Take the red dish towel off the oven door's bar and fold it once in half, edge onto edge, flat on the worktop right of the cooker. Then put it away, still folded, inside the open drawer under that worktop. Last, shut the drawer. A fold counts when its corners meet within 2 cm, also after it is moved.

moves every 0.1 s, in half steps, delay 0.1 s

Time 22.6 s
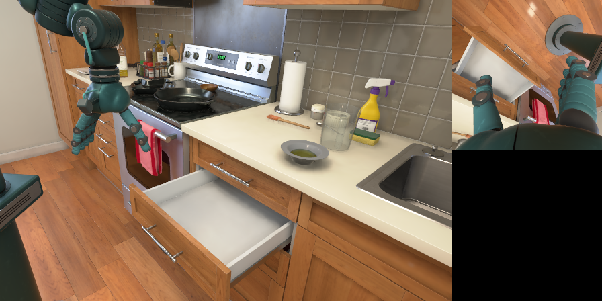C525 R438567409500600500400500503126t500424645i535574647m512574647r488574647l465574647

hold
R497502512500488498500t500503500i500496500m500496500r500496500l500496500
R493506529500470498500t500507500i500493500m500493500r500493500l500493500
R489508547500448496500t500510500i500490500m500490500r500490500l500490500
R486508561501428494500t500510500i500490500m500490500r500490500l500490500
R483510569501412492500t500509499i500490499m500490499r500490499l500490499
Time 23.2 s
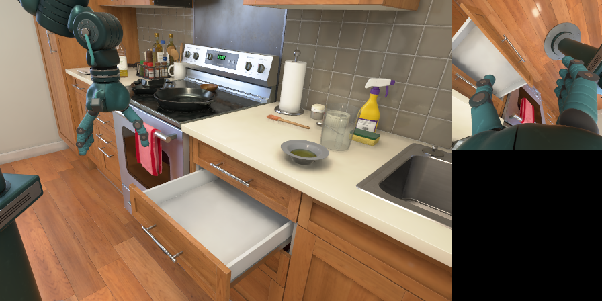C525 R437568416502600500403502477115t500432645i535565647m512565647r488565647l465565647

R482512573501400492500t500508499i500489499m500489499r500489499l500489499
R482512573499396490500t500507500i500489500m500489500r500489500l500489500
R480512574497394490500t500506499i500489500m500489500r500489500l500489500
R480510572495394489500t500507499i500489500m500489500r500489500l500489500
R482512573495394489500t500508499i500489500m500489500r500489500l500489500
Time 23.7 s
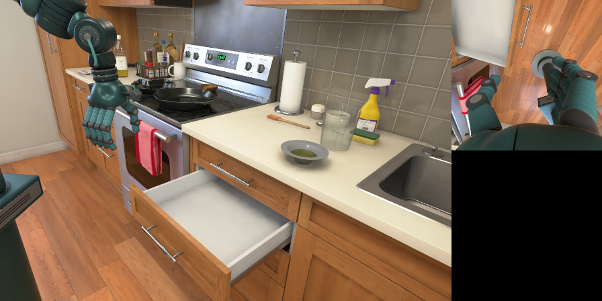C525 R432571435509600504459507409089t500441645i535549647m512549647r488549647l465549647

R482512573493394487500t500509500i500495500m500495500r500495500l500495500
R482512573491394487500t500510500i500495500m500495500r500495500l500495500
R482510573491394487500t500511500
R483512571489396487500t500501500i500499500m500499500r500499500l500499500
R482512573489396485500t500508500i500496500m500496500r500496500l500496500
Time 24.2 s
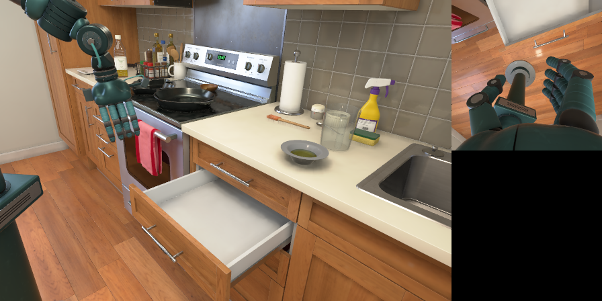C525 R428574454515599507552499414070t500452645i535540646m512540646r488540646l465540646

R482512575488394485500t500501500i500499500m500499500r500499500l500499500
R483512571488396485500t500504500
R482512573486394482500t500504500
R482512573484394482500
R482512573484396482500t500505500i500498500m500498500r500498500l500498500
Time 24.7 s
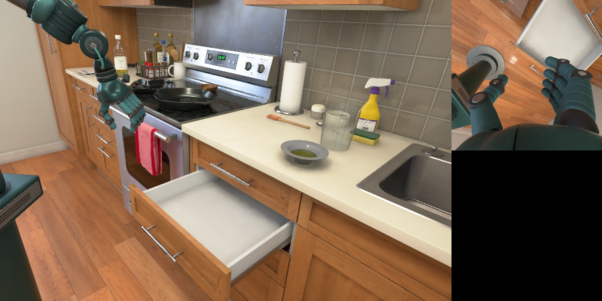C525 R423577473520597512598480494065t500455645i535539646m512539646r488539646l465539646

R482512573482398480500t500513499i500495500m500495500r500495500l500495500
R482512573482396480500t500502500i500501500m500501500r500501500l500501500
R482512573480396478500i500502500m500502500r500502500l500502500
R482512573480396478500
R482510573478398476500
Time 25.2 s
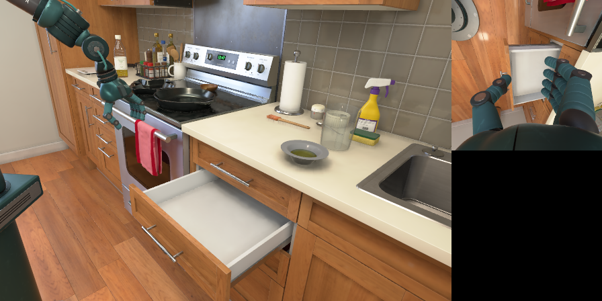C525 R418580492525595516557472577059t500461645i535538647m512538647r488538647l465538647

R482512573478398476500
R482512573476398475500
R482512573475398473500
R482512575475398471500
R482512573475398471500
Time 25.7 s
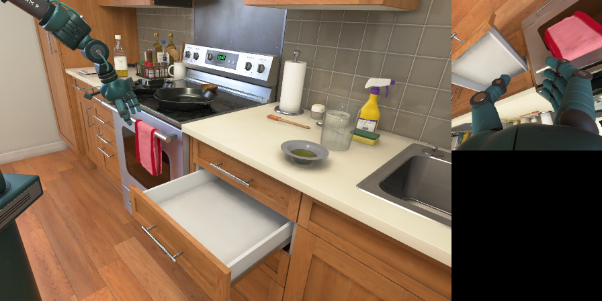C525 R414583512530593521467489594061t500460645i535539646m512539646r488539646l465539646

R482512573473400471500
R482512573473402471500
R482512573473402469500
R484512573471400467500
R482512573471404467500
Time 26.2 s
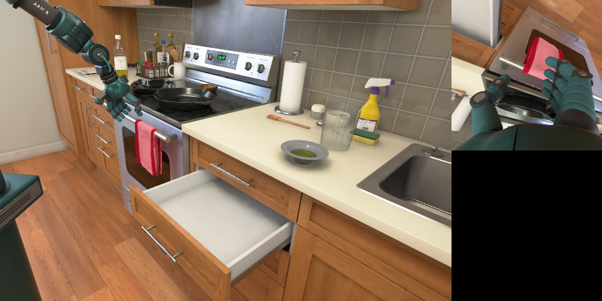C525 R409586531533591527408524531061t500460645i535539646m512539646r488539646l465539646

R482514573473410467500
R487516569477422469500
R489520565481434474500
R494524560484448478500
R501532552488462485500
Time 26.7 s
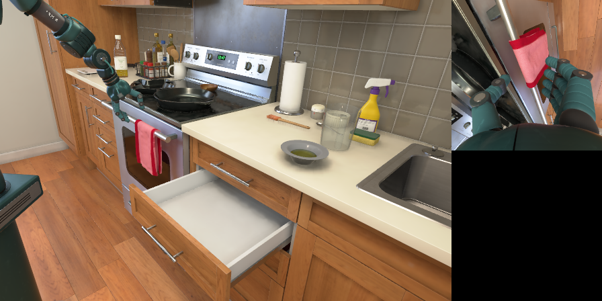C525 R405591549536588532422547458061t500460645i535539646m512539646r488539646l465539646

R506536543493476489500
R510540535499488494500
R513538526
R512534517
R509522509
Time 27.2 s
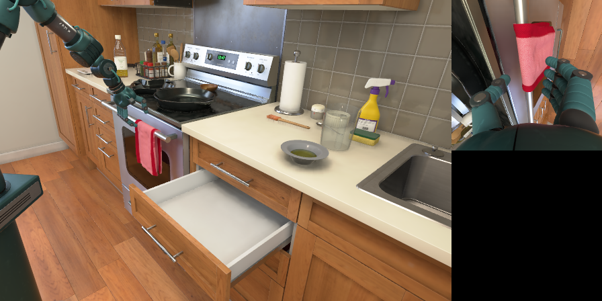C525 R408600559537587534433550445061t500460645i535539646m512539646r488539646l465539646

R504510504
hold
hold
R500500500t500500499
R504508504t500504500i500496500m500496500r500496500l500496500
R507516509t500507500i500493500m500493500r500493500l500493500
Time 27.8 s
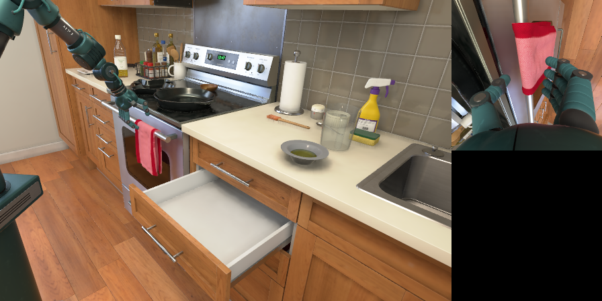C525 R408602560537587534433550445061t500460644i535539646m512539646r488539646l465539646

R511522511t500510500i500490500m500490500r500490500l500490500
R509520511500498500500t500501500i500499500m500499500r500499500l500499500
R509520511t500507499i500498500m500498500r500498500l500498500
R507518509t500501500i500499500m500499500r500499500l500499500
R507518507t500505500i500495500m500495500r500495500l500495500
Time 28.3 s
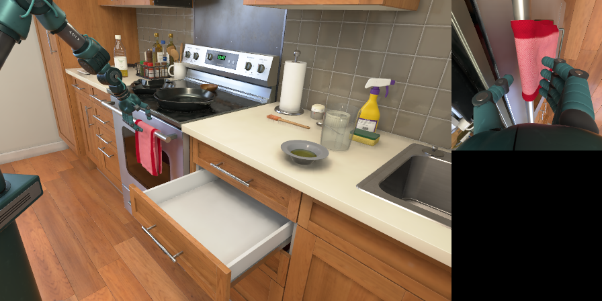C525 R411608563537587534433550445048t500466644i535533647m512533647r488533647l465533647

R507516507t500505500i500495500m500495500r500495500l500495500
R507514507i500495500m500495500r500495500l500495500
R507514507t500508498
R506516505t500501500i500499500m500499500r500499500l500499500
R506516505t500504500i500499500m500499500r500499500l500499500
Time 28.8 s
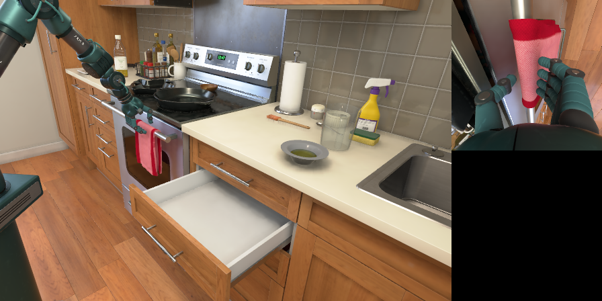C525 R413612564537587534433550445036t500472644i535527647m512527647r488527647l465527647

R506508505t500508498i500496499m500496499r500496499l500496499
R506500505t500499500i500499500m500499500r500499500l500499500
R504498504t500505499i500497500m500497500r500497500l500497500
Rt500498501i500500501m500500501r500500501l500499500
R504500502t500501500i500499500m500499500r500499500
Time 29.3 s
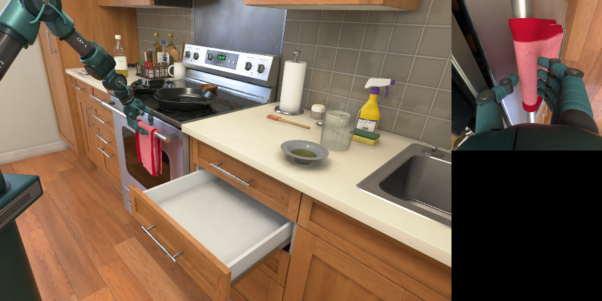C525 R414613565536587534433550445031t500476643i535524646m512525646r488526647l465527647

R504502502t500506499i500498499m500497499r500496499l500496499
R500504500t500501501i500497500m500496500r500496500l500496500
R496502498r500495500l500495500
Rt500498501i500501500m500500501r500499500l500498500
Rt500506498i500498499m500498499r500497499l500497499
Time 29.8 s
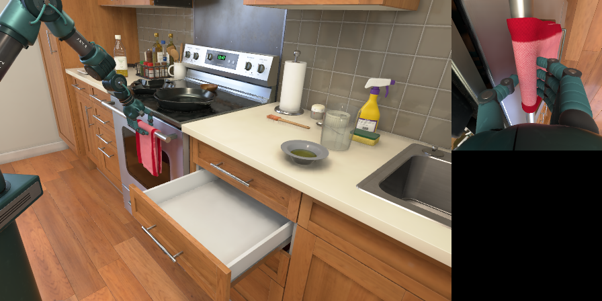C525 R413614565537587534433550445028t500477644i535522647m512523647r488523647l465525647

Rt500513496i500495499m500495498r500494498l500495498
Rt500519493i500492498m500492497r500492497l500492497
Rl500492498
R498498498
R494494495t500518493r500492498
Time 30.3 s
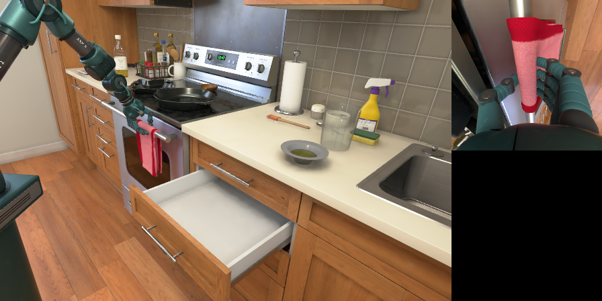C525 R413614565537587534433550445027t500478644i535521646m512522646r488523646l465524646

R492490495
R493488493
R495492493
R496496496t500510497i500497500m500497500r500496499l500496499
R496500496m500498500r500497500l500497500
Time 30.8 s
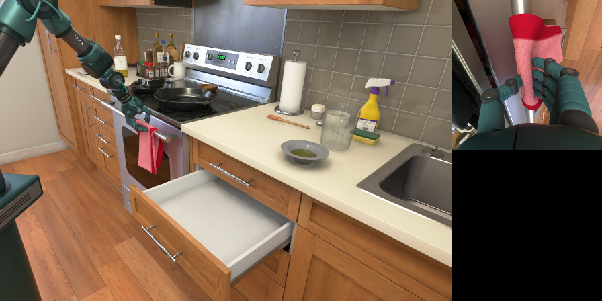C525 R412611564537586534433550445010t500489640i535516645m512516644r488517645l465519645

R496498496t500504500i500498500m500498500r500497500l500497500
R496498496t500504500m500497500r500497500l500497500
R496498498t500505499i500497500m500497500r500496500l500496500
R496496498t500506498i500496499m500496499r500496499l500496499
R498496498t500507497i500496499m500496499r500496499l500496499
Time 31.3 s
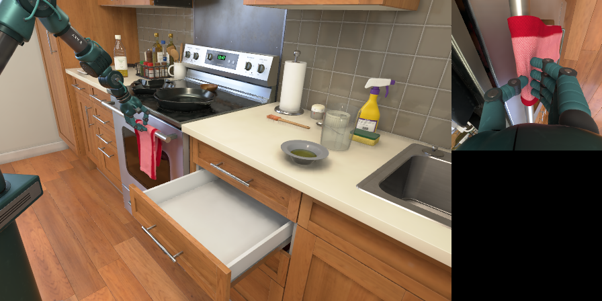C525 R411610563537587534433550445002t500494639i535513645m512513645r488513645l465514645

R498496498t500507498i500496499m500496499r500496499l500496499
R498496498i500496500m500496500
R498496498t500504499r500497500l500497500
Rt500490507i500503503m500503503r500502503l500502503
Rt500493506i500501502m500500502r500500502l500500502
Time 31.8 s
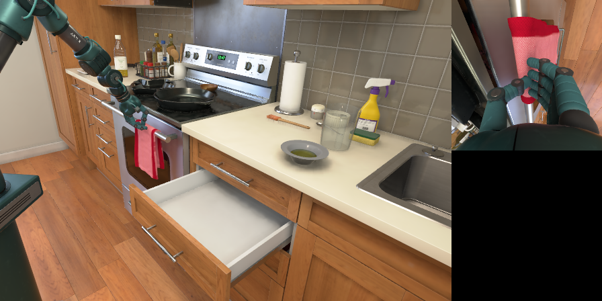C525 R411609562537587534433550445000t500499638i535508644m512509645r488510645l465510644

R500500500t500494506i500499502m500498502r500498502l500499502
Rt500499503i500496500m500496500r500496500l500496500
Ri500495500m500495500r500495500l500495500
Ri500496500m500495500r500495500l500495500
Rt500503499i500499500m500498500r500498500l500499500
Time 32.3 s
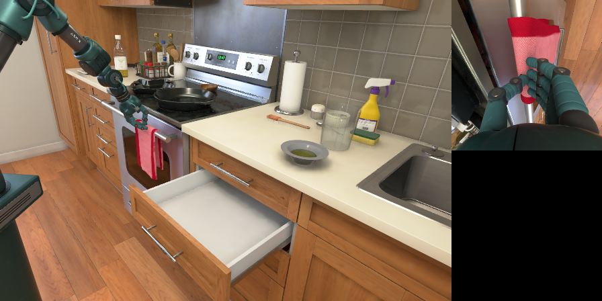C525 R411609562537587534433550445000t500493644i535506646m512507647r488507647l465508647

Rt500510495i500496498m500496498r500496498l500496498
Rt500517491i500494497m500493497r500493497l500494497
Rt500518490i500493497m500493496r500493496l500493497
Rm500493497r500493497
Rt500514492l500498499
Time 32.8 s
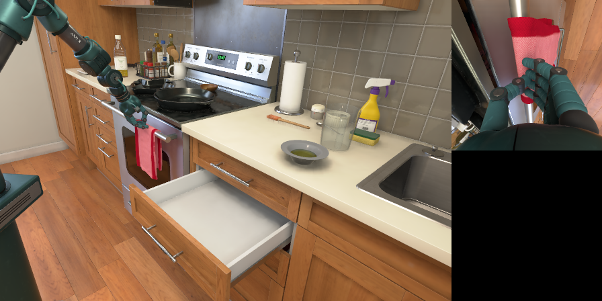C525 R411609562537587534433550445000t500499642i535500644m512506646r488506646l465501644

Ri500499500
hold
hold
hold
hold
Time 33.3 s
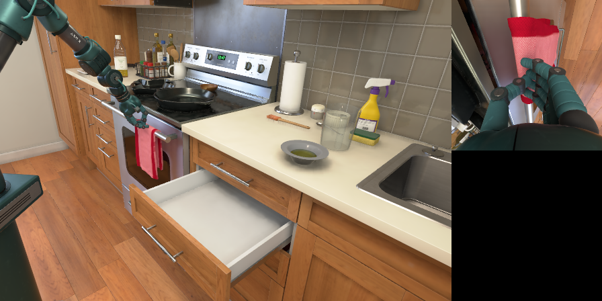C525 R411609562537587534433550445000t500499642i535498644m512506647r488506647l465500643

hold
hold
hold
hold
hold
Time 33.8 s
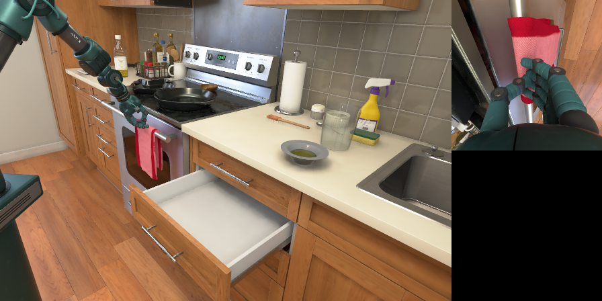C525 R411609562537587534433550445000t500499642i535498644m512506647r488506647l465500643

hold
hold
hold
hold
hold
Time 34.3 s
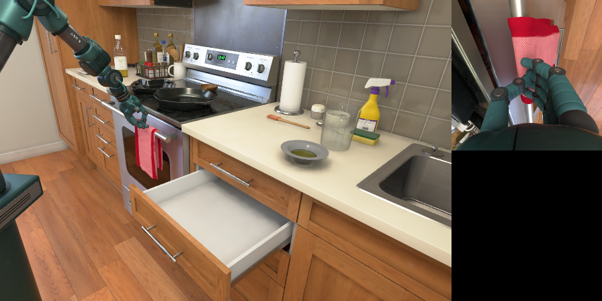C525 R411609562537587534433550445000t500499642i535498644m512506647r488506647l465500643

hold
hold
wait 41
R498498500
R498496498t500506496i500505501m500497498r500497498l500505502
R498494498t500488501i500518503m500508500r500508500l500516503
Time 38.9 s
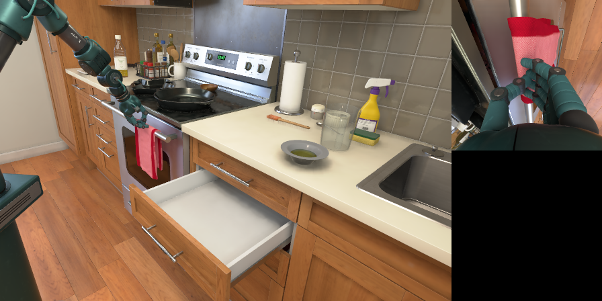C525 R410609562537587534433550445000t500499642i535498644m512506647r488506647l465500643

R498496498t500475503i500525503m500523501r500523501l500526503
Rt500470503i500528502m500520501r500520501
R500500498t500473502m500515500r500515500l500516501
Ri500512500m500510499r500510499l500512500
R500502498
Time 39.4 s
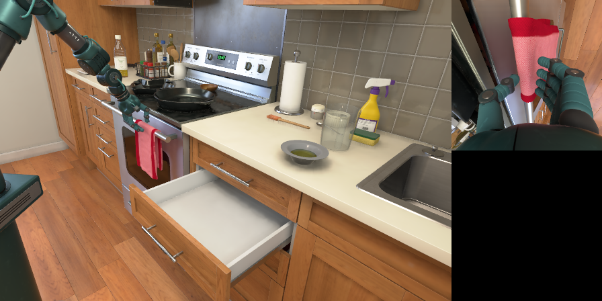C525 R410608562537587534433550445034t500474645i535528647m512526647r488526647l465526647

R500504498
R500504498500502500500
R502502498
R500502498502502502500
R500502498t500499500
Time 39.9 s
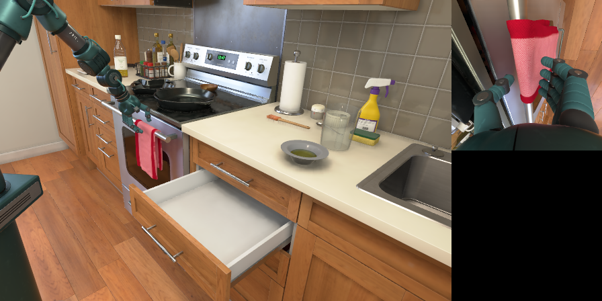C525 R411609561537587534433550445047t500467645i535532647m512532647r488532647l465532647

R500504498
R502508502
R504512502
R502514502
R498512500
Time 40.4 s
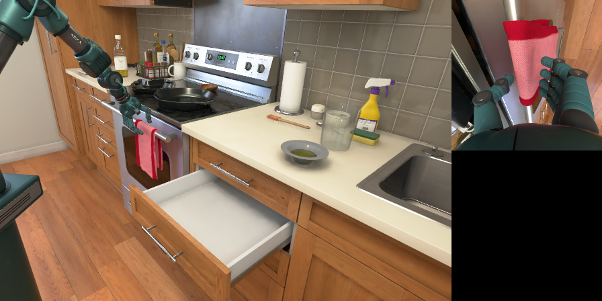C525 R411611561536587534432550446047t500466645i535532647m512532646r488532647l465532647

R496510498
R498506498
R502506500
R504504502
R504506504
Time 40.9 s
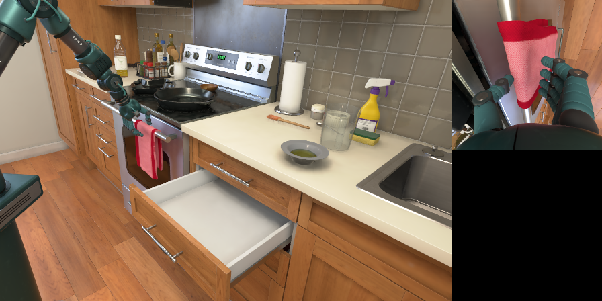C525 R411613561536587534432550446048t500466645i535532647m512532646r488532647l465532647

R504506504
R506508505
R506508505
R504508504
R502506502
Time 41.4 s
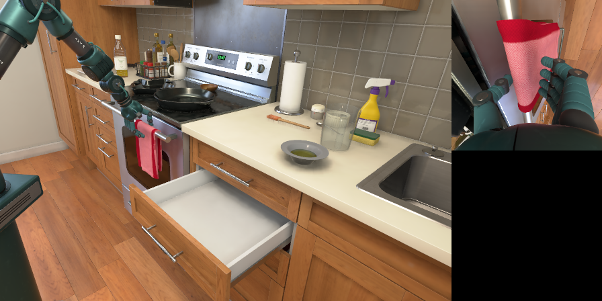C525 R412615563536587534432550446048t500466645i535532647m512532646r488532647l465532647

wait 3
Rt500500499
hold
R502500502500498500500t500504500i500497500m500497500r500497500l500497500
R504498504498496498500t500505500i500498500m500498500r500498500l500498500
R506496505496494498500t500501500m500499500r500499500l500499500
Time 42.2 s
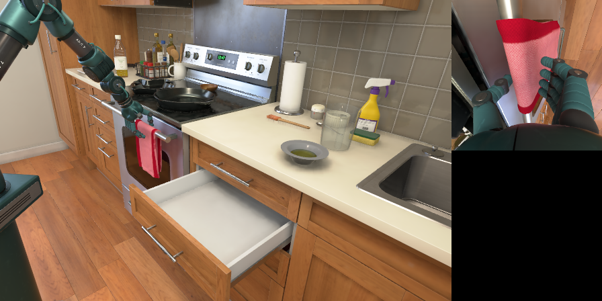C525 R412615563536587534433550445047t500466644i535531647m512531647r488531647l465531647

R506494505496492496500t500503500i500496500m500497500r500497500l500497500
R508496505496492496500t500503500i500498500m500499500r500499500l500499500
R506496505498494498500t500510498i500496499m500496499r500496499l500496499
R504498502498496500500t500502500i500499500m500498500r500498500l500498500
Rt500505499i500497500m500498500r500498500l500497500
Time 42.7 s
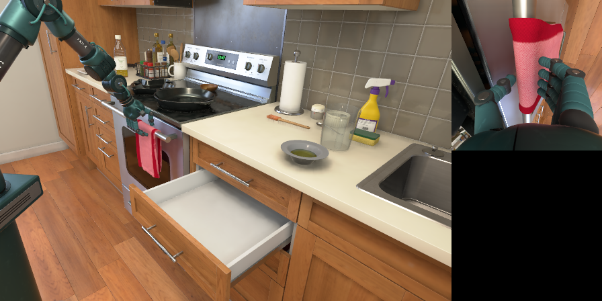C525 R414614564536587534437550440038t500472644i535527646m512528646r488528646l465528646

Rt500509498i500495500m500495500r500495500l500495500
Rt500499500i500500501m500499500r500499500l500499500
Rt500501501i500498500m500498500r500498500l500498500
Rt500502501i500496500m500496500r500496500l500496500
Ri500494499
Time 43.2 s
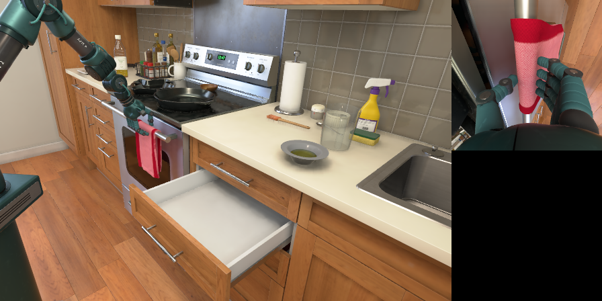C525 R414614564536587534438550440032t500475644i535524647m512525646r488525646l465525646

Rm500496500r500496500l500496500
Rt500504500i500495500m500496500r500496500l500496500
Ri500495500m500496500r500496500l500496500
Rt500505500i500494500m500495500r500495500l500496500
Rt500501500i500493499m500495500r500495500l500495500
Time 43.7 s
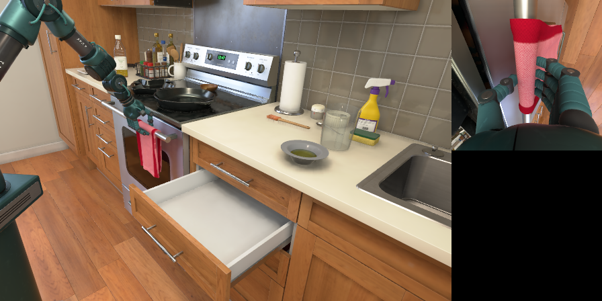C525 R414614564536587534438550440027t500476645i535521647m512521647r488521647l465520647

Rt500501500i500493499m500494500r500494500l500495500
Ri500492499m500494500l500494500
Ri500497499m500493499r500493499l500493499
Rt500502499m500492499r500492499l500493499
Rt500503499i500496499m500496499r500497499l500497499
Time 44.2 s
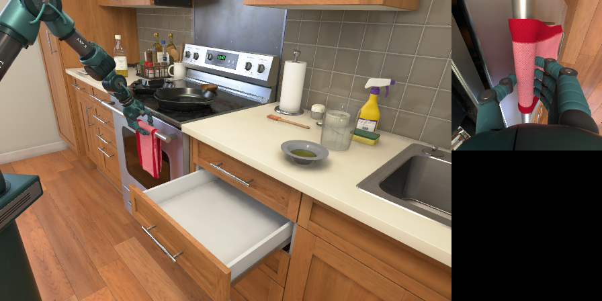C525 R413614564536587534438549439027t500474645i535519648m512519648r488518648l465518648

Rt500510497i500493498m500494498r500495498l500494498
Rt500517494i500491497m500491496r500492497l500492497
Rt500522492i500489496m500489496r500490496l500489496
hold
hold
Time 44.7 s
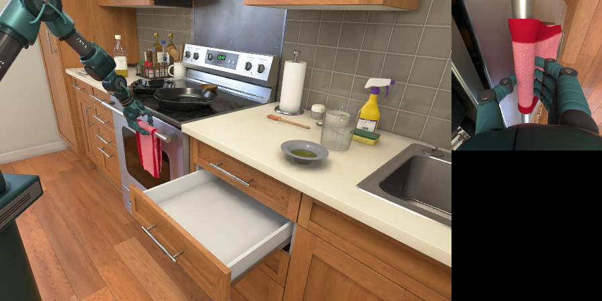C525 R413614564536587534438549439026t500474645i535518647m512518648r488518647l465517647

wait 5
R502494502
R500492500
R498490498
R496488496
R494488495
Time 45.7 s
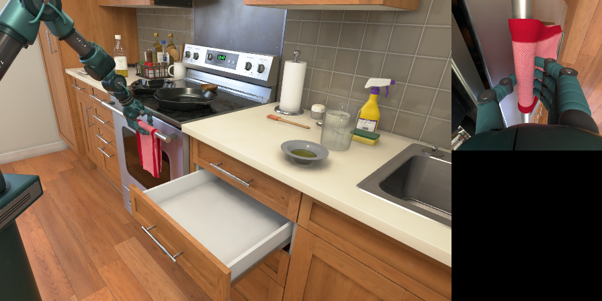C525 R413614563536587534438549439025t500474645i535518647m512518648r488518647l465517647

R496490498
R498494498l500491497
R500500500t500511496i500493498m500494498r500495499l500495498
R500502500t500503500i500496500m500497499l500498500
R500502500t500501501i500496500m500497500l500498500
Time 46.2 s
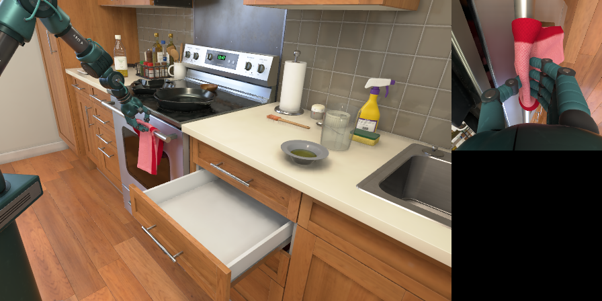C525 R412611562536587534438550440005t500488640i535512645m512512645r488511645l465510645

R500502500t500502500m500497499r500498500l500498500
R500500500t500504500i500495499m500496500r500497500l500497500
R500500500t500505498i500495498m500495499r500497499l500496499
R500500500t500506498i500494498r500496499l500496499
R500500500t500506498i500494499m500495499r500496499l500496499
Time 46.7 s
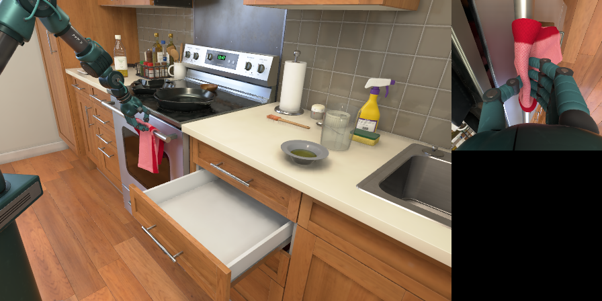C525 R412610562536587534438550440000t500490640i535509645m512509646r488509645l465508645

R500500500t500506498i500495499r500496499l500496499
R500500500t500506498i500495499m500495499r500496499l500496499
R500500500t500507498i500494498m500495498r500495499l500496499
R500500498t500507497i500494498m500494498r500494499
R500500498t500508497l500497500
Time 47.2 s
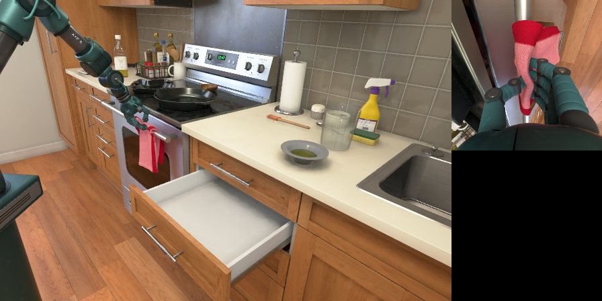C525 R412610562536587534438550440000t500493640i535505645m512507646r488507645l465503644

Ri500497499m500493498r500494498
R498498500i500498500r500493498l500498500
Rt500509497i500498500
Rt500509496i500498500m500492497l500498499
R498500498r500492497
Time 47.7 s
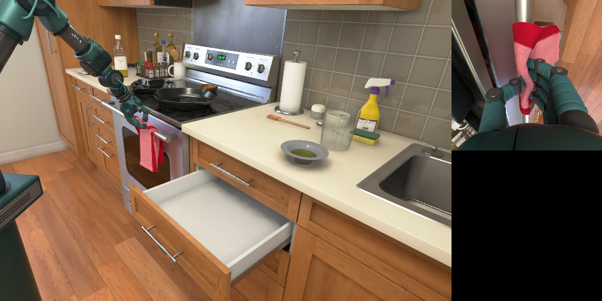C525 R411610562536587534438550440000t500494641i535501644m512507646r488507646l465500644

R498498498i500498500m500491497l500498500
Rt500510496
hold
Rt500510495m500490496r500491497
Rt500511495i500498500l500498500
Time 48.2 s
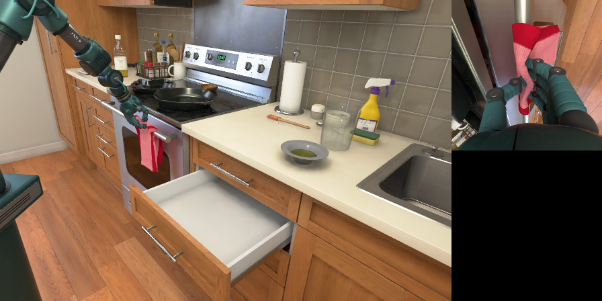C525 R411609562536587534438550440000t500494641i535499644m512507647r488507647l465499644

hold
Rr500490496
Rm500489496l500499499
Ri500499499l500499499
hold
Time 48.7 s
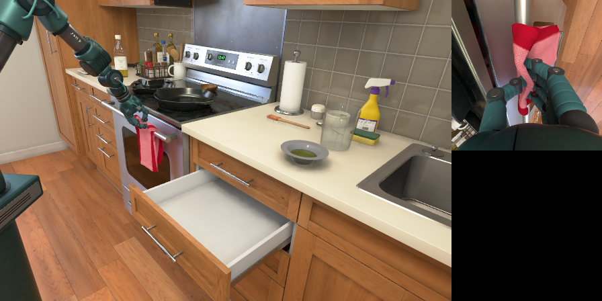C525 R411609562536587534438550440000t500494642i535497644m512507647r488507647l465497644

hold
hold
hold
hold
hold
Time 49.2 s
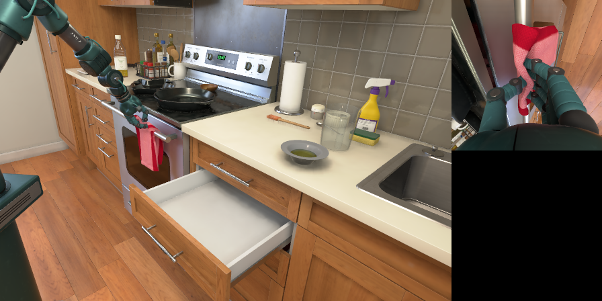C525 R411609562536587534438550440000t500494642i535496643m512507648r488507647l465497643

hold
R498496500502500498500
R495486493509500491500t500509495m500490496
R487472489516500484500t500508496i500501501r500491497l500501501
R483458486520502480500t500507497i500502501m500491497r500492497
R484446484522502478500t500506497l500502501
R487432487523502476500
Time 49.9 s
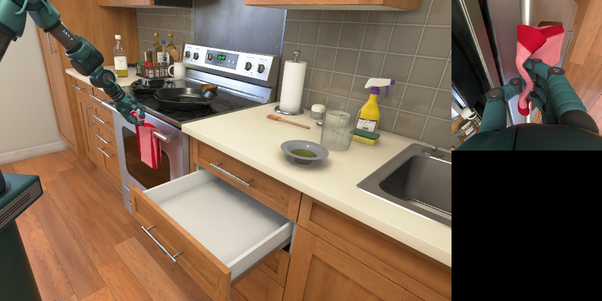C525 R409604560544579542443561445000t500494642i535497644m512507648r488507647l465497644

R491420491520500478500t500506497
R493410493520500478500r500493497
R495410493518500480500t500506498m500492497
R496412496516502482500
R498410496516502484500t500505498
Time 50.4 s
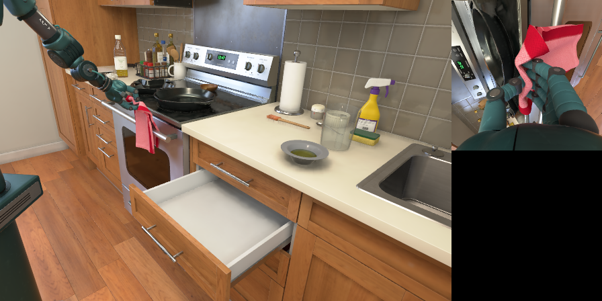C525 R407583558558560555456580459000t500493642i535498644m512507648r488506647l465499644

R500410496514502485500
R505410494511502487500
R507412495509504489500i500500501
R509410495509504491500
R509414495507504491500
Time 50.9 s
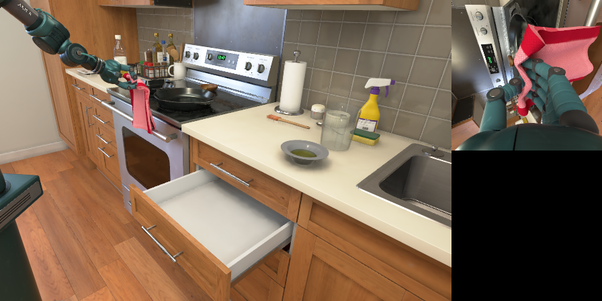C525 R408559556566545560466589469000t500493642i535499644m512507648r488506647l465499644

R509418495507504491500
R506438497507504495500
R504458496504502496500
R502478498
hold
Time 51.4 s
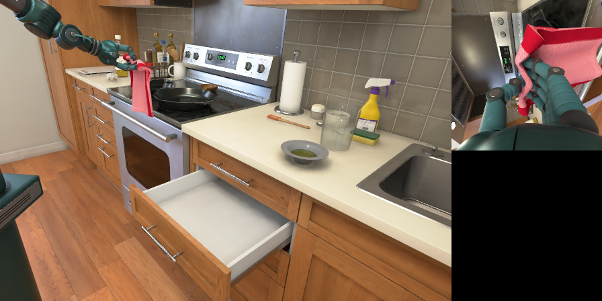C525 R410541555570538560471592476000t500493642i535499645m512507648r488506647l465499644

hold
hold
hold
hold
hold
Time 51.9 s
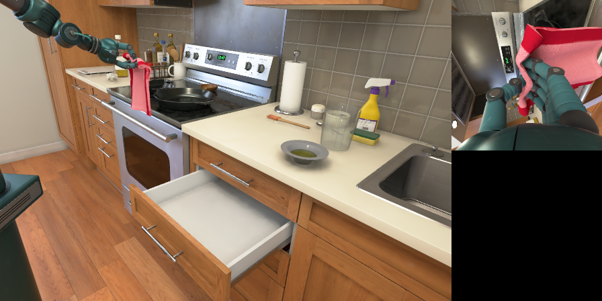C525 R410540555571538560471593476000t500493642i535499645m512507648r488506647l465499644

hold
hold
hold
hold
hold
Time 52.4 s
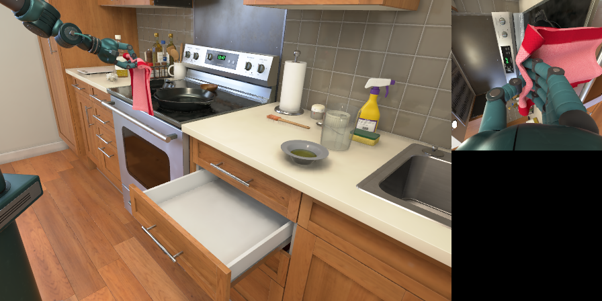C525 R410540555571538560471593476000t500493642i535499645m512507648r488506647l465499644

hold
hold
hold
R517498496500504498500
R535494490502508496500
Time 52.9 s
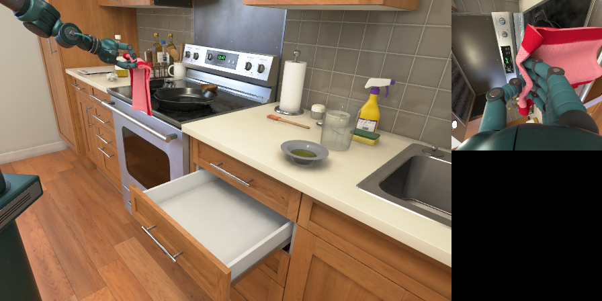C525 R410540555571538560471593476000t500493642i535499645m512507648r488506647l465499644

R556490484505512494500
R573484479505516490500
R593482473505520488500
R608480469505524486500
R618478466507526487500
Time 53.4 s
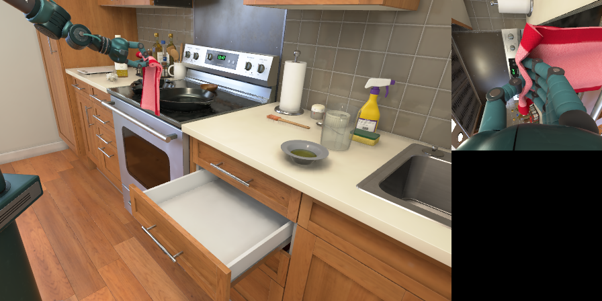C525 R426537551579531552475595482000t500493642i535499645m512507648r488506647l465499644

R620478466507526487500
R624480469507524487500
R621484472507522487500
R621488476505520486500
R623492480505516486500
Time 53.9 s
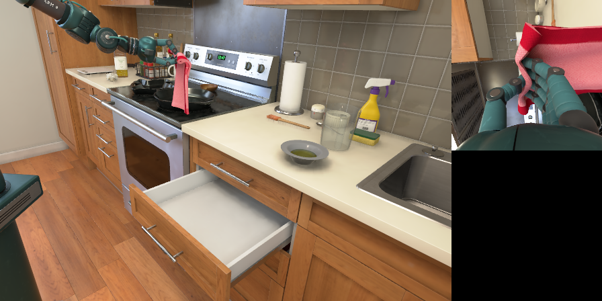C525 R457531542592519535483598493000t500493642i535499645m512506648r488506647l465499644

R622494484505514486500
R622498488503510486500
R621502494503508488500
R621504496503506488500
R619506498503504488500
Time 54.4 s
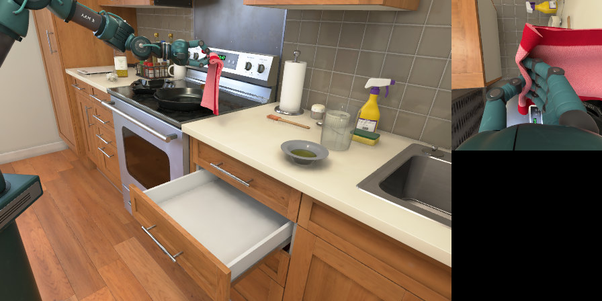C525 R490530538597507525493600498000t500493642i535499645m512506648r488506647l465499644

R621508496503504488500
R619506498503504488500
R619506500503504488500
R621506500505502488500
R619508500509502491500
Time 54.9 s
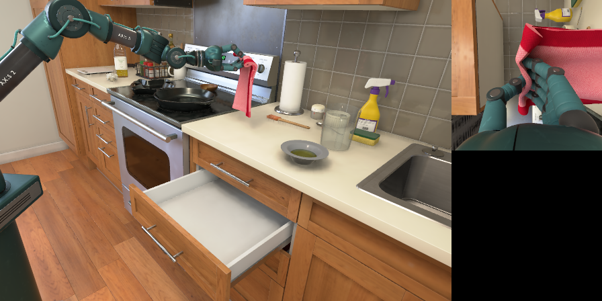C525 R521531537598497521503600501000t500493642i535499645m512506648r488506647l465499644

R605510499513502491500
R590514501513502493500
R570524501509502495500
R542534502505500494500
R516542500500500496500
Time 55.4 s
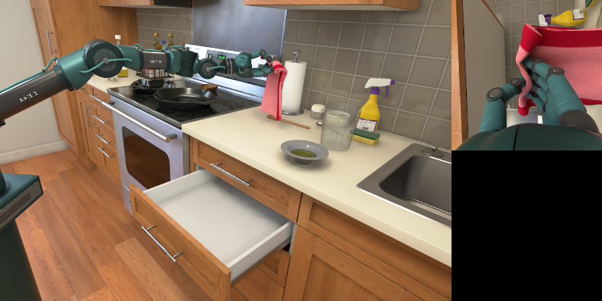C525 R547534537598490517509599509000t500493642i535499645m512506648r488506647l465499644

R496544498496500500500
R478542500491500505500
R464538496489500509500
R456536493489500513500
R455536491490500515500
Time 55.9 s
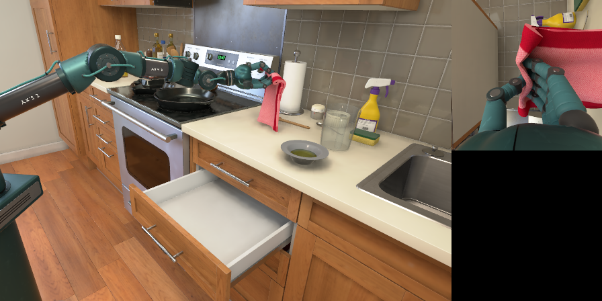C525 R545545536598492518507600505000t500493642i535499645m512506648r488506647l465499644

R453536491492500515500
R452538493494500517500
R452538493496502520500
R452540493498502520500
R453542491498500522500
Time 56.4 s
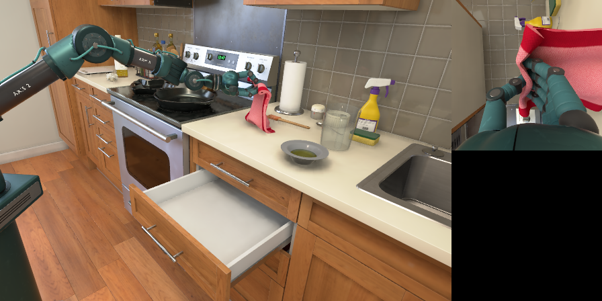C525 R533555534598507518493600498000t500493642i535499645m512506648r488506647l465499644

R451542491496500522500
R451542491496500524500
R450544493496500524500
R449542491496500524500
R448542493496500524500
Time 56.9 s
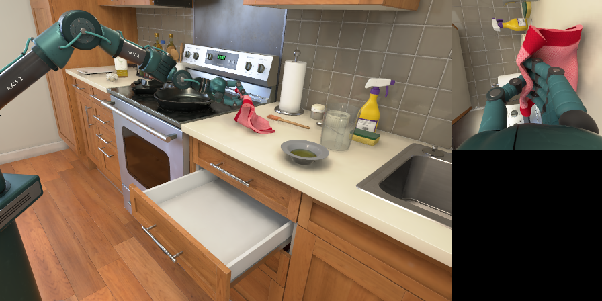C525 R520567531595526517474596495000t500493642i535499645m512506648r488506647l465499644

R449540491496500524500
R449542491495500526500
R449542491495500526500
R449540491496500524500
R449536491496500524500
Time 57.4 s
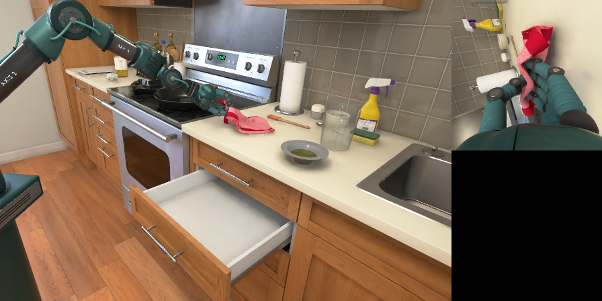C525 R506578529587547516454588491000t500493642i535499645m512506648r488506647l465499644

R453532491496500524500
R454528493498500524500
R456526493498500524500
R462520494496500522500
R470516495496500518500
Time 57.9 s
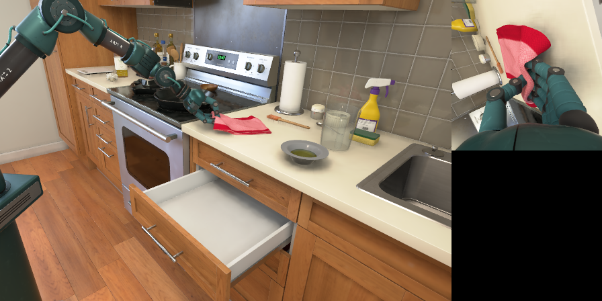C525 R493587527576564514437577489000t500493642i535499645m512506648r488506647l465499644

R480510498497500512500
R492504497
R498500500500500502500
hold
hold
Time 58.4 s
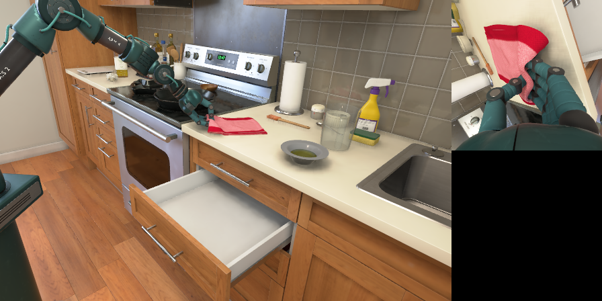C525 R489589526570571512430571487000t500493642i535499645m512506648r488506647l465499644

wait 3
R512486501503502494500
R526470505505502486500
R542452506508502477500
R551442509511504471500
R559434510511504469500
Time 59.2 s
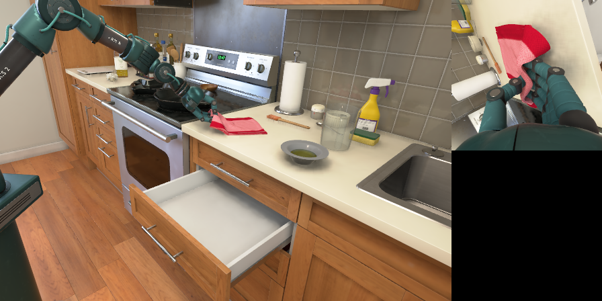C525 R494583527576564514437577491000t500493642i535499645m512506648r488506647l465499644

R561432510511504469500
R561430510513504471500
R559430512513504475500
R561430510512504479500
R563432511512504483500
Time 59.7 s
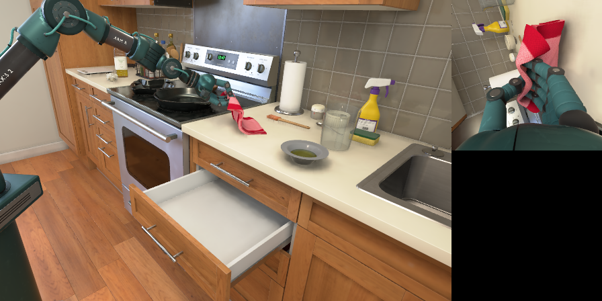C525 R510565530589541517458591502000t500493642i535499645m512506648r488506647l465499644

R563432511512502485500
R561432510510502485500
R561432510510502485500
R563434511512502485500
R563440511511502487500
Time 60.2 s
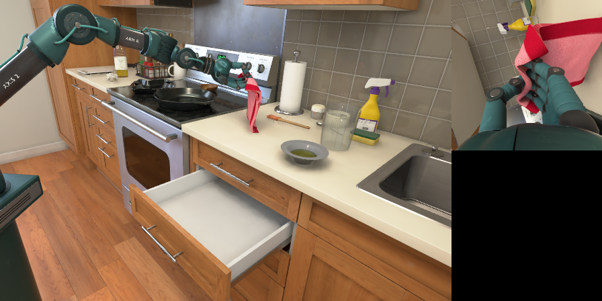C525 R526547533595527517470595512000t500493642i535499645m512506648r488506647l465499644

R559450510511502487500
R557460512509502487500
R555472510509502487500
R555486510509502487500
R550498507509500489500
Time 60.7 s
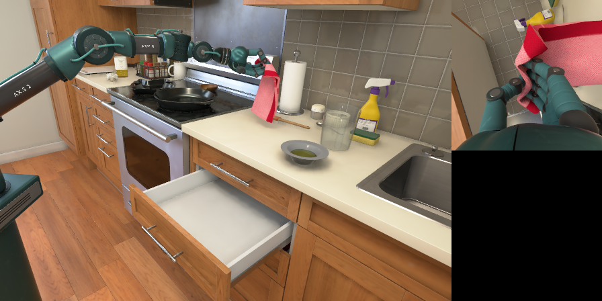C525 R542535536597515517481596521000t500493642i535499645m512506648r488506647l465499644

R528518505505500492500
R506532501502500496500
R490540501500500500500
R482542496500500504500
R476540498499500508500
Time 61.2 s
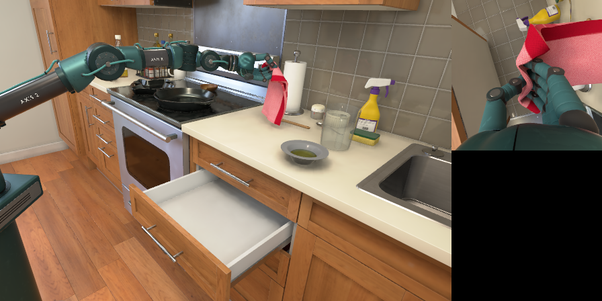C525 R548539536598510518486596525000t500493642i535499645m512506648r488506647l465499644

R474538495499500510500
R472540495497500510500
R471538493499500510500
R464540494499500510500
R458536494499500510500
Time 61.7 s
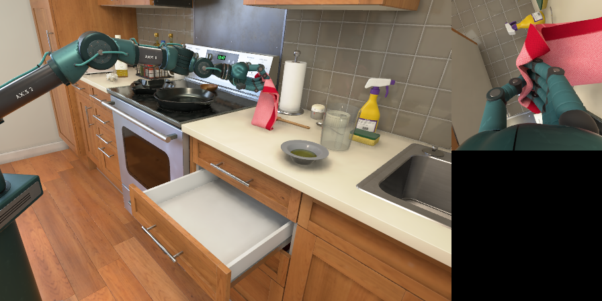C525 R541550535597517517479595524000t500493642i535499645m512506648r488506647l465499644

R452536493497500510500
R451536491495500510500
R449538491493498509500
R449540491491498511500
R449540491486498515500
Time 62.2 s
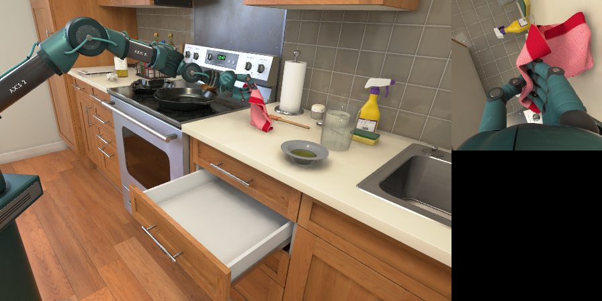C525 R529560533595525517471593521000t500493642i535499645m512506648r488506647l465499644

R447542490484496516500
R447544490484494516500
R446542492484494516500
R446544492484494518500
R447542490484494518500
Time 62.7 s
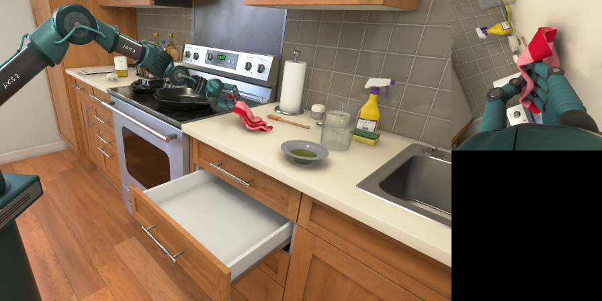C525 R515571531590540517459591507000t500493642i535499645m512506648r488506647l465499644

R447544488484494518500
R449540491484494518500
R449540491486494521500
R450534493490496521500
R454528493492498521500
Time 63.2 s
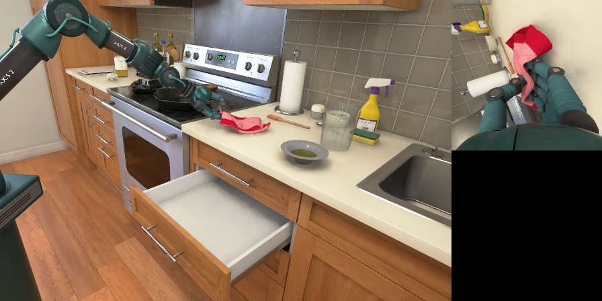C525 R500582528581556515444583492000t500493642i535499645m512506648r488506647l465499644

R456526493494498519500
R463520492496500518500
R468516495496500516500
R482510498499500510500
R494504499500500504500
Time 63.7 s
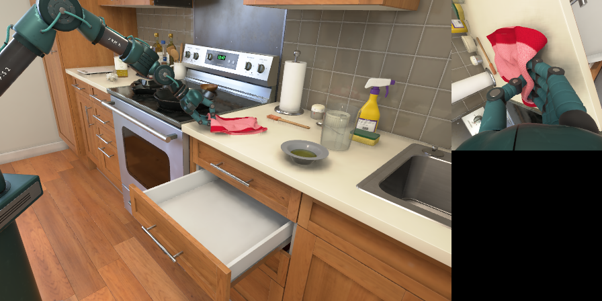C525 R490589526571569513432572488000t500493642i535499645m512506648r488506647l465499644

hold
hold
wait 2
R508486501500500496500
R518470502501500488500
R530450505504500480500
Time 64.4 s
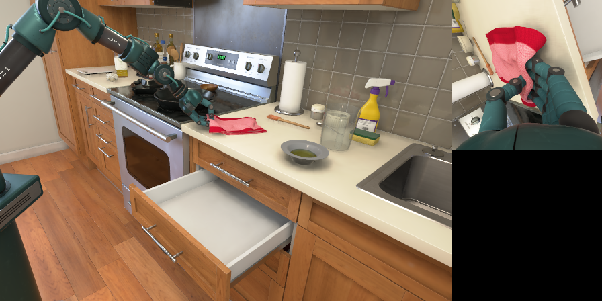C525 R489589526570570512431571488000t500493642i535499645m512506648r488506647l465499644

R535436508504500476500
R539426508505500472500
R540418506505500470500
R534412505505500470500
R528402505505500472500
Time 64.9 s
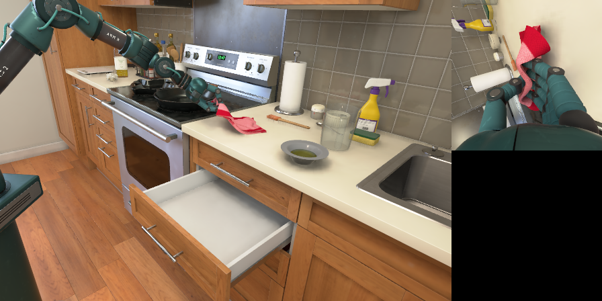C525 R499572528583553515448585491000t500493642i535499645m512506648r488506647l465499644

R520398504505500474500
R514396501504500476500
R496394504504498476500
R475400507504494478500
R438424512504490484500
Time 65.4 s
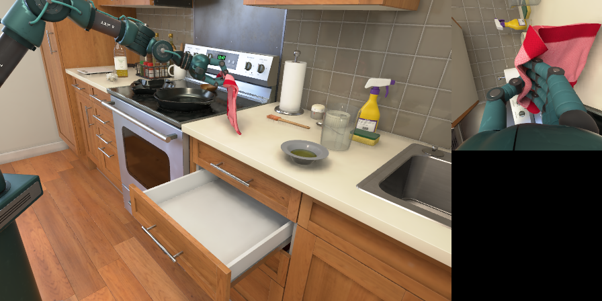C525 R503545529593532517468595494000t500493642i535499645m512506648r488506647l465499644

R406452514503486490500
R388474517500484496500
R384488514500484498500
R384494518500484500500
R382496518500482500500
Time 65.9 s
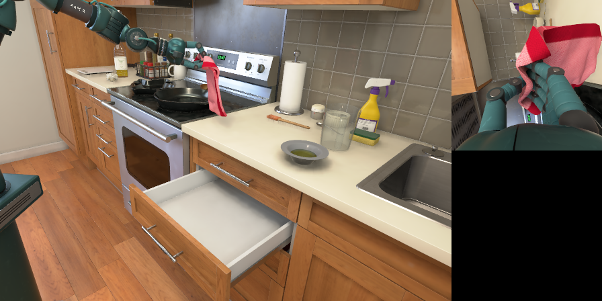C525 R480532532593524529477597493000t500493642i535499645m512506648r488506647l465499644

R384496516500482502500
R384494516500484502500
R386496516500484500500
R386498518500482500500
R393502521500482500500
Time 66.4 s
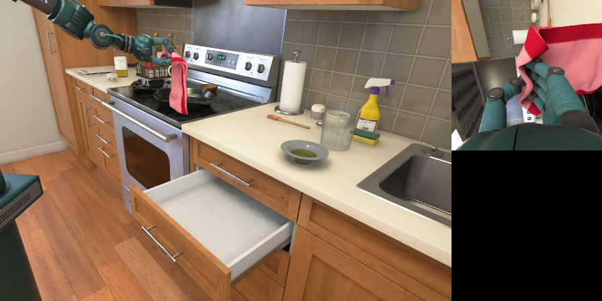C525 R449531537587524543479597490000t500493642i535499645m512506648r488506647l465499644

R397506524500482502500
R407512527500484502500
R413514527500484500500
R419520530498484500500
R425522528500484500500
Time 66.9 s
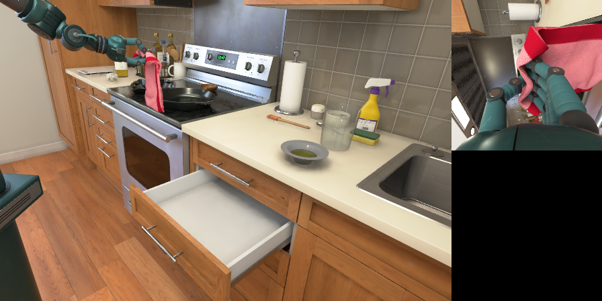C525 R422533543580524555480597486000t500493642i535499645m512506648r488506647l465499644

R431526529500484500500
R437532528500486500500
R449542525500488500500
R464552518500492500500
R481556512
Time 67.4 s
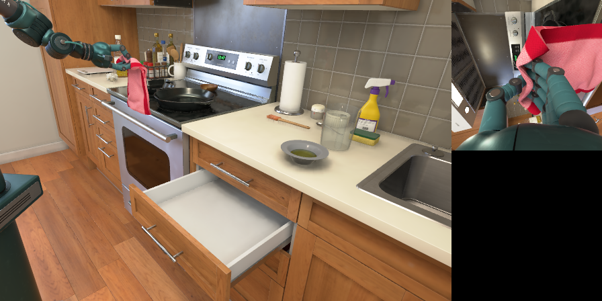C525 R405540550572524565482597484000t500493642i535499645m512506648r488506647l465499644

R489558509500498502500
R495558506
R500554504
R500546504
R500534502
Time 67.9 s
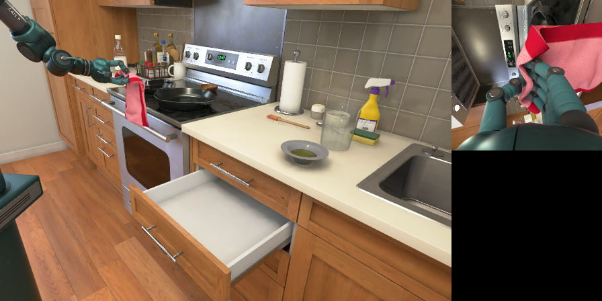C525 R402555553571524566482597484000t500493642i535499645m512506648r488506647l465499644

R500518502
hold
R500502500
hold
hold
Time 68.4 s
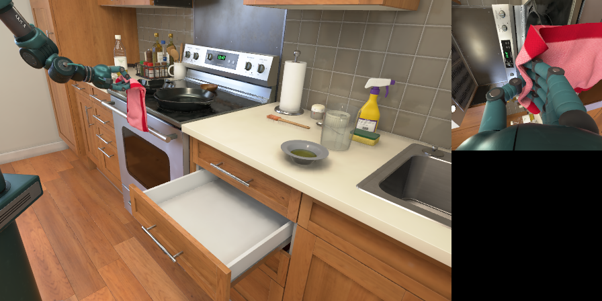C525 R402560553571524566482597484000t500493642i535499645m512506648r488506647l465499644

hold
hold
hold
hold
hold
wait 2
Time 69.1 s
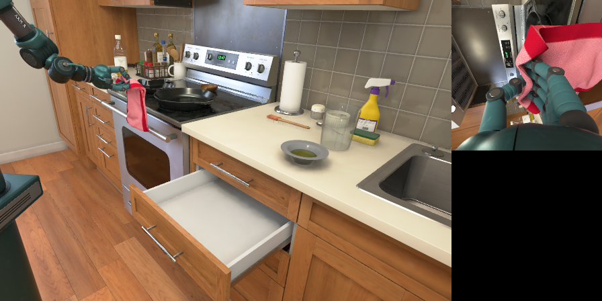C525 R402560553571525566482597483000t500493642i535499645m512506648r488506647l465499644

R506508505
R509516509
R515516514
R518510516
R522504520
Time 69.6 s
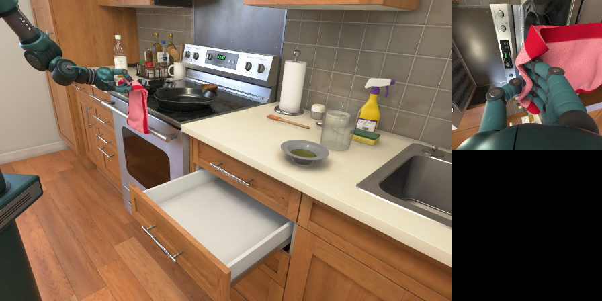C525 R404562555571525566482597483000t500493642i535499645m512506648r488506647l465499644

R522502520
R522500520
R522500520
R522498520
R522500520
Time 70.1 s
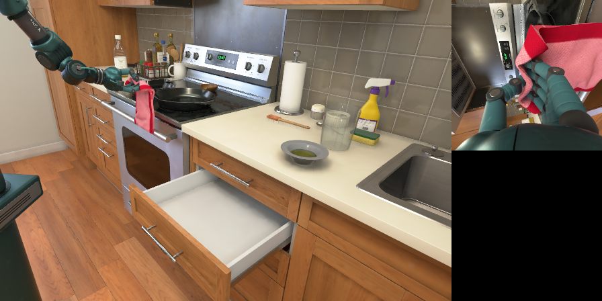C525 R410563561571525566482597483000t500493642i535499645m512506648r488506647l465499644

R522500520
R522500520
R520500520
R518500516
R511500509
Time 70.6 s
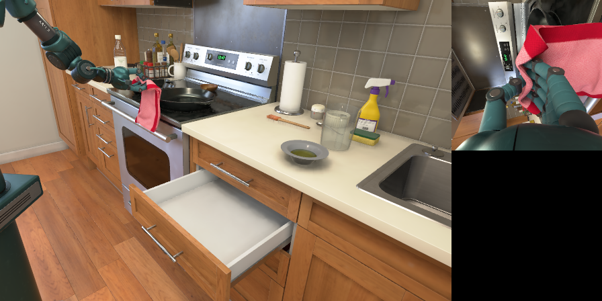C525 R415563566571525566482597483000t500493642i535499645m512506648r488506647l465499644

hold
hold
hold
hold
hold
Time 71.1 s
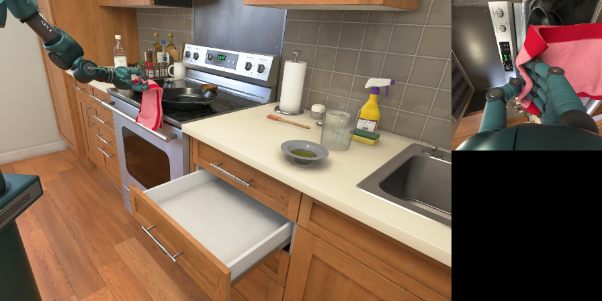C525 R416563567571525566482597483000t500493642i535499645m512506648r488506647l465499644

hold
hold
hold
hold
hold
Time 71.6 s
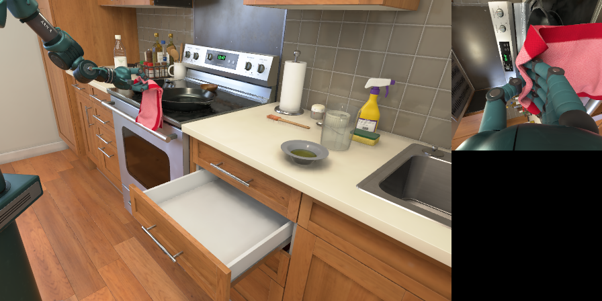C525 R416563567571525566482597483000t500493642i535499645m512506648r488506647l465499644

hold
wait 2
R496508498
R492516495
R494522495
R498526498
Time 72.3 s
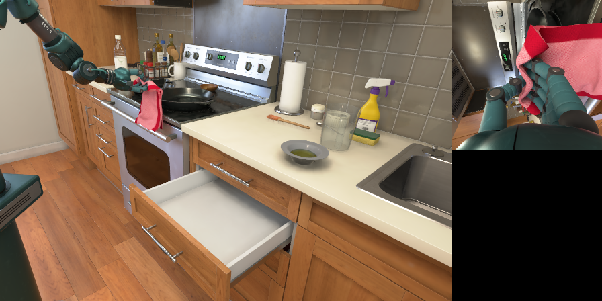C525 R416564566571524566482597484000t500493642i535499645m512506648r488506647l465499644

R502528500
R502528502
R504526502498500502500
R504526502496500504500
R502526500496500504500
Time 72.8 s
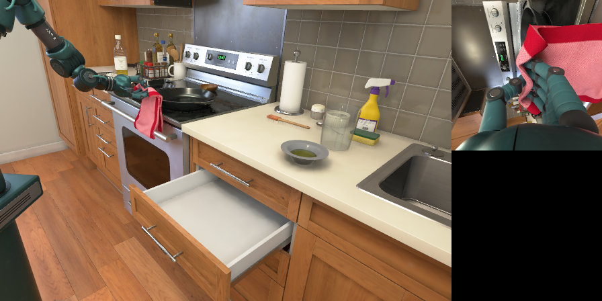C525 R416571566571525566481597483000t500493642i535499645m512506648r488506647l465499644

R500524500495500506500
R500514500
hold
hold
hold
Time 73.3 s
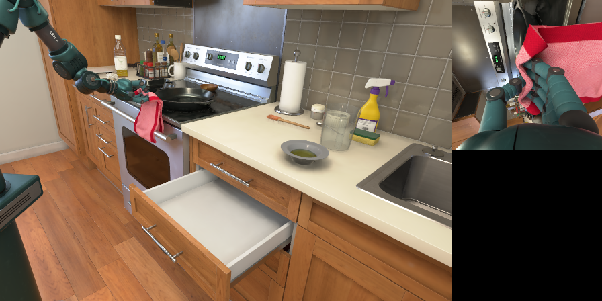C525 R416576566570529565478596480000t500493642i535499645m512506648r488506647l465499644

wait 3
R496514498491500509500
R494530495482500518500
R493540493477500524500
R493544493477500526500
R493544493475500528500
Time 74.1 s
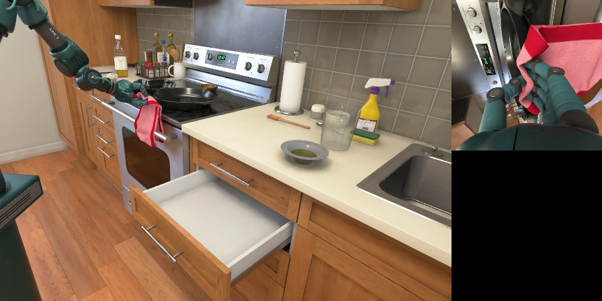C525 R415582565566543561469590471000t500493642i535499645m512506648r488506647l465499644

R493544493475500528500
R494542495477500526500
R498542498479500524500
R500540500481502524500
R502540500484504522500
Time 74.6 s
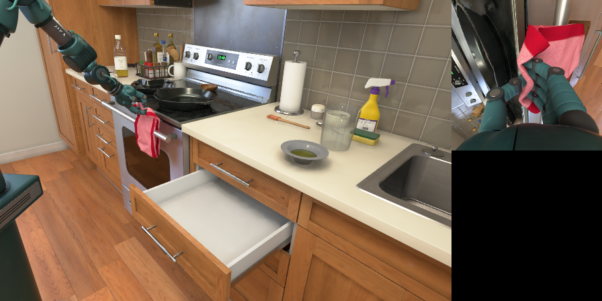C525 R413593564553568550450573454000t500493642i535499645m512506648r488506647l465499644

R502538502484504522500
R502538502484502520500
R502534502486502519500
R502530500488502517500
R500518500493502511500t500498500i500508501m500500498r500501499l500508502
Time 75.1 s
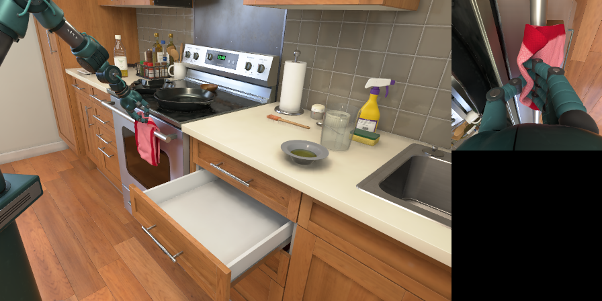C525 R413604564540584537436555446000t500493642i535499645m512506648r488506647l465499644

Rt500484502i500521502m500512499r500514500l500519503
Rt500475502i500526501m500518499r500522499l500524502
Rt500475502m500523500l500525501
Rt500482501i500516500m500515500r500515500l500518500
Ri500510500m500510500r500508500
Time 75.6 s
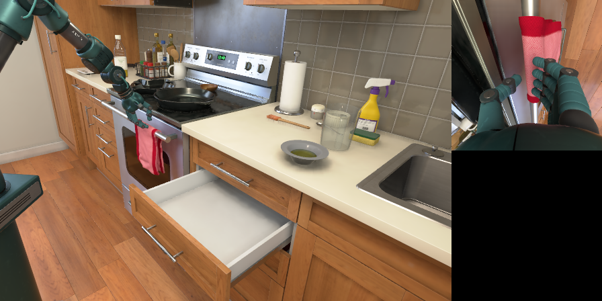C525 R413606564536587534433550445027t500477644i535521647m512521647r488523647l465520647

hold
hold
hold
hold
hold
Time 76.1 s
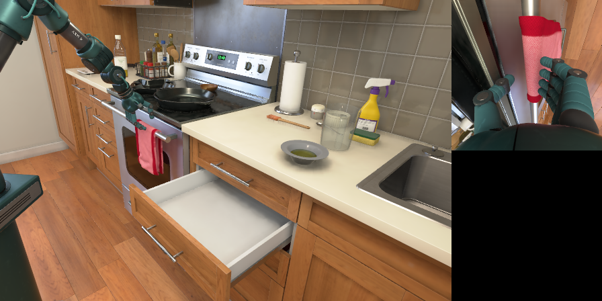C525 R413606564536587534433550445046t500467645i535530647m512531647r488531647l465531647

hold
hold
hold
hold
hold
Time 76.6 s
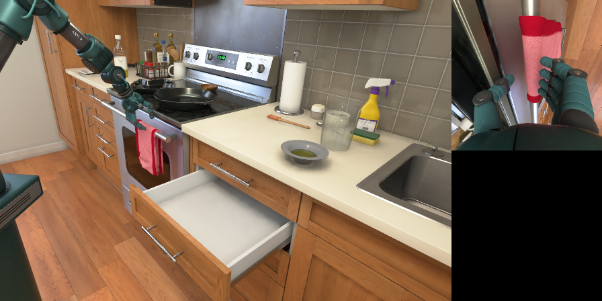C525 R413606564536587534433550445046t500467645i535531647m512531647r488531647l465531647

hold
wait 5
R498508496498496498500t500503500i500497500m500496500r500497500l500497500
R497516494496494498500i500499500m500498500r500499500l500499500
R497518494496494498500t500506498i500498499m500497499r500498499l500497499
R500516496498494498500t500503500i500498500m500498500r500498500l500497500
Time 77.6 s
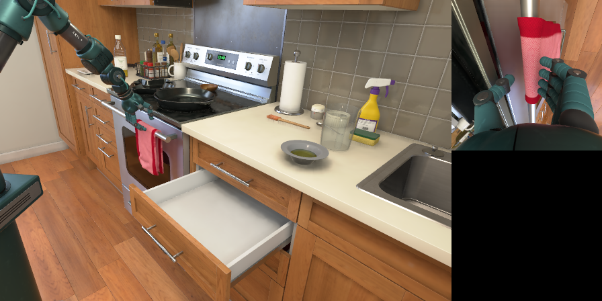C525 R413608563536587534435550443043t500468645i535529647m512529647r488530647l465530647

R504512498t500504499m500498499
R506506503t500500501i500500501m500499500r500500501l500499500
R505500507t500501500i500499500m500499500r500499500l500499500
R506500505t500499500
R504502502
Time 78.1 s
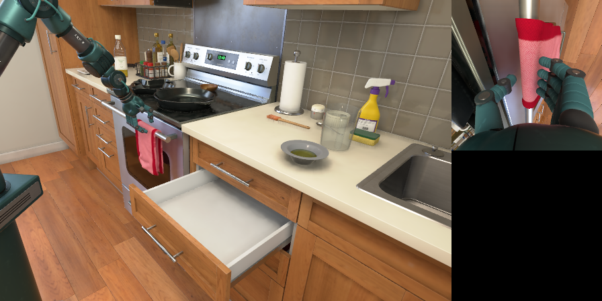C525 R414610563536587534437550441039t500471644i535528647m512527646r488528647l465527647

hold
R500504502
R500508502m500501500
R502510502
R502508500
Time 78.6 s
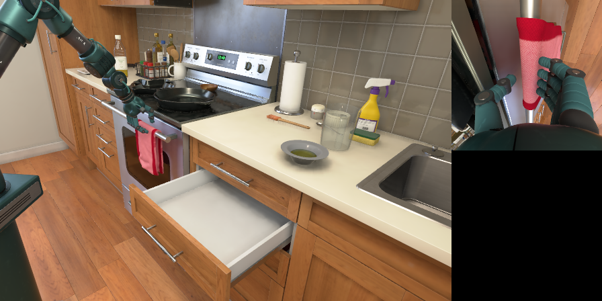C525 R414611564536587534437550441039t500470644i535527646m512527647r488528646l465527647

R502506500
hold
R498504498
R494504495
R496508498
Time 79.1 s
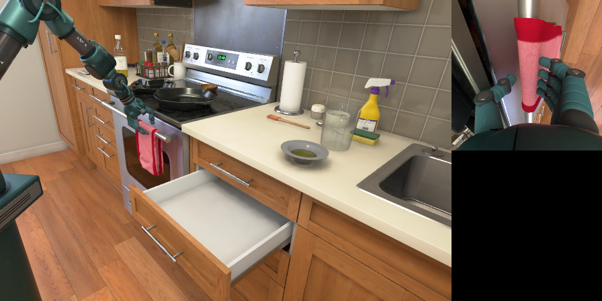C525 R415613564536587534437550441039t500470644i535527646m512527647r488528646l465527647

R500510500
R502508502
hold
hold
hold
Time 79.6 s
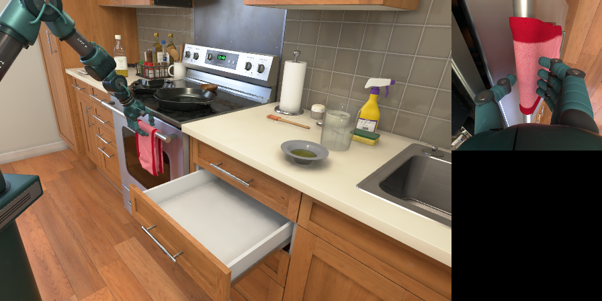C525 R414614564536587534437550441039t500470644i535527646m512527647r488528646l465527647

hold
hold
hold
R498496498t500501500i500499500m500498500r500499500l500498500
R496490496i500499500m500499500r500499500l500499500
R500490500t500504500m500498500l500498500
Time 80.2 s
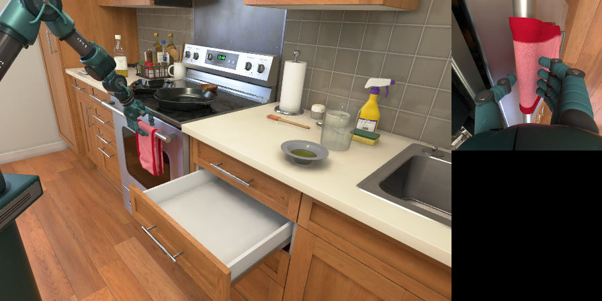C525 R414614563536587534437550441038t500470644i535527646m512527647r488527646l465526647

R506492505t500501500i500499500r500499500
R506496505m500499500
Rt500504500i500498500m500498500r500498500l500498500
R502502502t500501500i500499500m500499500r500499500l500499500
R504504502t500501500
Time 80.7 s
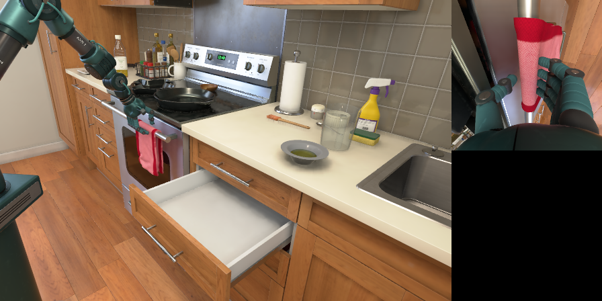C525 R415612564536587534437550441035t500473644i535526646m512526647r488526646l465525647

R504506504t500505499i500497500m500497500r500498500l500496500
R504506504t500500501i500499500m500499500r500500501l500499500
Rt500504499i500498499m500498499r500498499l500497499
Rt500499501i500498500m500498500r500498500l500499500
R498502498t500499500l500498499
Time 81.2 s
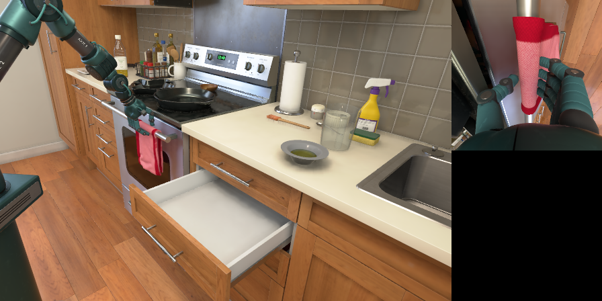C525 R415614564536587534437550441032t500475644i535526646m512525647r488525647l465525647

R496504496i500497500m500498500
R496504496i500498500
hold
Ri500501500l500501500
Ri500501500
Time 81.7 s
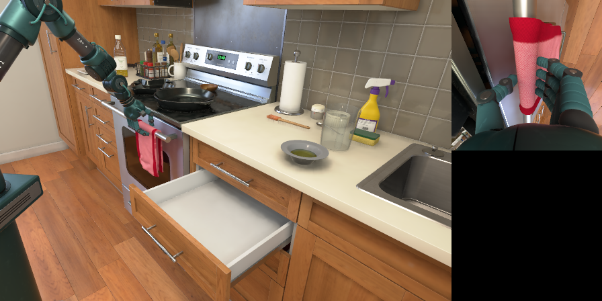C525 R414614564536587534437550441031t500474644i535523647m512524647r488524647l465523646

hold
hold
hold
hold
hold
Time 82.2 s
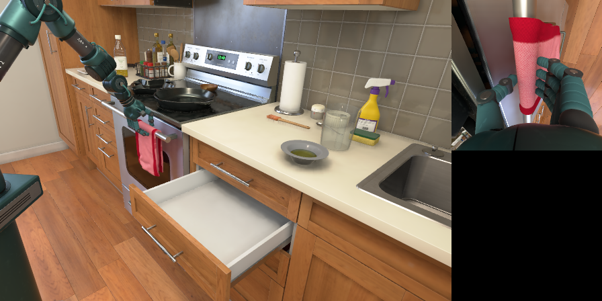C525 R414614564536587534437550441032t500474644i535524647m512524647r488524647l465524646

hold
hold
Rt500501500i500498500m500498500r500498500l500499500
R500500500500502500500t500505500i500495500m500495500r500495500l500496500
Rm500495500r500495500
Ri500495500m500495500r500495500l500496500
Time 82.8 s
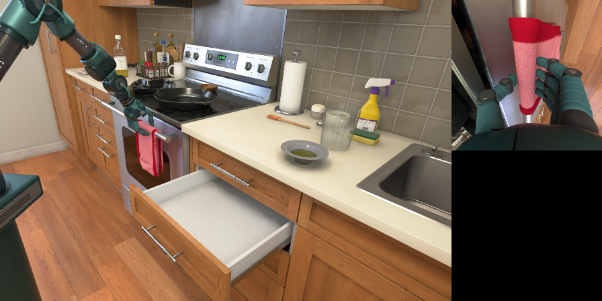C525 R414614564537587534436550441028t500475644i535522647m512521647r488521647l465523646

Rt500501500i500495500m500494500r500494500l500496500
Ri500494499l500495500
Ri500493499m500493499r500493499
Rt500501499i500493499m500492499r500492499l500495500
Rm500492499r500495499l500494500
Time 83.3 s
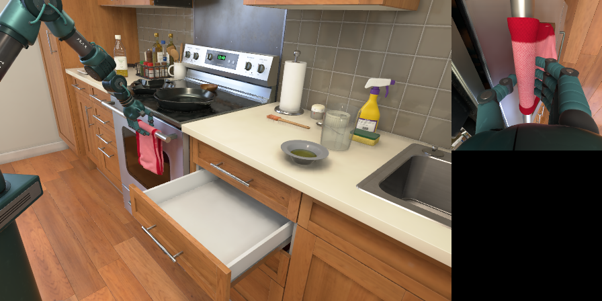C525 R414614563536587534436550441027t500474645i535519647m512519648r488519648l465519647

R502498502i500493499m500497499r500497499l500494500
R500496502t500501500i500498499l500493499
R498494500r500498499l500492499
R498490498l500491499
R496490498
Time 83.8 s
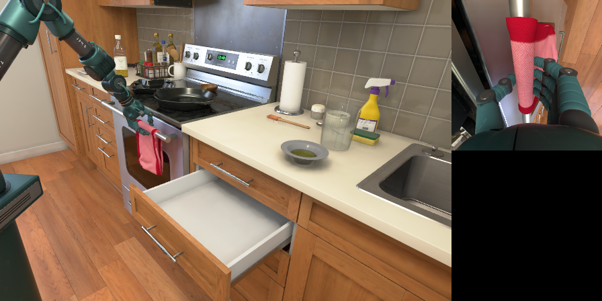C525 R413614563536587534436550441027t500472645i535518647m512517647r488518647l465517648

R496490498t500506499i500497499m500496499r500496499l500494498
R498490498t500513496i500494498m500493498r500494498l500491496
R498492498t500520493i500492497m500491497r500491497l500489495
R500494498t500520493i500492498m500491497r500491497l500488495
R500498500
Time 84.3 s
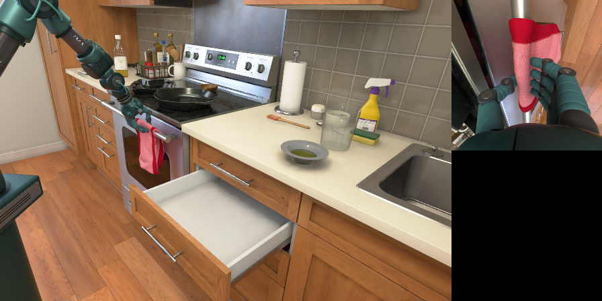C525 R412612562537587534437550441014t500480643i535512645m512512646r488512646l465513647

R500500500t500509497m500495499r500496499l500492498
R500502500t500505499i500497500r500497500l500493498
R502502500t500504499i500497499m500496499r500497499l500493498
R502500500t500505499i500497500m500496499r500496500l500492498
Rt500506498i500496499m500496499r500496499l500492498
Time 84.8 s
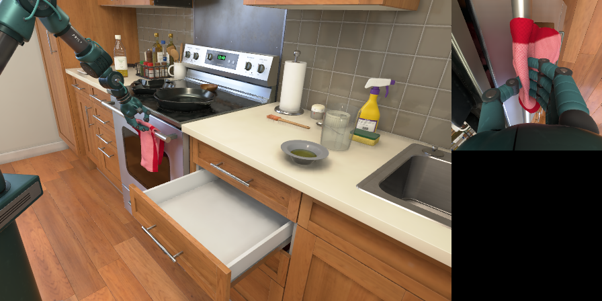C525 R412611562537587534437550441000t500490640i535507644m512507645r488508645l465508646

R500500500t500506498m500495499r500496499
Rt500507498i500496499m500495499r500495499l500491497
R502498502m500495499
R502498502t500507498i500497500m500495499r500494499l500492498
Rt500507497m500494498r500494498l500493498
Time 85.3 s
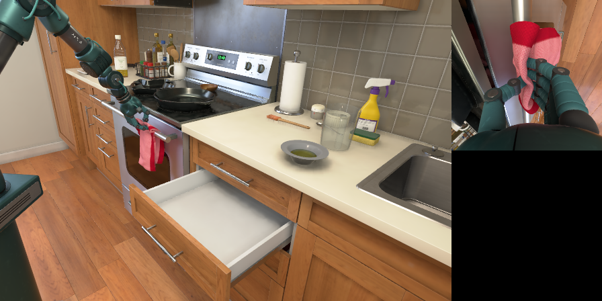C525 R412610562536587534437550441000t500493640i535503644m512506645r488506645l465502644

R498500498t500508497i500497500m500493498r500494498
Rr500493498l500497500
Rm500493498l500498500
R500500500t500509496i500498499m500492497
R500498500r500492497l500498499
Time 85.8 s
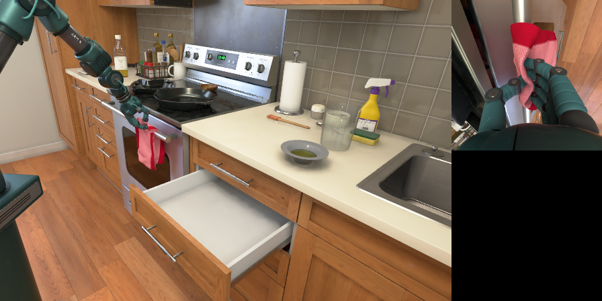C525 R412610561537587534436550441000t500493641i535500644m512505646r488505646l465497644

Ri500498500m500492497
R498498498
hold
Rt500510496m500491497l500499500
R500500500r500492497
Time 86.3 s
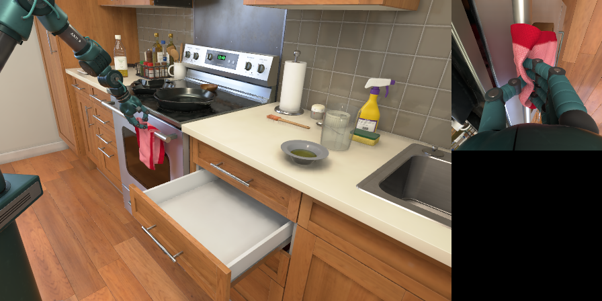C525 R412609561537587534436550441000t500493641i535498644m512505646r488505646l465495643

Rl500499500
Rt500510495i500499500r500491497l500498500
Rt500511495
Rm500490496
Ri500498500r500491496
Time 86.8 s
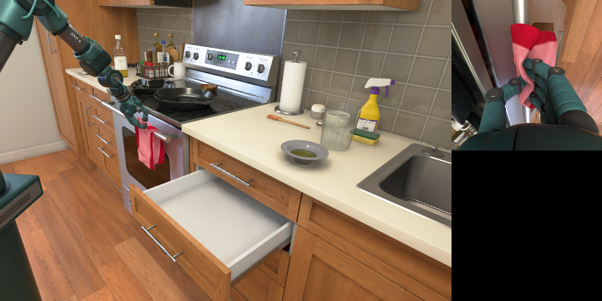C525 R412609561537587534436550441000t500493641i535497644m512505647r488505647l465494644

Rr500490496
hold
Rt500512494i500499499
Rm500489496
hold
hold
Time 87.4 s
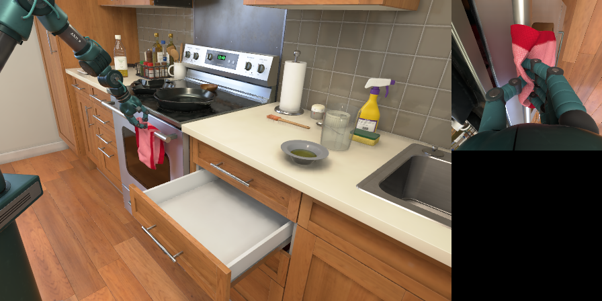C525 R412609561537587534436550441000t500493642i535496643m512505648r488505647l465494643

hold
hold
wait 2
R498498500502500500500
R494486495509500493500t500510495m500491495r500491496
R489472489514500483500t500508496i500501501m500491496l500501500
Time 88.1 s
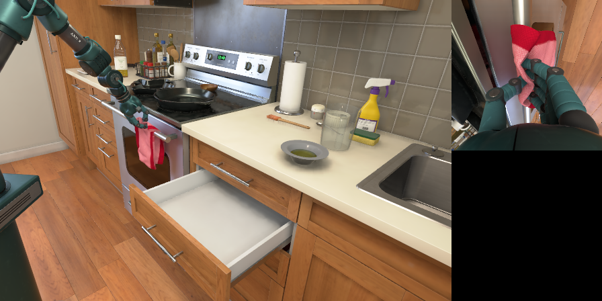C525 R411609561537586534436550442000t500493642i535496643m512504648r488505647l465494643

R484456484518498478500t500507497i500502501m500492496r500492497l500501501
R484446484523498474500
R487430487523500474500t500506498m500492497r500493497l500501501
R489420493520500478500
R493414493518500480500
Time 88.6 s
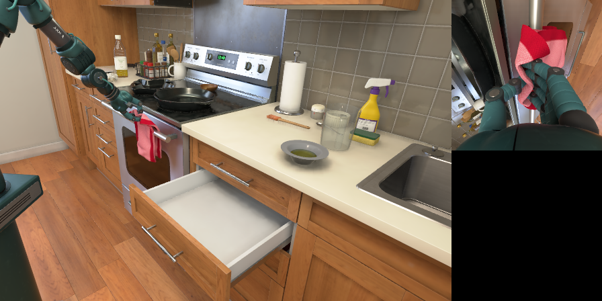C525 R408597558551571548448570451000t500493642i535497644m512505648r488505647l465495645

R495412493518500480500
R497410494518500482500t500505498
R499410494516502484500
R500410496514504485500
R502410496511504487500
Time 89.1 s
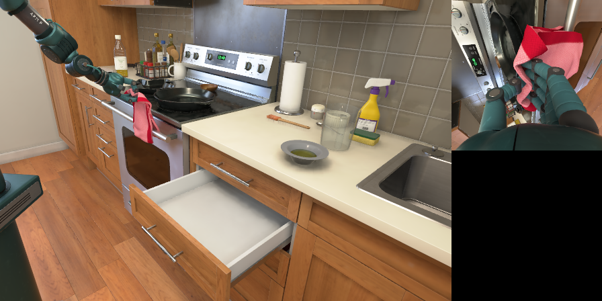C525 R407573556562553558461585464000t500493642i535497644m512505648r488505648l465495645

R507410495509504489500
R509412495507504491500
R509416495507504491500
R509418495507504491500
R506436497507502495500
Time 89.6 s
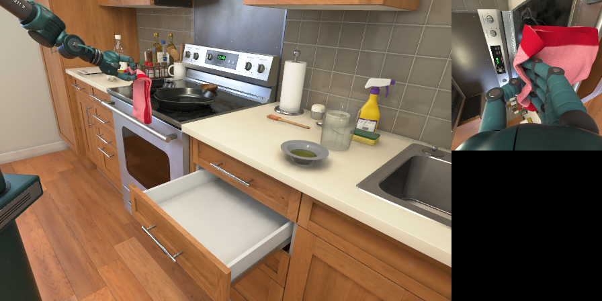C525 R409550555569542559469591472000t500493642i535497644m512505648r488505648l465495645

R504456498504502496500
R504478498
hold
hold
hold
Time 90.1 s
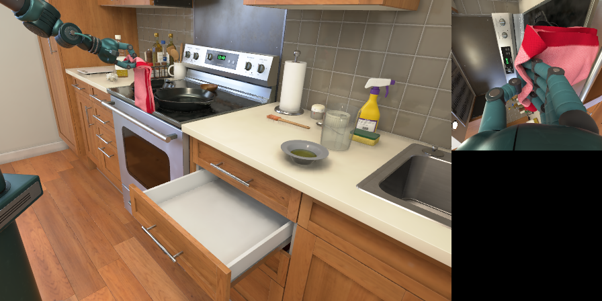C525 R410540555571538560471593476000t500493642i535497644m512505648r488505648l465495645

hold
hold
hold
Ri500501501
hold
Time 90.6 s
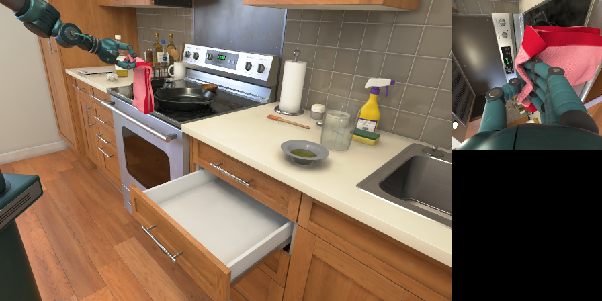C525 R410540555571538560471593476000t500493642i535497644m512505648r488505648l465495645

hold
Rl500501500
Ri500499500
hold
hold
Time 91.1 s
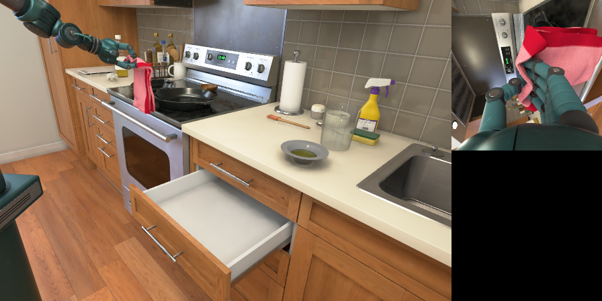C525 R410540555571538560471593476000t500493642i535498645m512505648r488505648l465496645

hold
hold
hold
hold
hold
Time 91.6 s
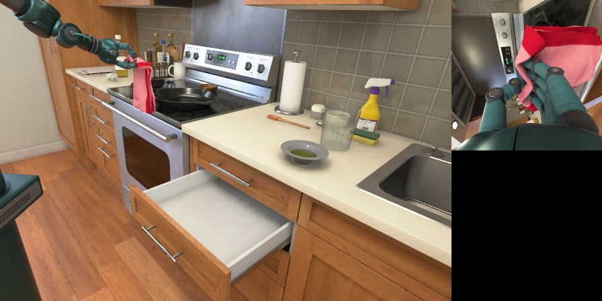C525 R410540555571538560471593476000t500493642i535498645m512505648r488505648l465496645

hold
hold
hold
hold
hold
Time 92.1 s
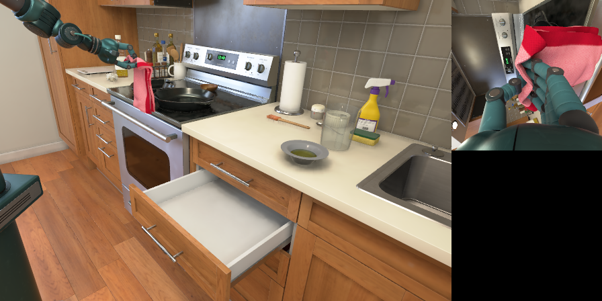C525 R410540555571538560471593476000t500493642i535498645m512505648r488505648l465496645

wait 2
R515498495500504498500
R533494491502508496500
R556490486502512496500
R573486479503516494500
R593482473503520492500
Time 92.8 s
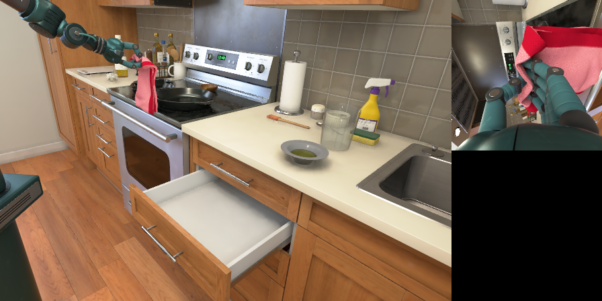C525 R419538552575535555472593479000t500493642i535498645m512505648r488505648l465496645

R608480469505524490500
R616480468505526490500
R618480468505528490500
R620482470505526490500
R621484472505524488500
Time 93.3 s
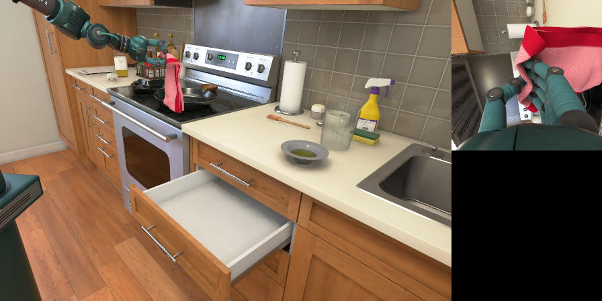C525 R448533544588527539475596488000t500493642i535498645m512505648r488505648l465496645

R621488474505520488500
R621492480503516490500
R620496484503514492500
R622500488503512492500
R617502494503508490500
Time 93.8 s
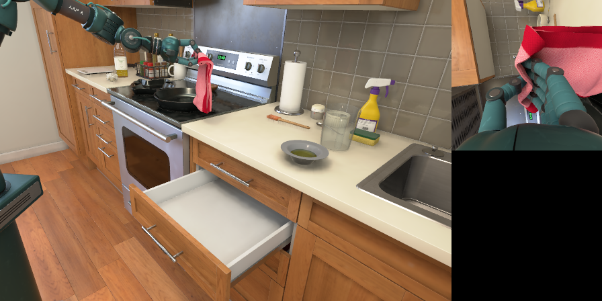C525 R480530538595519525482598495000t500493642i535498645m512505648r488505648l465496645

R619504494503504490500
R621506496501504492500
R619504496501504492500
R619506498503504492500
R619506496505504492500
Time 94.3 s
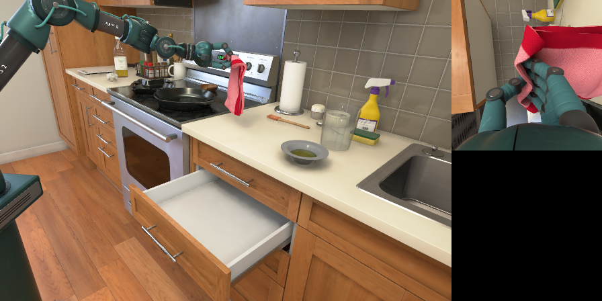C525 R511531537597512520488599497000t500493642i535498645m512505648r488505648l465496645

R619508498509504493500
R617508498513504493500
R605510499515504495500
R590510501515504495500
R570518501511502495500
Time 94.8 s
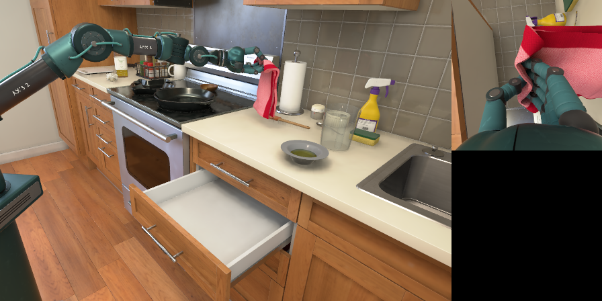C525 R541533536598506517493599507000t500493642i535498645m512505648r488505648l465496645

R546532501
R522540498500500498500
R500544498496500500500
R482542498494500501500
R468538497489500505500
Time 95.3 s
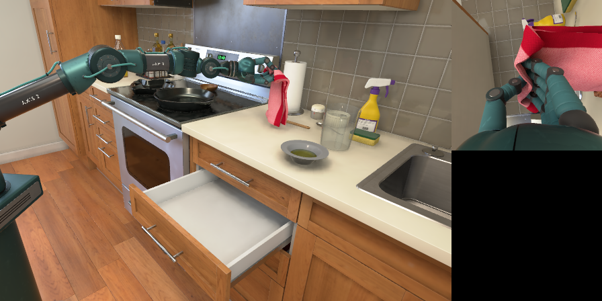C525 R548542536599504516494599508000t500493642i535498645m512505648r488505648l465496645

R458538494489500509500
R454536493489498511500
R452538493491498511500
R452538493491500511500
R452538493493500513500
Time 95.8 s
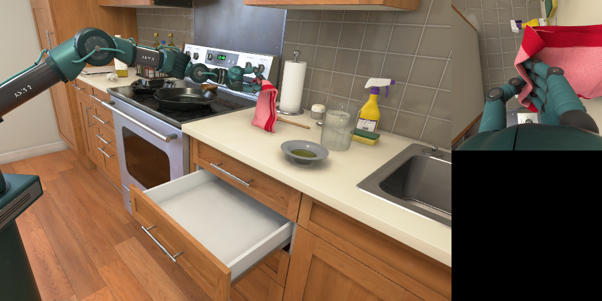C525 R537553534598513516487599499000t500493642i535498645m512505648r488505648l465496645

R452538493496500516500
R453540491498500516500
R450544493498500518500
R451542491496500518500
R450542493496500520500
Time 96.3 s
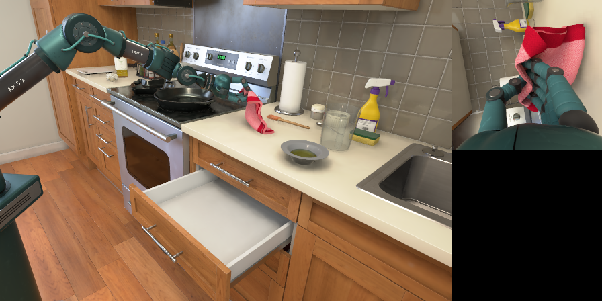C525 R524563532595527516473596496000t500493642i535498645m512505648r488505648l465496645

R448544493496500520500
R448542493498500520500
R449542491498500520500
R449540491496502520500
R448540493496500520500
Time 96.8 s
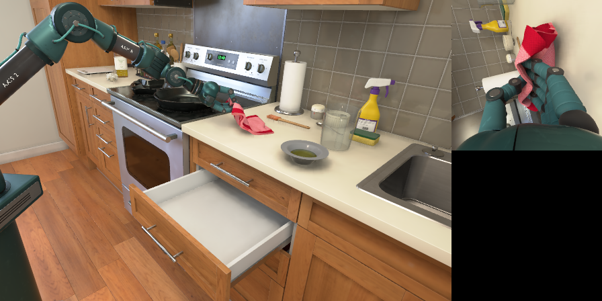C525 R511575530589543515457590493000t500493642i535498645m512505648r488505648l465496645

R448540493496500522500
R448536493498500522500
R450534495498500522500
R454528493496500522500
R457526492496500524500
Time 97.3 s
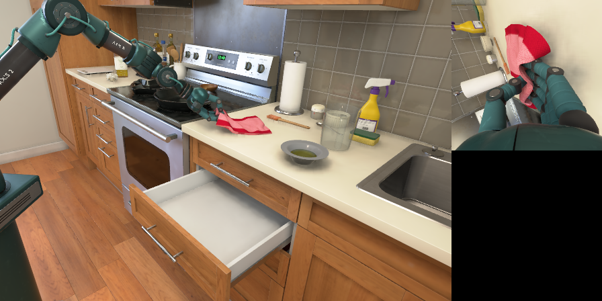C525 R497585528580559513442581491000t500493642i535498645m512505648r488505647l465496645

R462520494496500522500
R470516495498500518500
R480510498499500512500
hold
R498502500
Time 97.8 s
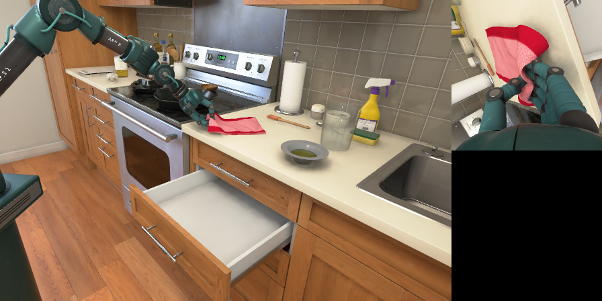C525 R489589526570571511430571489000t500493642i535498645m512505648r488505647l465496645

hold
R500500500
hold
Rt500503498i500502500m500495497r500495497l500502500
Rt500497500i500509501m500502498r500502498l500510501
Rt500491502i500516502m500509499r500509499l500513501
Rt500489502i500516501m500511499r500511499l500514501
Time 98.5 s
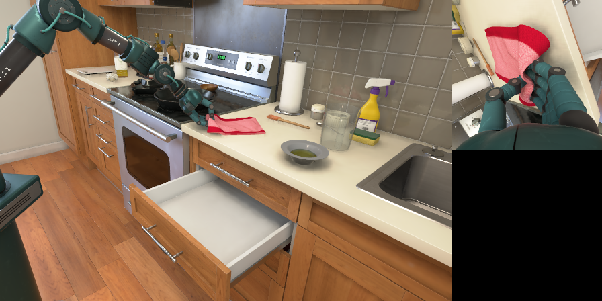C525 R489589526570571511430571489000t500492642i535502645m512506647r488506647l465501645

Rt500490503i500512501m500511500r500510501l500513502
Rm500506500l500509501
Rt500497501m500502500r500502500
Ri500501500l500502500
R498500500500500502500t500496500i500503500m500503500r500503500l500504500
R492498499499500506500t500493500i500507500m500506500r500507500l500507500
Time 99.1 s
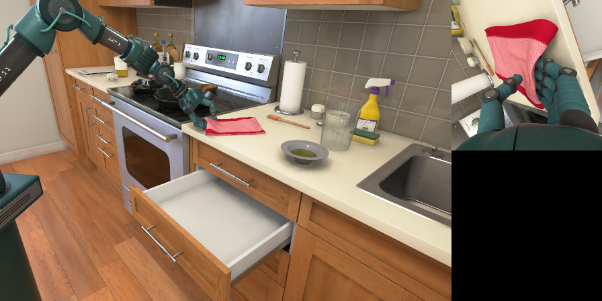C525 R489589526570571511430571489016t500482644i535516647m512516647r488516646l465516646

R488494497499500508500t500490500i500510500m500509500r500510500l500510500
R486494497497500508500m500508500
R482494496497500508500
R478494498499500510500
R470494495499500508500
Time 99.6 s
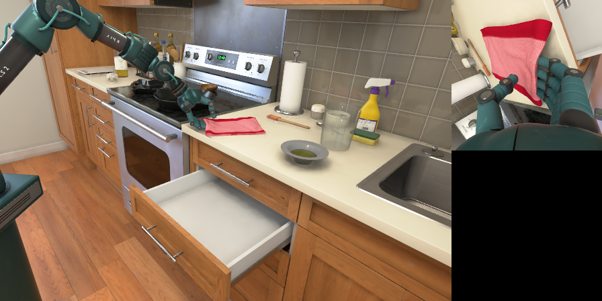C525 R486588526566575510426566488033t500474645i535525647m512525647r488525646l465525646

R464496494499500506500i500499500m500499500r500499500
R460492496499500508500t500496500i500503500m500503500r500503500l500503500
R462486494499500512500t500493500i500506500m500506500r500506500l500507500
R482476496496500524500t500493500i500507500m500507500r500507500
R508462501494500538500
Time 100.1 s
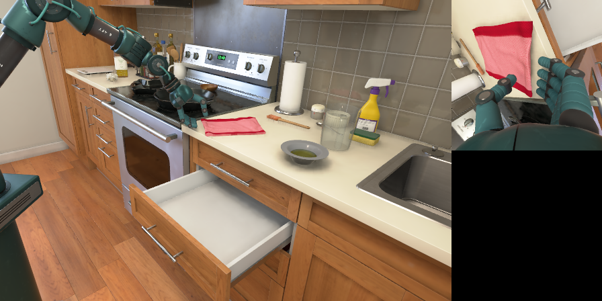C525 R477586524560580510421560487040t500470645i535528647m512528647r488528647l465528647

R526458503493500544500
R528460505494500540500
R520474502495500528500
R508488501499500514500
R502498500500500504500
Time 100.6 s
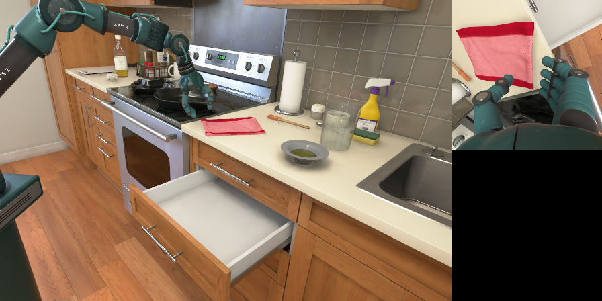C525 R480577525532595505407532485049t500466645i535533647m512533647r488533647l465533647

hold
hold
R510510501499498510500
R520522502496496522500
R530534503495496530500
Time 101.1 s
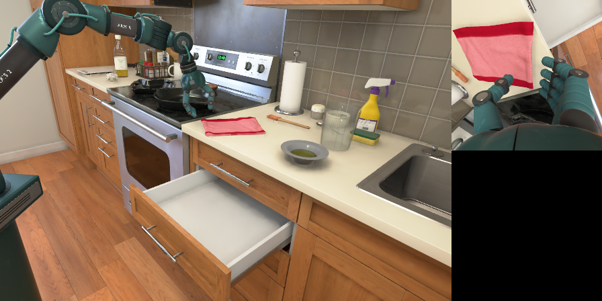C525 R481577525528596505405528484049t500465645i535533647m512533647r488533647l465533647

R531534507495496532500
R528538503495496528500
R520538504496496522500
R512532501497498514500
R508530499499500508500
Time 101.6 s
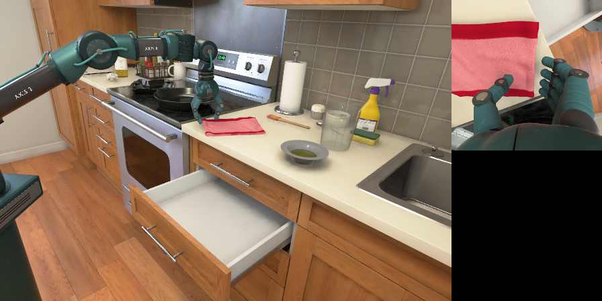C525 R487586526504600501402504480049t500465645i535533647m512533647r488533647l465533647

R504522500
R502520500
R498512502
hold
hold
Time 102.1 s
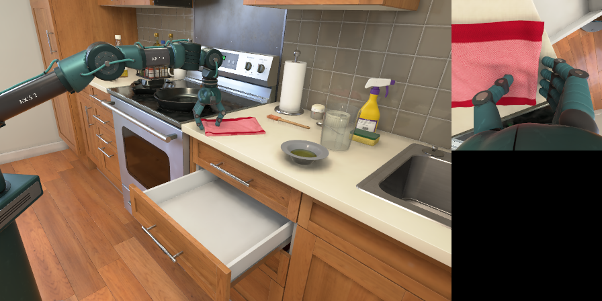C525 R488593526500600500402500480049t500465645i535533647m512533647r488533647l465533647

hold
R500502500
R500504500
R500506500
R500506500
R500506500
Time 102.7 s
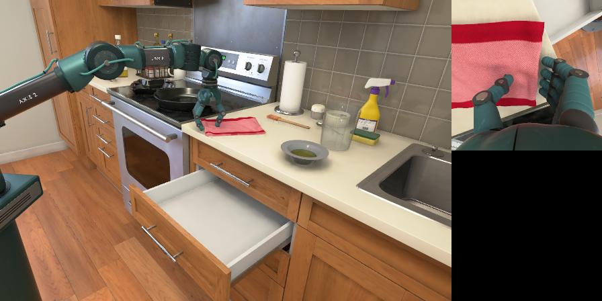C525 R488593526500600500402500480049t500465645i535533647m512533647r488533647l465533647

R500506500
Rt500501500
R502506502t500504499i500498500m500498500r500498500l500498500
Rt500509498i500496499m500496499r500496499l500496499
R504506500t500515496i500493499m500493499r500494499l500494499
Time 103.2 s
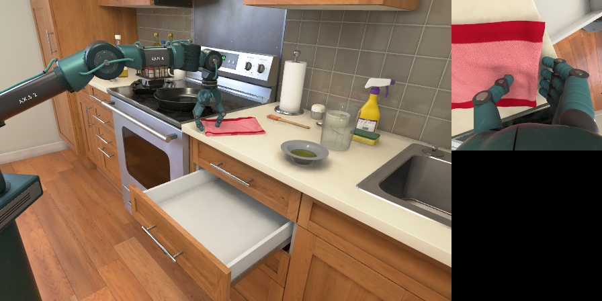C525 R488594526501600500402501480048t500466644i535533647m512533647r488533647l465533647

R504506500t500514497r500494499l500494499
Rt500517495i500492499m500492499r500493499l500493499
R504504500t500514496i500492499m500492499r500493499l500493499
R504506500t500512497i500492499m500492499r500493499l500493499
R504506500t500509498i500493499m500493499r500494499l500494499
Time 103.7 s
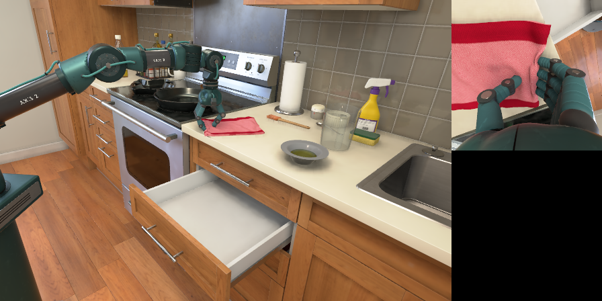C525 R489594526500600500402500480023t500483640i535524645m512524645r488524645l465524645

R504504502t500507499i500494500m500494500r500494500l500494500
R506504503500500498500t500506499i500494500m500494500r500495500l500494500
Ri500495500m500495500r500495500l500495500
R504506500t500505500i500495500m500495500r500495500l500495500
R504506500t500505500i500495500m500495500r500495500l500496500
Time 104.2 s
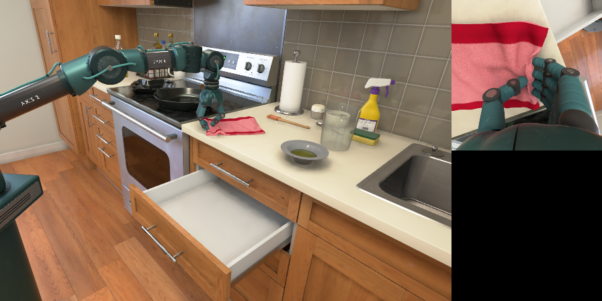C525 R490594526501600500402501480005t500493638i535516645m512516645r488516645l465516645

R506506501r500496500l500496500
Rt500505499i500496499m500495499r500496499l500496499
R504504500i500496499m500495499r500496499l500496499
R504506500t500504499i500496500r500495500l500496500
R506506501500500498500t500504499i500497500m500496500
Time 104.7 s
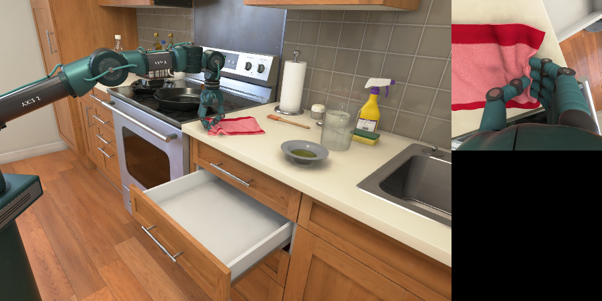C525 R491594526501600500402501480000t500497638i535510644m512511644r488512644l465510644

Rt500505498i500497500l500497500
R504506502m500495499r500494499
Rt500506498i500498500l500498500
R502506500i500498500m500494499l500498500
Rr500494499
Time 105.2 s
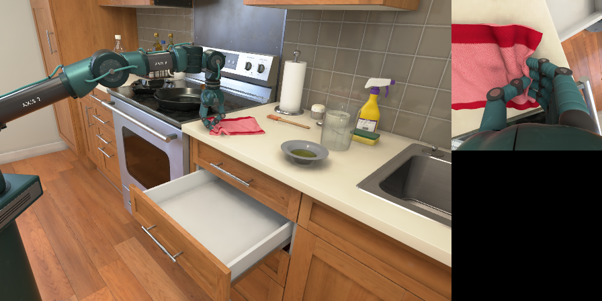C525 R491594527501600500402501480000t500497639i535507644m512510645r488511645l465507644

Rt500507497r500493498l500498499
Ri500498500m500493498
Rl500498500
Rr500493498
hold
Rt500508497r500492498
R500498500501500494500t500507497r500493498
R496494500503500486500t500506497
R490490499504500478500t500506497
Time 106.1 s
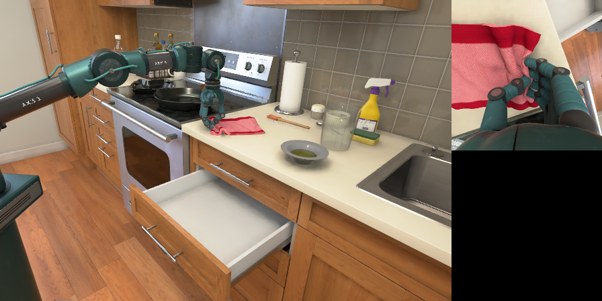C525 R491594527503600500402503480000t500498640i535504644m512510646r488511646l465504644

R490486497505500474500m500493498
R490476499505500466500t500506498
R488464497508500459500r500493498
R490444499511498451500
R502434500511500451500
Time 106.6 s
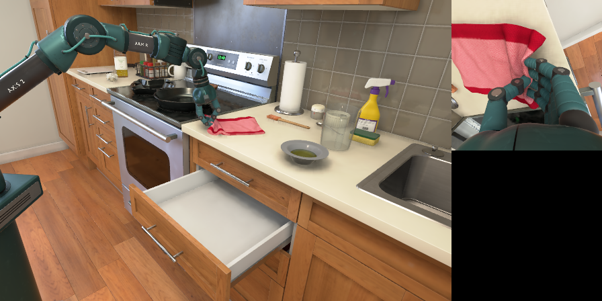C525 R490589526529596506406529481000t500498641i535504644m512510647r488511646l465504644

R510422503509500451500i500499500
R512422503509502453500m500492497r500492497l500499500
R512418499507504456500
R510418499506508460500
R508412499504512464500
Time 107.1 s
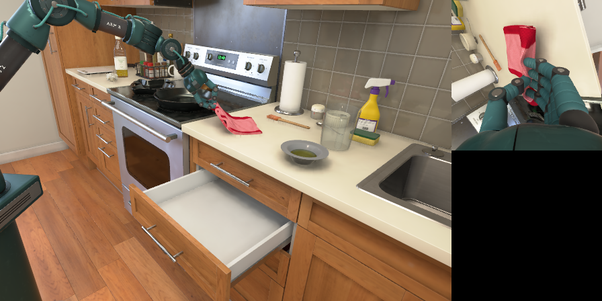C525 R492569526565575513427566485000t500498641i535503644m512510647r488510647l465503644

R507412495503516468500
R505414494503518474500
R505412494500522476500
R505414494500522478500
R503424494500520480500
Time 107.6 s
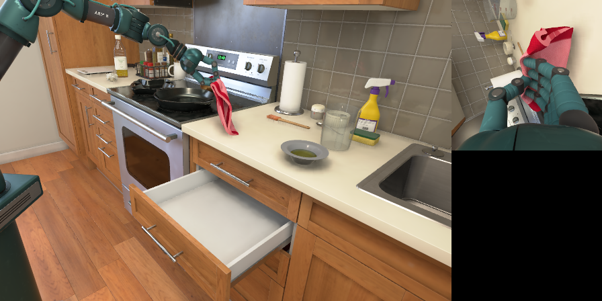C525 R494546525584554504446584497000t500498641i535503644m512510647r488510647l465503644

R503436494502516482500
R502456498501512486500
R502474496499508492500
hold
R500498500
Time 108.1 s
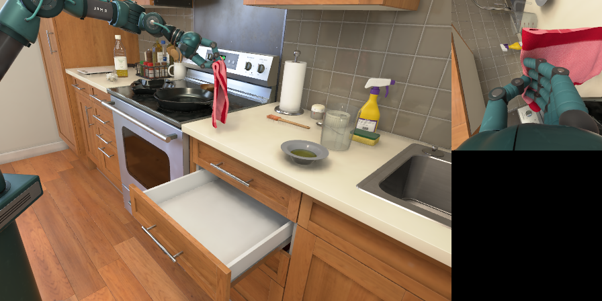C525 R495531524590543493458590503000t500498641i535503644m512510647r488510647l465503644

hold
hold
hold
hold
hold
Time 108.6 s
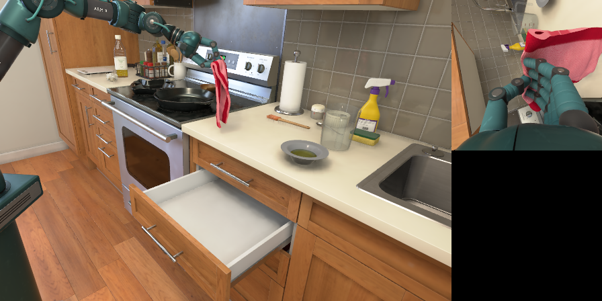C525 R495531524590542492458591503000t500498641i535503644m512510647r488510647l465503644

hold
hold
hold
hold
hold
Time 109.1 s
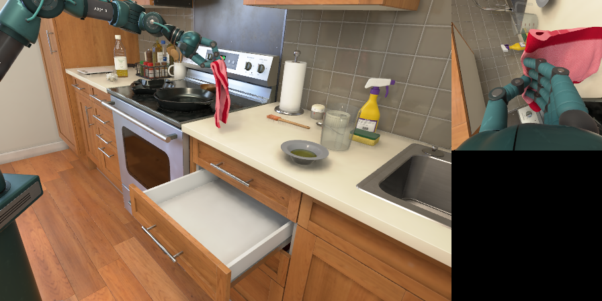C525 R495531524590542492458591503000t500498641i535503644m512510647r488510647l465503644

hold
hold
hold
hold
hold
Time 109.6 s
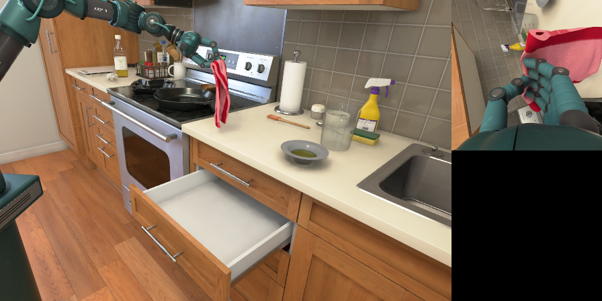C525 R495531524590542493458591503000t500498641i535503644m512510647r488510647l465503644

hold
R500500484500506498500
R499500468500510498500
R497502447500516498500
R497502427498522498500
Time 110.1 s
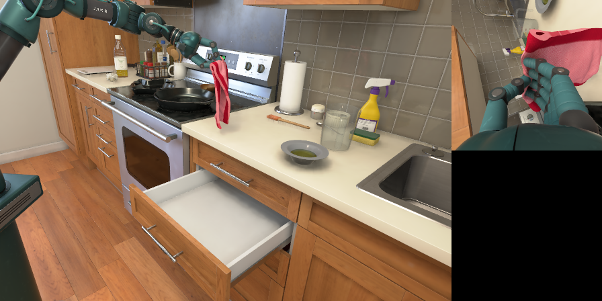C525 R495531519590541488459591505000t500498641i535503644m512510647r488510647l465503644

R497504411498528496500
R497504395499534494500
R496506387497536494500
R496506383496538496500
R498506383496538496500
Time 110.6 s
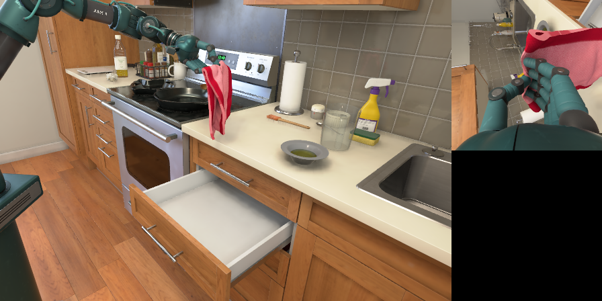C525 R494532493586537464466593514000t500498641i535503644m512510647r488510647l465503644

R500508381496538496500
R502516384497536494500
R507528390498532496500
R514544399498528496500
R522556406498524496500
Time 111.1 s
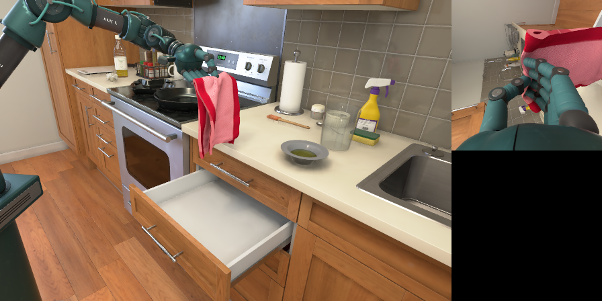C525 R495536463572533439475594521000t500498641i535503644m512510647r488510647l465503644

R531574419498516498500
R533582431498510500500
R536588445
R539592454500502500500
R539592458
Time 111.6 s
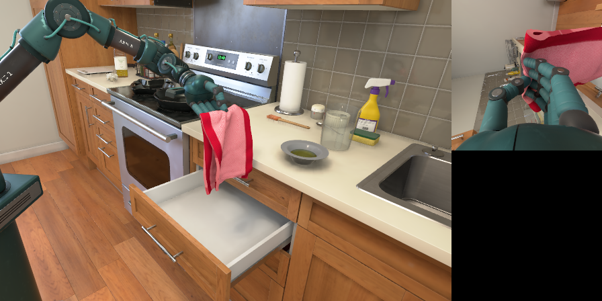C525 R503557444565531431479595523000t500498641i535503644m512510647r488510647l465503644

R536588462
R532578465
R525562472
R520546478
R513530487
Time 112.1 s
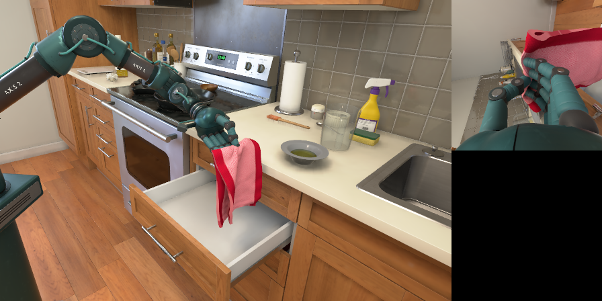C525 R511577435565531431479595523000t500498641i535503644m512510647r488510647l465503644

R507514495
R500504498
hold
R500500500
hold
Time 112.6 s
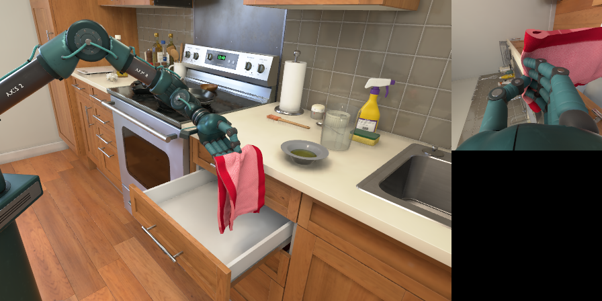C525 R512580434565531431479595523000t500498641i535503644m512510647r488510647l465503644

hold
hold
hold
hold
hold
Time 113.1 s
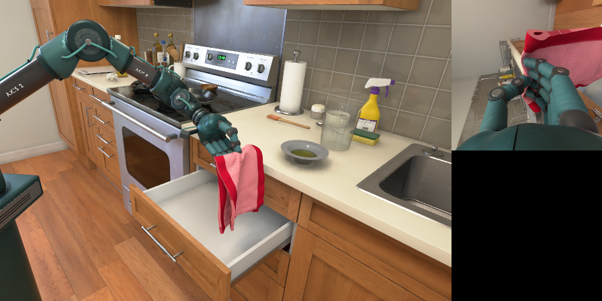C525 R513580434565531431479595523000t500498641i535503644m512510647r488510647l465503644

hold
hold
hold
hold
hold
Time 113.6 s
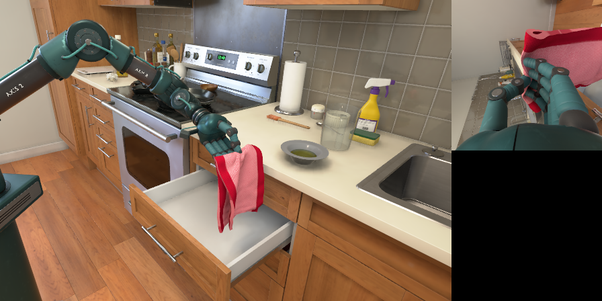C525 R513580434565531431479595523000t500498641i535503644m512510647r488510647l465503644

hold
hold
hold
hold
hold
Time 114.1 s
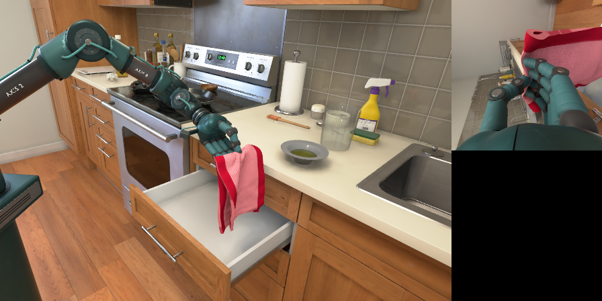C525 R513580434565531431479595523000t500498641i535503644m512510647r488510647l465503644

R502518498502500502500
R505538494506500505500
R507558493509500507500
R507566493511500509500
R507570493509500509500
R507568493509500509500
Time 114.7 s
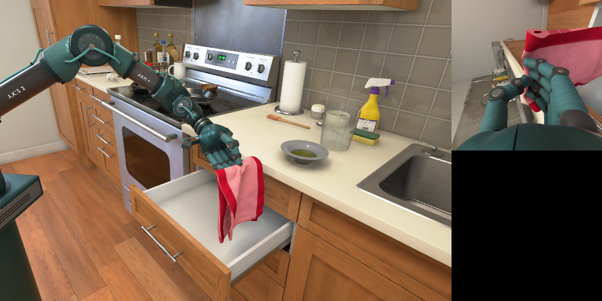C525 R514590432563538433474592528000t500498641i535503644m512510647r488510647l465503644

R502564496
R500556502504500502500
R493556509502500502500
R486550517502500502500
R475546528
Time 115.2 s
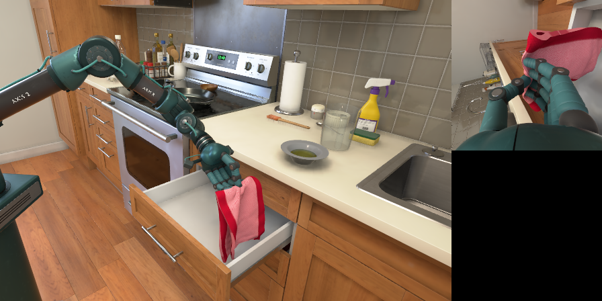C525 R514606432561544434470590533000t500498641i535503644m512510647r488510647l465503644

R468540535502500502500
R464540538504500502500
R464540538
R464542538502500502500
R466544539504500504500
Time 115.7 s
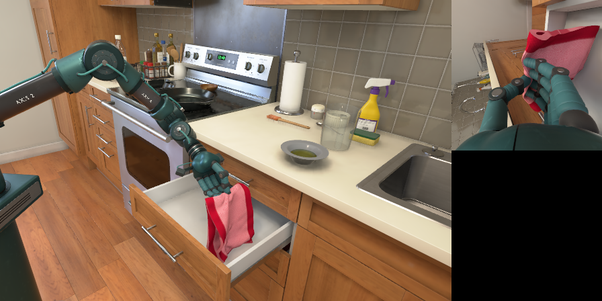C525 R506618441561546435469589534000t500498641i535503644m512510647r488510647l465503644

R466544539506500505500
R464546538506500505500
R464550538506500505500
R464552538505500507500
R464552538505500507500
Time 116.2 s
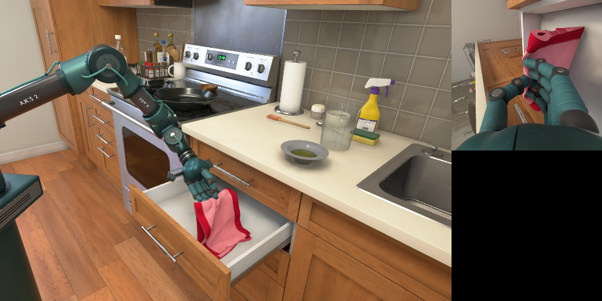C525 R497630451559551437466586537000t500498641i535503644m512510647r488510647l465503644

R466550539505500507500
R466552539507500507500
R464554538507500507500
R464552538507500507500
R466550539508500505500
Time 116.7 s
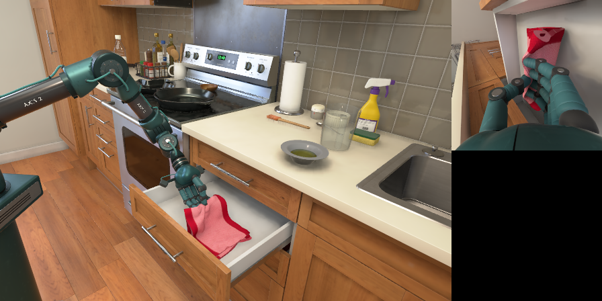C525 R487643461556557440461582542000t500498641i535503644m512510647r488510647l465503644

R466546539507500507500
R466542535507500507500
R468534535509500509500
R471530531509500509500
R473524531509500509500
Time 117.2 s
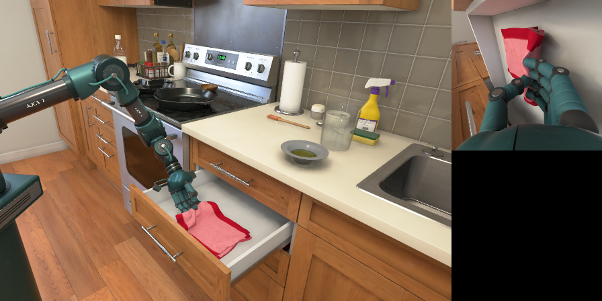C525 R478655471553564444456577547000t500498641i535503644m512510647r488510647l465503644

R473524529509500509500
R477520526507500507500
R480516520505500507500
R487510513504500504500
hold
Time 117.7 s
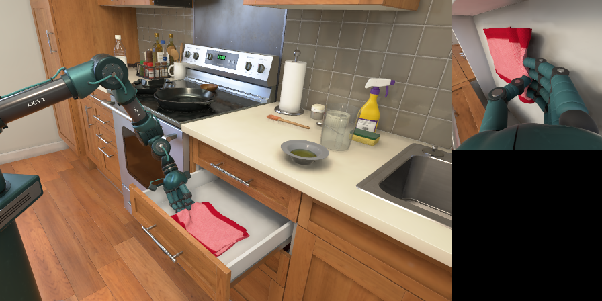C525 R472661478548571449451570552000t500498641i535503644m512510647r488510647l465503644

hold
hold
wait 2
R507484493498500498500
R516468486494500495500
R523446476491500491500
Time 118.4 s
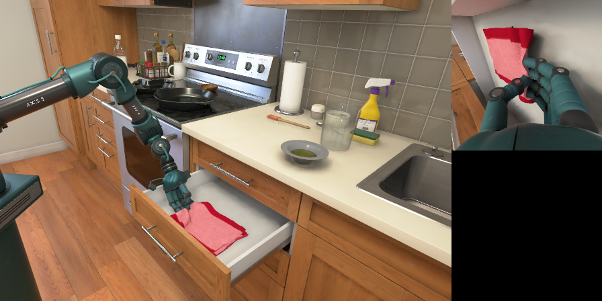C525 R472659477548571449452570552000t500498641i535503644m512510647r488510647l465503644

R527434471489500489500
R532426463487500489500
R536424462487500489500
R538424462489500489500
R540424460491500491500
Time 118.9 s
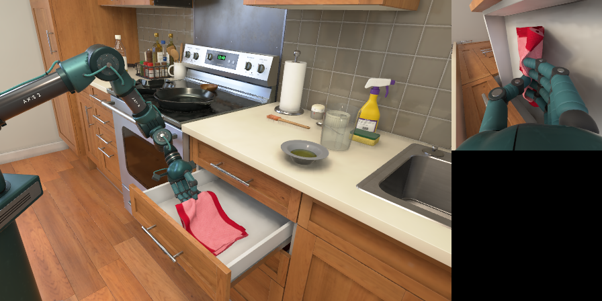C525 R480641469554561442458579545000t500498641i535503644m512510647r488510647l465503644

R545422454493502493500
R547424453494502495500
R547426455494500495500
R549426455494498495500
R549426453494500495500
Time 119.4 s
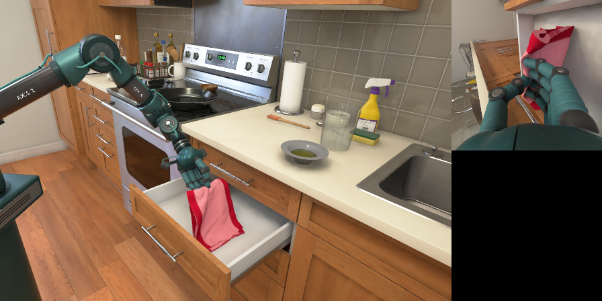C525 R492621457557555439463584540000t500498641i535503644m512510647r488510647l465503644

R549428453496500496500
R549432453496500496500
R547440455496500496500
R540462460
R532486465
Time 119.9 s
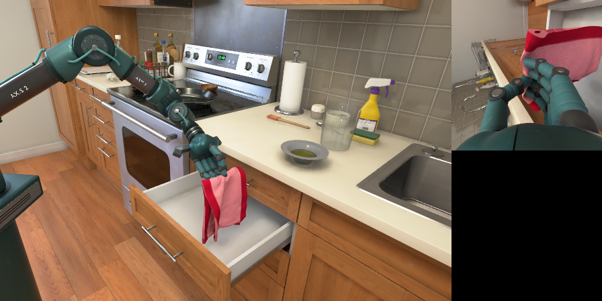C525 R505604445559551437466586537000t500498641i535503644m512510647r488510647l465503644

R525506472
R518518480
R511524491
R505526494
R500528498
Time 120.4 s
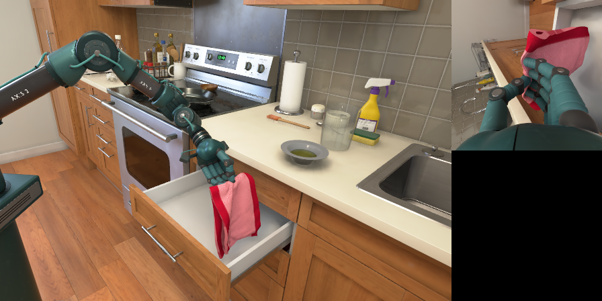C525 R510607440559551437466586537000t500498641i535503644m512510647r488510647l465503644

R498528500
R496528502
R494528501
R492528501
R492526501
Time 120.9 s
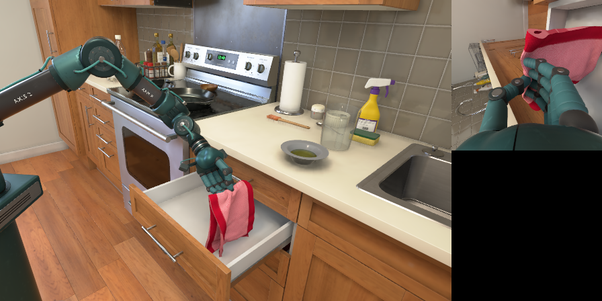C525 R509614440559550437466586537000t500498641i535503644m512510647r488510647l465503644

R492526501
R492526501
R485528509
R480528518
R477526526502500502500
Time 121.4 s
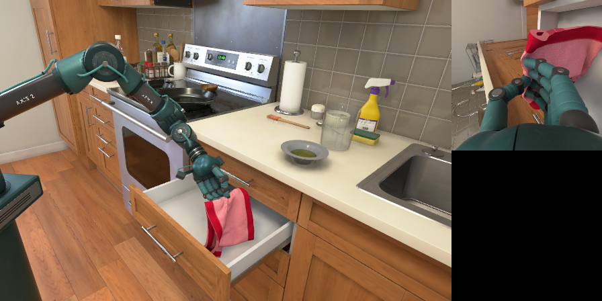C525 R506621441559550437466586537000t500498641i535503644m512510647r488510647l465503644

R475524528
R473524527
R473526529502500502500
R475526530
R475528528502500502500
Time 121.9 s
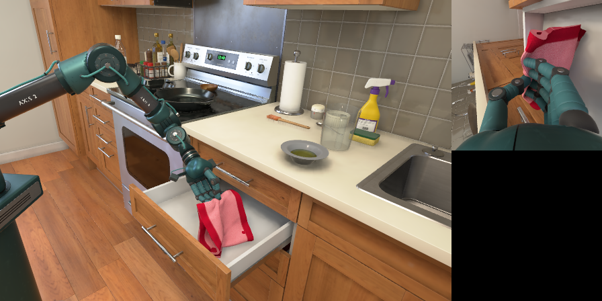C525 R499628448558552438464585538000t500498641i535503644m512510647r488510647l465503644

R473530529504500502500
R471532531504500502500
R471536531504500504500
R470538533506500505500
R471538531506500505500
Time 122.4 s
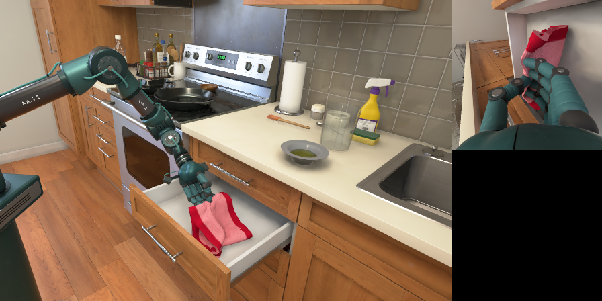C525 R492637456557555439462583541000t500498641i535503644m512510647r488510647l465503644

R471540531505500507500
R473542531505500507500
R473540531507500507500
R471540531507500507500
R473540529507500507500
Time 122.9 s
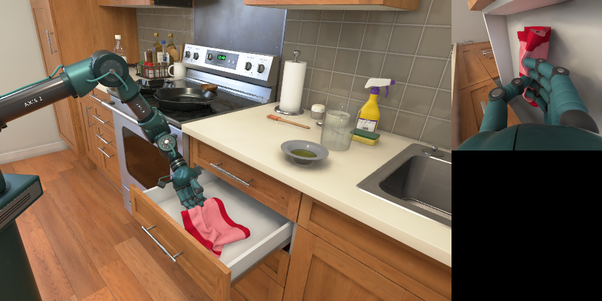C525 R484647464554562443458579545000t500498641i535503644m512510647r488510647l465503644

R475540528507500507500
R475538526509500507500
R477536526509500507500
R479532524507500509500
R482528520507500507500
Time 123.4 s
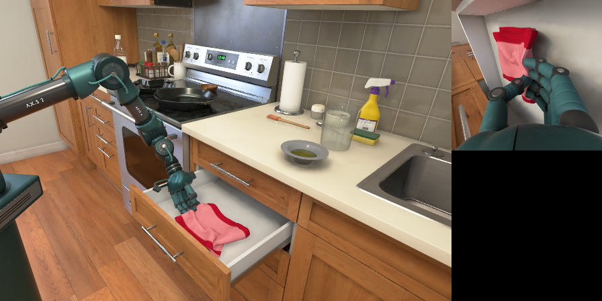C525 R478657472550568447453573550000t500498641i535503644m512510647r488510647l465503644

R484524514507500507500
R491514507
hold
hold
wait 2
R507484493504500502500
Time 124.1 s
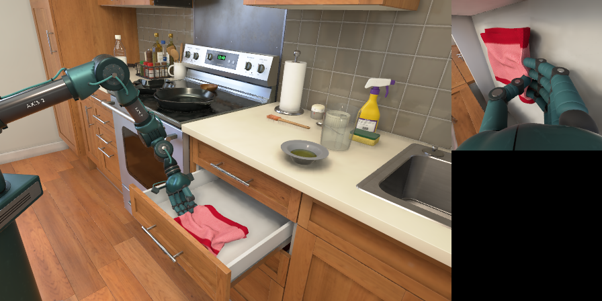C525 R475661474547572450451569553000t500498641i535503644m512510647r488510647l465503644

R514464485508500503500
R523440476512500505500
R527428471515500510500
R532418463519500510500
R534418463519498510500
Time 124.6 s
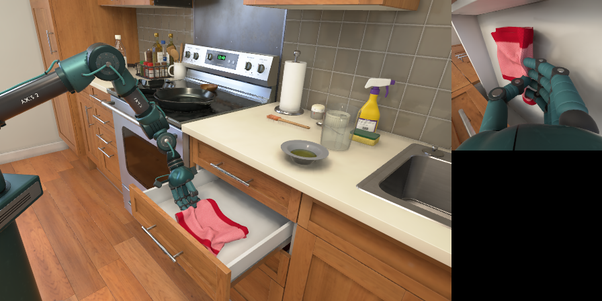C525 R479651470544578455448563558000t500498641i535503644m512510647r488510647l465503644

R534420463517498510500
R536422460517498510500
R539424456519498508500
R541424454519498508500
R541426454519498508500
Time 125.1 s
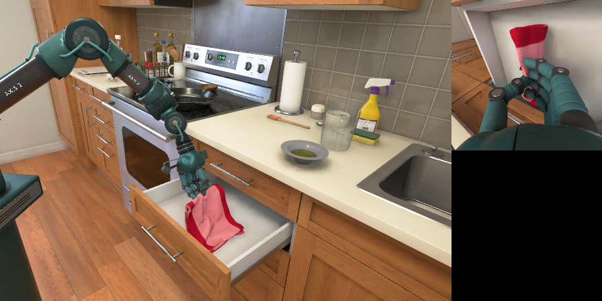C525 R488630460538587469442548566000t500498641i535503644m512510647r488510647l465503644

R543426454517498508500
R543428452517498508500
R541428454517498508500
R541428452519498508500
R541430454517498508500
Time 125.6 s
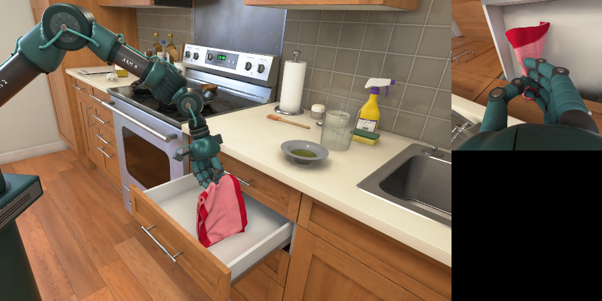C525 R499611448532594484438533572000t500498641i535503644m512510647r488510647l465503644

R541440454515498508500
R538454460515498508500
R534472461512498505500
R527490469510498505500
R523504476508498505500
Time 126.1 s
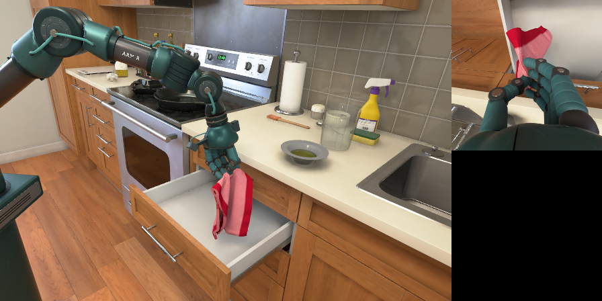C525 R509597437525597498435518574000t500498641i535503644m512510647r488510647l465503644

R518516480507500507500
R511524491506500505500
R502532500504498504500
R491534511504498502500
R484538518506500503500
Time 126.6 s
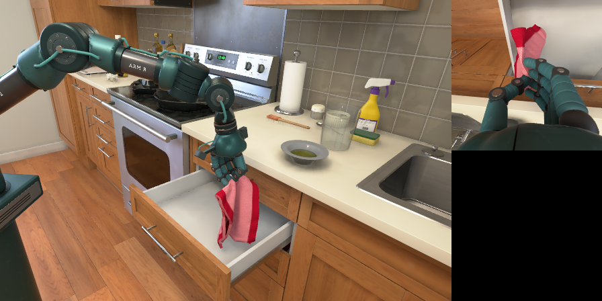C525 R512601434520598503434511574000t500498641i535503644m512510647r488510647l465503644

R475538526506500503500
R471538531504498504500
R468536535504498504500
R468538537506498505500
R468538537506498505500
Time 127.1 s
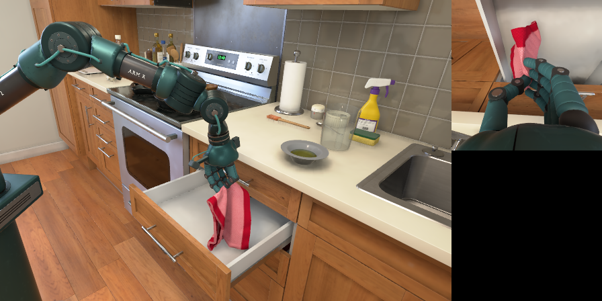C525 R506611441517598507433506574000t500498641i535503644m512510647r488510647l465503644

R468536535503500506500
R466538537503500506500
R466542535503498506500
R466544537503498508500
R468546537501500508500
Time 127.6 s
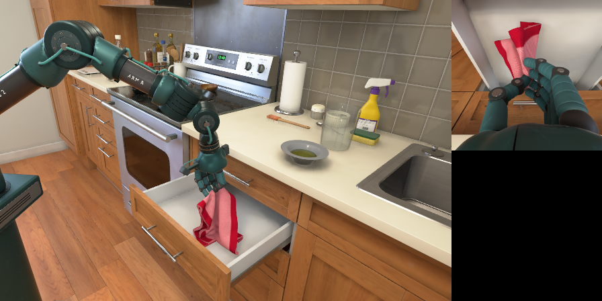C525 R497622450512599511432500573000t500498641i535503644m512510647r488510647l465503644

R468546537499500508500
R466548537499498510500
R468548535499498510500
R468548535499500510500
R470548535499500510500
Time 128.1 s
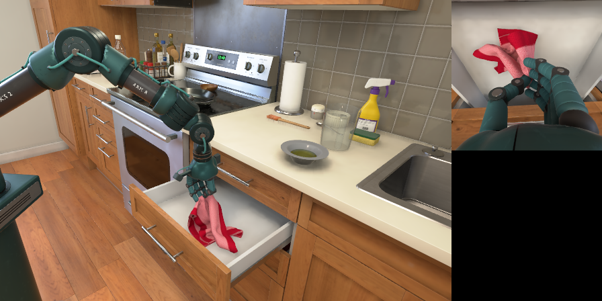C525 R488634459504599511431495573000t500498641i535503644m512510647r488510647l465503644

R470546535499500508500
R470544533497500506500
R470542533497500506500
R473542529497500506500
R475540530496500504500
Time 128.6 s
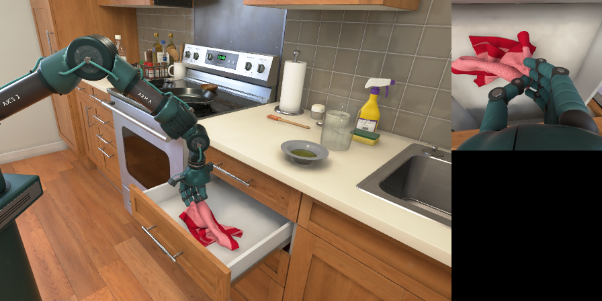C525 R480646468497600509432491573000t500498641i535503644m512510647r488510647l465503644

R473540529492500499500
R475536528485500492500
R482530520474500479500
R489522513463500468500
R491516509458500461500
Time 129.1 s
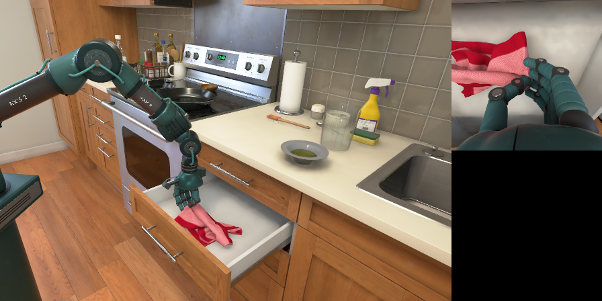C525 R474656475502600498432503573000t500498641i535503644m512510647r488510647l465503644

R493516507456500459500
R493516505456500459500
R495516506456500461500
R495516508460500464500
R495512506465500468500
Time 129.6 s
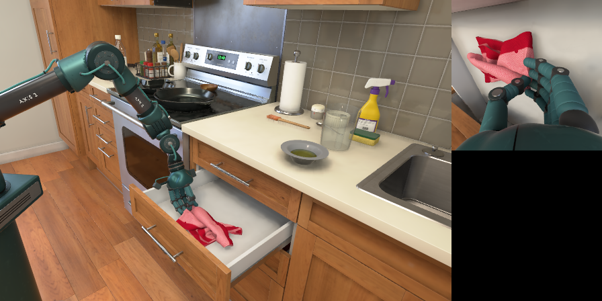C525 R473660476535586463442551563000t500498641i535503644m512510647r488510647l465503644

R498508504478500480500
hold
hold
R498500500498500498500
hold
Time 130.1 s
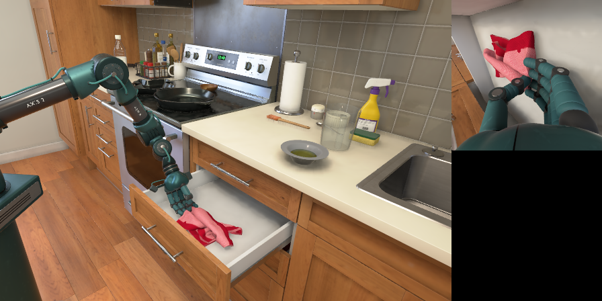C525 R473661477547572450451569553000t500498641i535503644m512510647r488510647l465503644

R500500500500500500500
hold
R502498498
R505484492496500496500
R511466487493500493500
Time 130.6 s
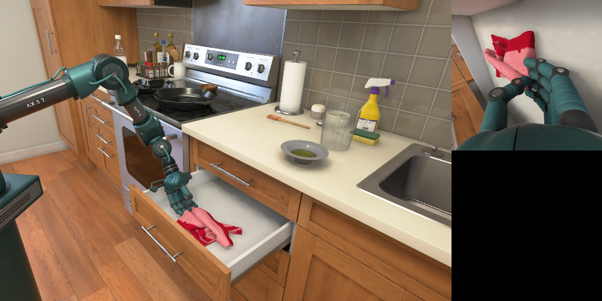C525 R473661477548572450451569553000t500498641i535503644m512510647r488510647l465503644

R516446480487500489500
R523434474483502486500
R525426470482500484500
R528424467482500482500
R530424463482500482500
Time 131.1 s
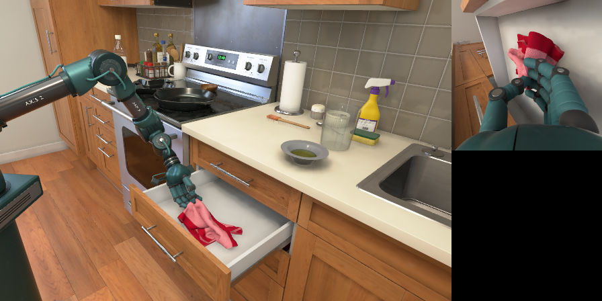C525 R478647471554561442458579544000t500498641i535503644m512510647r488510647l465503644

R534422461482500484500
R538424460484500484500
R541424454484500484500
R545424452483500486500
R547420451483502486500
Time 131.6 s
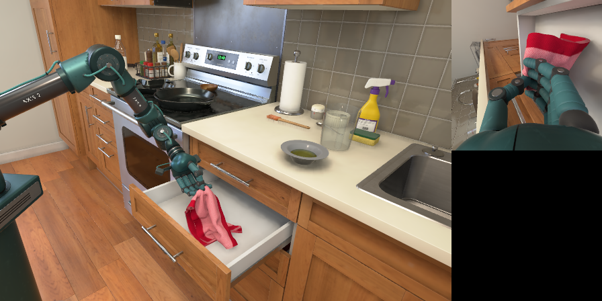C525 R487627460562543434471590532000t500498641i535503644m512510647r488510647l465503644

R545422450484500484500
R546426448486500484500
R546436448487500489500
R548446449491500491500
R547458451494500495500
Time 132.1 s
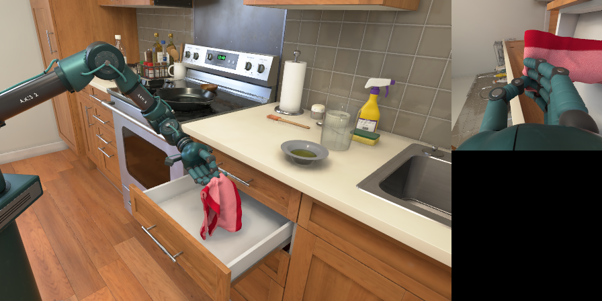C525 R499607447566527429482596520000t500498641i535503644m512510647r488510647l465503644

R545466452
R543474454
R538482460
R532486465502498500500
R525490470
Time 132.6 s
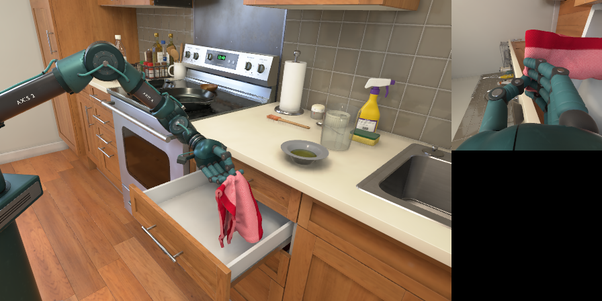C525 R511599435566524429484597517000t500498641i535503644m512510647r488510647l465503644

R514494485
hold
R500500500
hold
hold
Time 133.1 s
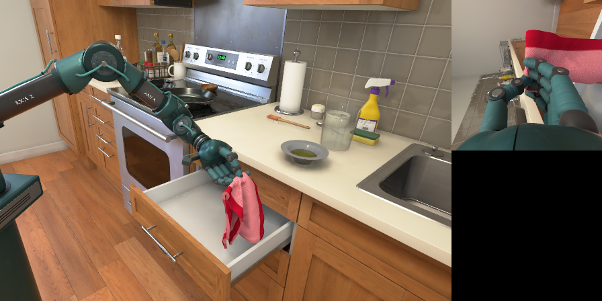C525 R514597431566524429483597518000t500498641i535503644m512510647r488510647l465503644

hold
hold
hold
hold
hold
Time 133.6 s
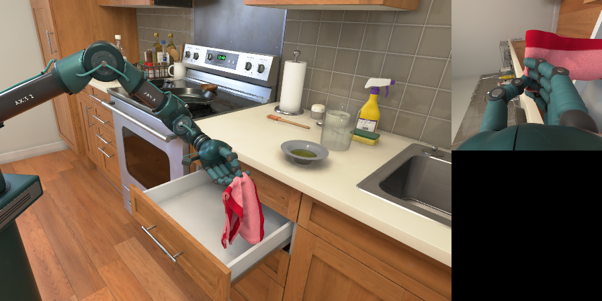C525 R514597431566524429484597518000t500498641i535503644m512510647r488510647l465503644

hold
hold
hold
hold
hold
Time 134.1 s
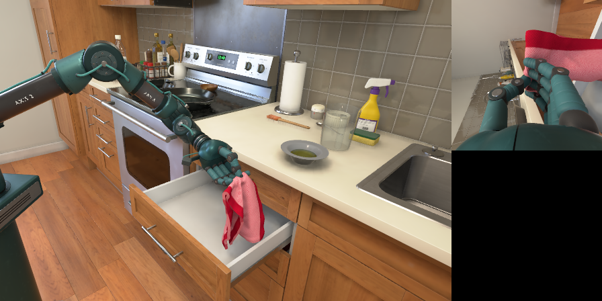C525 R514597431566524429484597518000t500498641i535503644m512510647r488510647l465503644

hold
hold
hold
hold
hold
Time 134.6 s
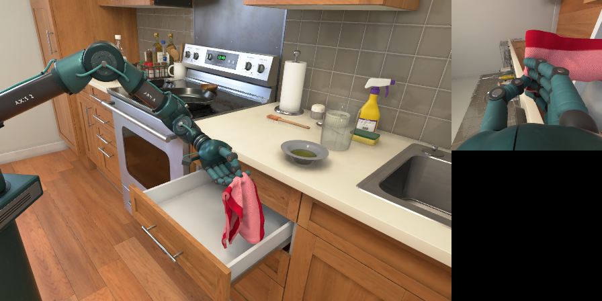C525 R514597431566524429484597518000t500498641i535503644m512510647r488510647l465503644

hold
hold
hold
hold
hold
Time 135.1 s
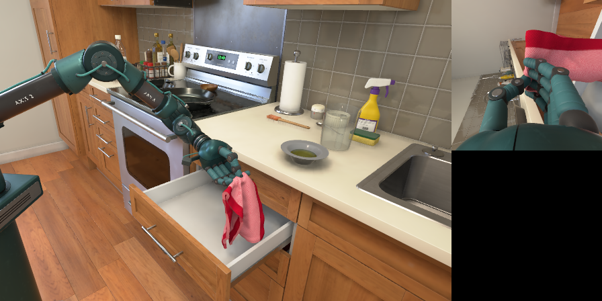C525 R514597431566524429484597518000t500498641i535503644m512510647r488510647l465503644

hold
hold
hold
hold
hold
hold
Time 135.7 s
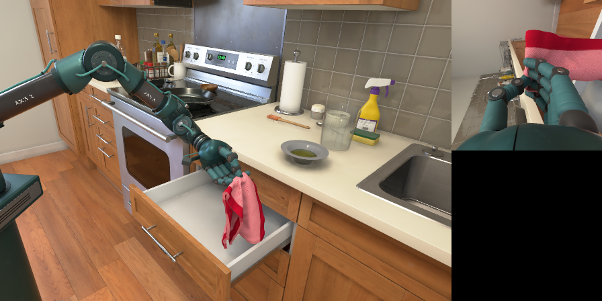C525 R514597431566524429484597518000t500498641i535503644m512510647r488510647l465503644

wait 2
R502480500
R502460498498500500500
R504442496496500498500
R511438489496500498500
R529444473496500498500
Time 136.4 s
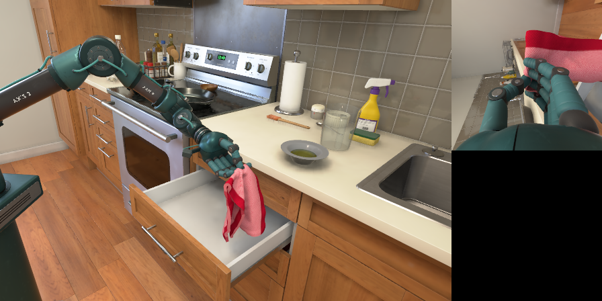C525 R515589431567523429484597516000t500498641i535503644m512510647r488510647l465503644

R545464452496500498500
R557484439496500496500
R561494432
R564502430498500498500
R561504432498500498500
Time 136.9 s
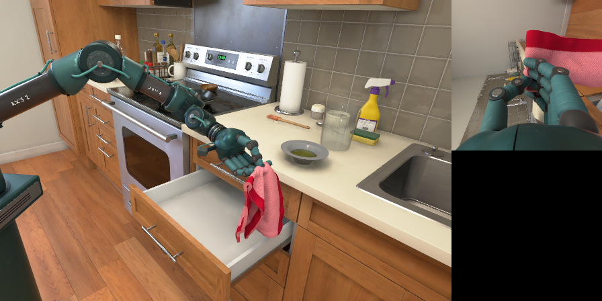C525 R528582417567520428487598514000t500498641i535503644m512510647r488510647l465503644

R557526439
R548548447
R530572467
R514586483502498502500
R504594498
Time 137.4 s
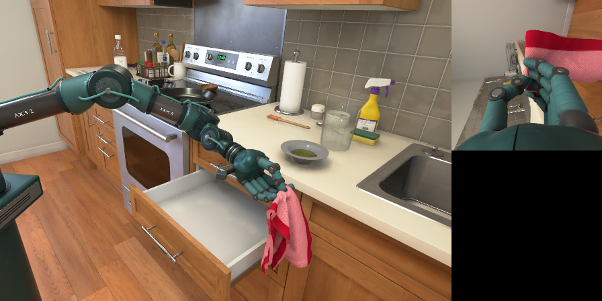C525 R540593404567519428487598514000t500498641i535503644m512510647r488510647l465503644

R502594498502500502500
R500594500504500502500
R500594498504500502500
R498594500504500502500
R496590504504500502500
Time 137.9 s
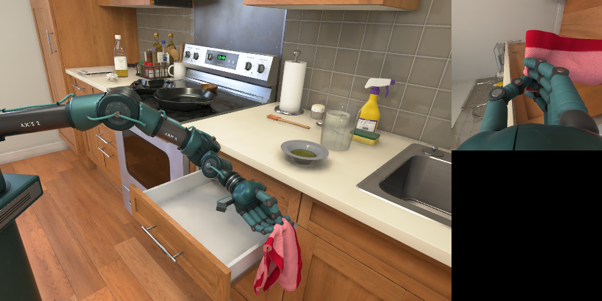C525 R540618404566522429485597516000t500498641i535503644m512510647r488510647l465503644

R486576517504500504500
R475560530504500504500
R466540537504500504500
R464526538504500504500
R464516538506500505500
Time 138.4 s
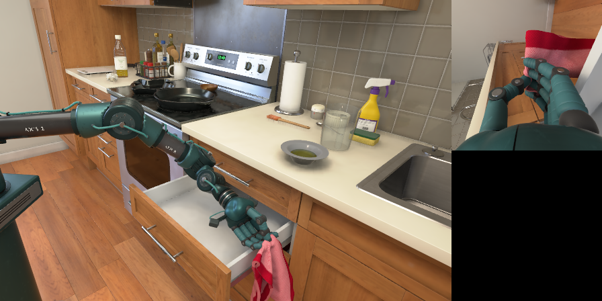C525 R534634410566527429481596520000t500498641i535503644m512510647r488510647l465503644

R464514540506500505500
R464512538504500504500
R466512535504500504500
R468512535
R471510531504502502500
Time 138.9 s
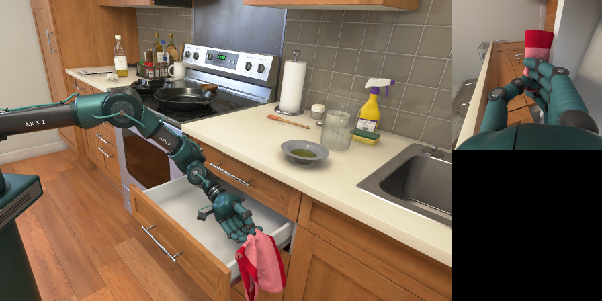C525 R525638419565532431478595523000t500498641i535503644m512510647r488510647l465503644

R472510533504500502500
R473508529504500504500
R473510529504500504500
R473508529
R475508528504502502500
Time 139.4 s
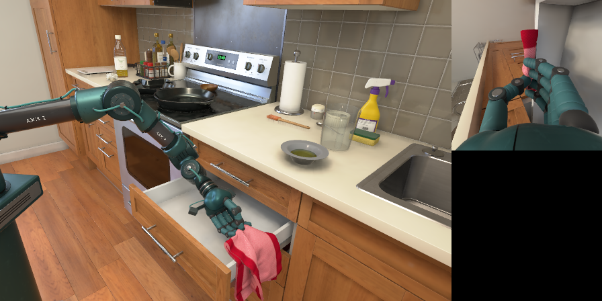C525 R518640428564536432475593526000t500498641i535503644m512510647r488510647l465503644

R479508524
R488504515502500502500
hold
hold
hold
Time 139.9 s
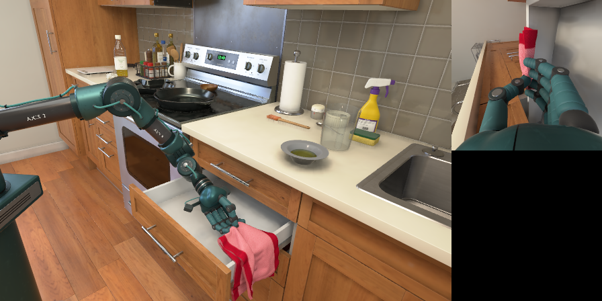C525 R514641432563538432474593527000t500498641i535503644m512510647r488510647l465503644

hold
hold
hold
hold
hold
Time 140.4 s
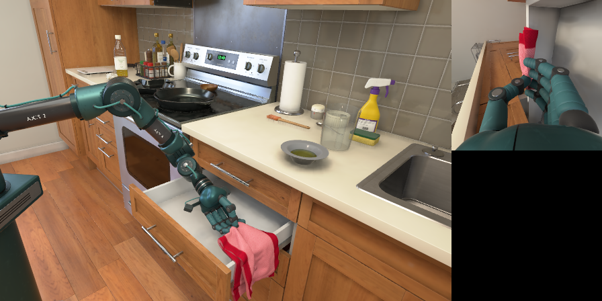C525 R514642432563538432474593527000t500498641i535503644m512510647r488510647l465503644

hold
hold
hold
R489502513
R477502528502500502500
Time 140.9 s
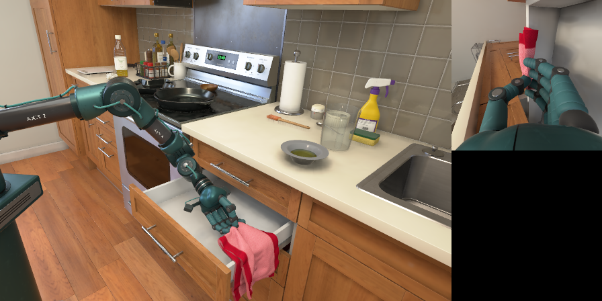C525 R514642432563538432474593527000t500498641i535503644m512510647r488510647l465503644

R470502539
R467504543504500502500
R465504545
R465504545504502502500
R465504545
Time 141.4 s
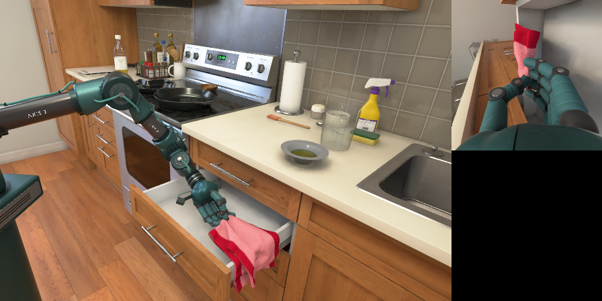C525 R506642442563540433473592529000t500498641i535503644m512510647r488510647l465503644

R465504545502500504500
R467504543502500504500
R468504541504500504500
R468504539504500502500
R468506539504500502500
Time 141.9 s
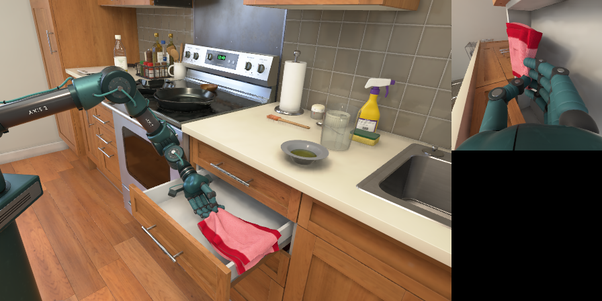C525 R497644453561544434470590532000t500498641i535503644m512510647r488510647l465503644

R470506539504500502500
R472506535504500504500
R472506535504502504500
R472506533504502504500
R472506533504500504500
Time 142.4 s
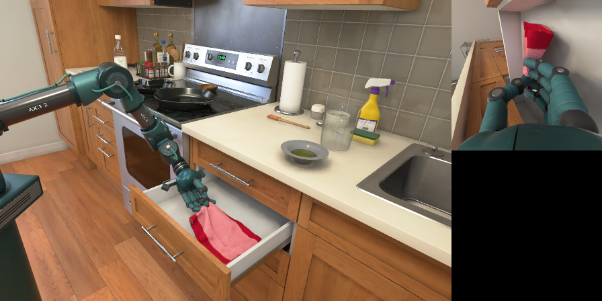C525 R489645463560547435468588535000t500498641i535503644m512510647r488510647l465503644

R473506531506500505500
R475506532
R475506532504500504500
R475506528504500504500
R479504524504500502500
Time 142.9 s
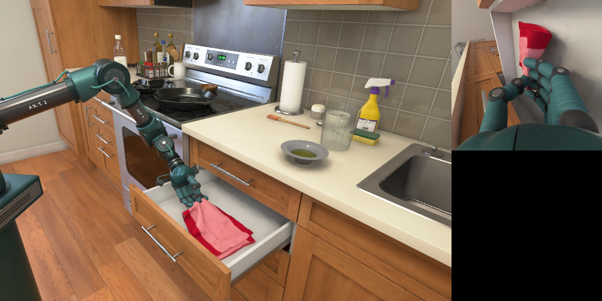C525 R482647471558552437464586538000t500498641i535503644m512510647r488510647l465503644

R488504515
R495502506
hold
hold
hold
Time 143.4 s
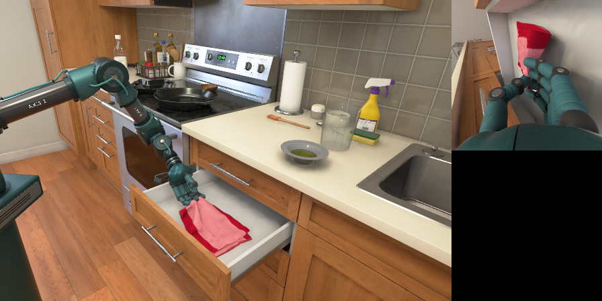C525 R480648474558553438464585539000t500498641i535503644m512510647r488510647l465503644

hold
hold
hold
R507488491498500498500
R516478480496500496500
R523468470493500493500
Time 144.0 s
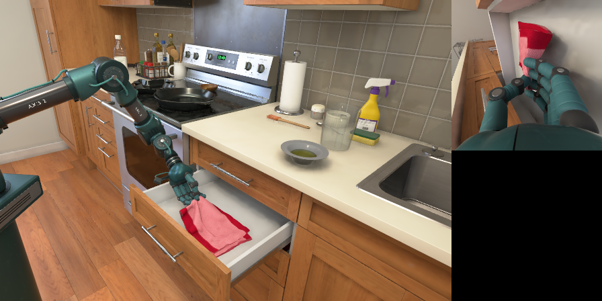C525 R481646472558552437465585538000t500498641i535503644m512510647r488510647l465503644

R526462466491500493500
R528460467491500493500
R528460465491500491500
R528462465493500491500
R526462466493500491500
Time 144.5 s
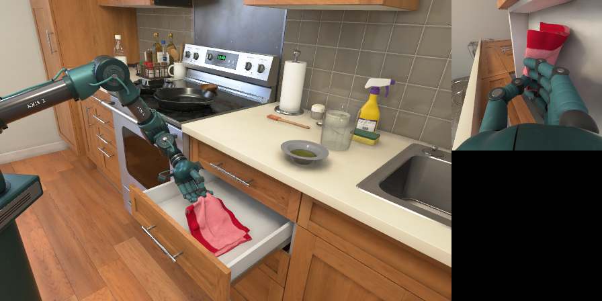C525 R488636464561543434470590531000t500498641i535503644m512510647r488510647l465503644

R526464466493500491500
R526464464493500491500
R526466466495502489500
R526466466495502489500
R524468466495502489500
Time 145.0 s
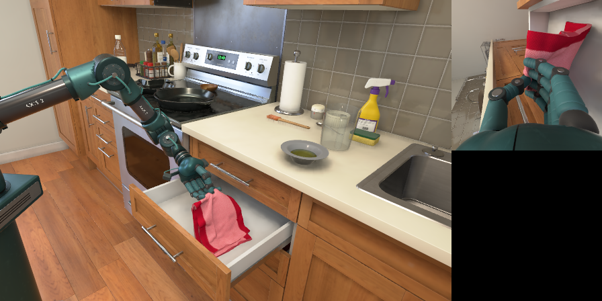C525 R495627455564535431478594527000t500498641i535503644m512510647r488510647l465503644

R524468466495500489500
R524470464497502490500
R524468466497502490500
R523470468497502490500
R523470468497500490500
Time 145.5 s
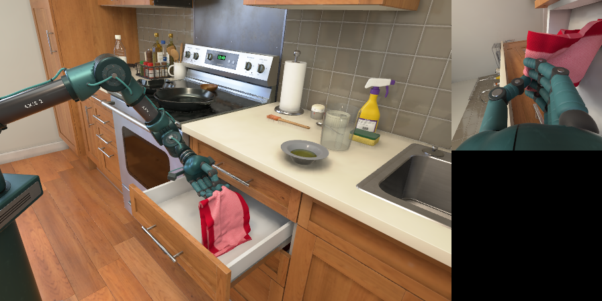C525 R501618446566527429487596524000t500498641i535503644m512510647r488510647l465503644

R519474472497500492500
R515478475497500494500
R507488487498500496500
R502496496
hold
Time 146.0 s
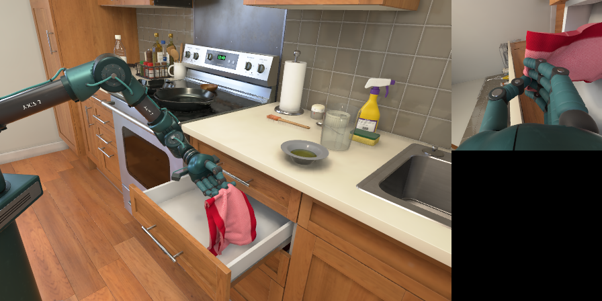C525 R505613440567521429493597523000t500498641i535503644m512510647r488510647l465503644

hold
hold
hold
hold
hold
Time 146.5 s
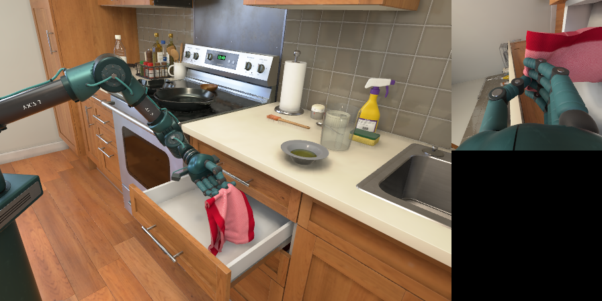C525 R505613440567521429493597522000t500498641i535503644m512510647r488510647l465503644

hold
hold
hold
hold
hold
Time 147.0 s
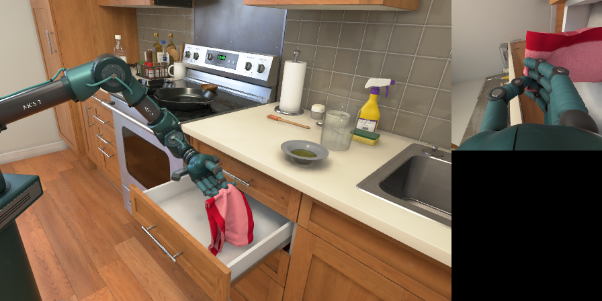C525 R505613440567521429493597522000t500498641i535503644m512510647r488510647l465503644

hold
hold
hold
hold
hold
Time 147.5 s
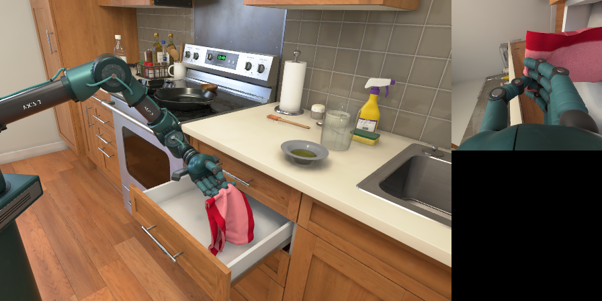C525 R505613440567521429493597522000t500498641i535503644m512510647r488510647l465503644

hold
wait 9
R493510511502500502500
R485522525506500503500
R478530536510500505500
R474534538512500505500
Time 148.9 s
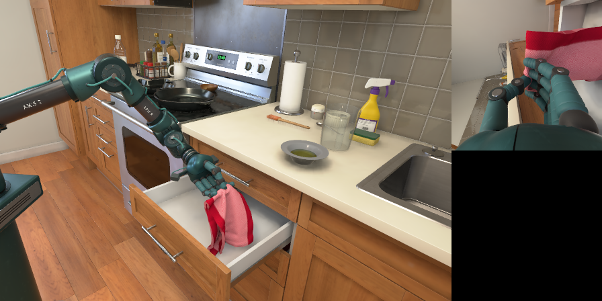C525 R503615443567523429492597524000t500498641i535503644m512510647r488510647l465503644

R474534540514500505500
R474536542514500505500
R476534538511500507500
R476538538511498507500
R476536538514500505500
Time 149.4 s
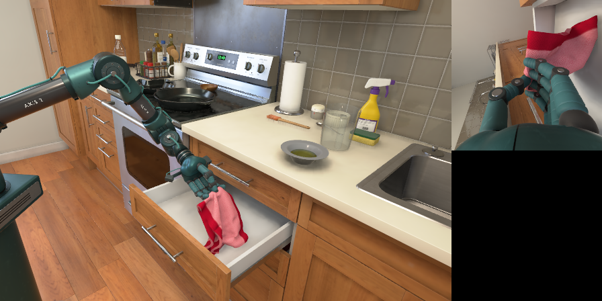C525 R497624453565534432487593534000t500498641i535503644m512510647r488510647l465503644

R476538538514500505500
R480536538513500507500
R480538536513498507500
R480538534514500505500
R480540534512500505500
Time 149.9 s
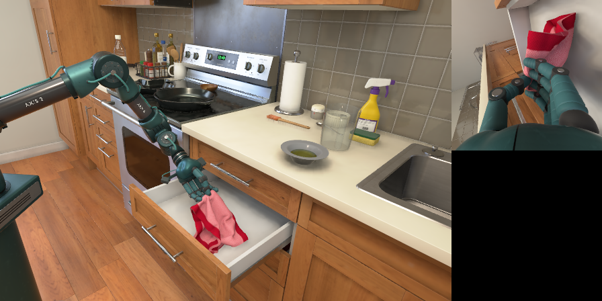C525 R491634463564545437482588545000t500498641i535503644m512510647r488510647l465503644

R482540534511500507500
R482538534513498507500
R485536531513498507500
R485538529511498509500
R488536523511498511500
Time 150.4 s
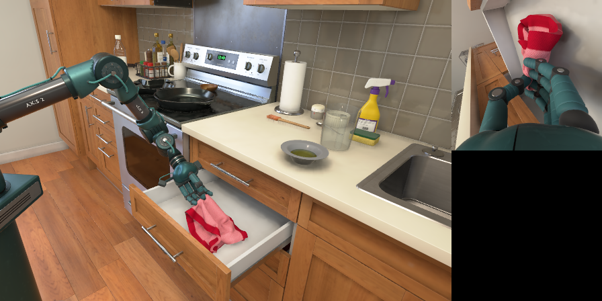C525 R486645471561555443477581554000t500498641i535503644m512510647r488510647l465503644

R488534517509498511500
R491530509507496513500
R489528507507496515500
R488524501506496517500
R484520494504494517500
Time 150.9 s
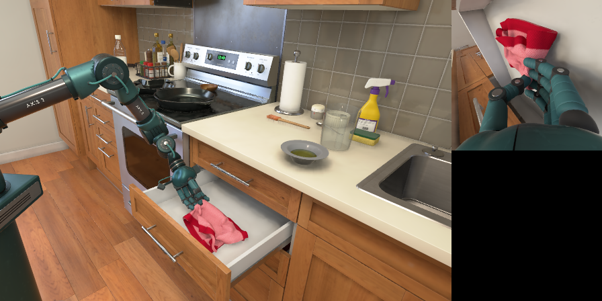C525 R483654476556565449467574558000t500498641i535503644m512510647r488510647l465503644

R483516490502494516500
R479514490502494516500
R479514490502494518500
R481514488504496519500
R481512488506498517500
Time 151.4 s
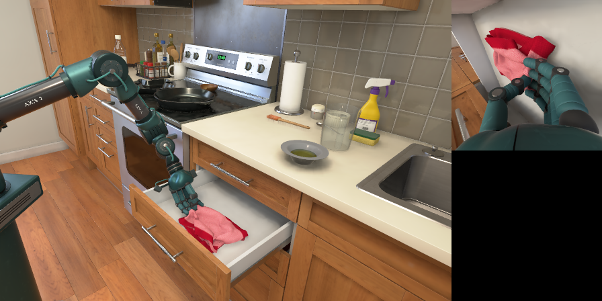C525 R478658474548574453453567558000t500498641i535503644m512510647r488510647l465503644

R481510490508500517500
R483510490510500517500
R485508490511500515500
R491506493507502511500
hold
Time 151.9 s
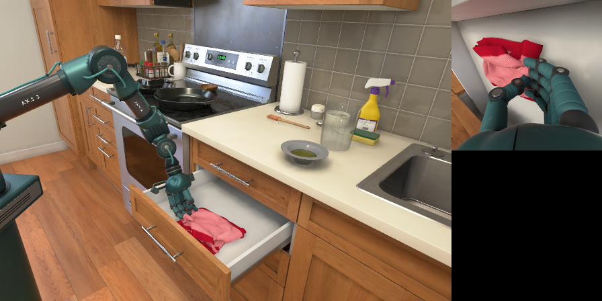C525 R473661471537584459444555562000t500498641i535503644m512510647r488510647l465503644

R500500500
hold
hold
hold
R507484495497500494500
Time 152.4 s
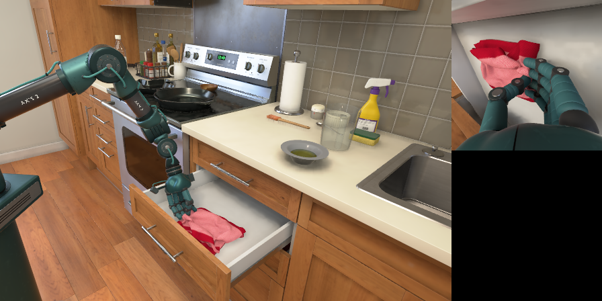C525 R472661471535585460443553563000t500498641i535503644m512510647r488510647l465503644

R513466489489500487500
R520448486482502480500
R524436482478502476500
R528428481477502473500
R529426477477502473500
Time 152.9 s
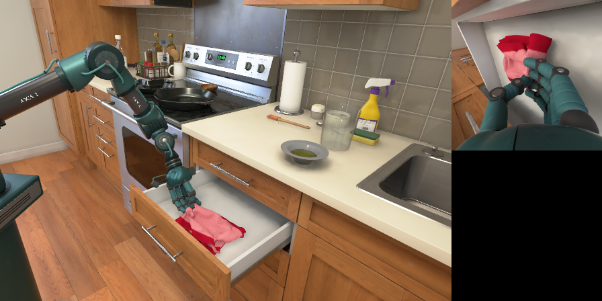C525 R477649467546573450453568556000t500498641i535503644m512510647r488510647l465503644

R531422475478504476500
R535416469480504476500
R540412464482502478500
R543406458486502480500
R545404454488502483500
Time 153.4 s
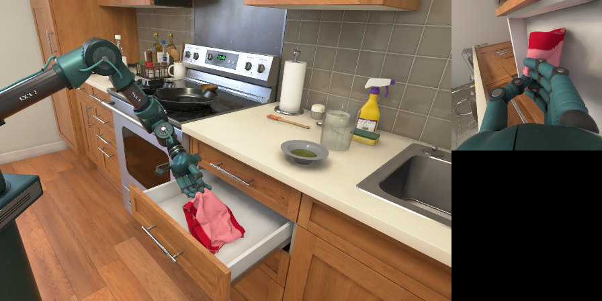C525 R487627459558552438470585544000t500498641i535503644m512510647r488510647l465503644

R547402455490502483500
R547404455489502485500
R547400455489502485500
R545402454489502485500
R545404452490502483500
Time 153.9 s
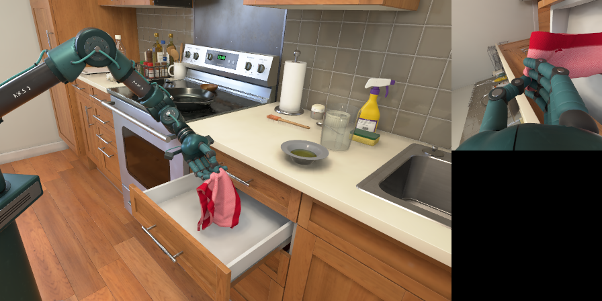C525 R499601447563538433483592536000t500498641i535503644m512510647r488510647l465503644

R550410449491502485500
R554418447491502485500
R561430438493502487500
R565450434493500489500
R570470429495500491500
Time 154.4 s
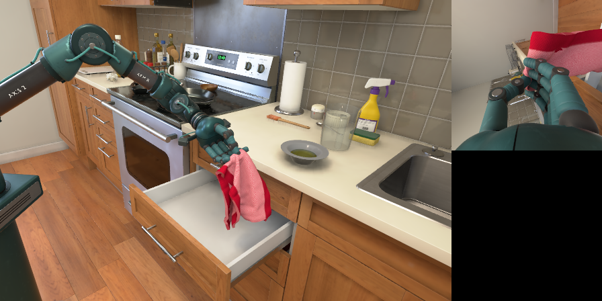C525 R513580432566526429495595530000t500498641i535503644m512510647r488510647l465503644

R570484429497500494500
R570492427499500494500
R570492427499500494500
R570494427496500496500
R567502431496498496500
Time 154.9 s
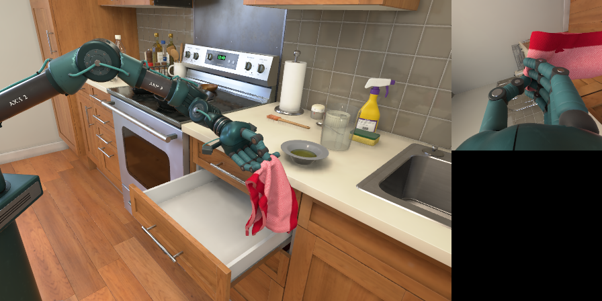C525 R532575414566520428501596528000t500498641i535503644m512510647r488510647l465503644

R554530445498498496500
R538560464
R520582482502500500500
R505588494504500502500
R500594500
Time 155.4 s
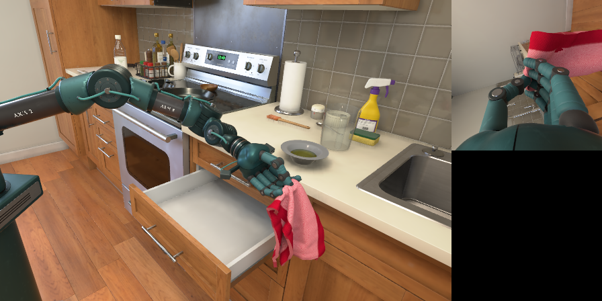C525 R542588403567519428502596528000t500498641i535503644m512510647r488510647l465503644

R500594500
R500594500502500502500
R500592502504500502500
R500592500
R498592502502500502500
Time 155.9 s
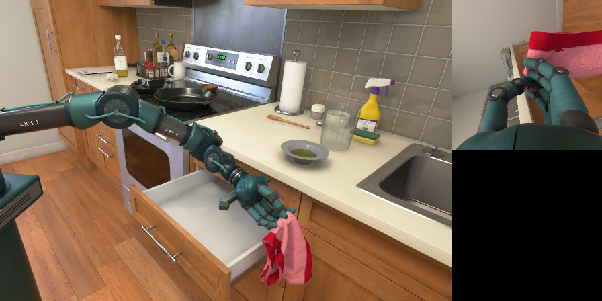C525 R542612403566522428500595530000t500498641i535503644m512510647r488510647l465503644

R491586507504500502500
R482574518504498504500
R473556527504498504500
R466538537504500504500
R464524540506500505500
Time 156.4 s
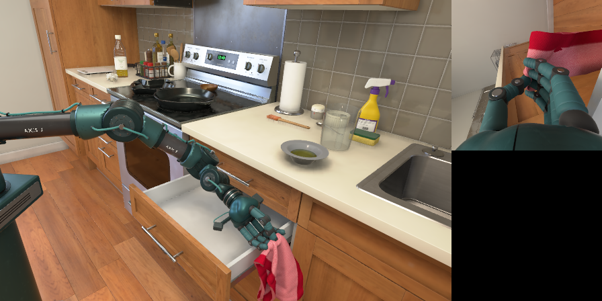C525 R538631407566526430498595532000t500498641i535503644m512510647r488510647l465503644

R462516538
R462512536504502502500
R464514538504502504500
R466512537504500504500
R466512537504500504500
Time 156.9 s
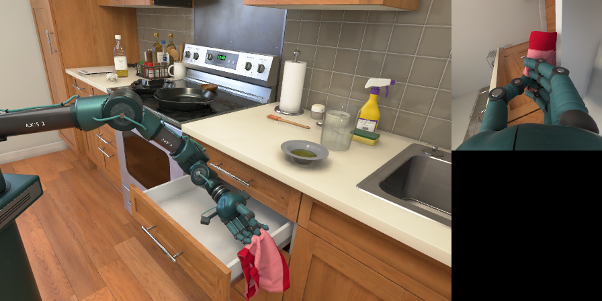C525 R528636417565530430495593536000t500498641i535503644m512510647r488510647l465503644

R466510533504500502500
R468510533504500502500
R468512533504500504500
R469512531504502504500
R468510533504502502500
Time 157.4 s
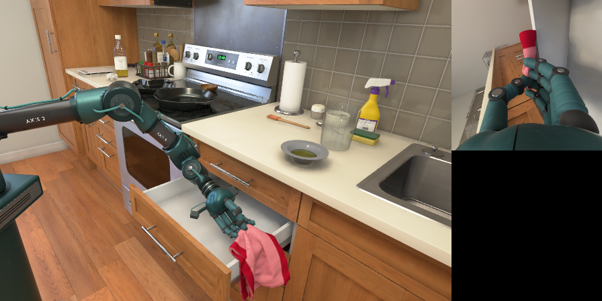C525 R519639426564535432492592539000t500498641i535503644m512510647r488510647l465503644

R471510531504500502500
R473508527
R477508524502500502500
R487506513
R495502506
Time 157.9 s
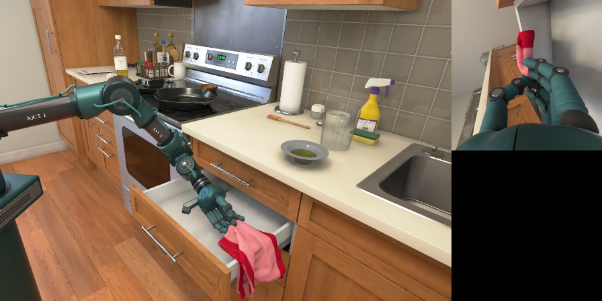C525 R513641433564537432490591541000t500498641i535503644m512510647r488510647l465503644

hold
hold
hold
hold
hold
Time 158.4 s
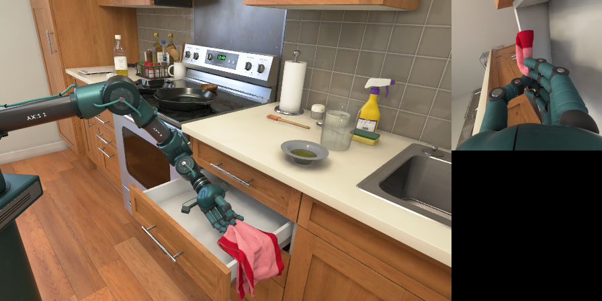C525 R512641433563537432490591541000t500498641i535503644m512510647r488510647l465503644

hold
hold
hold
hold
R498500502
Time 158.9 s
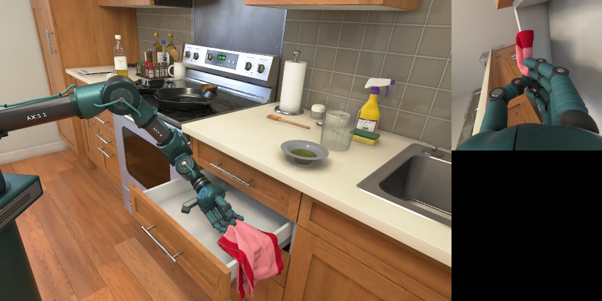C525 R512641433563537432490591541000t500498641i535503644m512510647r488510647l465503644

R487502513502500502500
R475504524
R466504535502500502500
R462504536502502502500
R462504540504502502500
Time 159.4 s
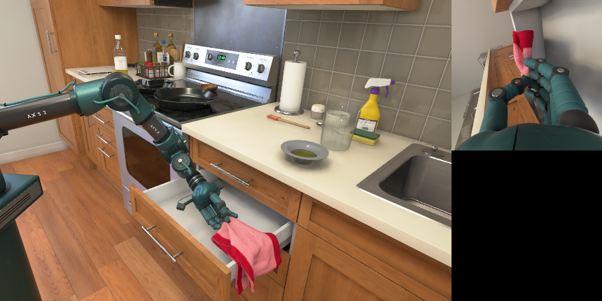C525 R507642439563539433489590542000t500498641i535503644m512510647r488510647l465503644

R460506538504500504500
R460506540504500504500
R462504538
R464506538504500502500
R464506535504500504500
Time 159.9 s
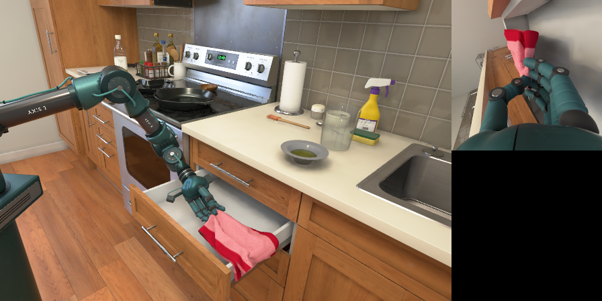C525 R497643449562542434487589544000t500498641i535503644m512510647r488510647l465503644

R464506535504500504500
R466506535504500504500
R468506533504500504500
R469506531506502505500
R469508531
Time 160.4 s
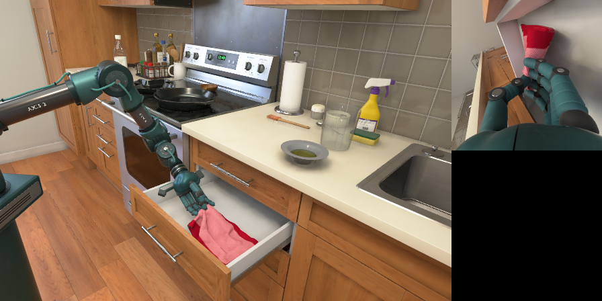C525 R488645458560547435483587547000t500498641i535503644m512510647r488510647l465503644

R469508531504500504500
R471508529506500505500
R471506527506500505500
R475506526504500504500
R477504524504500504500
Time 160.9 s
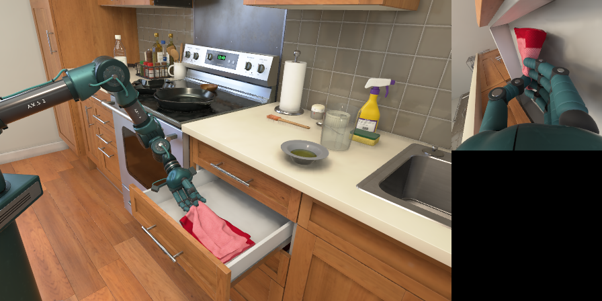C525 R480647465558552437481584551000t500498641i535503644m512510647r488510647l465503644

R487502513
hold
R500502500
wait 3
R509504507504498500500
R519508514506496503500
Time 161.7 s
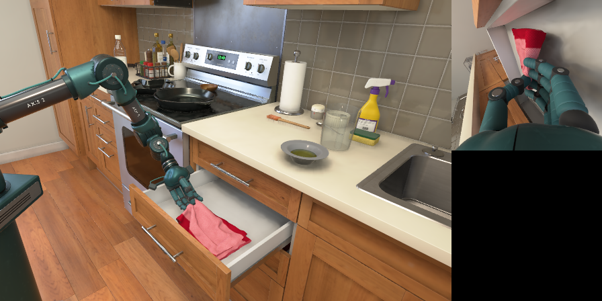C525 R477648468558553438479583552000t500498641i535503644m512510647r488510647l465503644

R524510519508494503500
R524512519508494505500
R520516516509494507500
R512520515509494509500
R505522513509492513500
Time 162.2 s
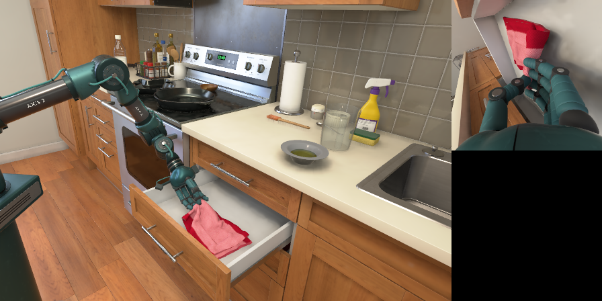C525 R483651472558559444474578556000t500498641i535503644m512510647r488510647l465503644

R497524508509492515500
R490522499506494517500
R484520496504494519500
R483514494504494519500
R481512492502494516500
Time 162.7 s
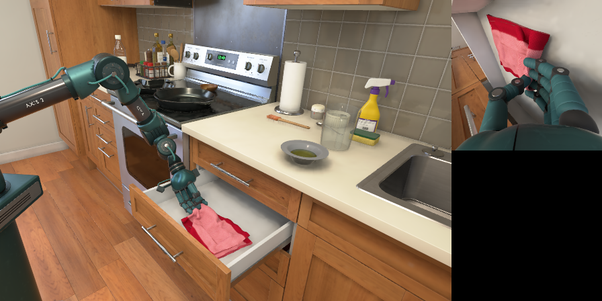C525 R481657474552570451460571559000t500498641i535503644m512510647r488510647l465503644

R481512490503496514500
R481512492505496515500
R483510492505498515500
R483510494507500515500
R483510494507500515500
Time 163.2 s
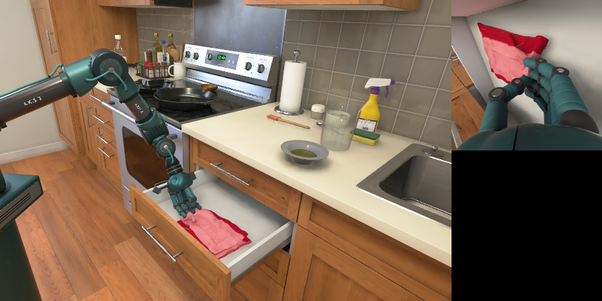C525 R476660472544578455449563559000t500498641i535503644m512510647r488510647l465503644

R484508494507500513500
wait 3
R500500500
hold
Rt500501499i500503501m500496498r500496498l500503501
Rt500492502i500509502m500502499r500501499l500509502
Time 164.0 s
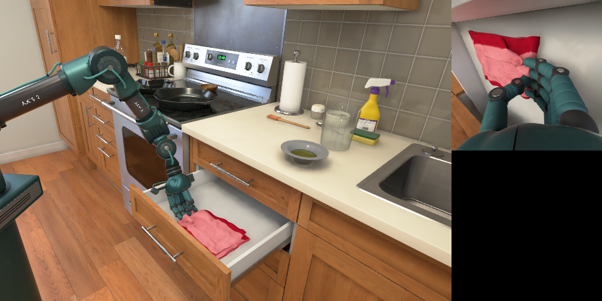C525 R473662471537583459444556561000t500498641i535503644m512510647r488510647l465503644

Rt500485503i500512502m500506499r500505499l500513502
Rt500484504i500511502m500507500r500506500
Rm500505501
hold
Rt500496500i500501500
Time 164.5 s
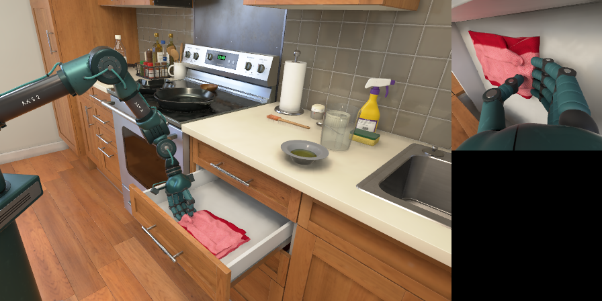C525 R473662471537583458444556561013t500484644i535515647m512516647r488515646l465515646

Rt500498500i500501500m500501500r500501500l500501500
R498498504t500495500i500504500m500504500r500504500l500505500
R493494505t500492500i500508500m500507500r500508500l500508500
R491492509m500507500
R491490511502500502500
R488490517504500504500
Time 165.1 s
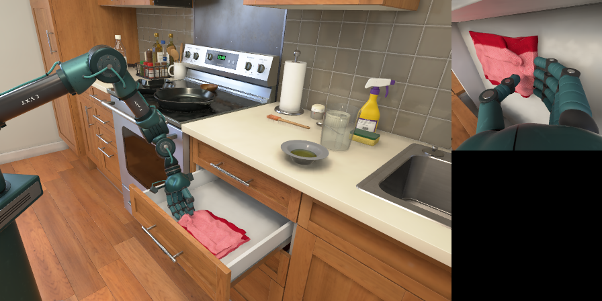C525 R472661472537583459444556561026t500477644i535522647m512521647r488522647l465522646

R486488521506498505500
R488482523507498507500
R494470521509498507500
R505458515507500507500
R514450505507500507500
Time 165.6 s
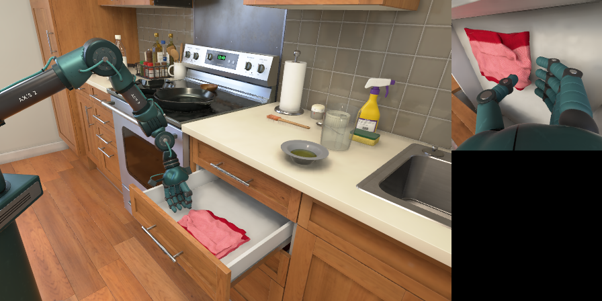C525 R469656477534587464441550563032t500474644i535524647m512524647r488524647l465523646

R520444502507500507500
R520444500505500507500
R516456500504500504500
R512468499504500502500
R506484499
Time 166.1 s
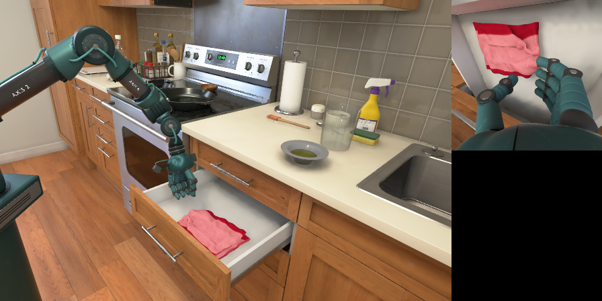C525 R473643478529590468438543566032t500474644i535524647m512524647r488524647l465523646

hold
R500500500
hold
R502500500502502500500t500502500i500498500m500498500r500498500l500499500
R511500493508510503500t500505500i500495500m500494500r500495500l500496500
R522502482514522503500i500495500
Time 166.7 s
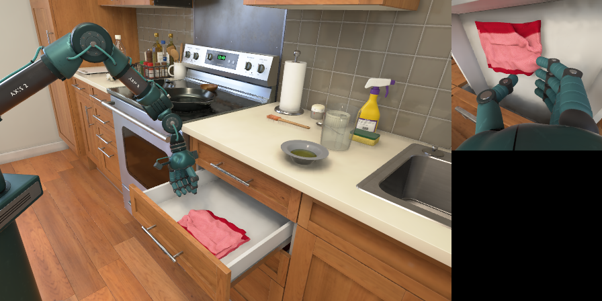C525 R474641478528591470439541567031t500475644i535523647m512523647r488523647l465523646

R535506471523534506500t500505500i500496500r500496500l500496500
R544508466529544507500t500503499i500499499m500499499r500499499l500499500
R550508459533550507500t500507498i500497499m500497499r500497499l500498500
R550508459535552508500t500501500i500499500m500499500r500499500
R553508455537554510500t500503499i500499500m500499500l500499500
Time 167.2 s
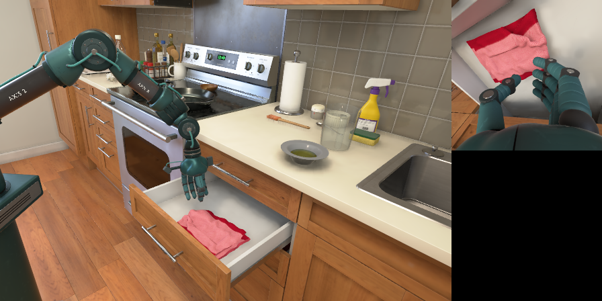C525 R484643470514598484466520592019t500481644i535518646m512517646r488518646l465519646

R551510457537552510500t500505499i500498500m500498500r500498500l500498500
R555512457535552508500t500499500i500500501m500501500r500500501l500500501
R556512462536552504500t500498501i500501500
R560516462534554501500r500501500
R562520466532552499500
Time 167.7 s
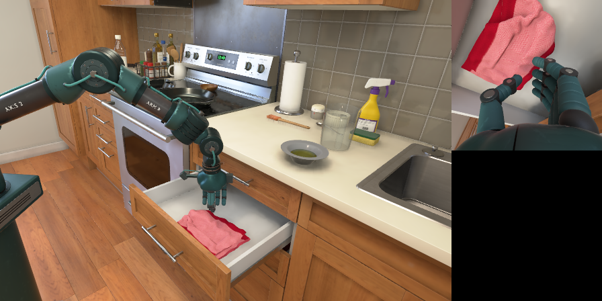C525 R498645460506599511513488598018t500482644i535518647m512518646r488518647l465518647

R561524474530548497500
R558524480525542493500
R554524485521538492500
R553524489517536492500
R551524491515532491500
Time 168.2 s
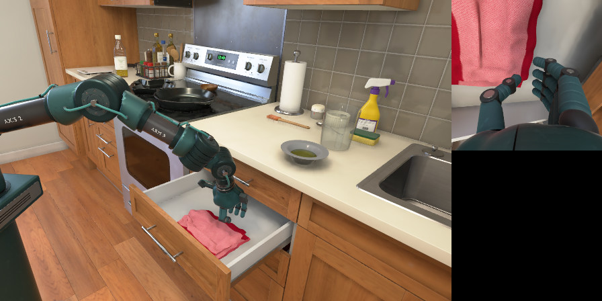C525 R514651455518594529548466581020t500480644i535518646m512518646r488518646l465519647

R547526495513528491500
R538526500509522493500
R532526505507514495500
R525524511
R517522510502502498500
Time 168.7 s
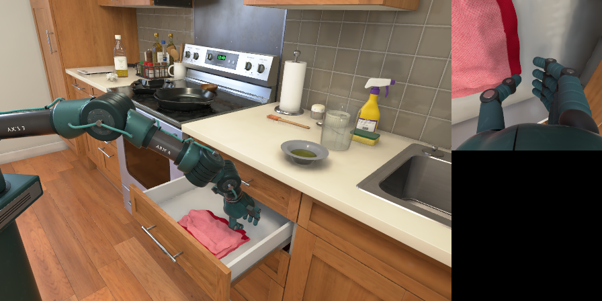C525 R524658454529590532561457566020t500480644i535518646m512518646r488518646l465519647

R515518512
R513518509
R507512507
hold
hold
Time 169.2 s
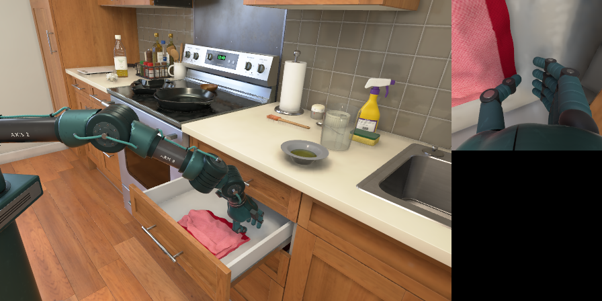C525 R528662457529590533561456566020t500480644i535518646m512518646r488518646l465519647

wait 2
R500502500
hold
R500504500
R500504500
R500504500
R500504500
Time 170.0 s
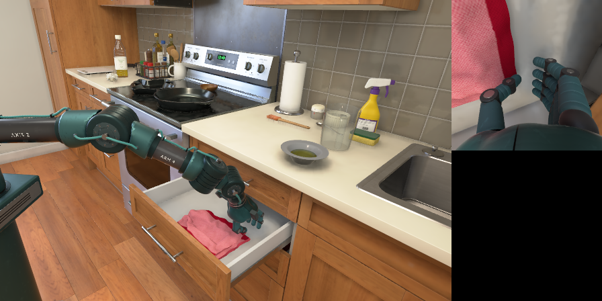C525 R528662457529590533561456566020t500480644i535518646m512518646r488518646l465519647

hold
R500502500
hold
hold
R500502500
R498504500
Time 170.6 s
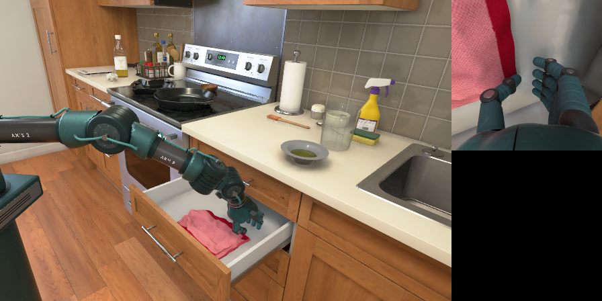C525 R528663457530590532561456566020t500480644i535518646m512518646r488518646l465519647

hold
R500502500
R500504500
hold
R500504500
hold
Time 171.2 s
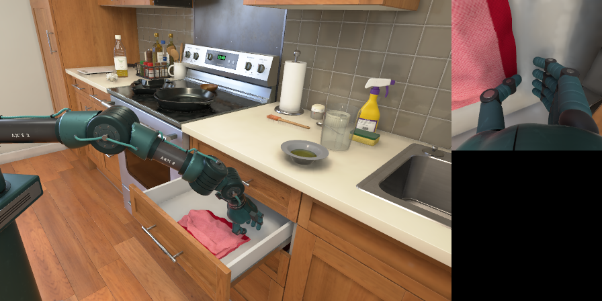C525 R527664457529590532561456566019t500481644i535518646m512518646r488518646l465519647

Rt500498500
Rt500497501
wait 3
R502502498t500496501
R505504494
R505504492t500496501
R505502492t500496502
R507502493t500495502
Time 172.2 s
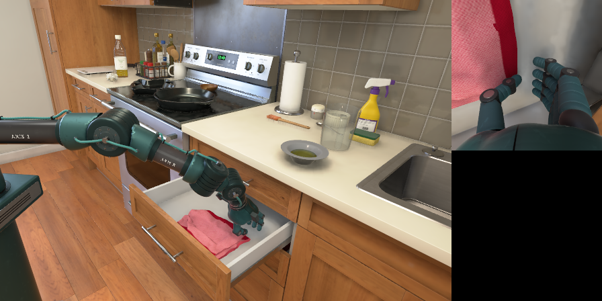C525 R528664456529590532561456566019t500481644i535518646m512518646r488518646l465519647

R507504491
R507504491
R507504491
R507504491
R509504491
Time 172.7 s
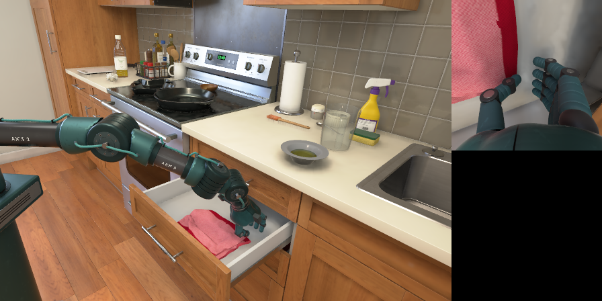C525 R530663454529590532561456566020t500480644i535518646m512518646r488518646l465519647

R509504491
R507504491t500495502
R507504491
R507504491
R507504491
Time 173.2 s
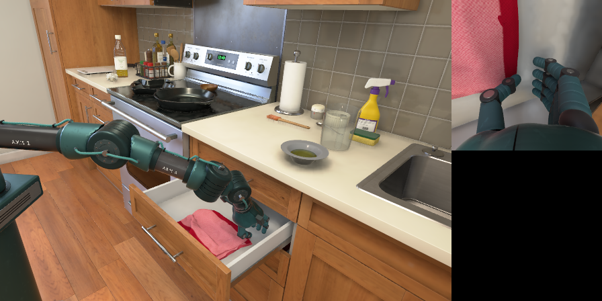C525 R532663452529590532561456566020t500480645i535518646m512518646r488518646l465519647

R505504492
hold
R502504498t500496501
hold
hold
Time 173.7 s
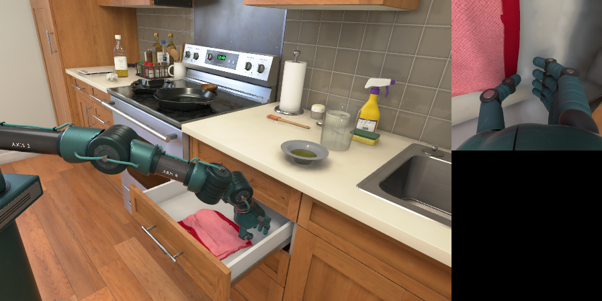C525 R533663451529590532561456566021t500479645i535518646m512518646r488518646l465519647

hold
R496488498
R490476495498500500500
R482462496496498500500t500499500
R470458499494494503500t500502499
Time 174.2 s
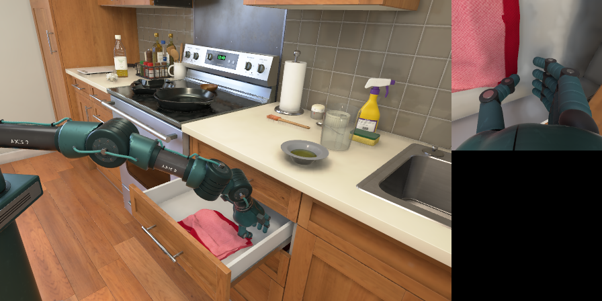C525 R532660450529590532561457566023t500477645i535518646m512518646r488518646l465519647

R456452499489488509500
R442452500485482512500
R433452505483476512500
R429454511479470512500
R426462520475462511500
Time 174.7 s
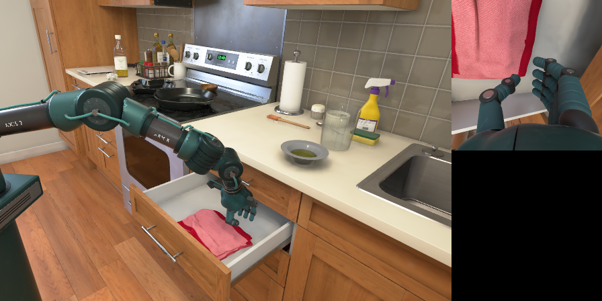C525 R518648450518595524553469579022t500478645i535518646m512518646r488518646l465519647

R422466530471454509500t500501500
R420472538467448509500
R421478542467444507500
R421482544467444507500
R423482542467446505500
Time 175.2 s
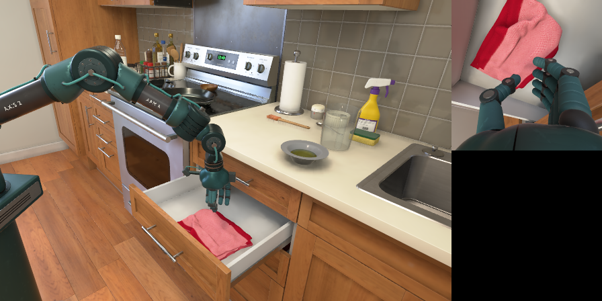C525 R497641458506600504514496599021t500479644i535518646m512518646r488518646l465519647

R427482543467446505500
R434486537471452505500
R449490531478462504500
R466492521484476502500
R483496510492488501500
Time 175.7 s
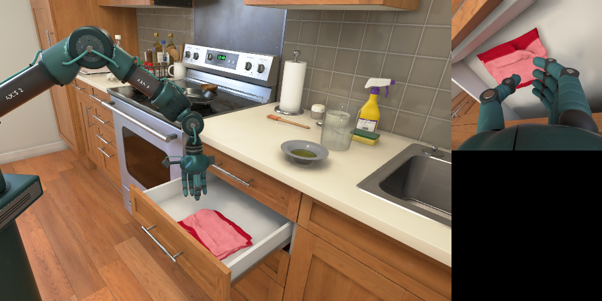C525 R480637467506598482473519594021t500479644i535518646m512518646r488518646l465519647

hold
hold
hold
R509506491500512496500t500497500i500503500m500504500r500504500l500503499
R518512480501526492500t500493500i500507500m500507500r500507500l500507499
R527518469501538486500t500490500i500510500m500510500r500510500l500510500
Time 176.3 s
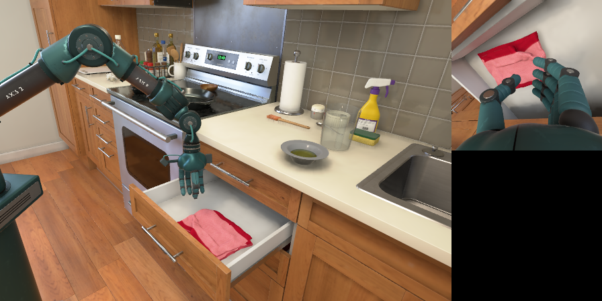C525 R480637467507598480473521594021t500479644i535519646m512519646r488519646l465519647

R532522463502544484500t500488500i500512500m500511500r500511500l500512500
R534524459502550482500t500487500i500512500m500512500r500512500l500512500
R534522459502550482500t500486500i500512500m500512500r500512500l500512500
R534522461502550482500t500486500i500512500m500512500r500512500l500512500
R534522459502550482500t500486500i500512500m500512500r500512500l500512500
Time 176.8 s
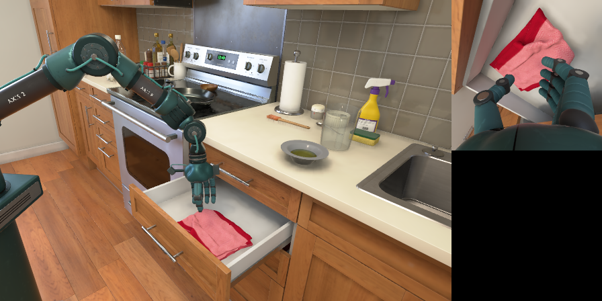C525 R488642458512597478515521597050t500466645i535534646m512534647r488534646l465534647

R534524459502550482500t500486500i500512500m500512500r500512500l500512500
R536522462502548480500t500487500i500510500m500511500r500511500l500510500
R536522462502550480500i500507500l500507500
R536522462502550482500
R538522464502550482500
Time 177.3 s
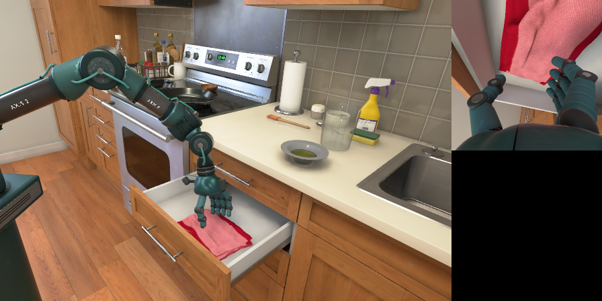C525 R497648447516595473559512580083t500449645i535550647m512550647r488550647l465550647

R538520466502550482500
R536518467502550482500
R538520468502550480500
R540520468502550480500
R537518472502548482500
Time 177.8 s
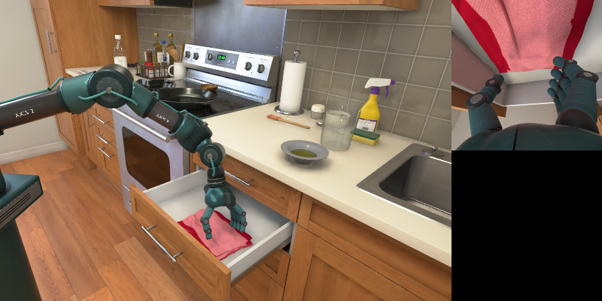C525 R507653438518593467589499545087t500447645i535551647m512551647r488551647l465551647

R533520475501538486500
R528524481501530488500
R521524488501518492500
R515522493
R512522497500502500500
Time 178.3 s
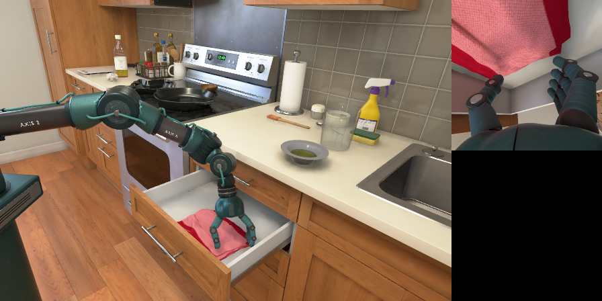C525 R515659432517591463598487514087t500446645i535551647m512551647r488551647l465551647

R508520499
R504512498
R502502498
hold
hold
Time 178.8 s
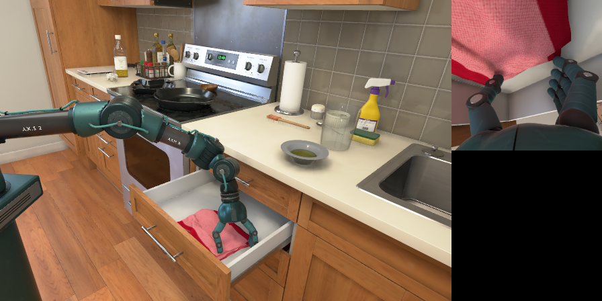C525 R517663432517591463598487513087t500446645i535551647m512551647r488551647l465551647

R500500502
R498502504
R498506504
R498506500
R500506500
R500504500
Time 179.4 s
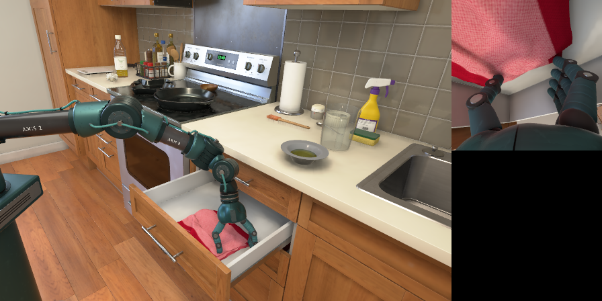C525 R517664432517591463598487513087t500446645i535551647m512551647r488551647l465551647

R500506500
R500506500t500500499
hold
hold
hold
hold
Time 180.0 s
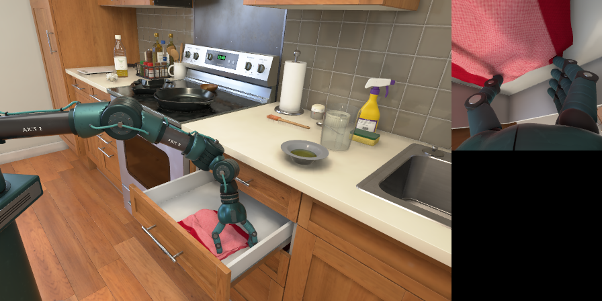C525 R517664432516591463598488513087t500446644i535551647m512551647r488551647l465551647

hold
R500506500
R500506500498500500500
hold
Rt500501501
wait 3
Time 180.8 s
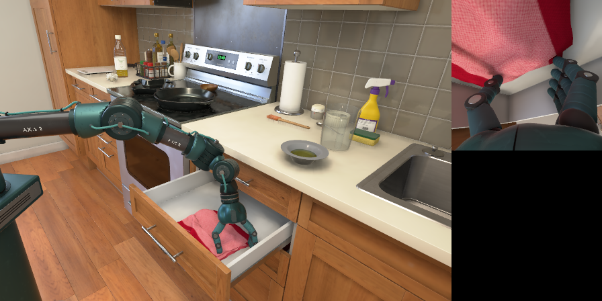C525 R517664432517591462598488513087t500446644i535551646m512551647r488551647l465551647

hold
R500506500500500500500
R500504500500500502500
hold
R498506500500498500500t500499500i500502501m500501500r500501500l500502500
R498506498498496500500i500503501
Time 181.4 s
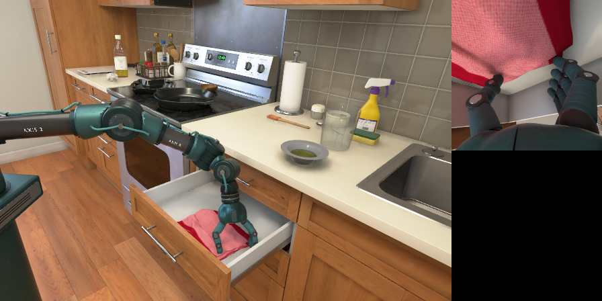C525 R517664432516591462598488513087t500446645i535551646m512551647r488551647l465551647

R498506498498494502500t500497500i500504501m500503500r500503500l500503500
R496506498500494502500t500496500i500504500
R494506497500494502500t500496500i500505500m500503500r500503500l500503500
R496504498498494502500t500496500i500505500m500503500r500503500
R496504498498494502500t500495500i500504500l500502500
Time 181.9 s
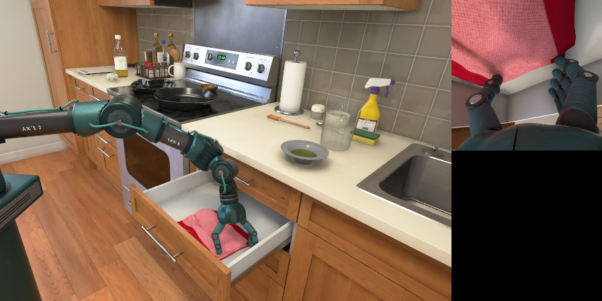C525 R516664432517591463598489517091t500445645i535555647m512554647r488554647l465554647

R496504498500494502500t500494499i500504500m500503500r500503500l500503500
R496506498500494502500
R496504498500494502500t500494499i500504500m500503500r500503500l500503500
Rt500494499
R498506500i500501500
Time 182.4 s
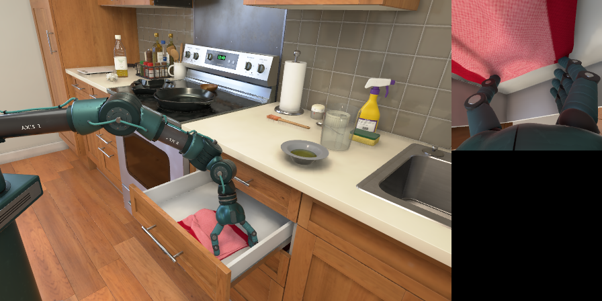C525 R516664431518591464597489522100t500440644i535561647m512558647r488558647l465558647

Rt500499500
hold
Ri500499500
Rt500501501
Ri500498500
R500496500i500497500
R500488500
R498478500498498500500t500504500i500497500m500497500r500497500l500498500
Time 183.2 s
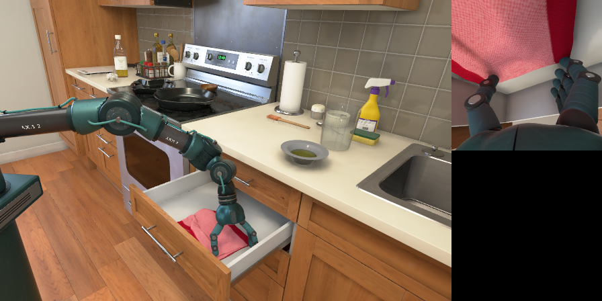C525 R515664431518591464597490523103t500438644i535561646m512559647r488559647l465559647

R496470502498494500500t500505500i500495500m500496500r500495500l500496500
R487462507498484500500i500495500m500496500
R473456511496468502500i500494500m500496500r500495500l500496500
R462450516496456502500t500503500i500494500m500496500r500495500l500496500
R454448517494450503500i500494500m500496500r500495500l500496500
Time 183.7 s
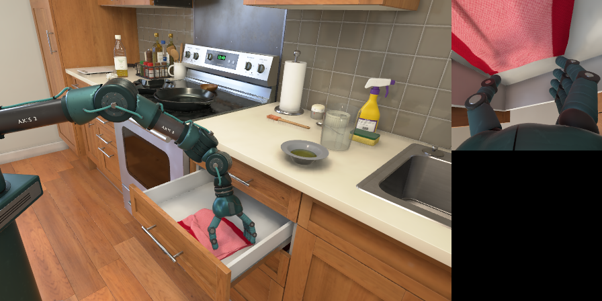C525 R513656432522591464593491535095t500442645i535555646m512555647r488554647l465555647

R452448517494448503500t500503500i500494500m500496500r500495500l500496500
R452452517494448503500t500504500i500494500m500495500r500495500l500496500
R448452517496448504500t500504500i500494500m500495500r500495500l500496500
R444452518496448504500t500505500i500494500m500495500r500495500l500496500
R440454518494448503500t500505500i500495500m500495500r500495500l500496500
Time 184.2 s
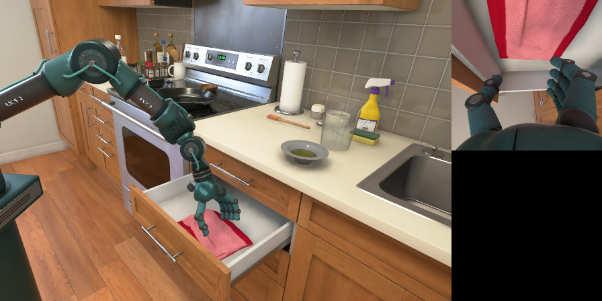C525 R500643437536589473567496574085t500445644i535546646m512549647r488547647l465549647

R434454519494446501500t500505500i500495500m500495500r500495500l500496500
R427456521496448504500t500505500i500495500m500495500r500495500l500495500
R424456520496448504500t500505500i500495500m500495500r500495500l500495500
R425458522494448503500t500505500i500495500m500495500r500495500l500495500
R423458522494448503500t500505500i500495500m500495500r500495500l500495500
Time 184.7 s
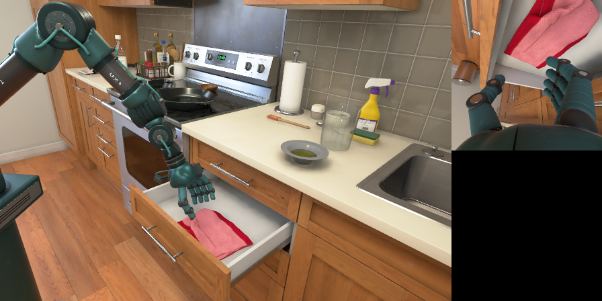C525 R483631442544589487526501597073t500450644i535539646m512542647r488540647l465543647

R424458520494448503500t500505500i500495500m500495500r500495500l500495500
R424456520494448503500t500505500i500495500m500495500r500495500l500495500
R428460519496450504500t500505500i500495500m500495500r500495500l500495500
R430462519496452504500t500505500i500495500m500495500r500495500l500495500
R442470514496460504500t500505500i500495500m500495500r500495500l500495500
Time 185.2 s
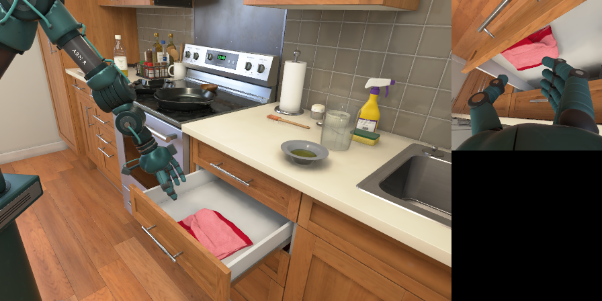C525 R463620448544590503479507597060t500456644i535532646m512535647r488533647l465537647

R461478512498472502500t500505500i500495500m500495500r500495500l500495500
R477488506498484502500t500505500i500495500m500495500r500495500l500495500
Rt500505500i500495500m500495500r500495500l500494500
Rt500505500i500495500m500495500r500495500l500494500
R500500500t500505500i500495500m500494500r500495500l500494500
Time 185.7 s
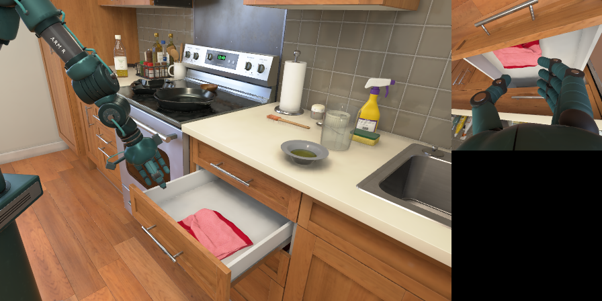C525 R453614451542590510457510590048t500461645i535525646m512528647r488526647l465530647

Rt500505500i500495500m500495500r500495500l500494500
Rt500505500i500496500m500495500r500495500l500494500
Rt500505500i500496500m500494500r500495500l500494500
Rt500505500i500495500m500495500r500495500l500494500
Rt500505500m500494500r500495500l500494500
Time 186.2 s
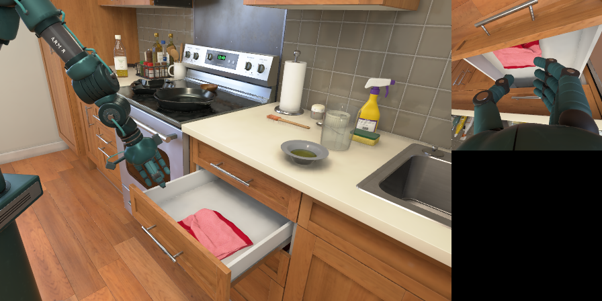C525 R453614451541590510458509590035t500467645i535519646m512521647r488519647l465521647

Rt500506500i500495500m500494500r500495500l500494500
Rt500506500i500495500m500494500r500495500l500494500
Rt500506500i500495500m500494500r500495500l500494500
Rt500506500
Rt500506500
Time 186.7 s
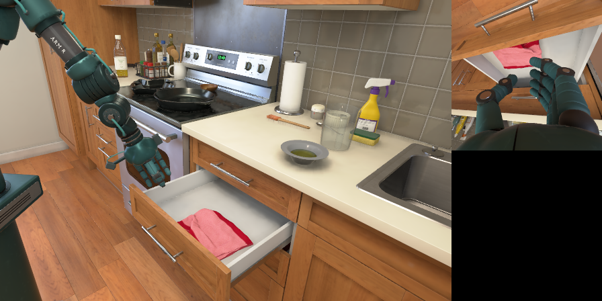C525 R453614451541590510458509590021t500474645i535512646m512512647r488512647l465513647

Rt500506500
Rt500506500
Rt500506500
Rt500506500
Rt500506500
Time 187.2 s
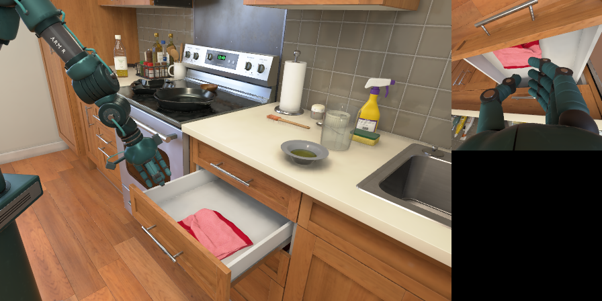C525 R453614451541590510458509590011t500481645i535510646m512510647r488510647l465510647

Rt500503500
R497504492502500498500t500506498i500498499m500498499r500497499l500498499
R488512477505502492500t500503500i500499500m500500499r500499500l500500499
R476524457507504487500i500500501
R464536438512506483500m500501500r500501500l500501500
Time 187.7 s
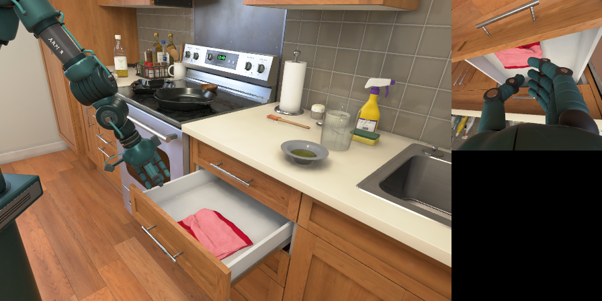C525 R452616449543589511458509590004t500487644i535509646m512509646r488509646l465509646

R461550426514508479500
R466562424515510475500
R475572431515510475500i500500499
R484580440514510477500
R491582449514508479500
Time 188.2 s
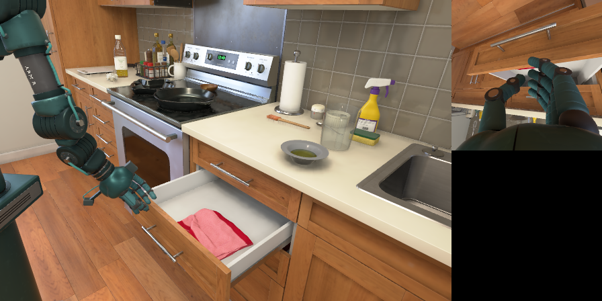C525 R444629431560578517466505594004t500488645i535510647m512510646r488510646l465510646

R498578460512508479500
R501574466512506481500
R508566483507504487500
R516558500505502492500
R522544518
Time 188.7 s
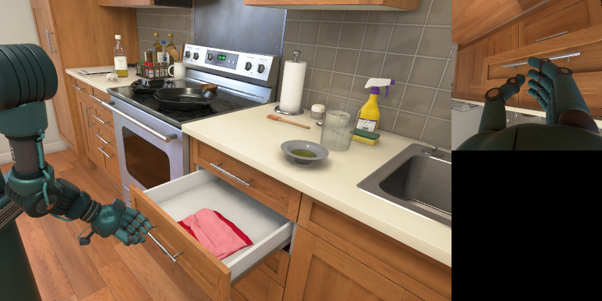C525 R444649421573566520473500596004t500488645i535510646m512510646r488510646l465510646

R524534523
R526520525
R526512525
R531502527
R535500532
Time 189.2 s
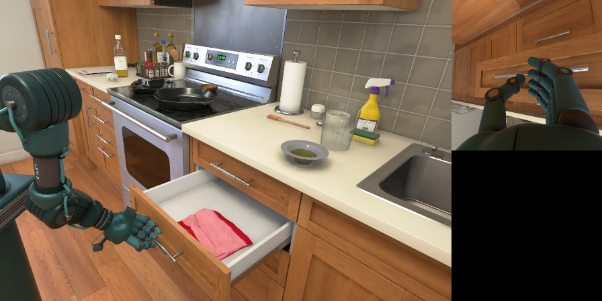C525 R450656427574564521473500596004t500488645i535510646m512510646r488510646l465510646

R550500545m500505503
R564502559m500507504
R574500566m500509504
R575500568m500511505
R573500570m500512505
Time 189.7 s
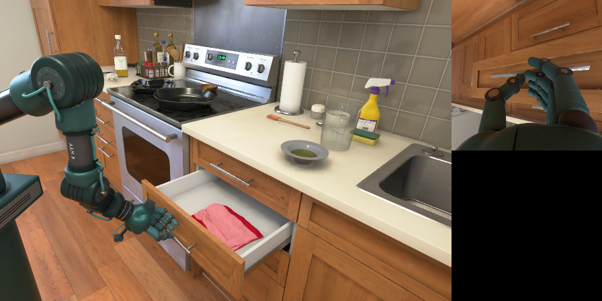C525 R463656439574564521473499596001t500488645i535510646m512504643r488510646l465510646

R573500568m500513506
R573502570m500514506
R573502570m500515507
R571502570m500516506
R571502570m500517506
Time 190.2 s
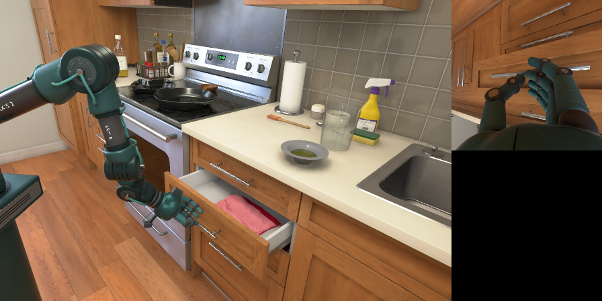C525 R481656456574564521473500596002t500488645i535510646m512505644r488510646l465510646

R569502567m500517506
R566502565m500518506
R553502554m500518506
R542502543
R531500529
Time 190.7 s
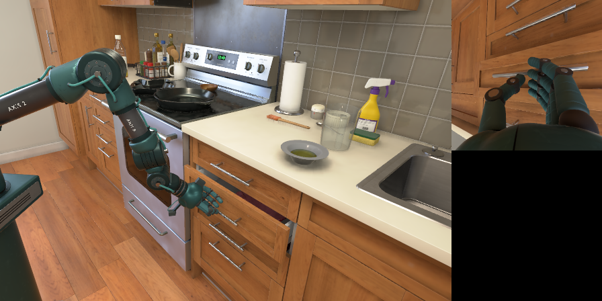C525 R498656471574565521473500596005t500488645i535510646m512512648r488510646l465510646

R526498523
R522500520m500506501
R518500518m500499499
R513498511m500495498
Rm500494498
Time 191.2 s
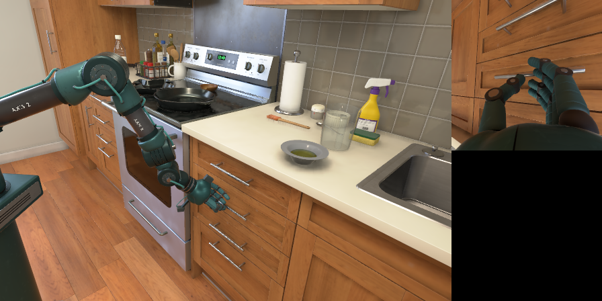C525 R503657478573565521473500596008t500488645i535510646m512518649r488510646l465510646

Rm500496499
R506500501m500498499
R502500498t500499500i500502500m500501500r500502500l500502500
R491498489t500495499i500505500m500505500r500505500l500505500
R476492477t500492499i500508500m500510500r500509500l500508500
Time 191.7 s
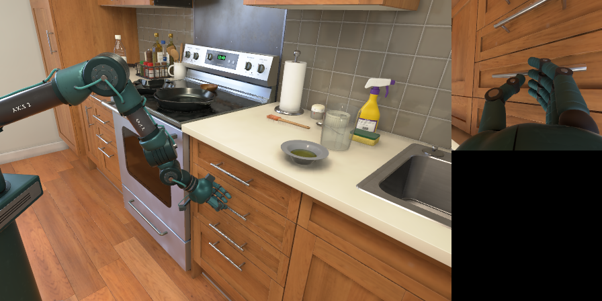C525 R505656478573565521473500596004t500488645i535510646m512510646r488510646l465510646

R465486466t500489500i500511500m500511500r500511500l500511500
R462480462t500487500i500512500m500511500r500512500l500512500
R458468459t500486500i500512500m500511500r500512500l500512500
R456456457t500486500i500512500m500512500r500512500l500512500
R454448457t500486500i500512500m500512500r500512500l500512500
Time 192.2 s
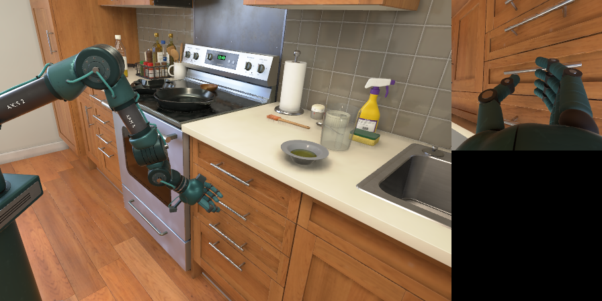C525 R496652470574564521473500596030t500476644i535524646m512524646r488524646l465524646

R454446457t500488500i500511500m500511500r500511500l500511500
R456446457t500491500m500507500r500507500
R458450459
R465458468
R476470477
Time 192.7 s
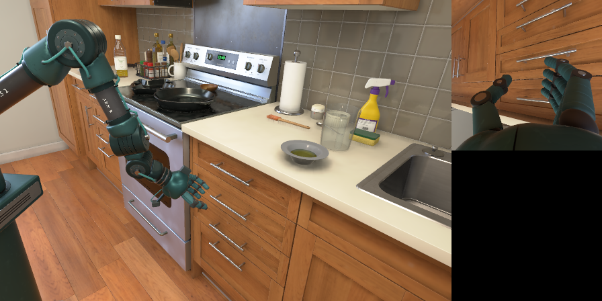C525 R485638459574564521473500596057t500462644i535538646m512537646r488537646l465537646

R487484489
hold
R500500500
hold
hold
hold
R500500500
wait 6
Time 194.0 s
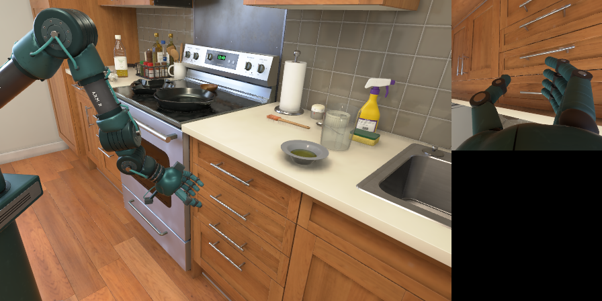C525 R481634456574564521473500596059t500460644i535538646m512538646r488538646l465538646

hold
hold
hold
hold
hold
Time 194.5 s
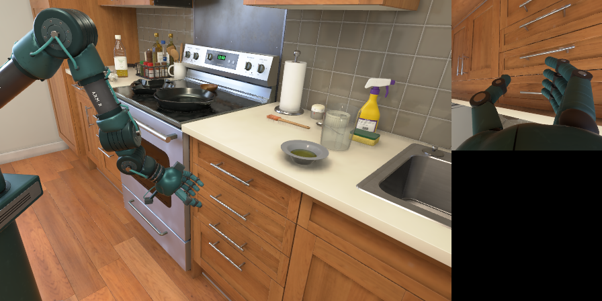C525 R481634456574564521473500596059t500460644i535538646m512538646r488538646l465538646

done
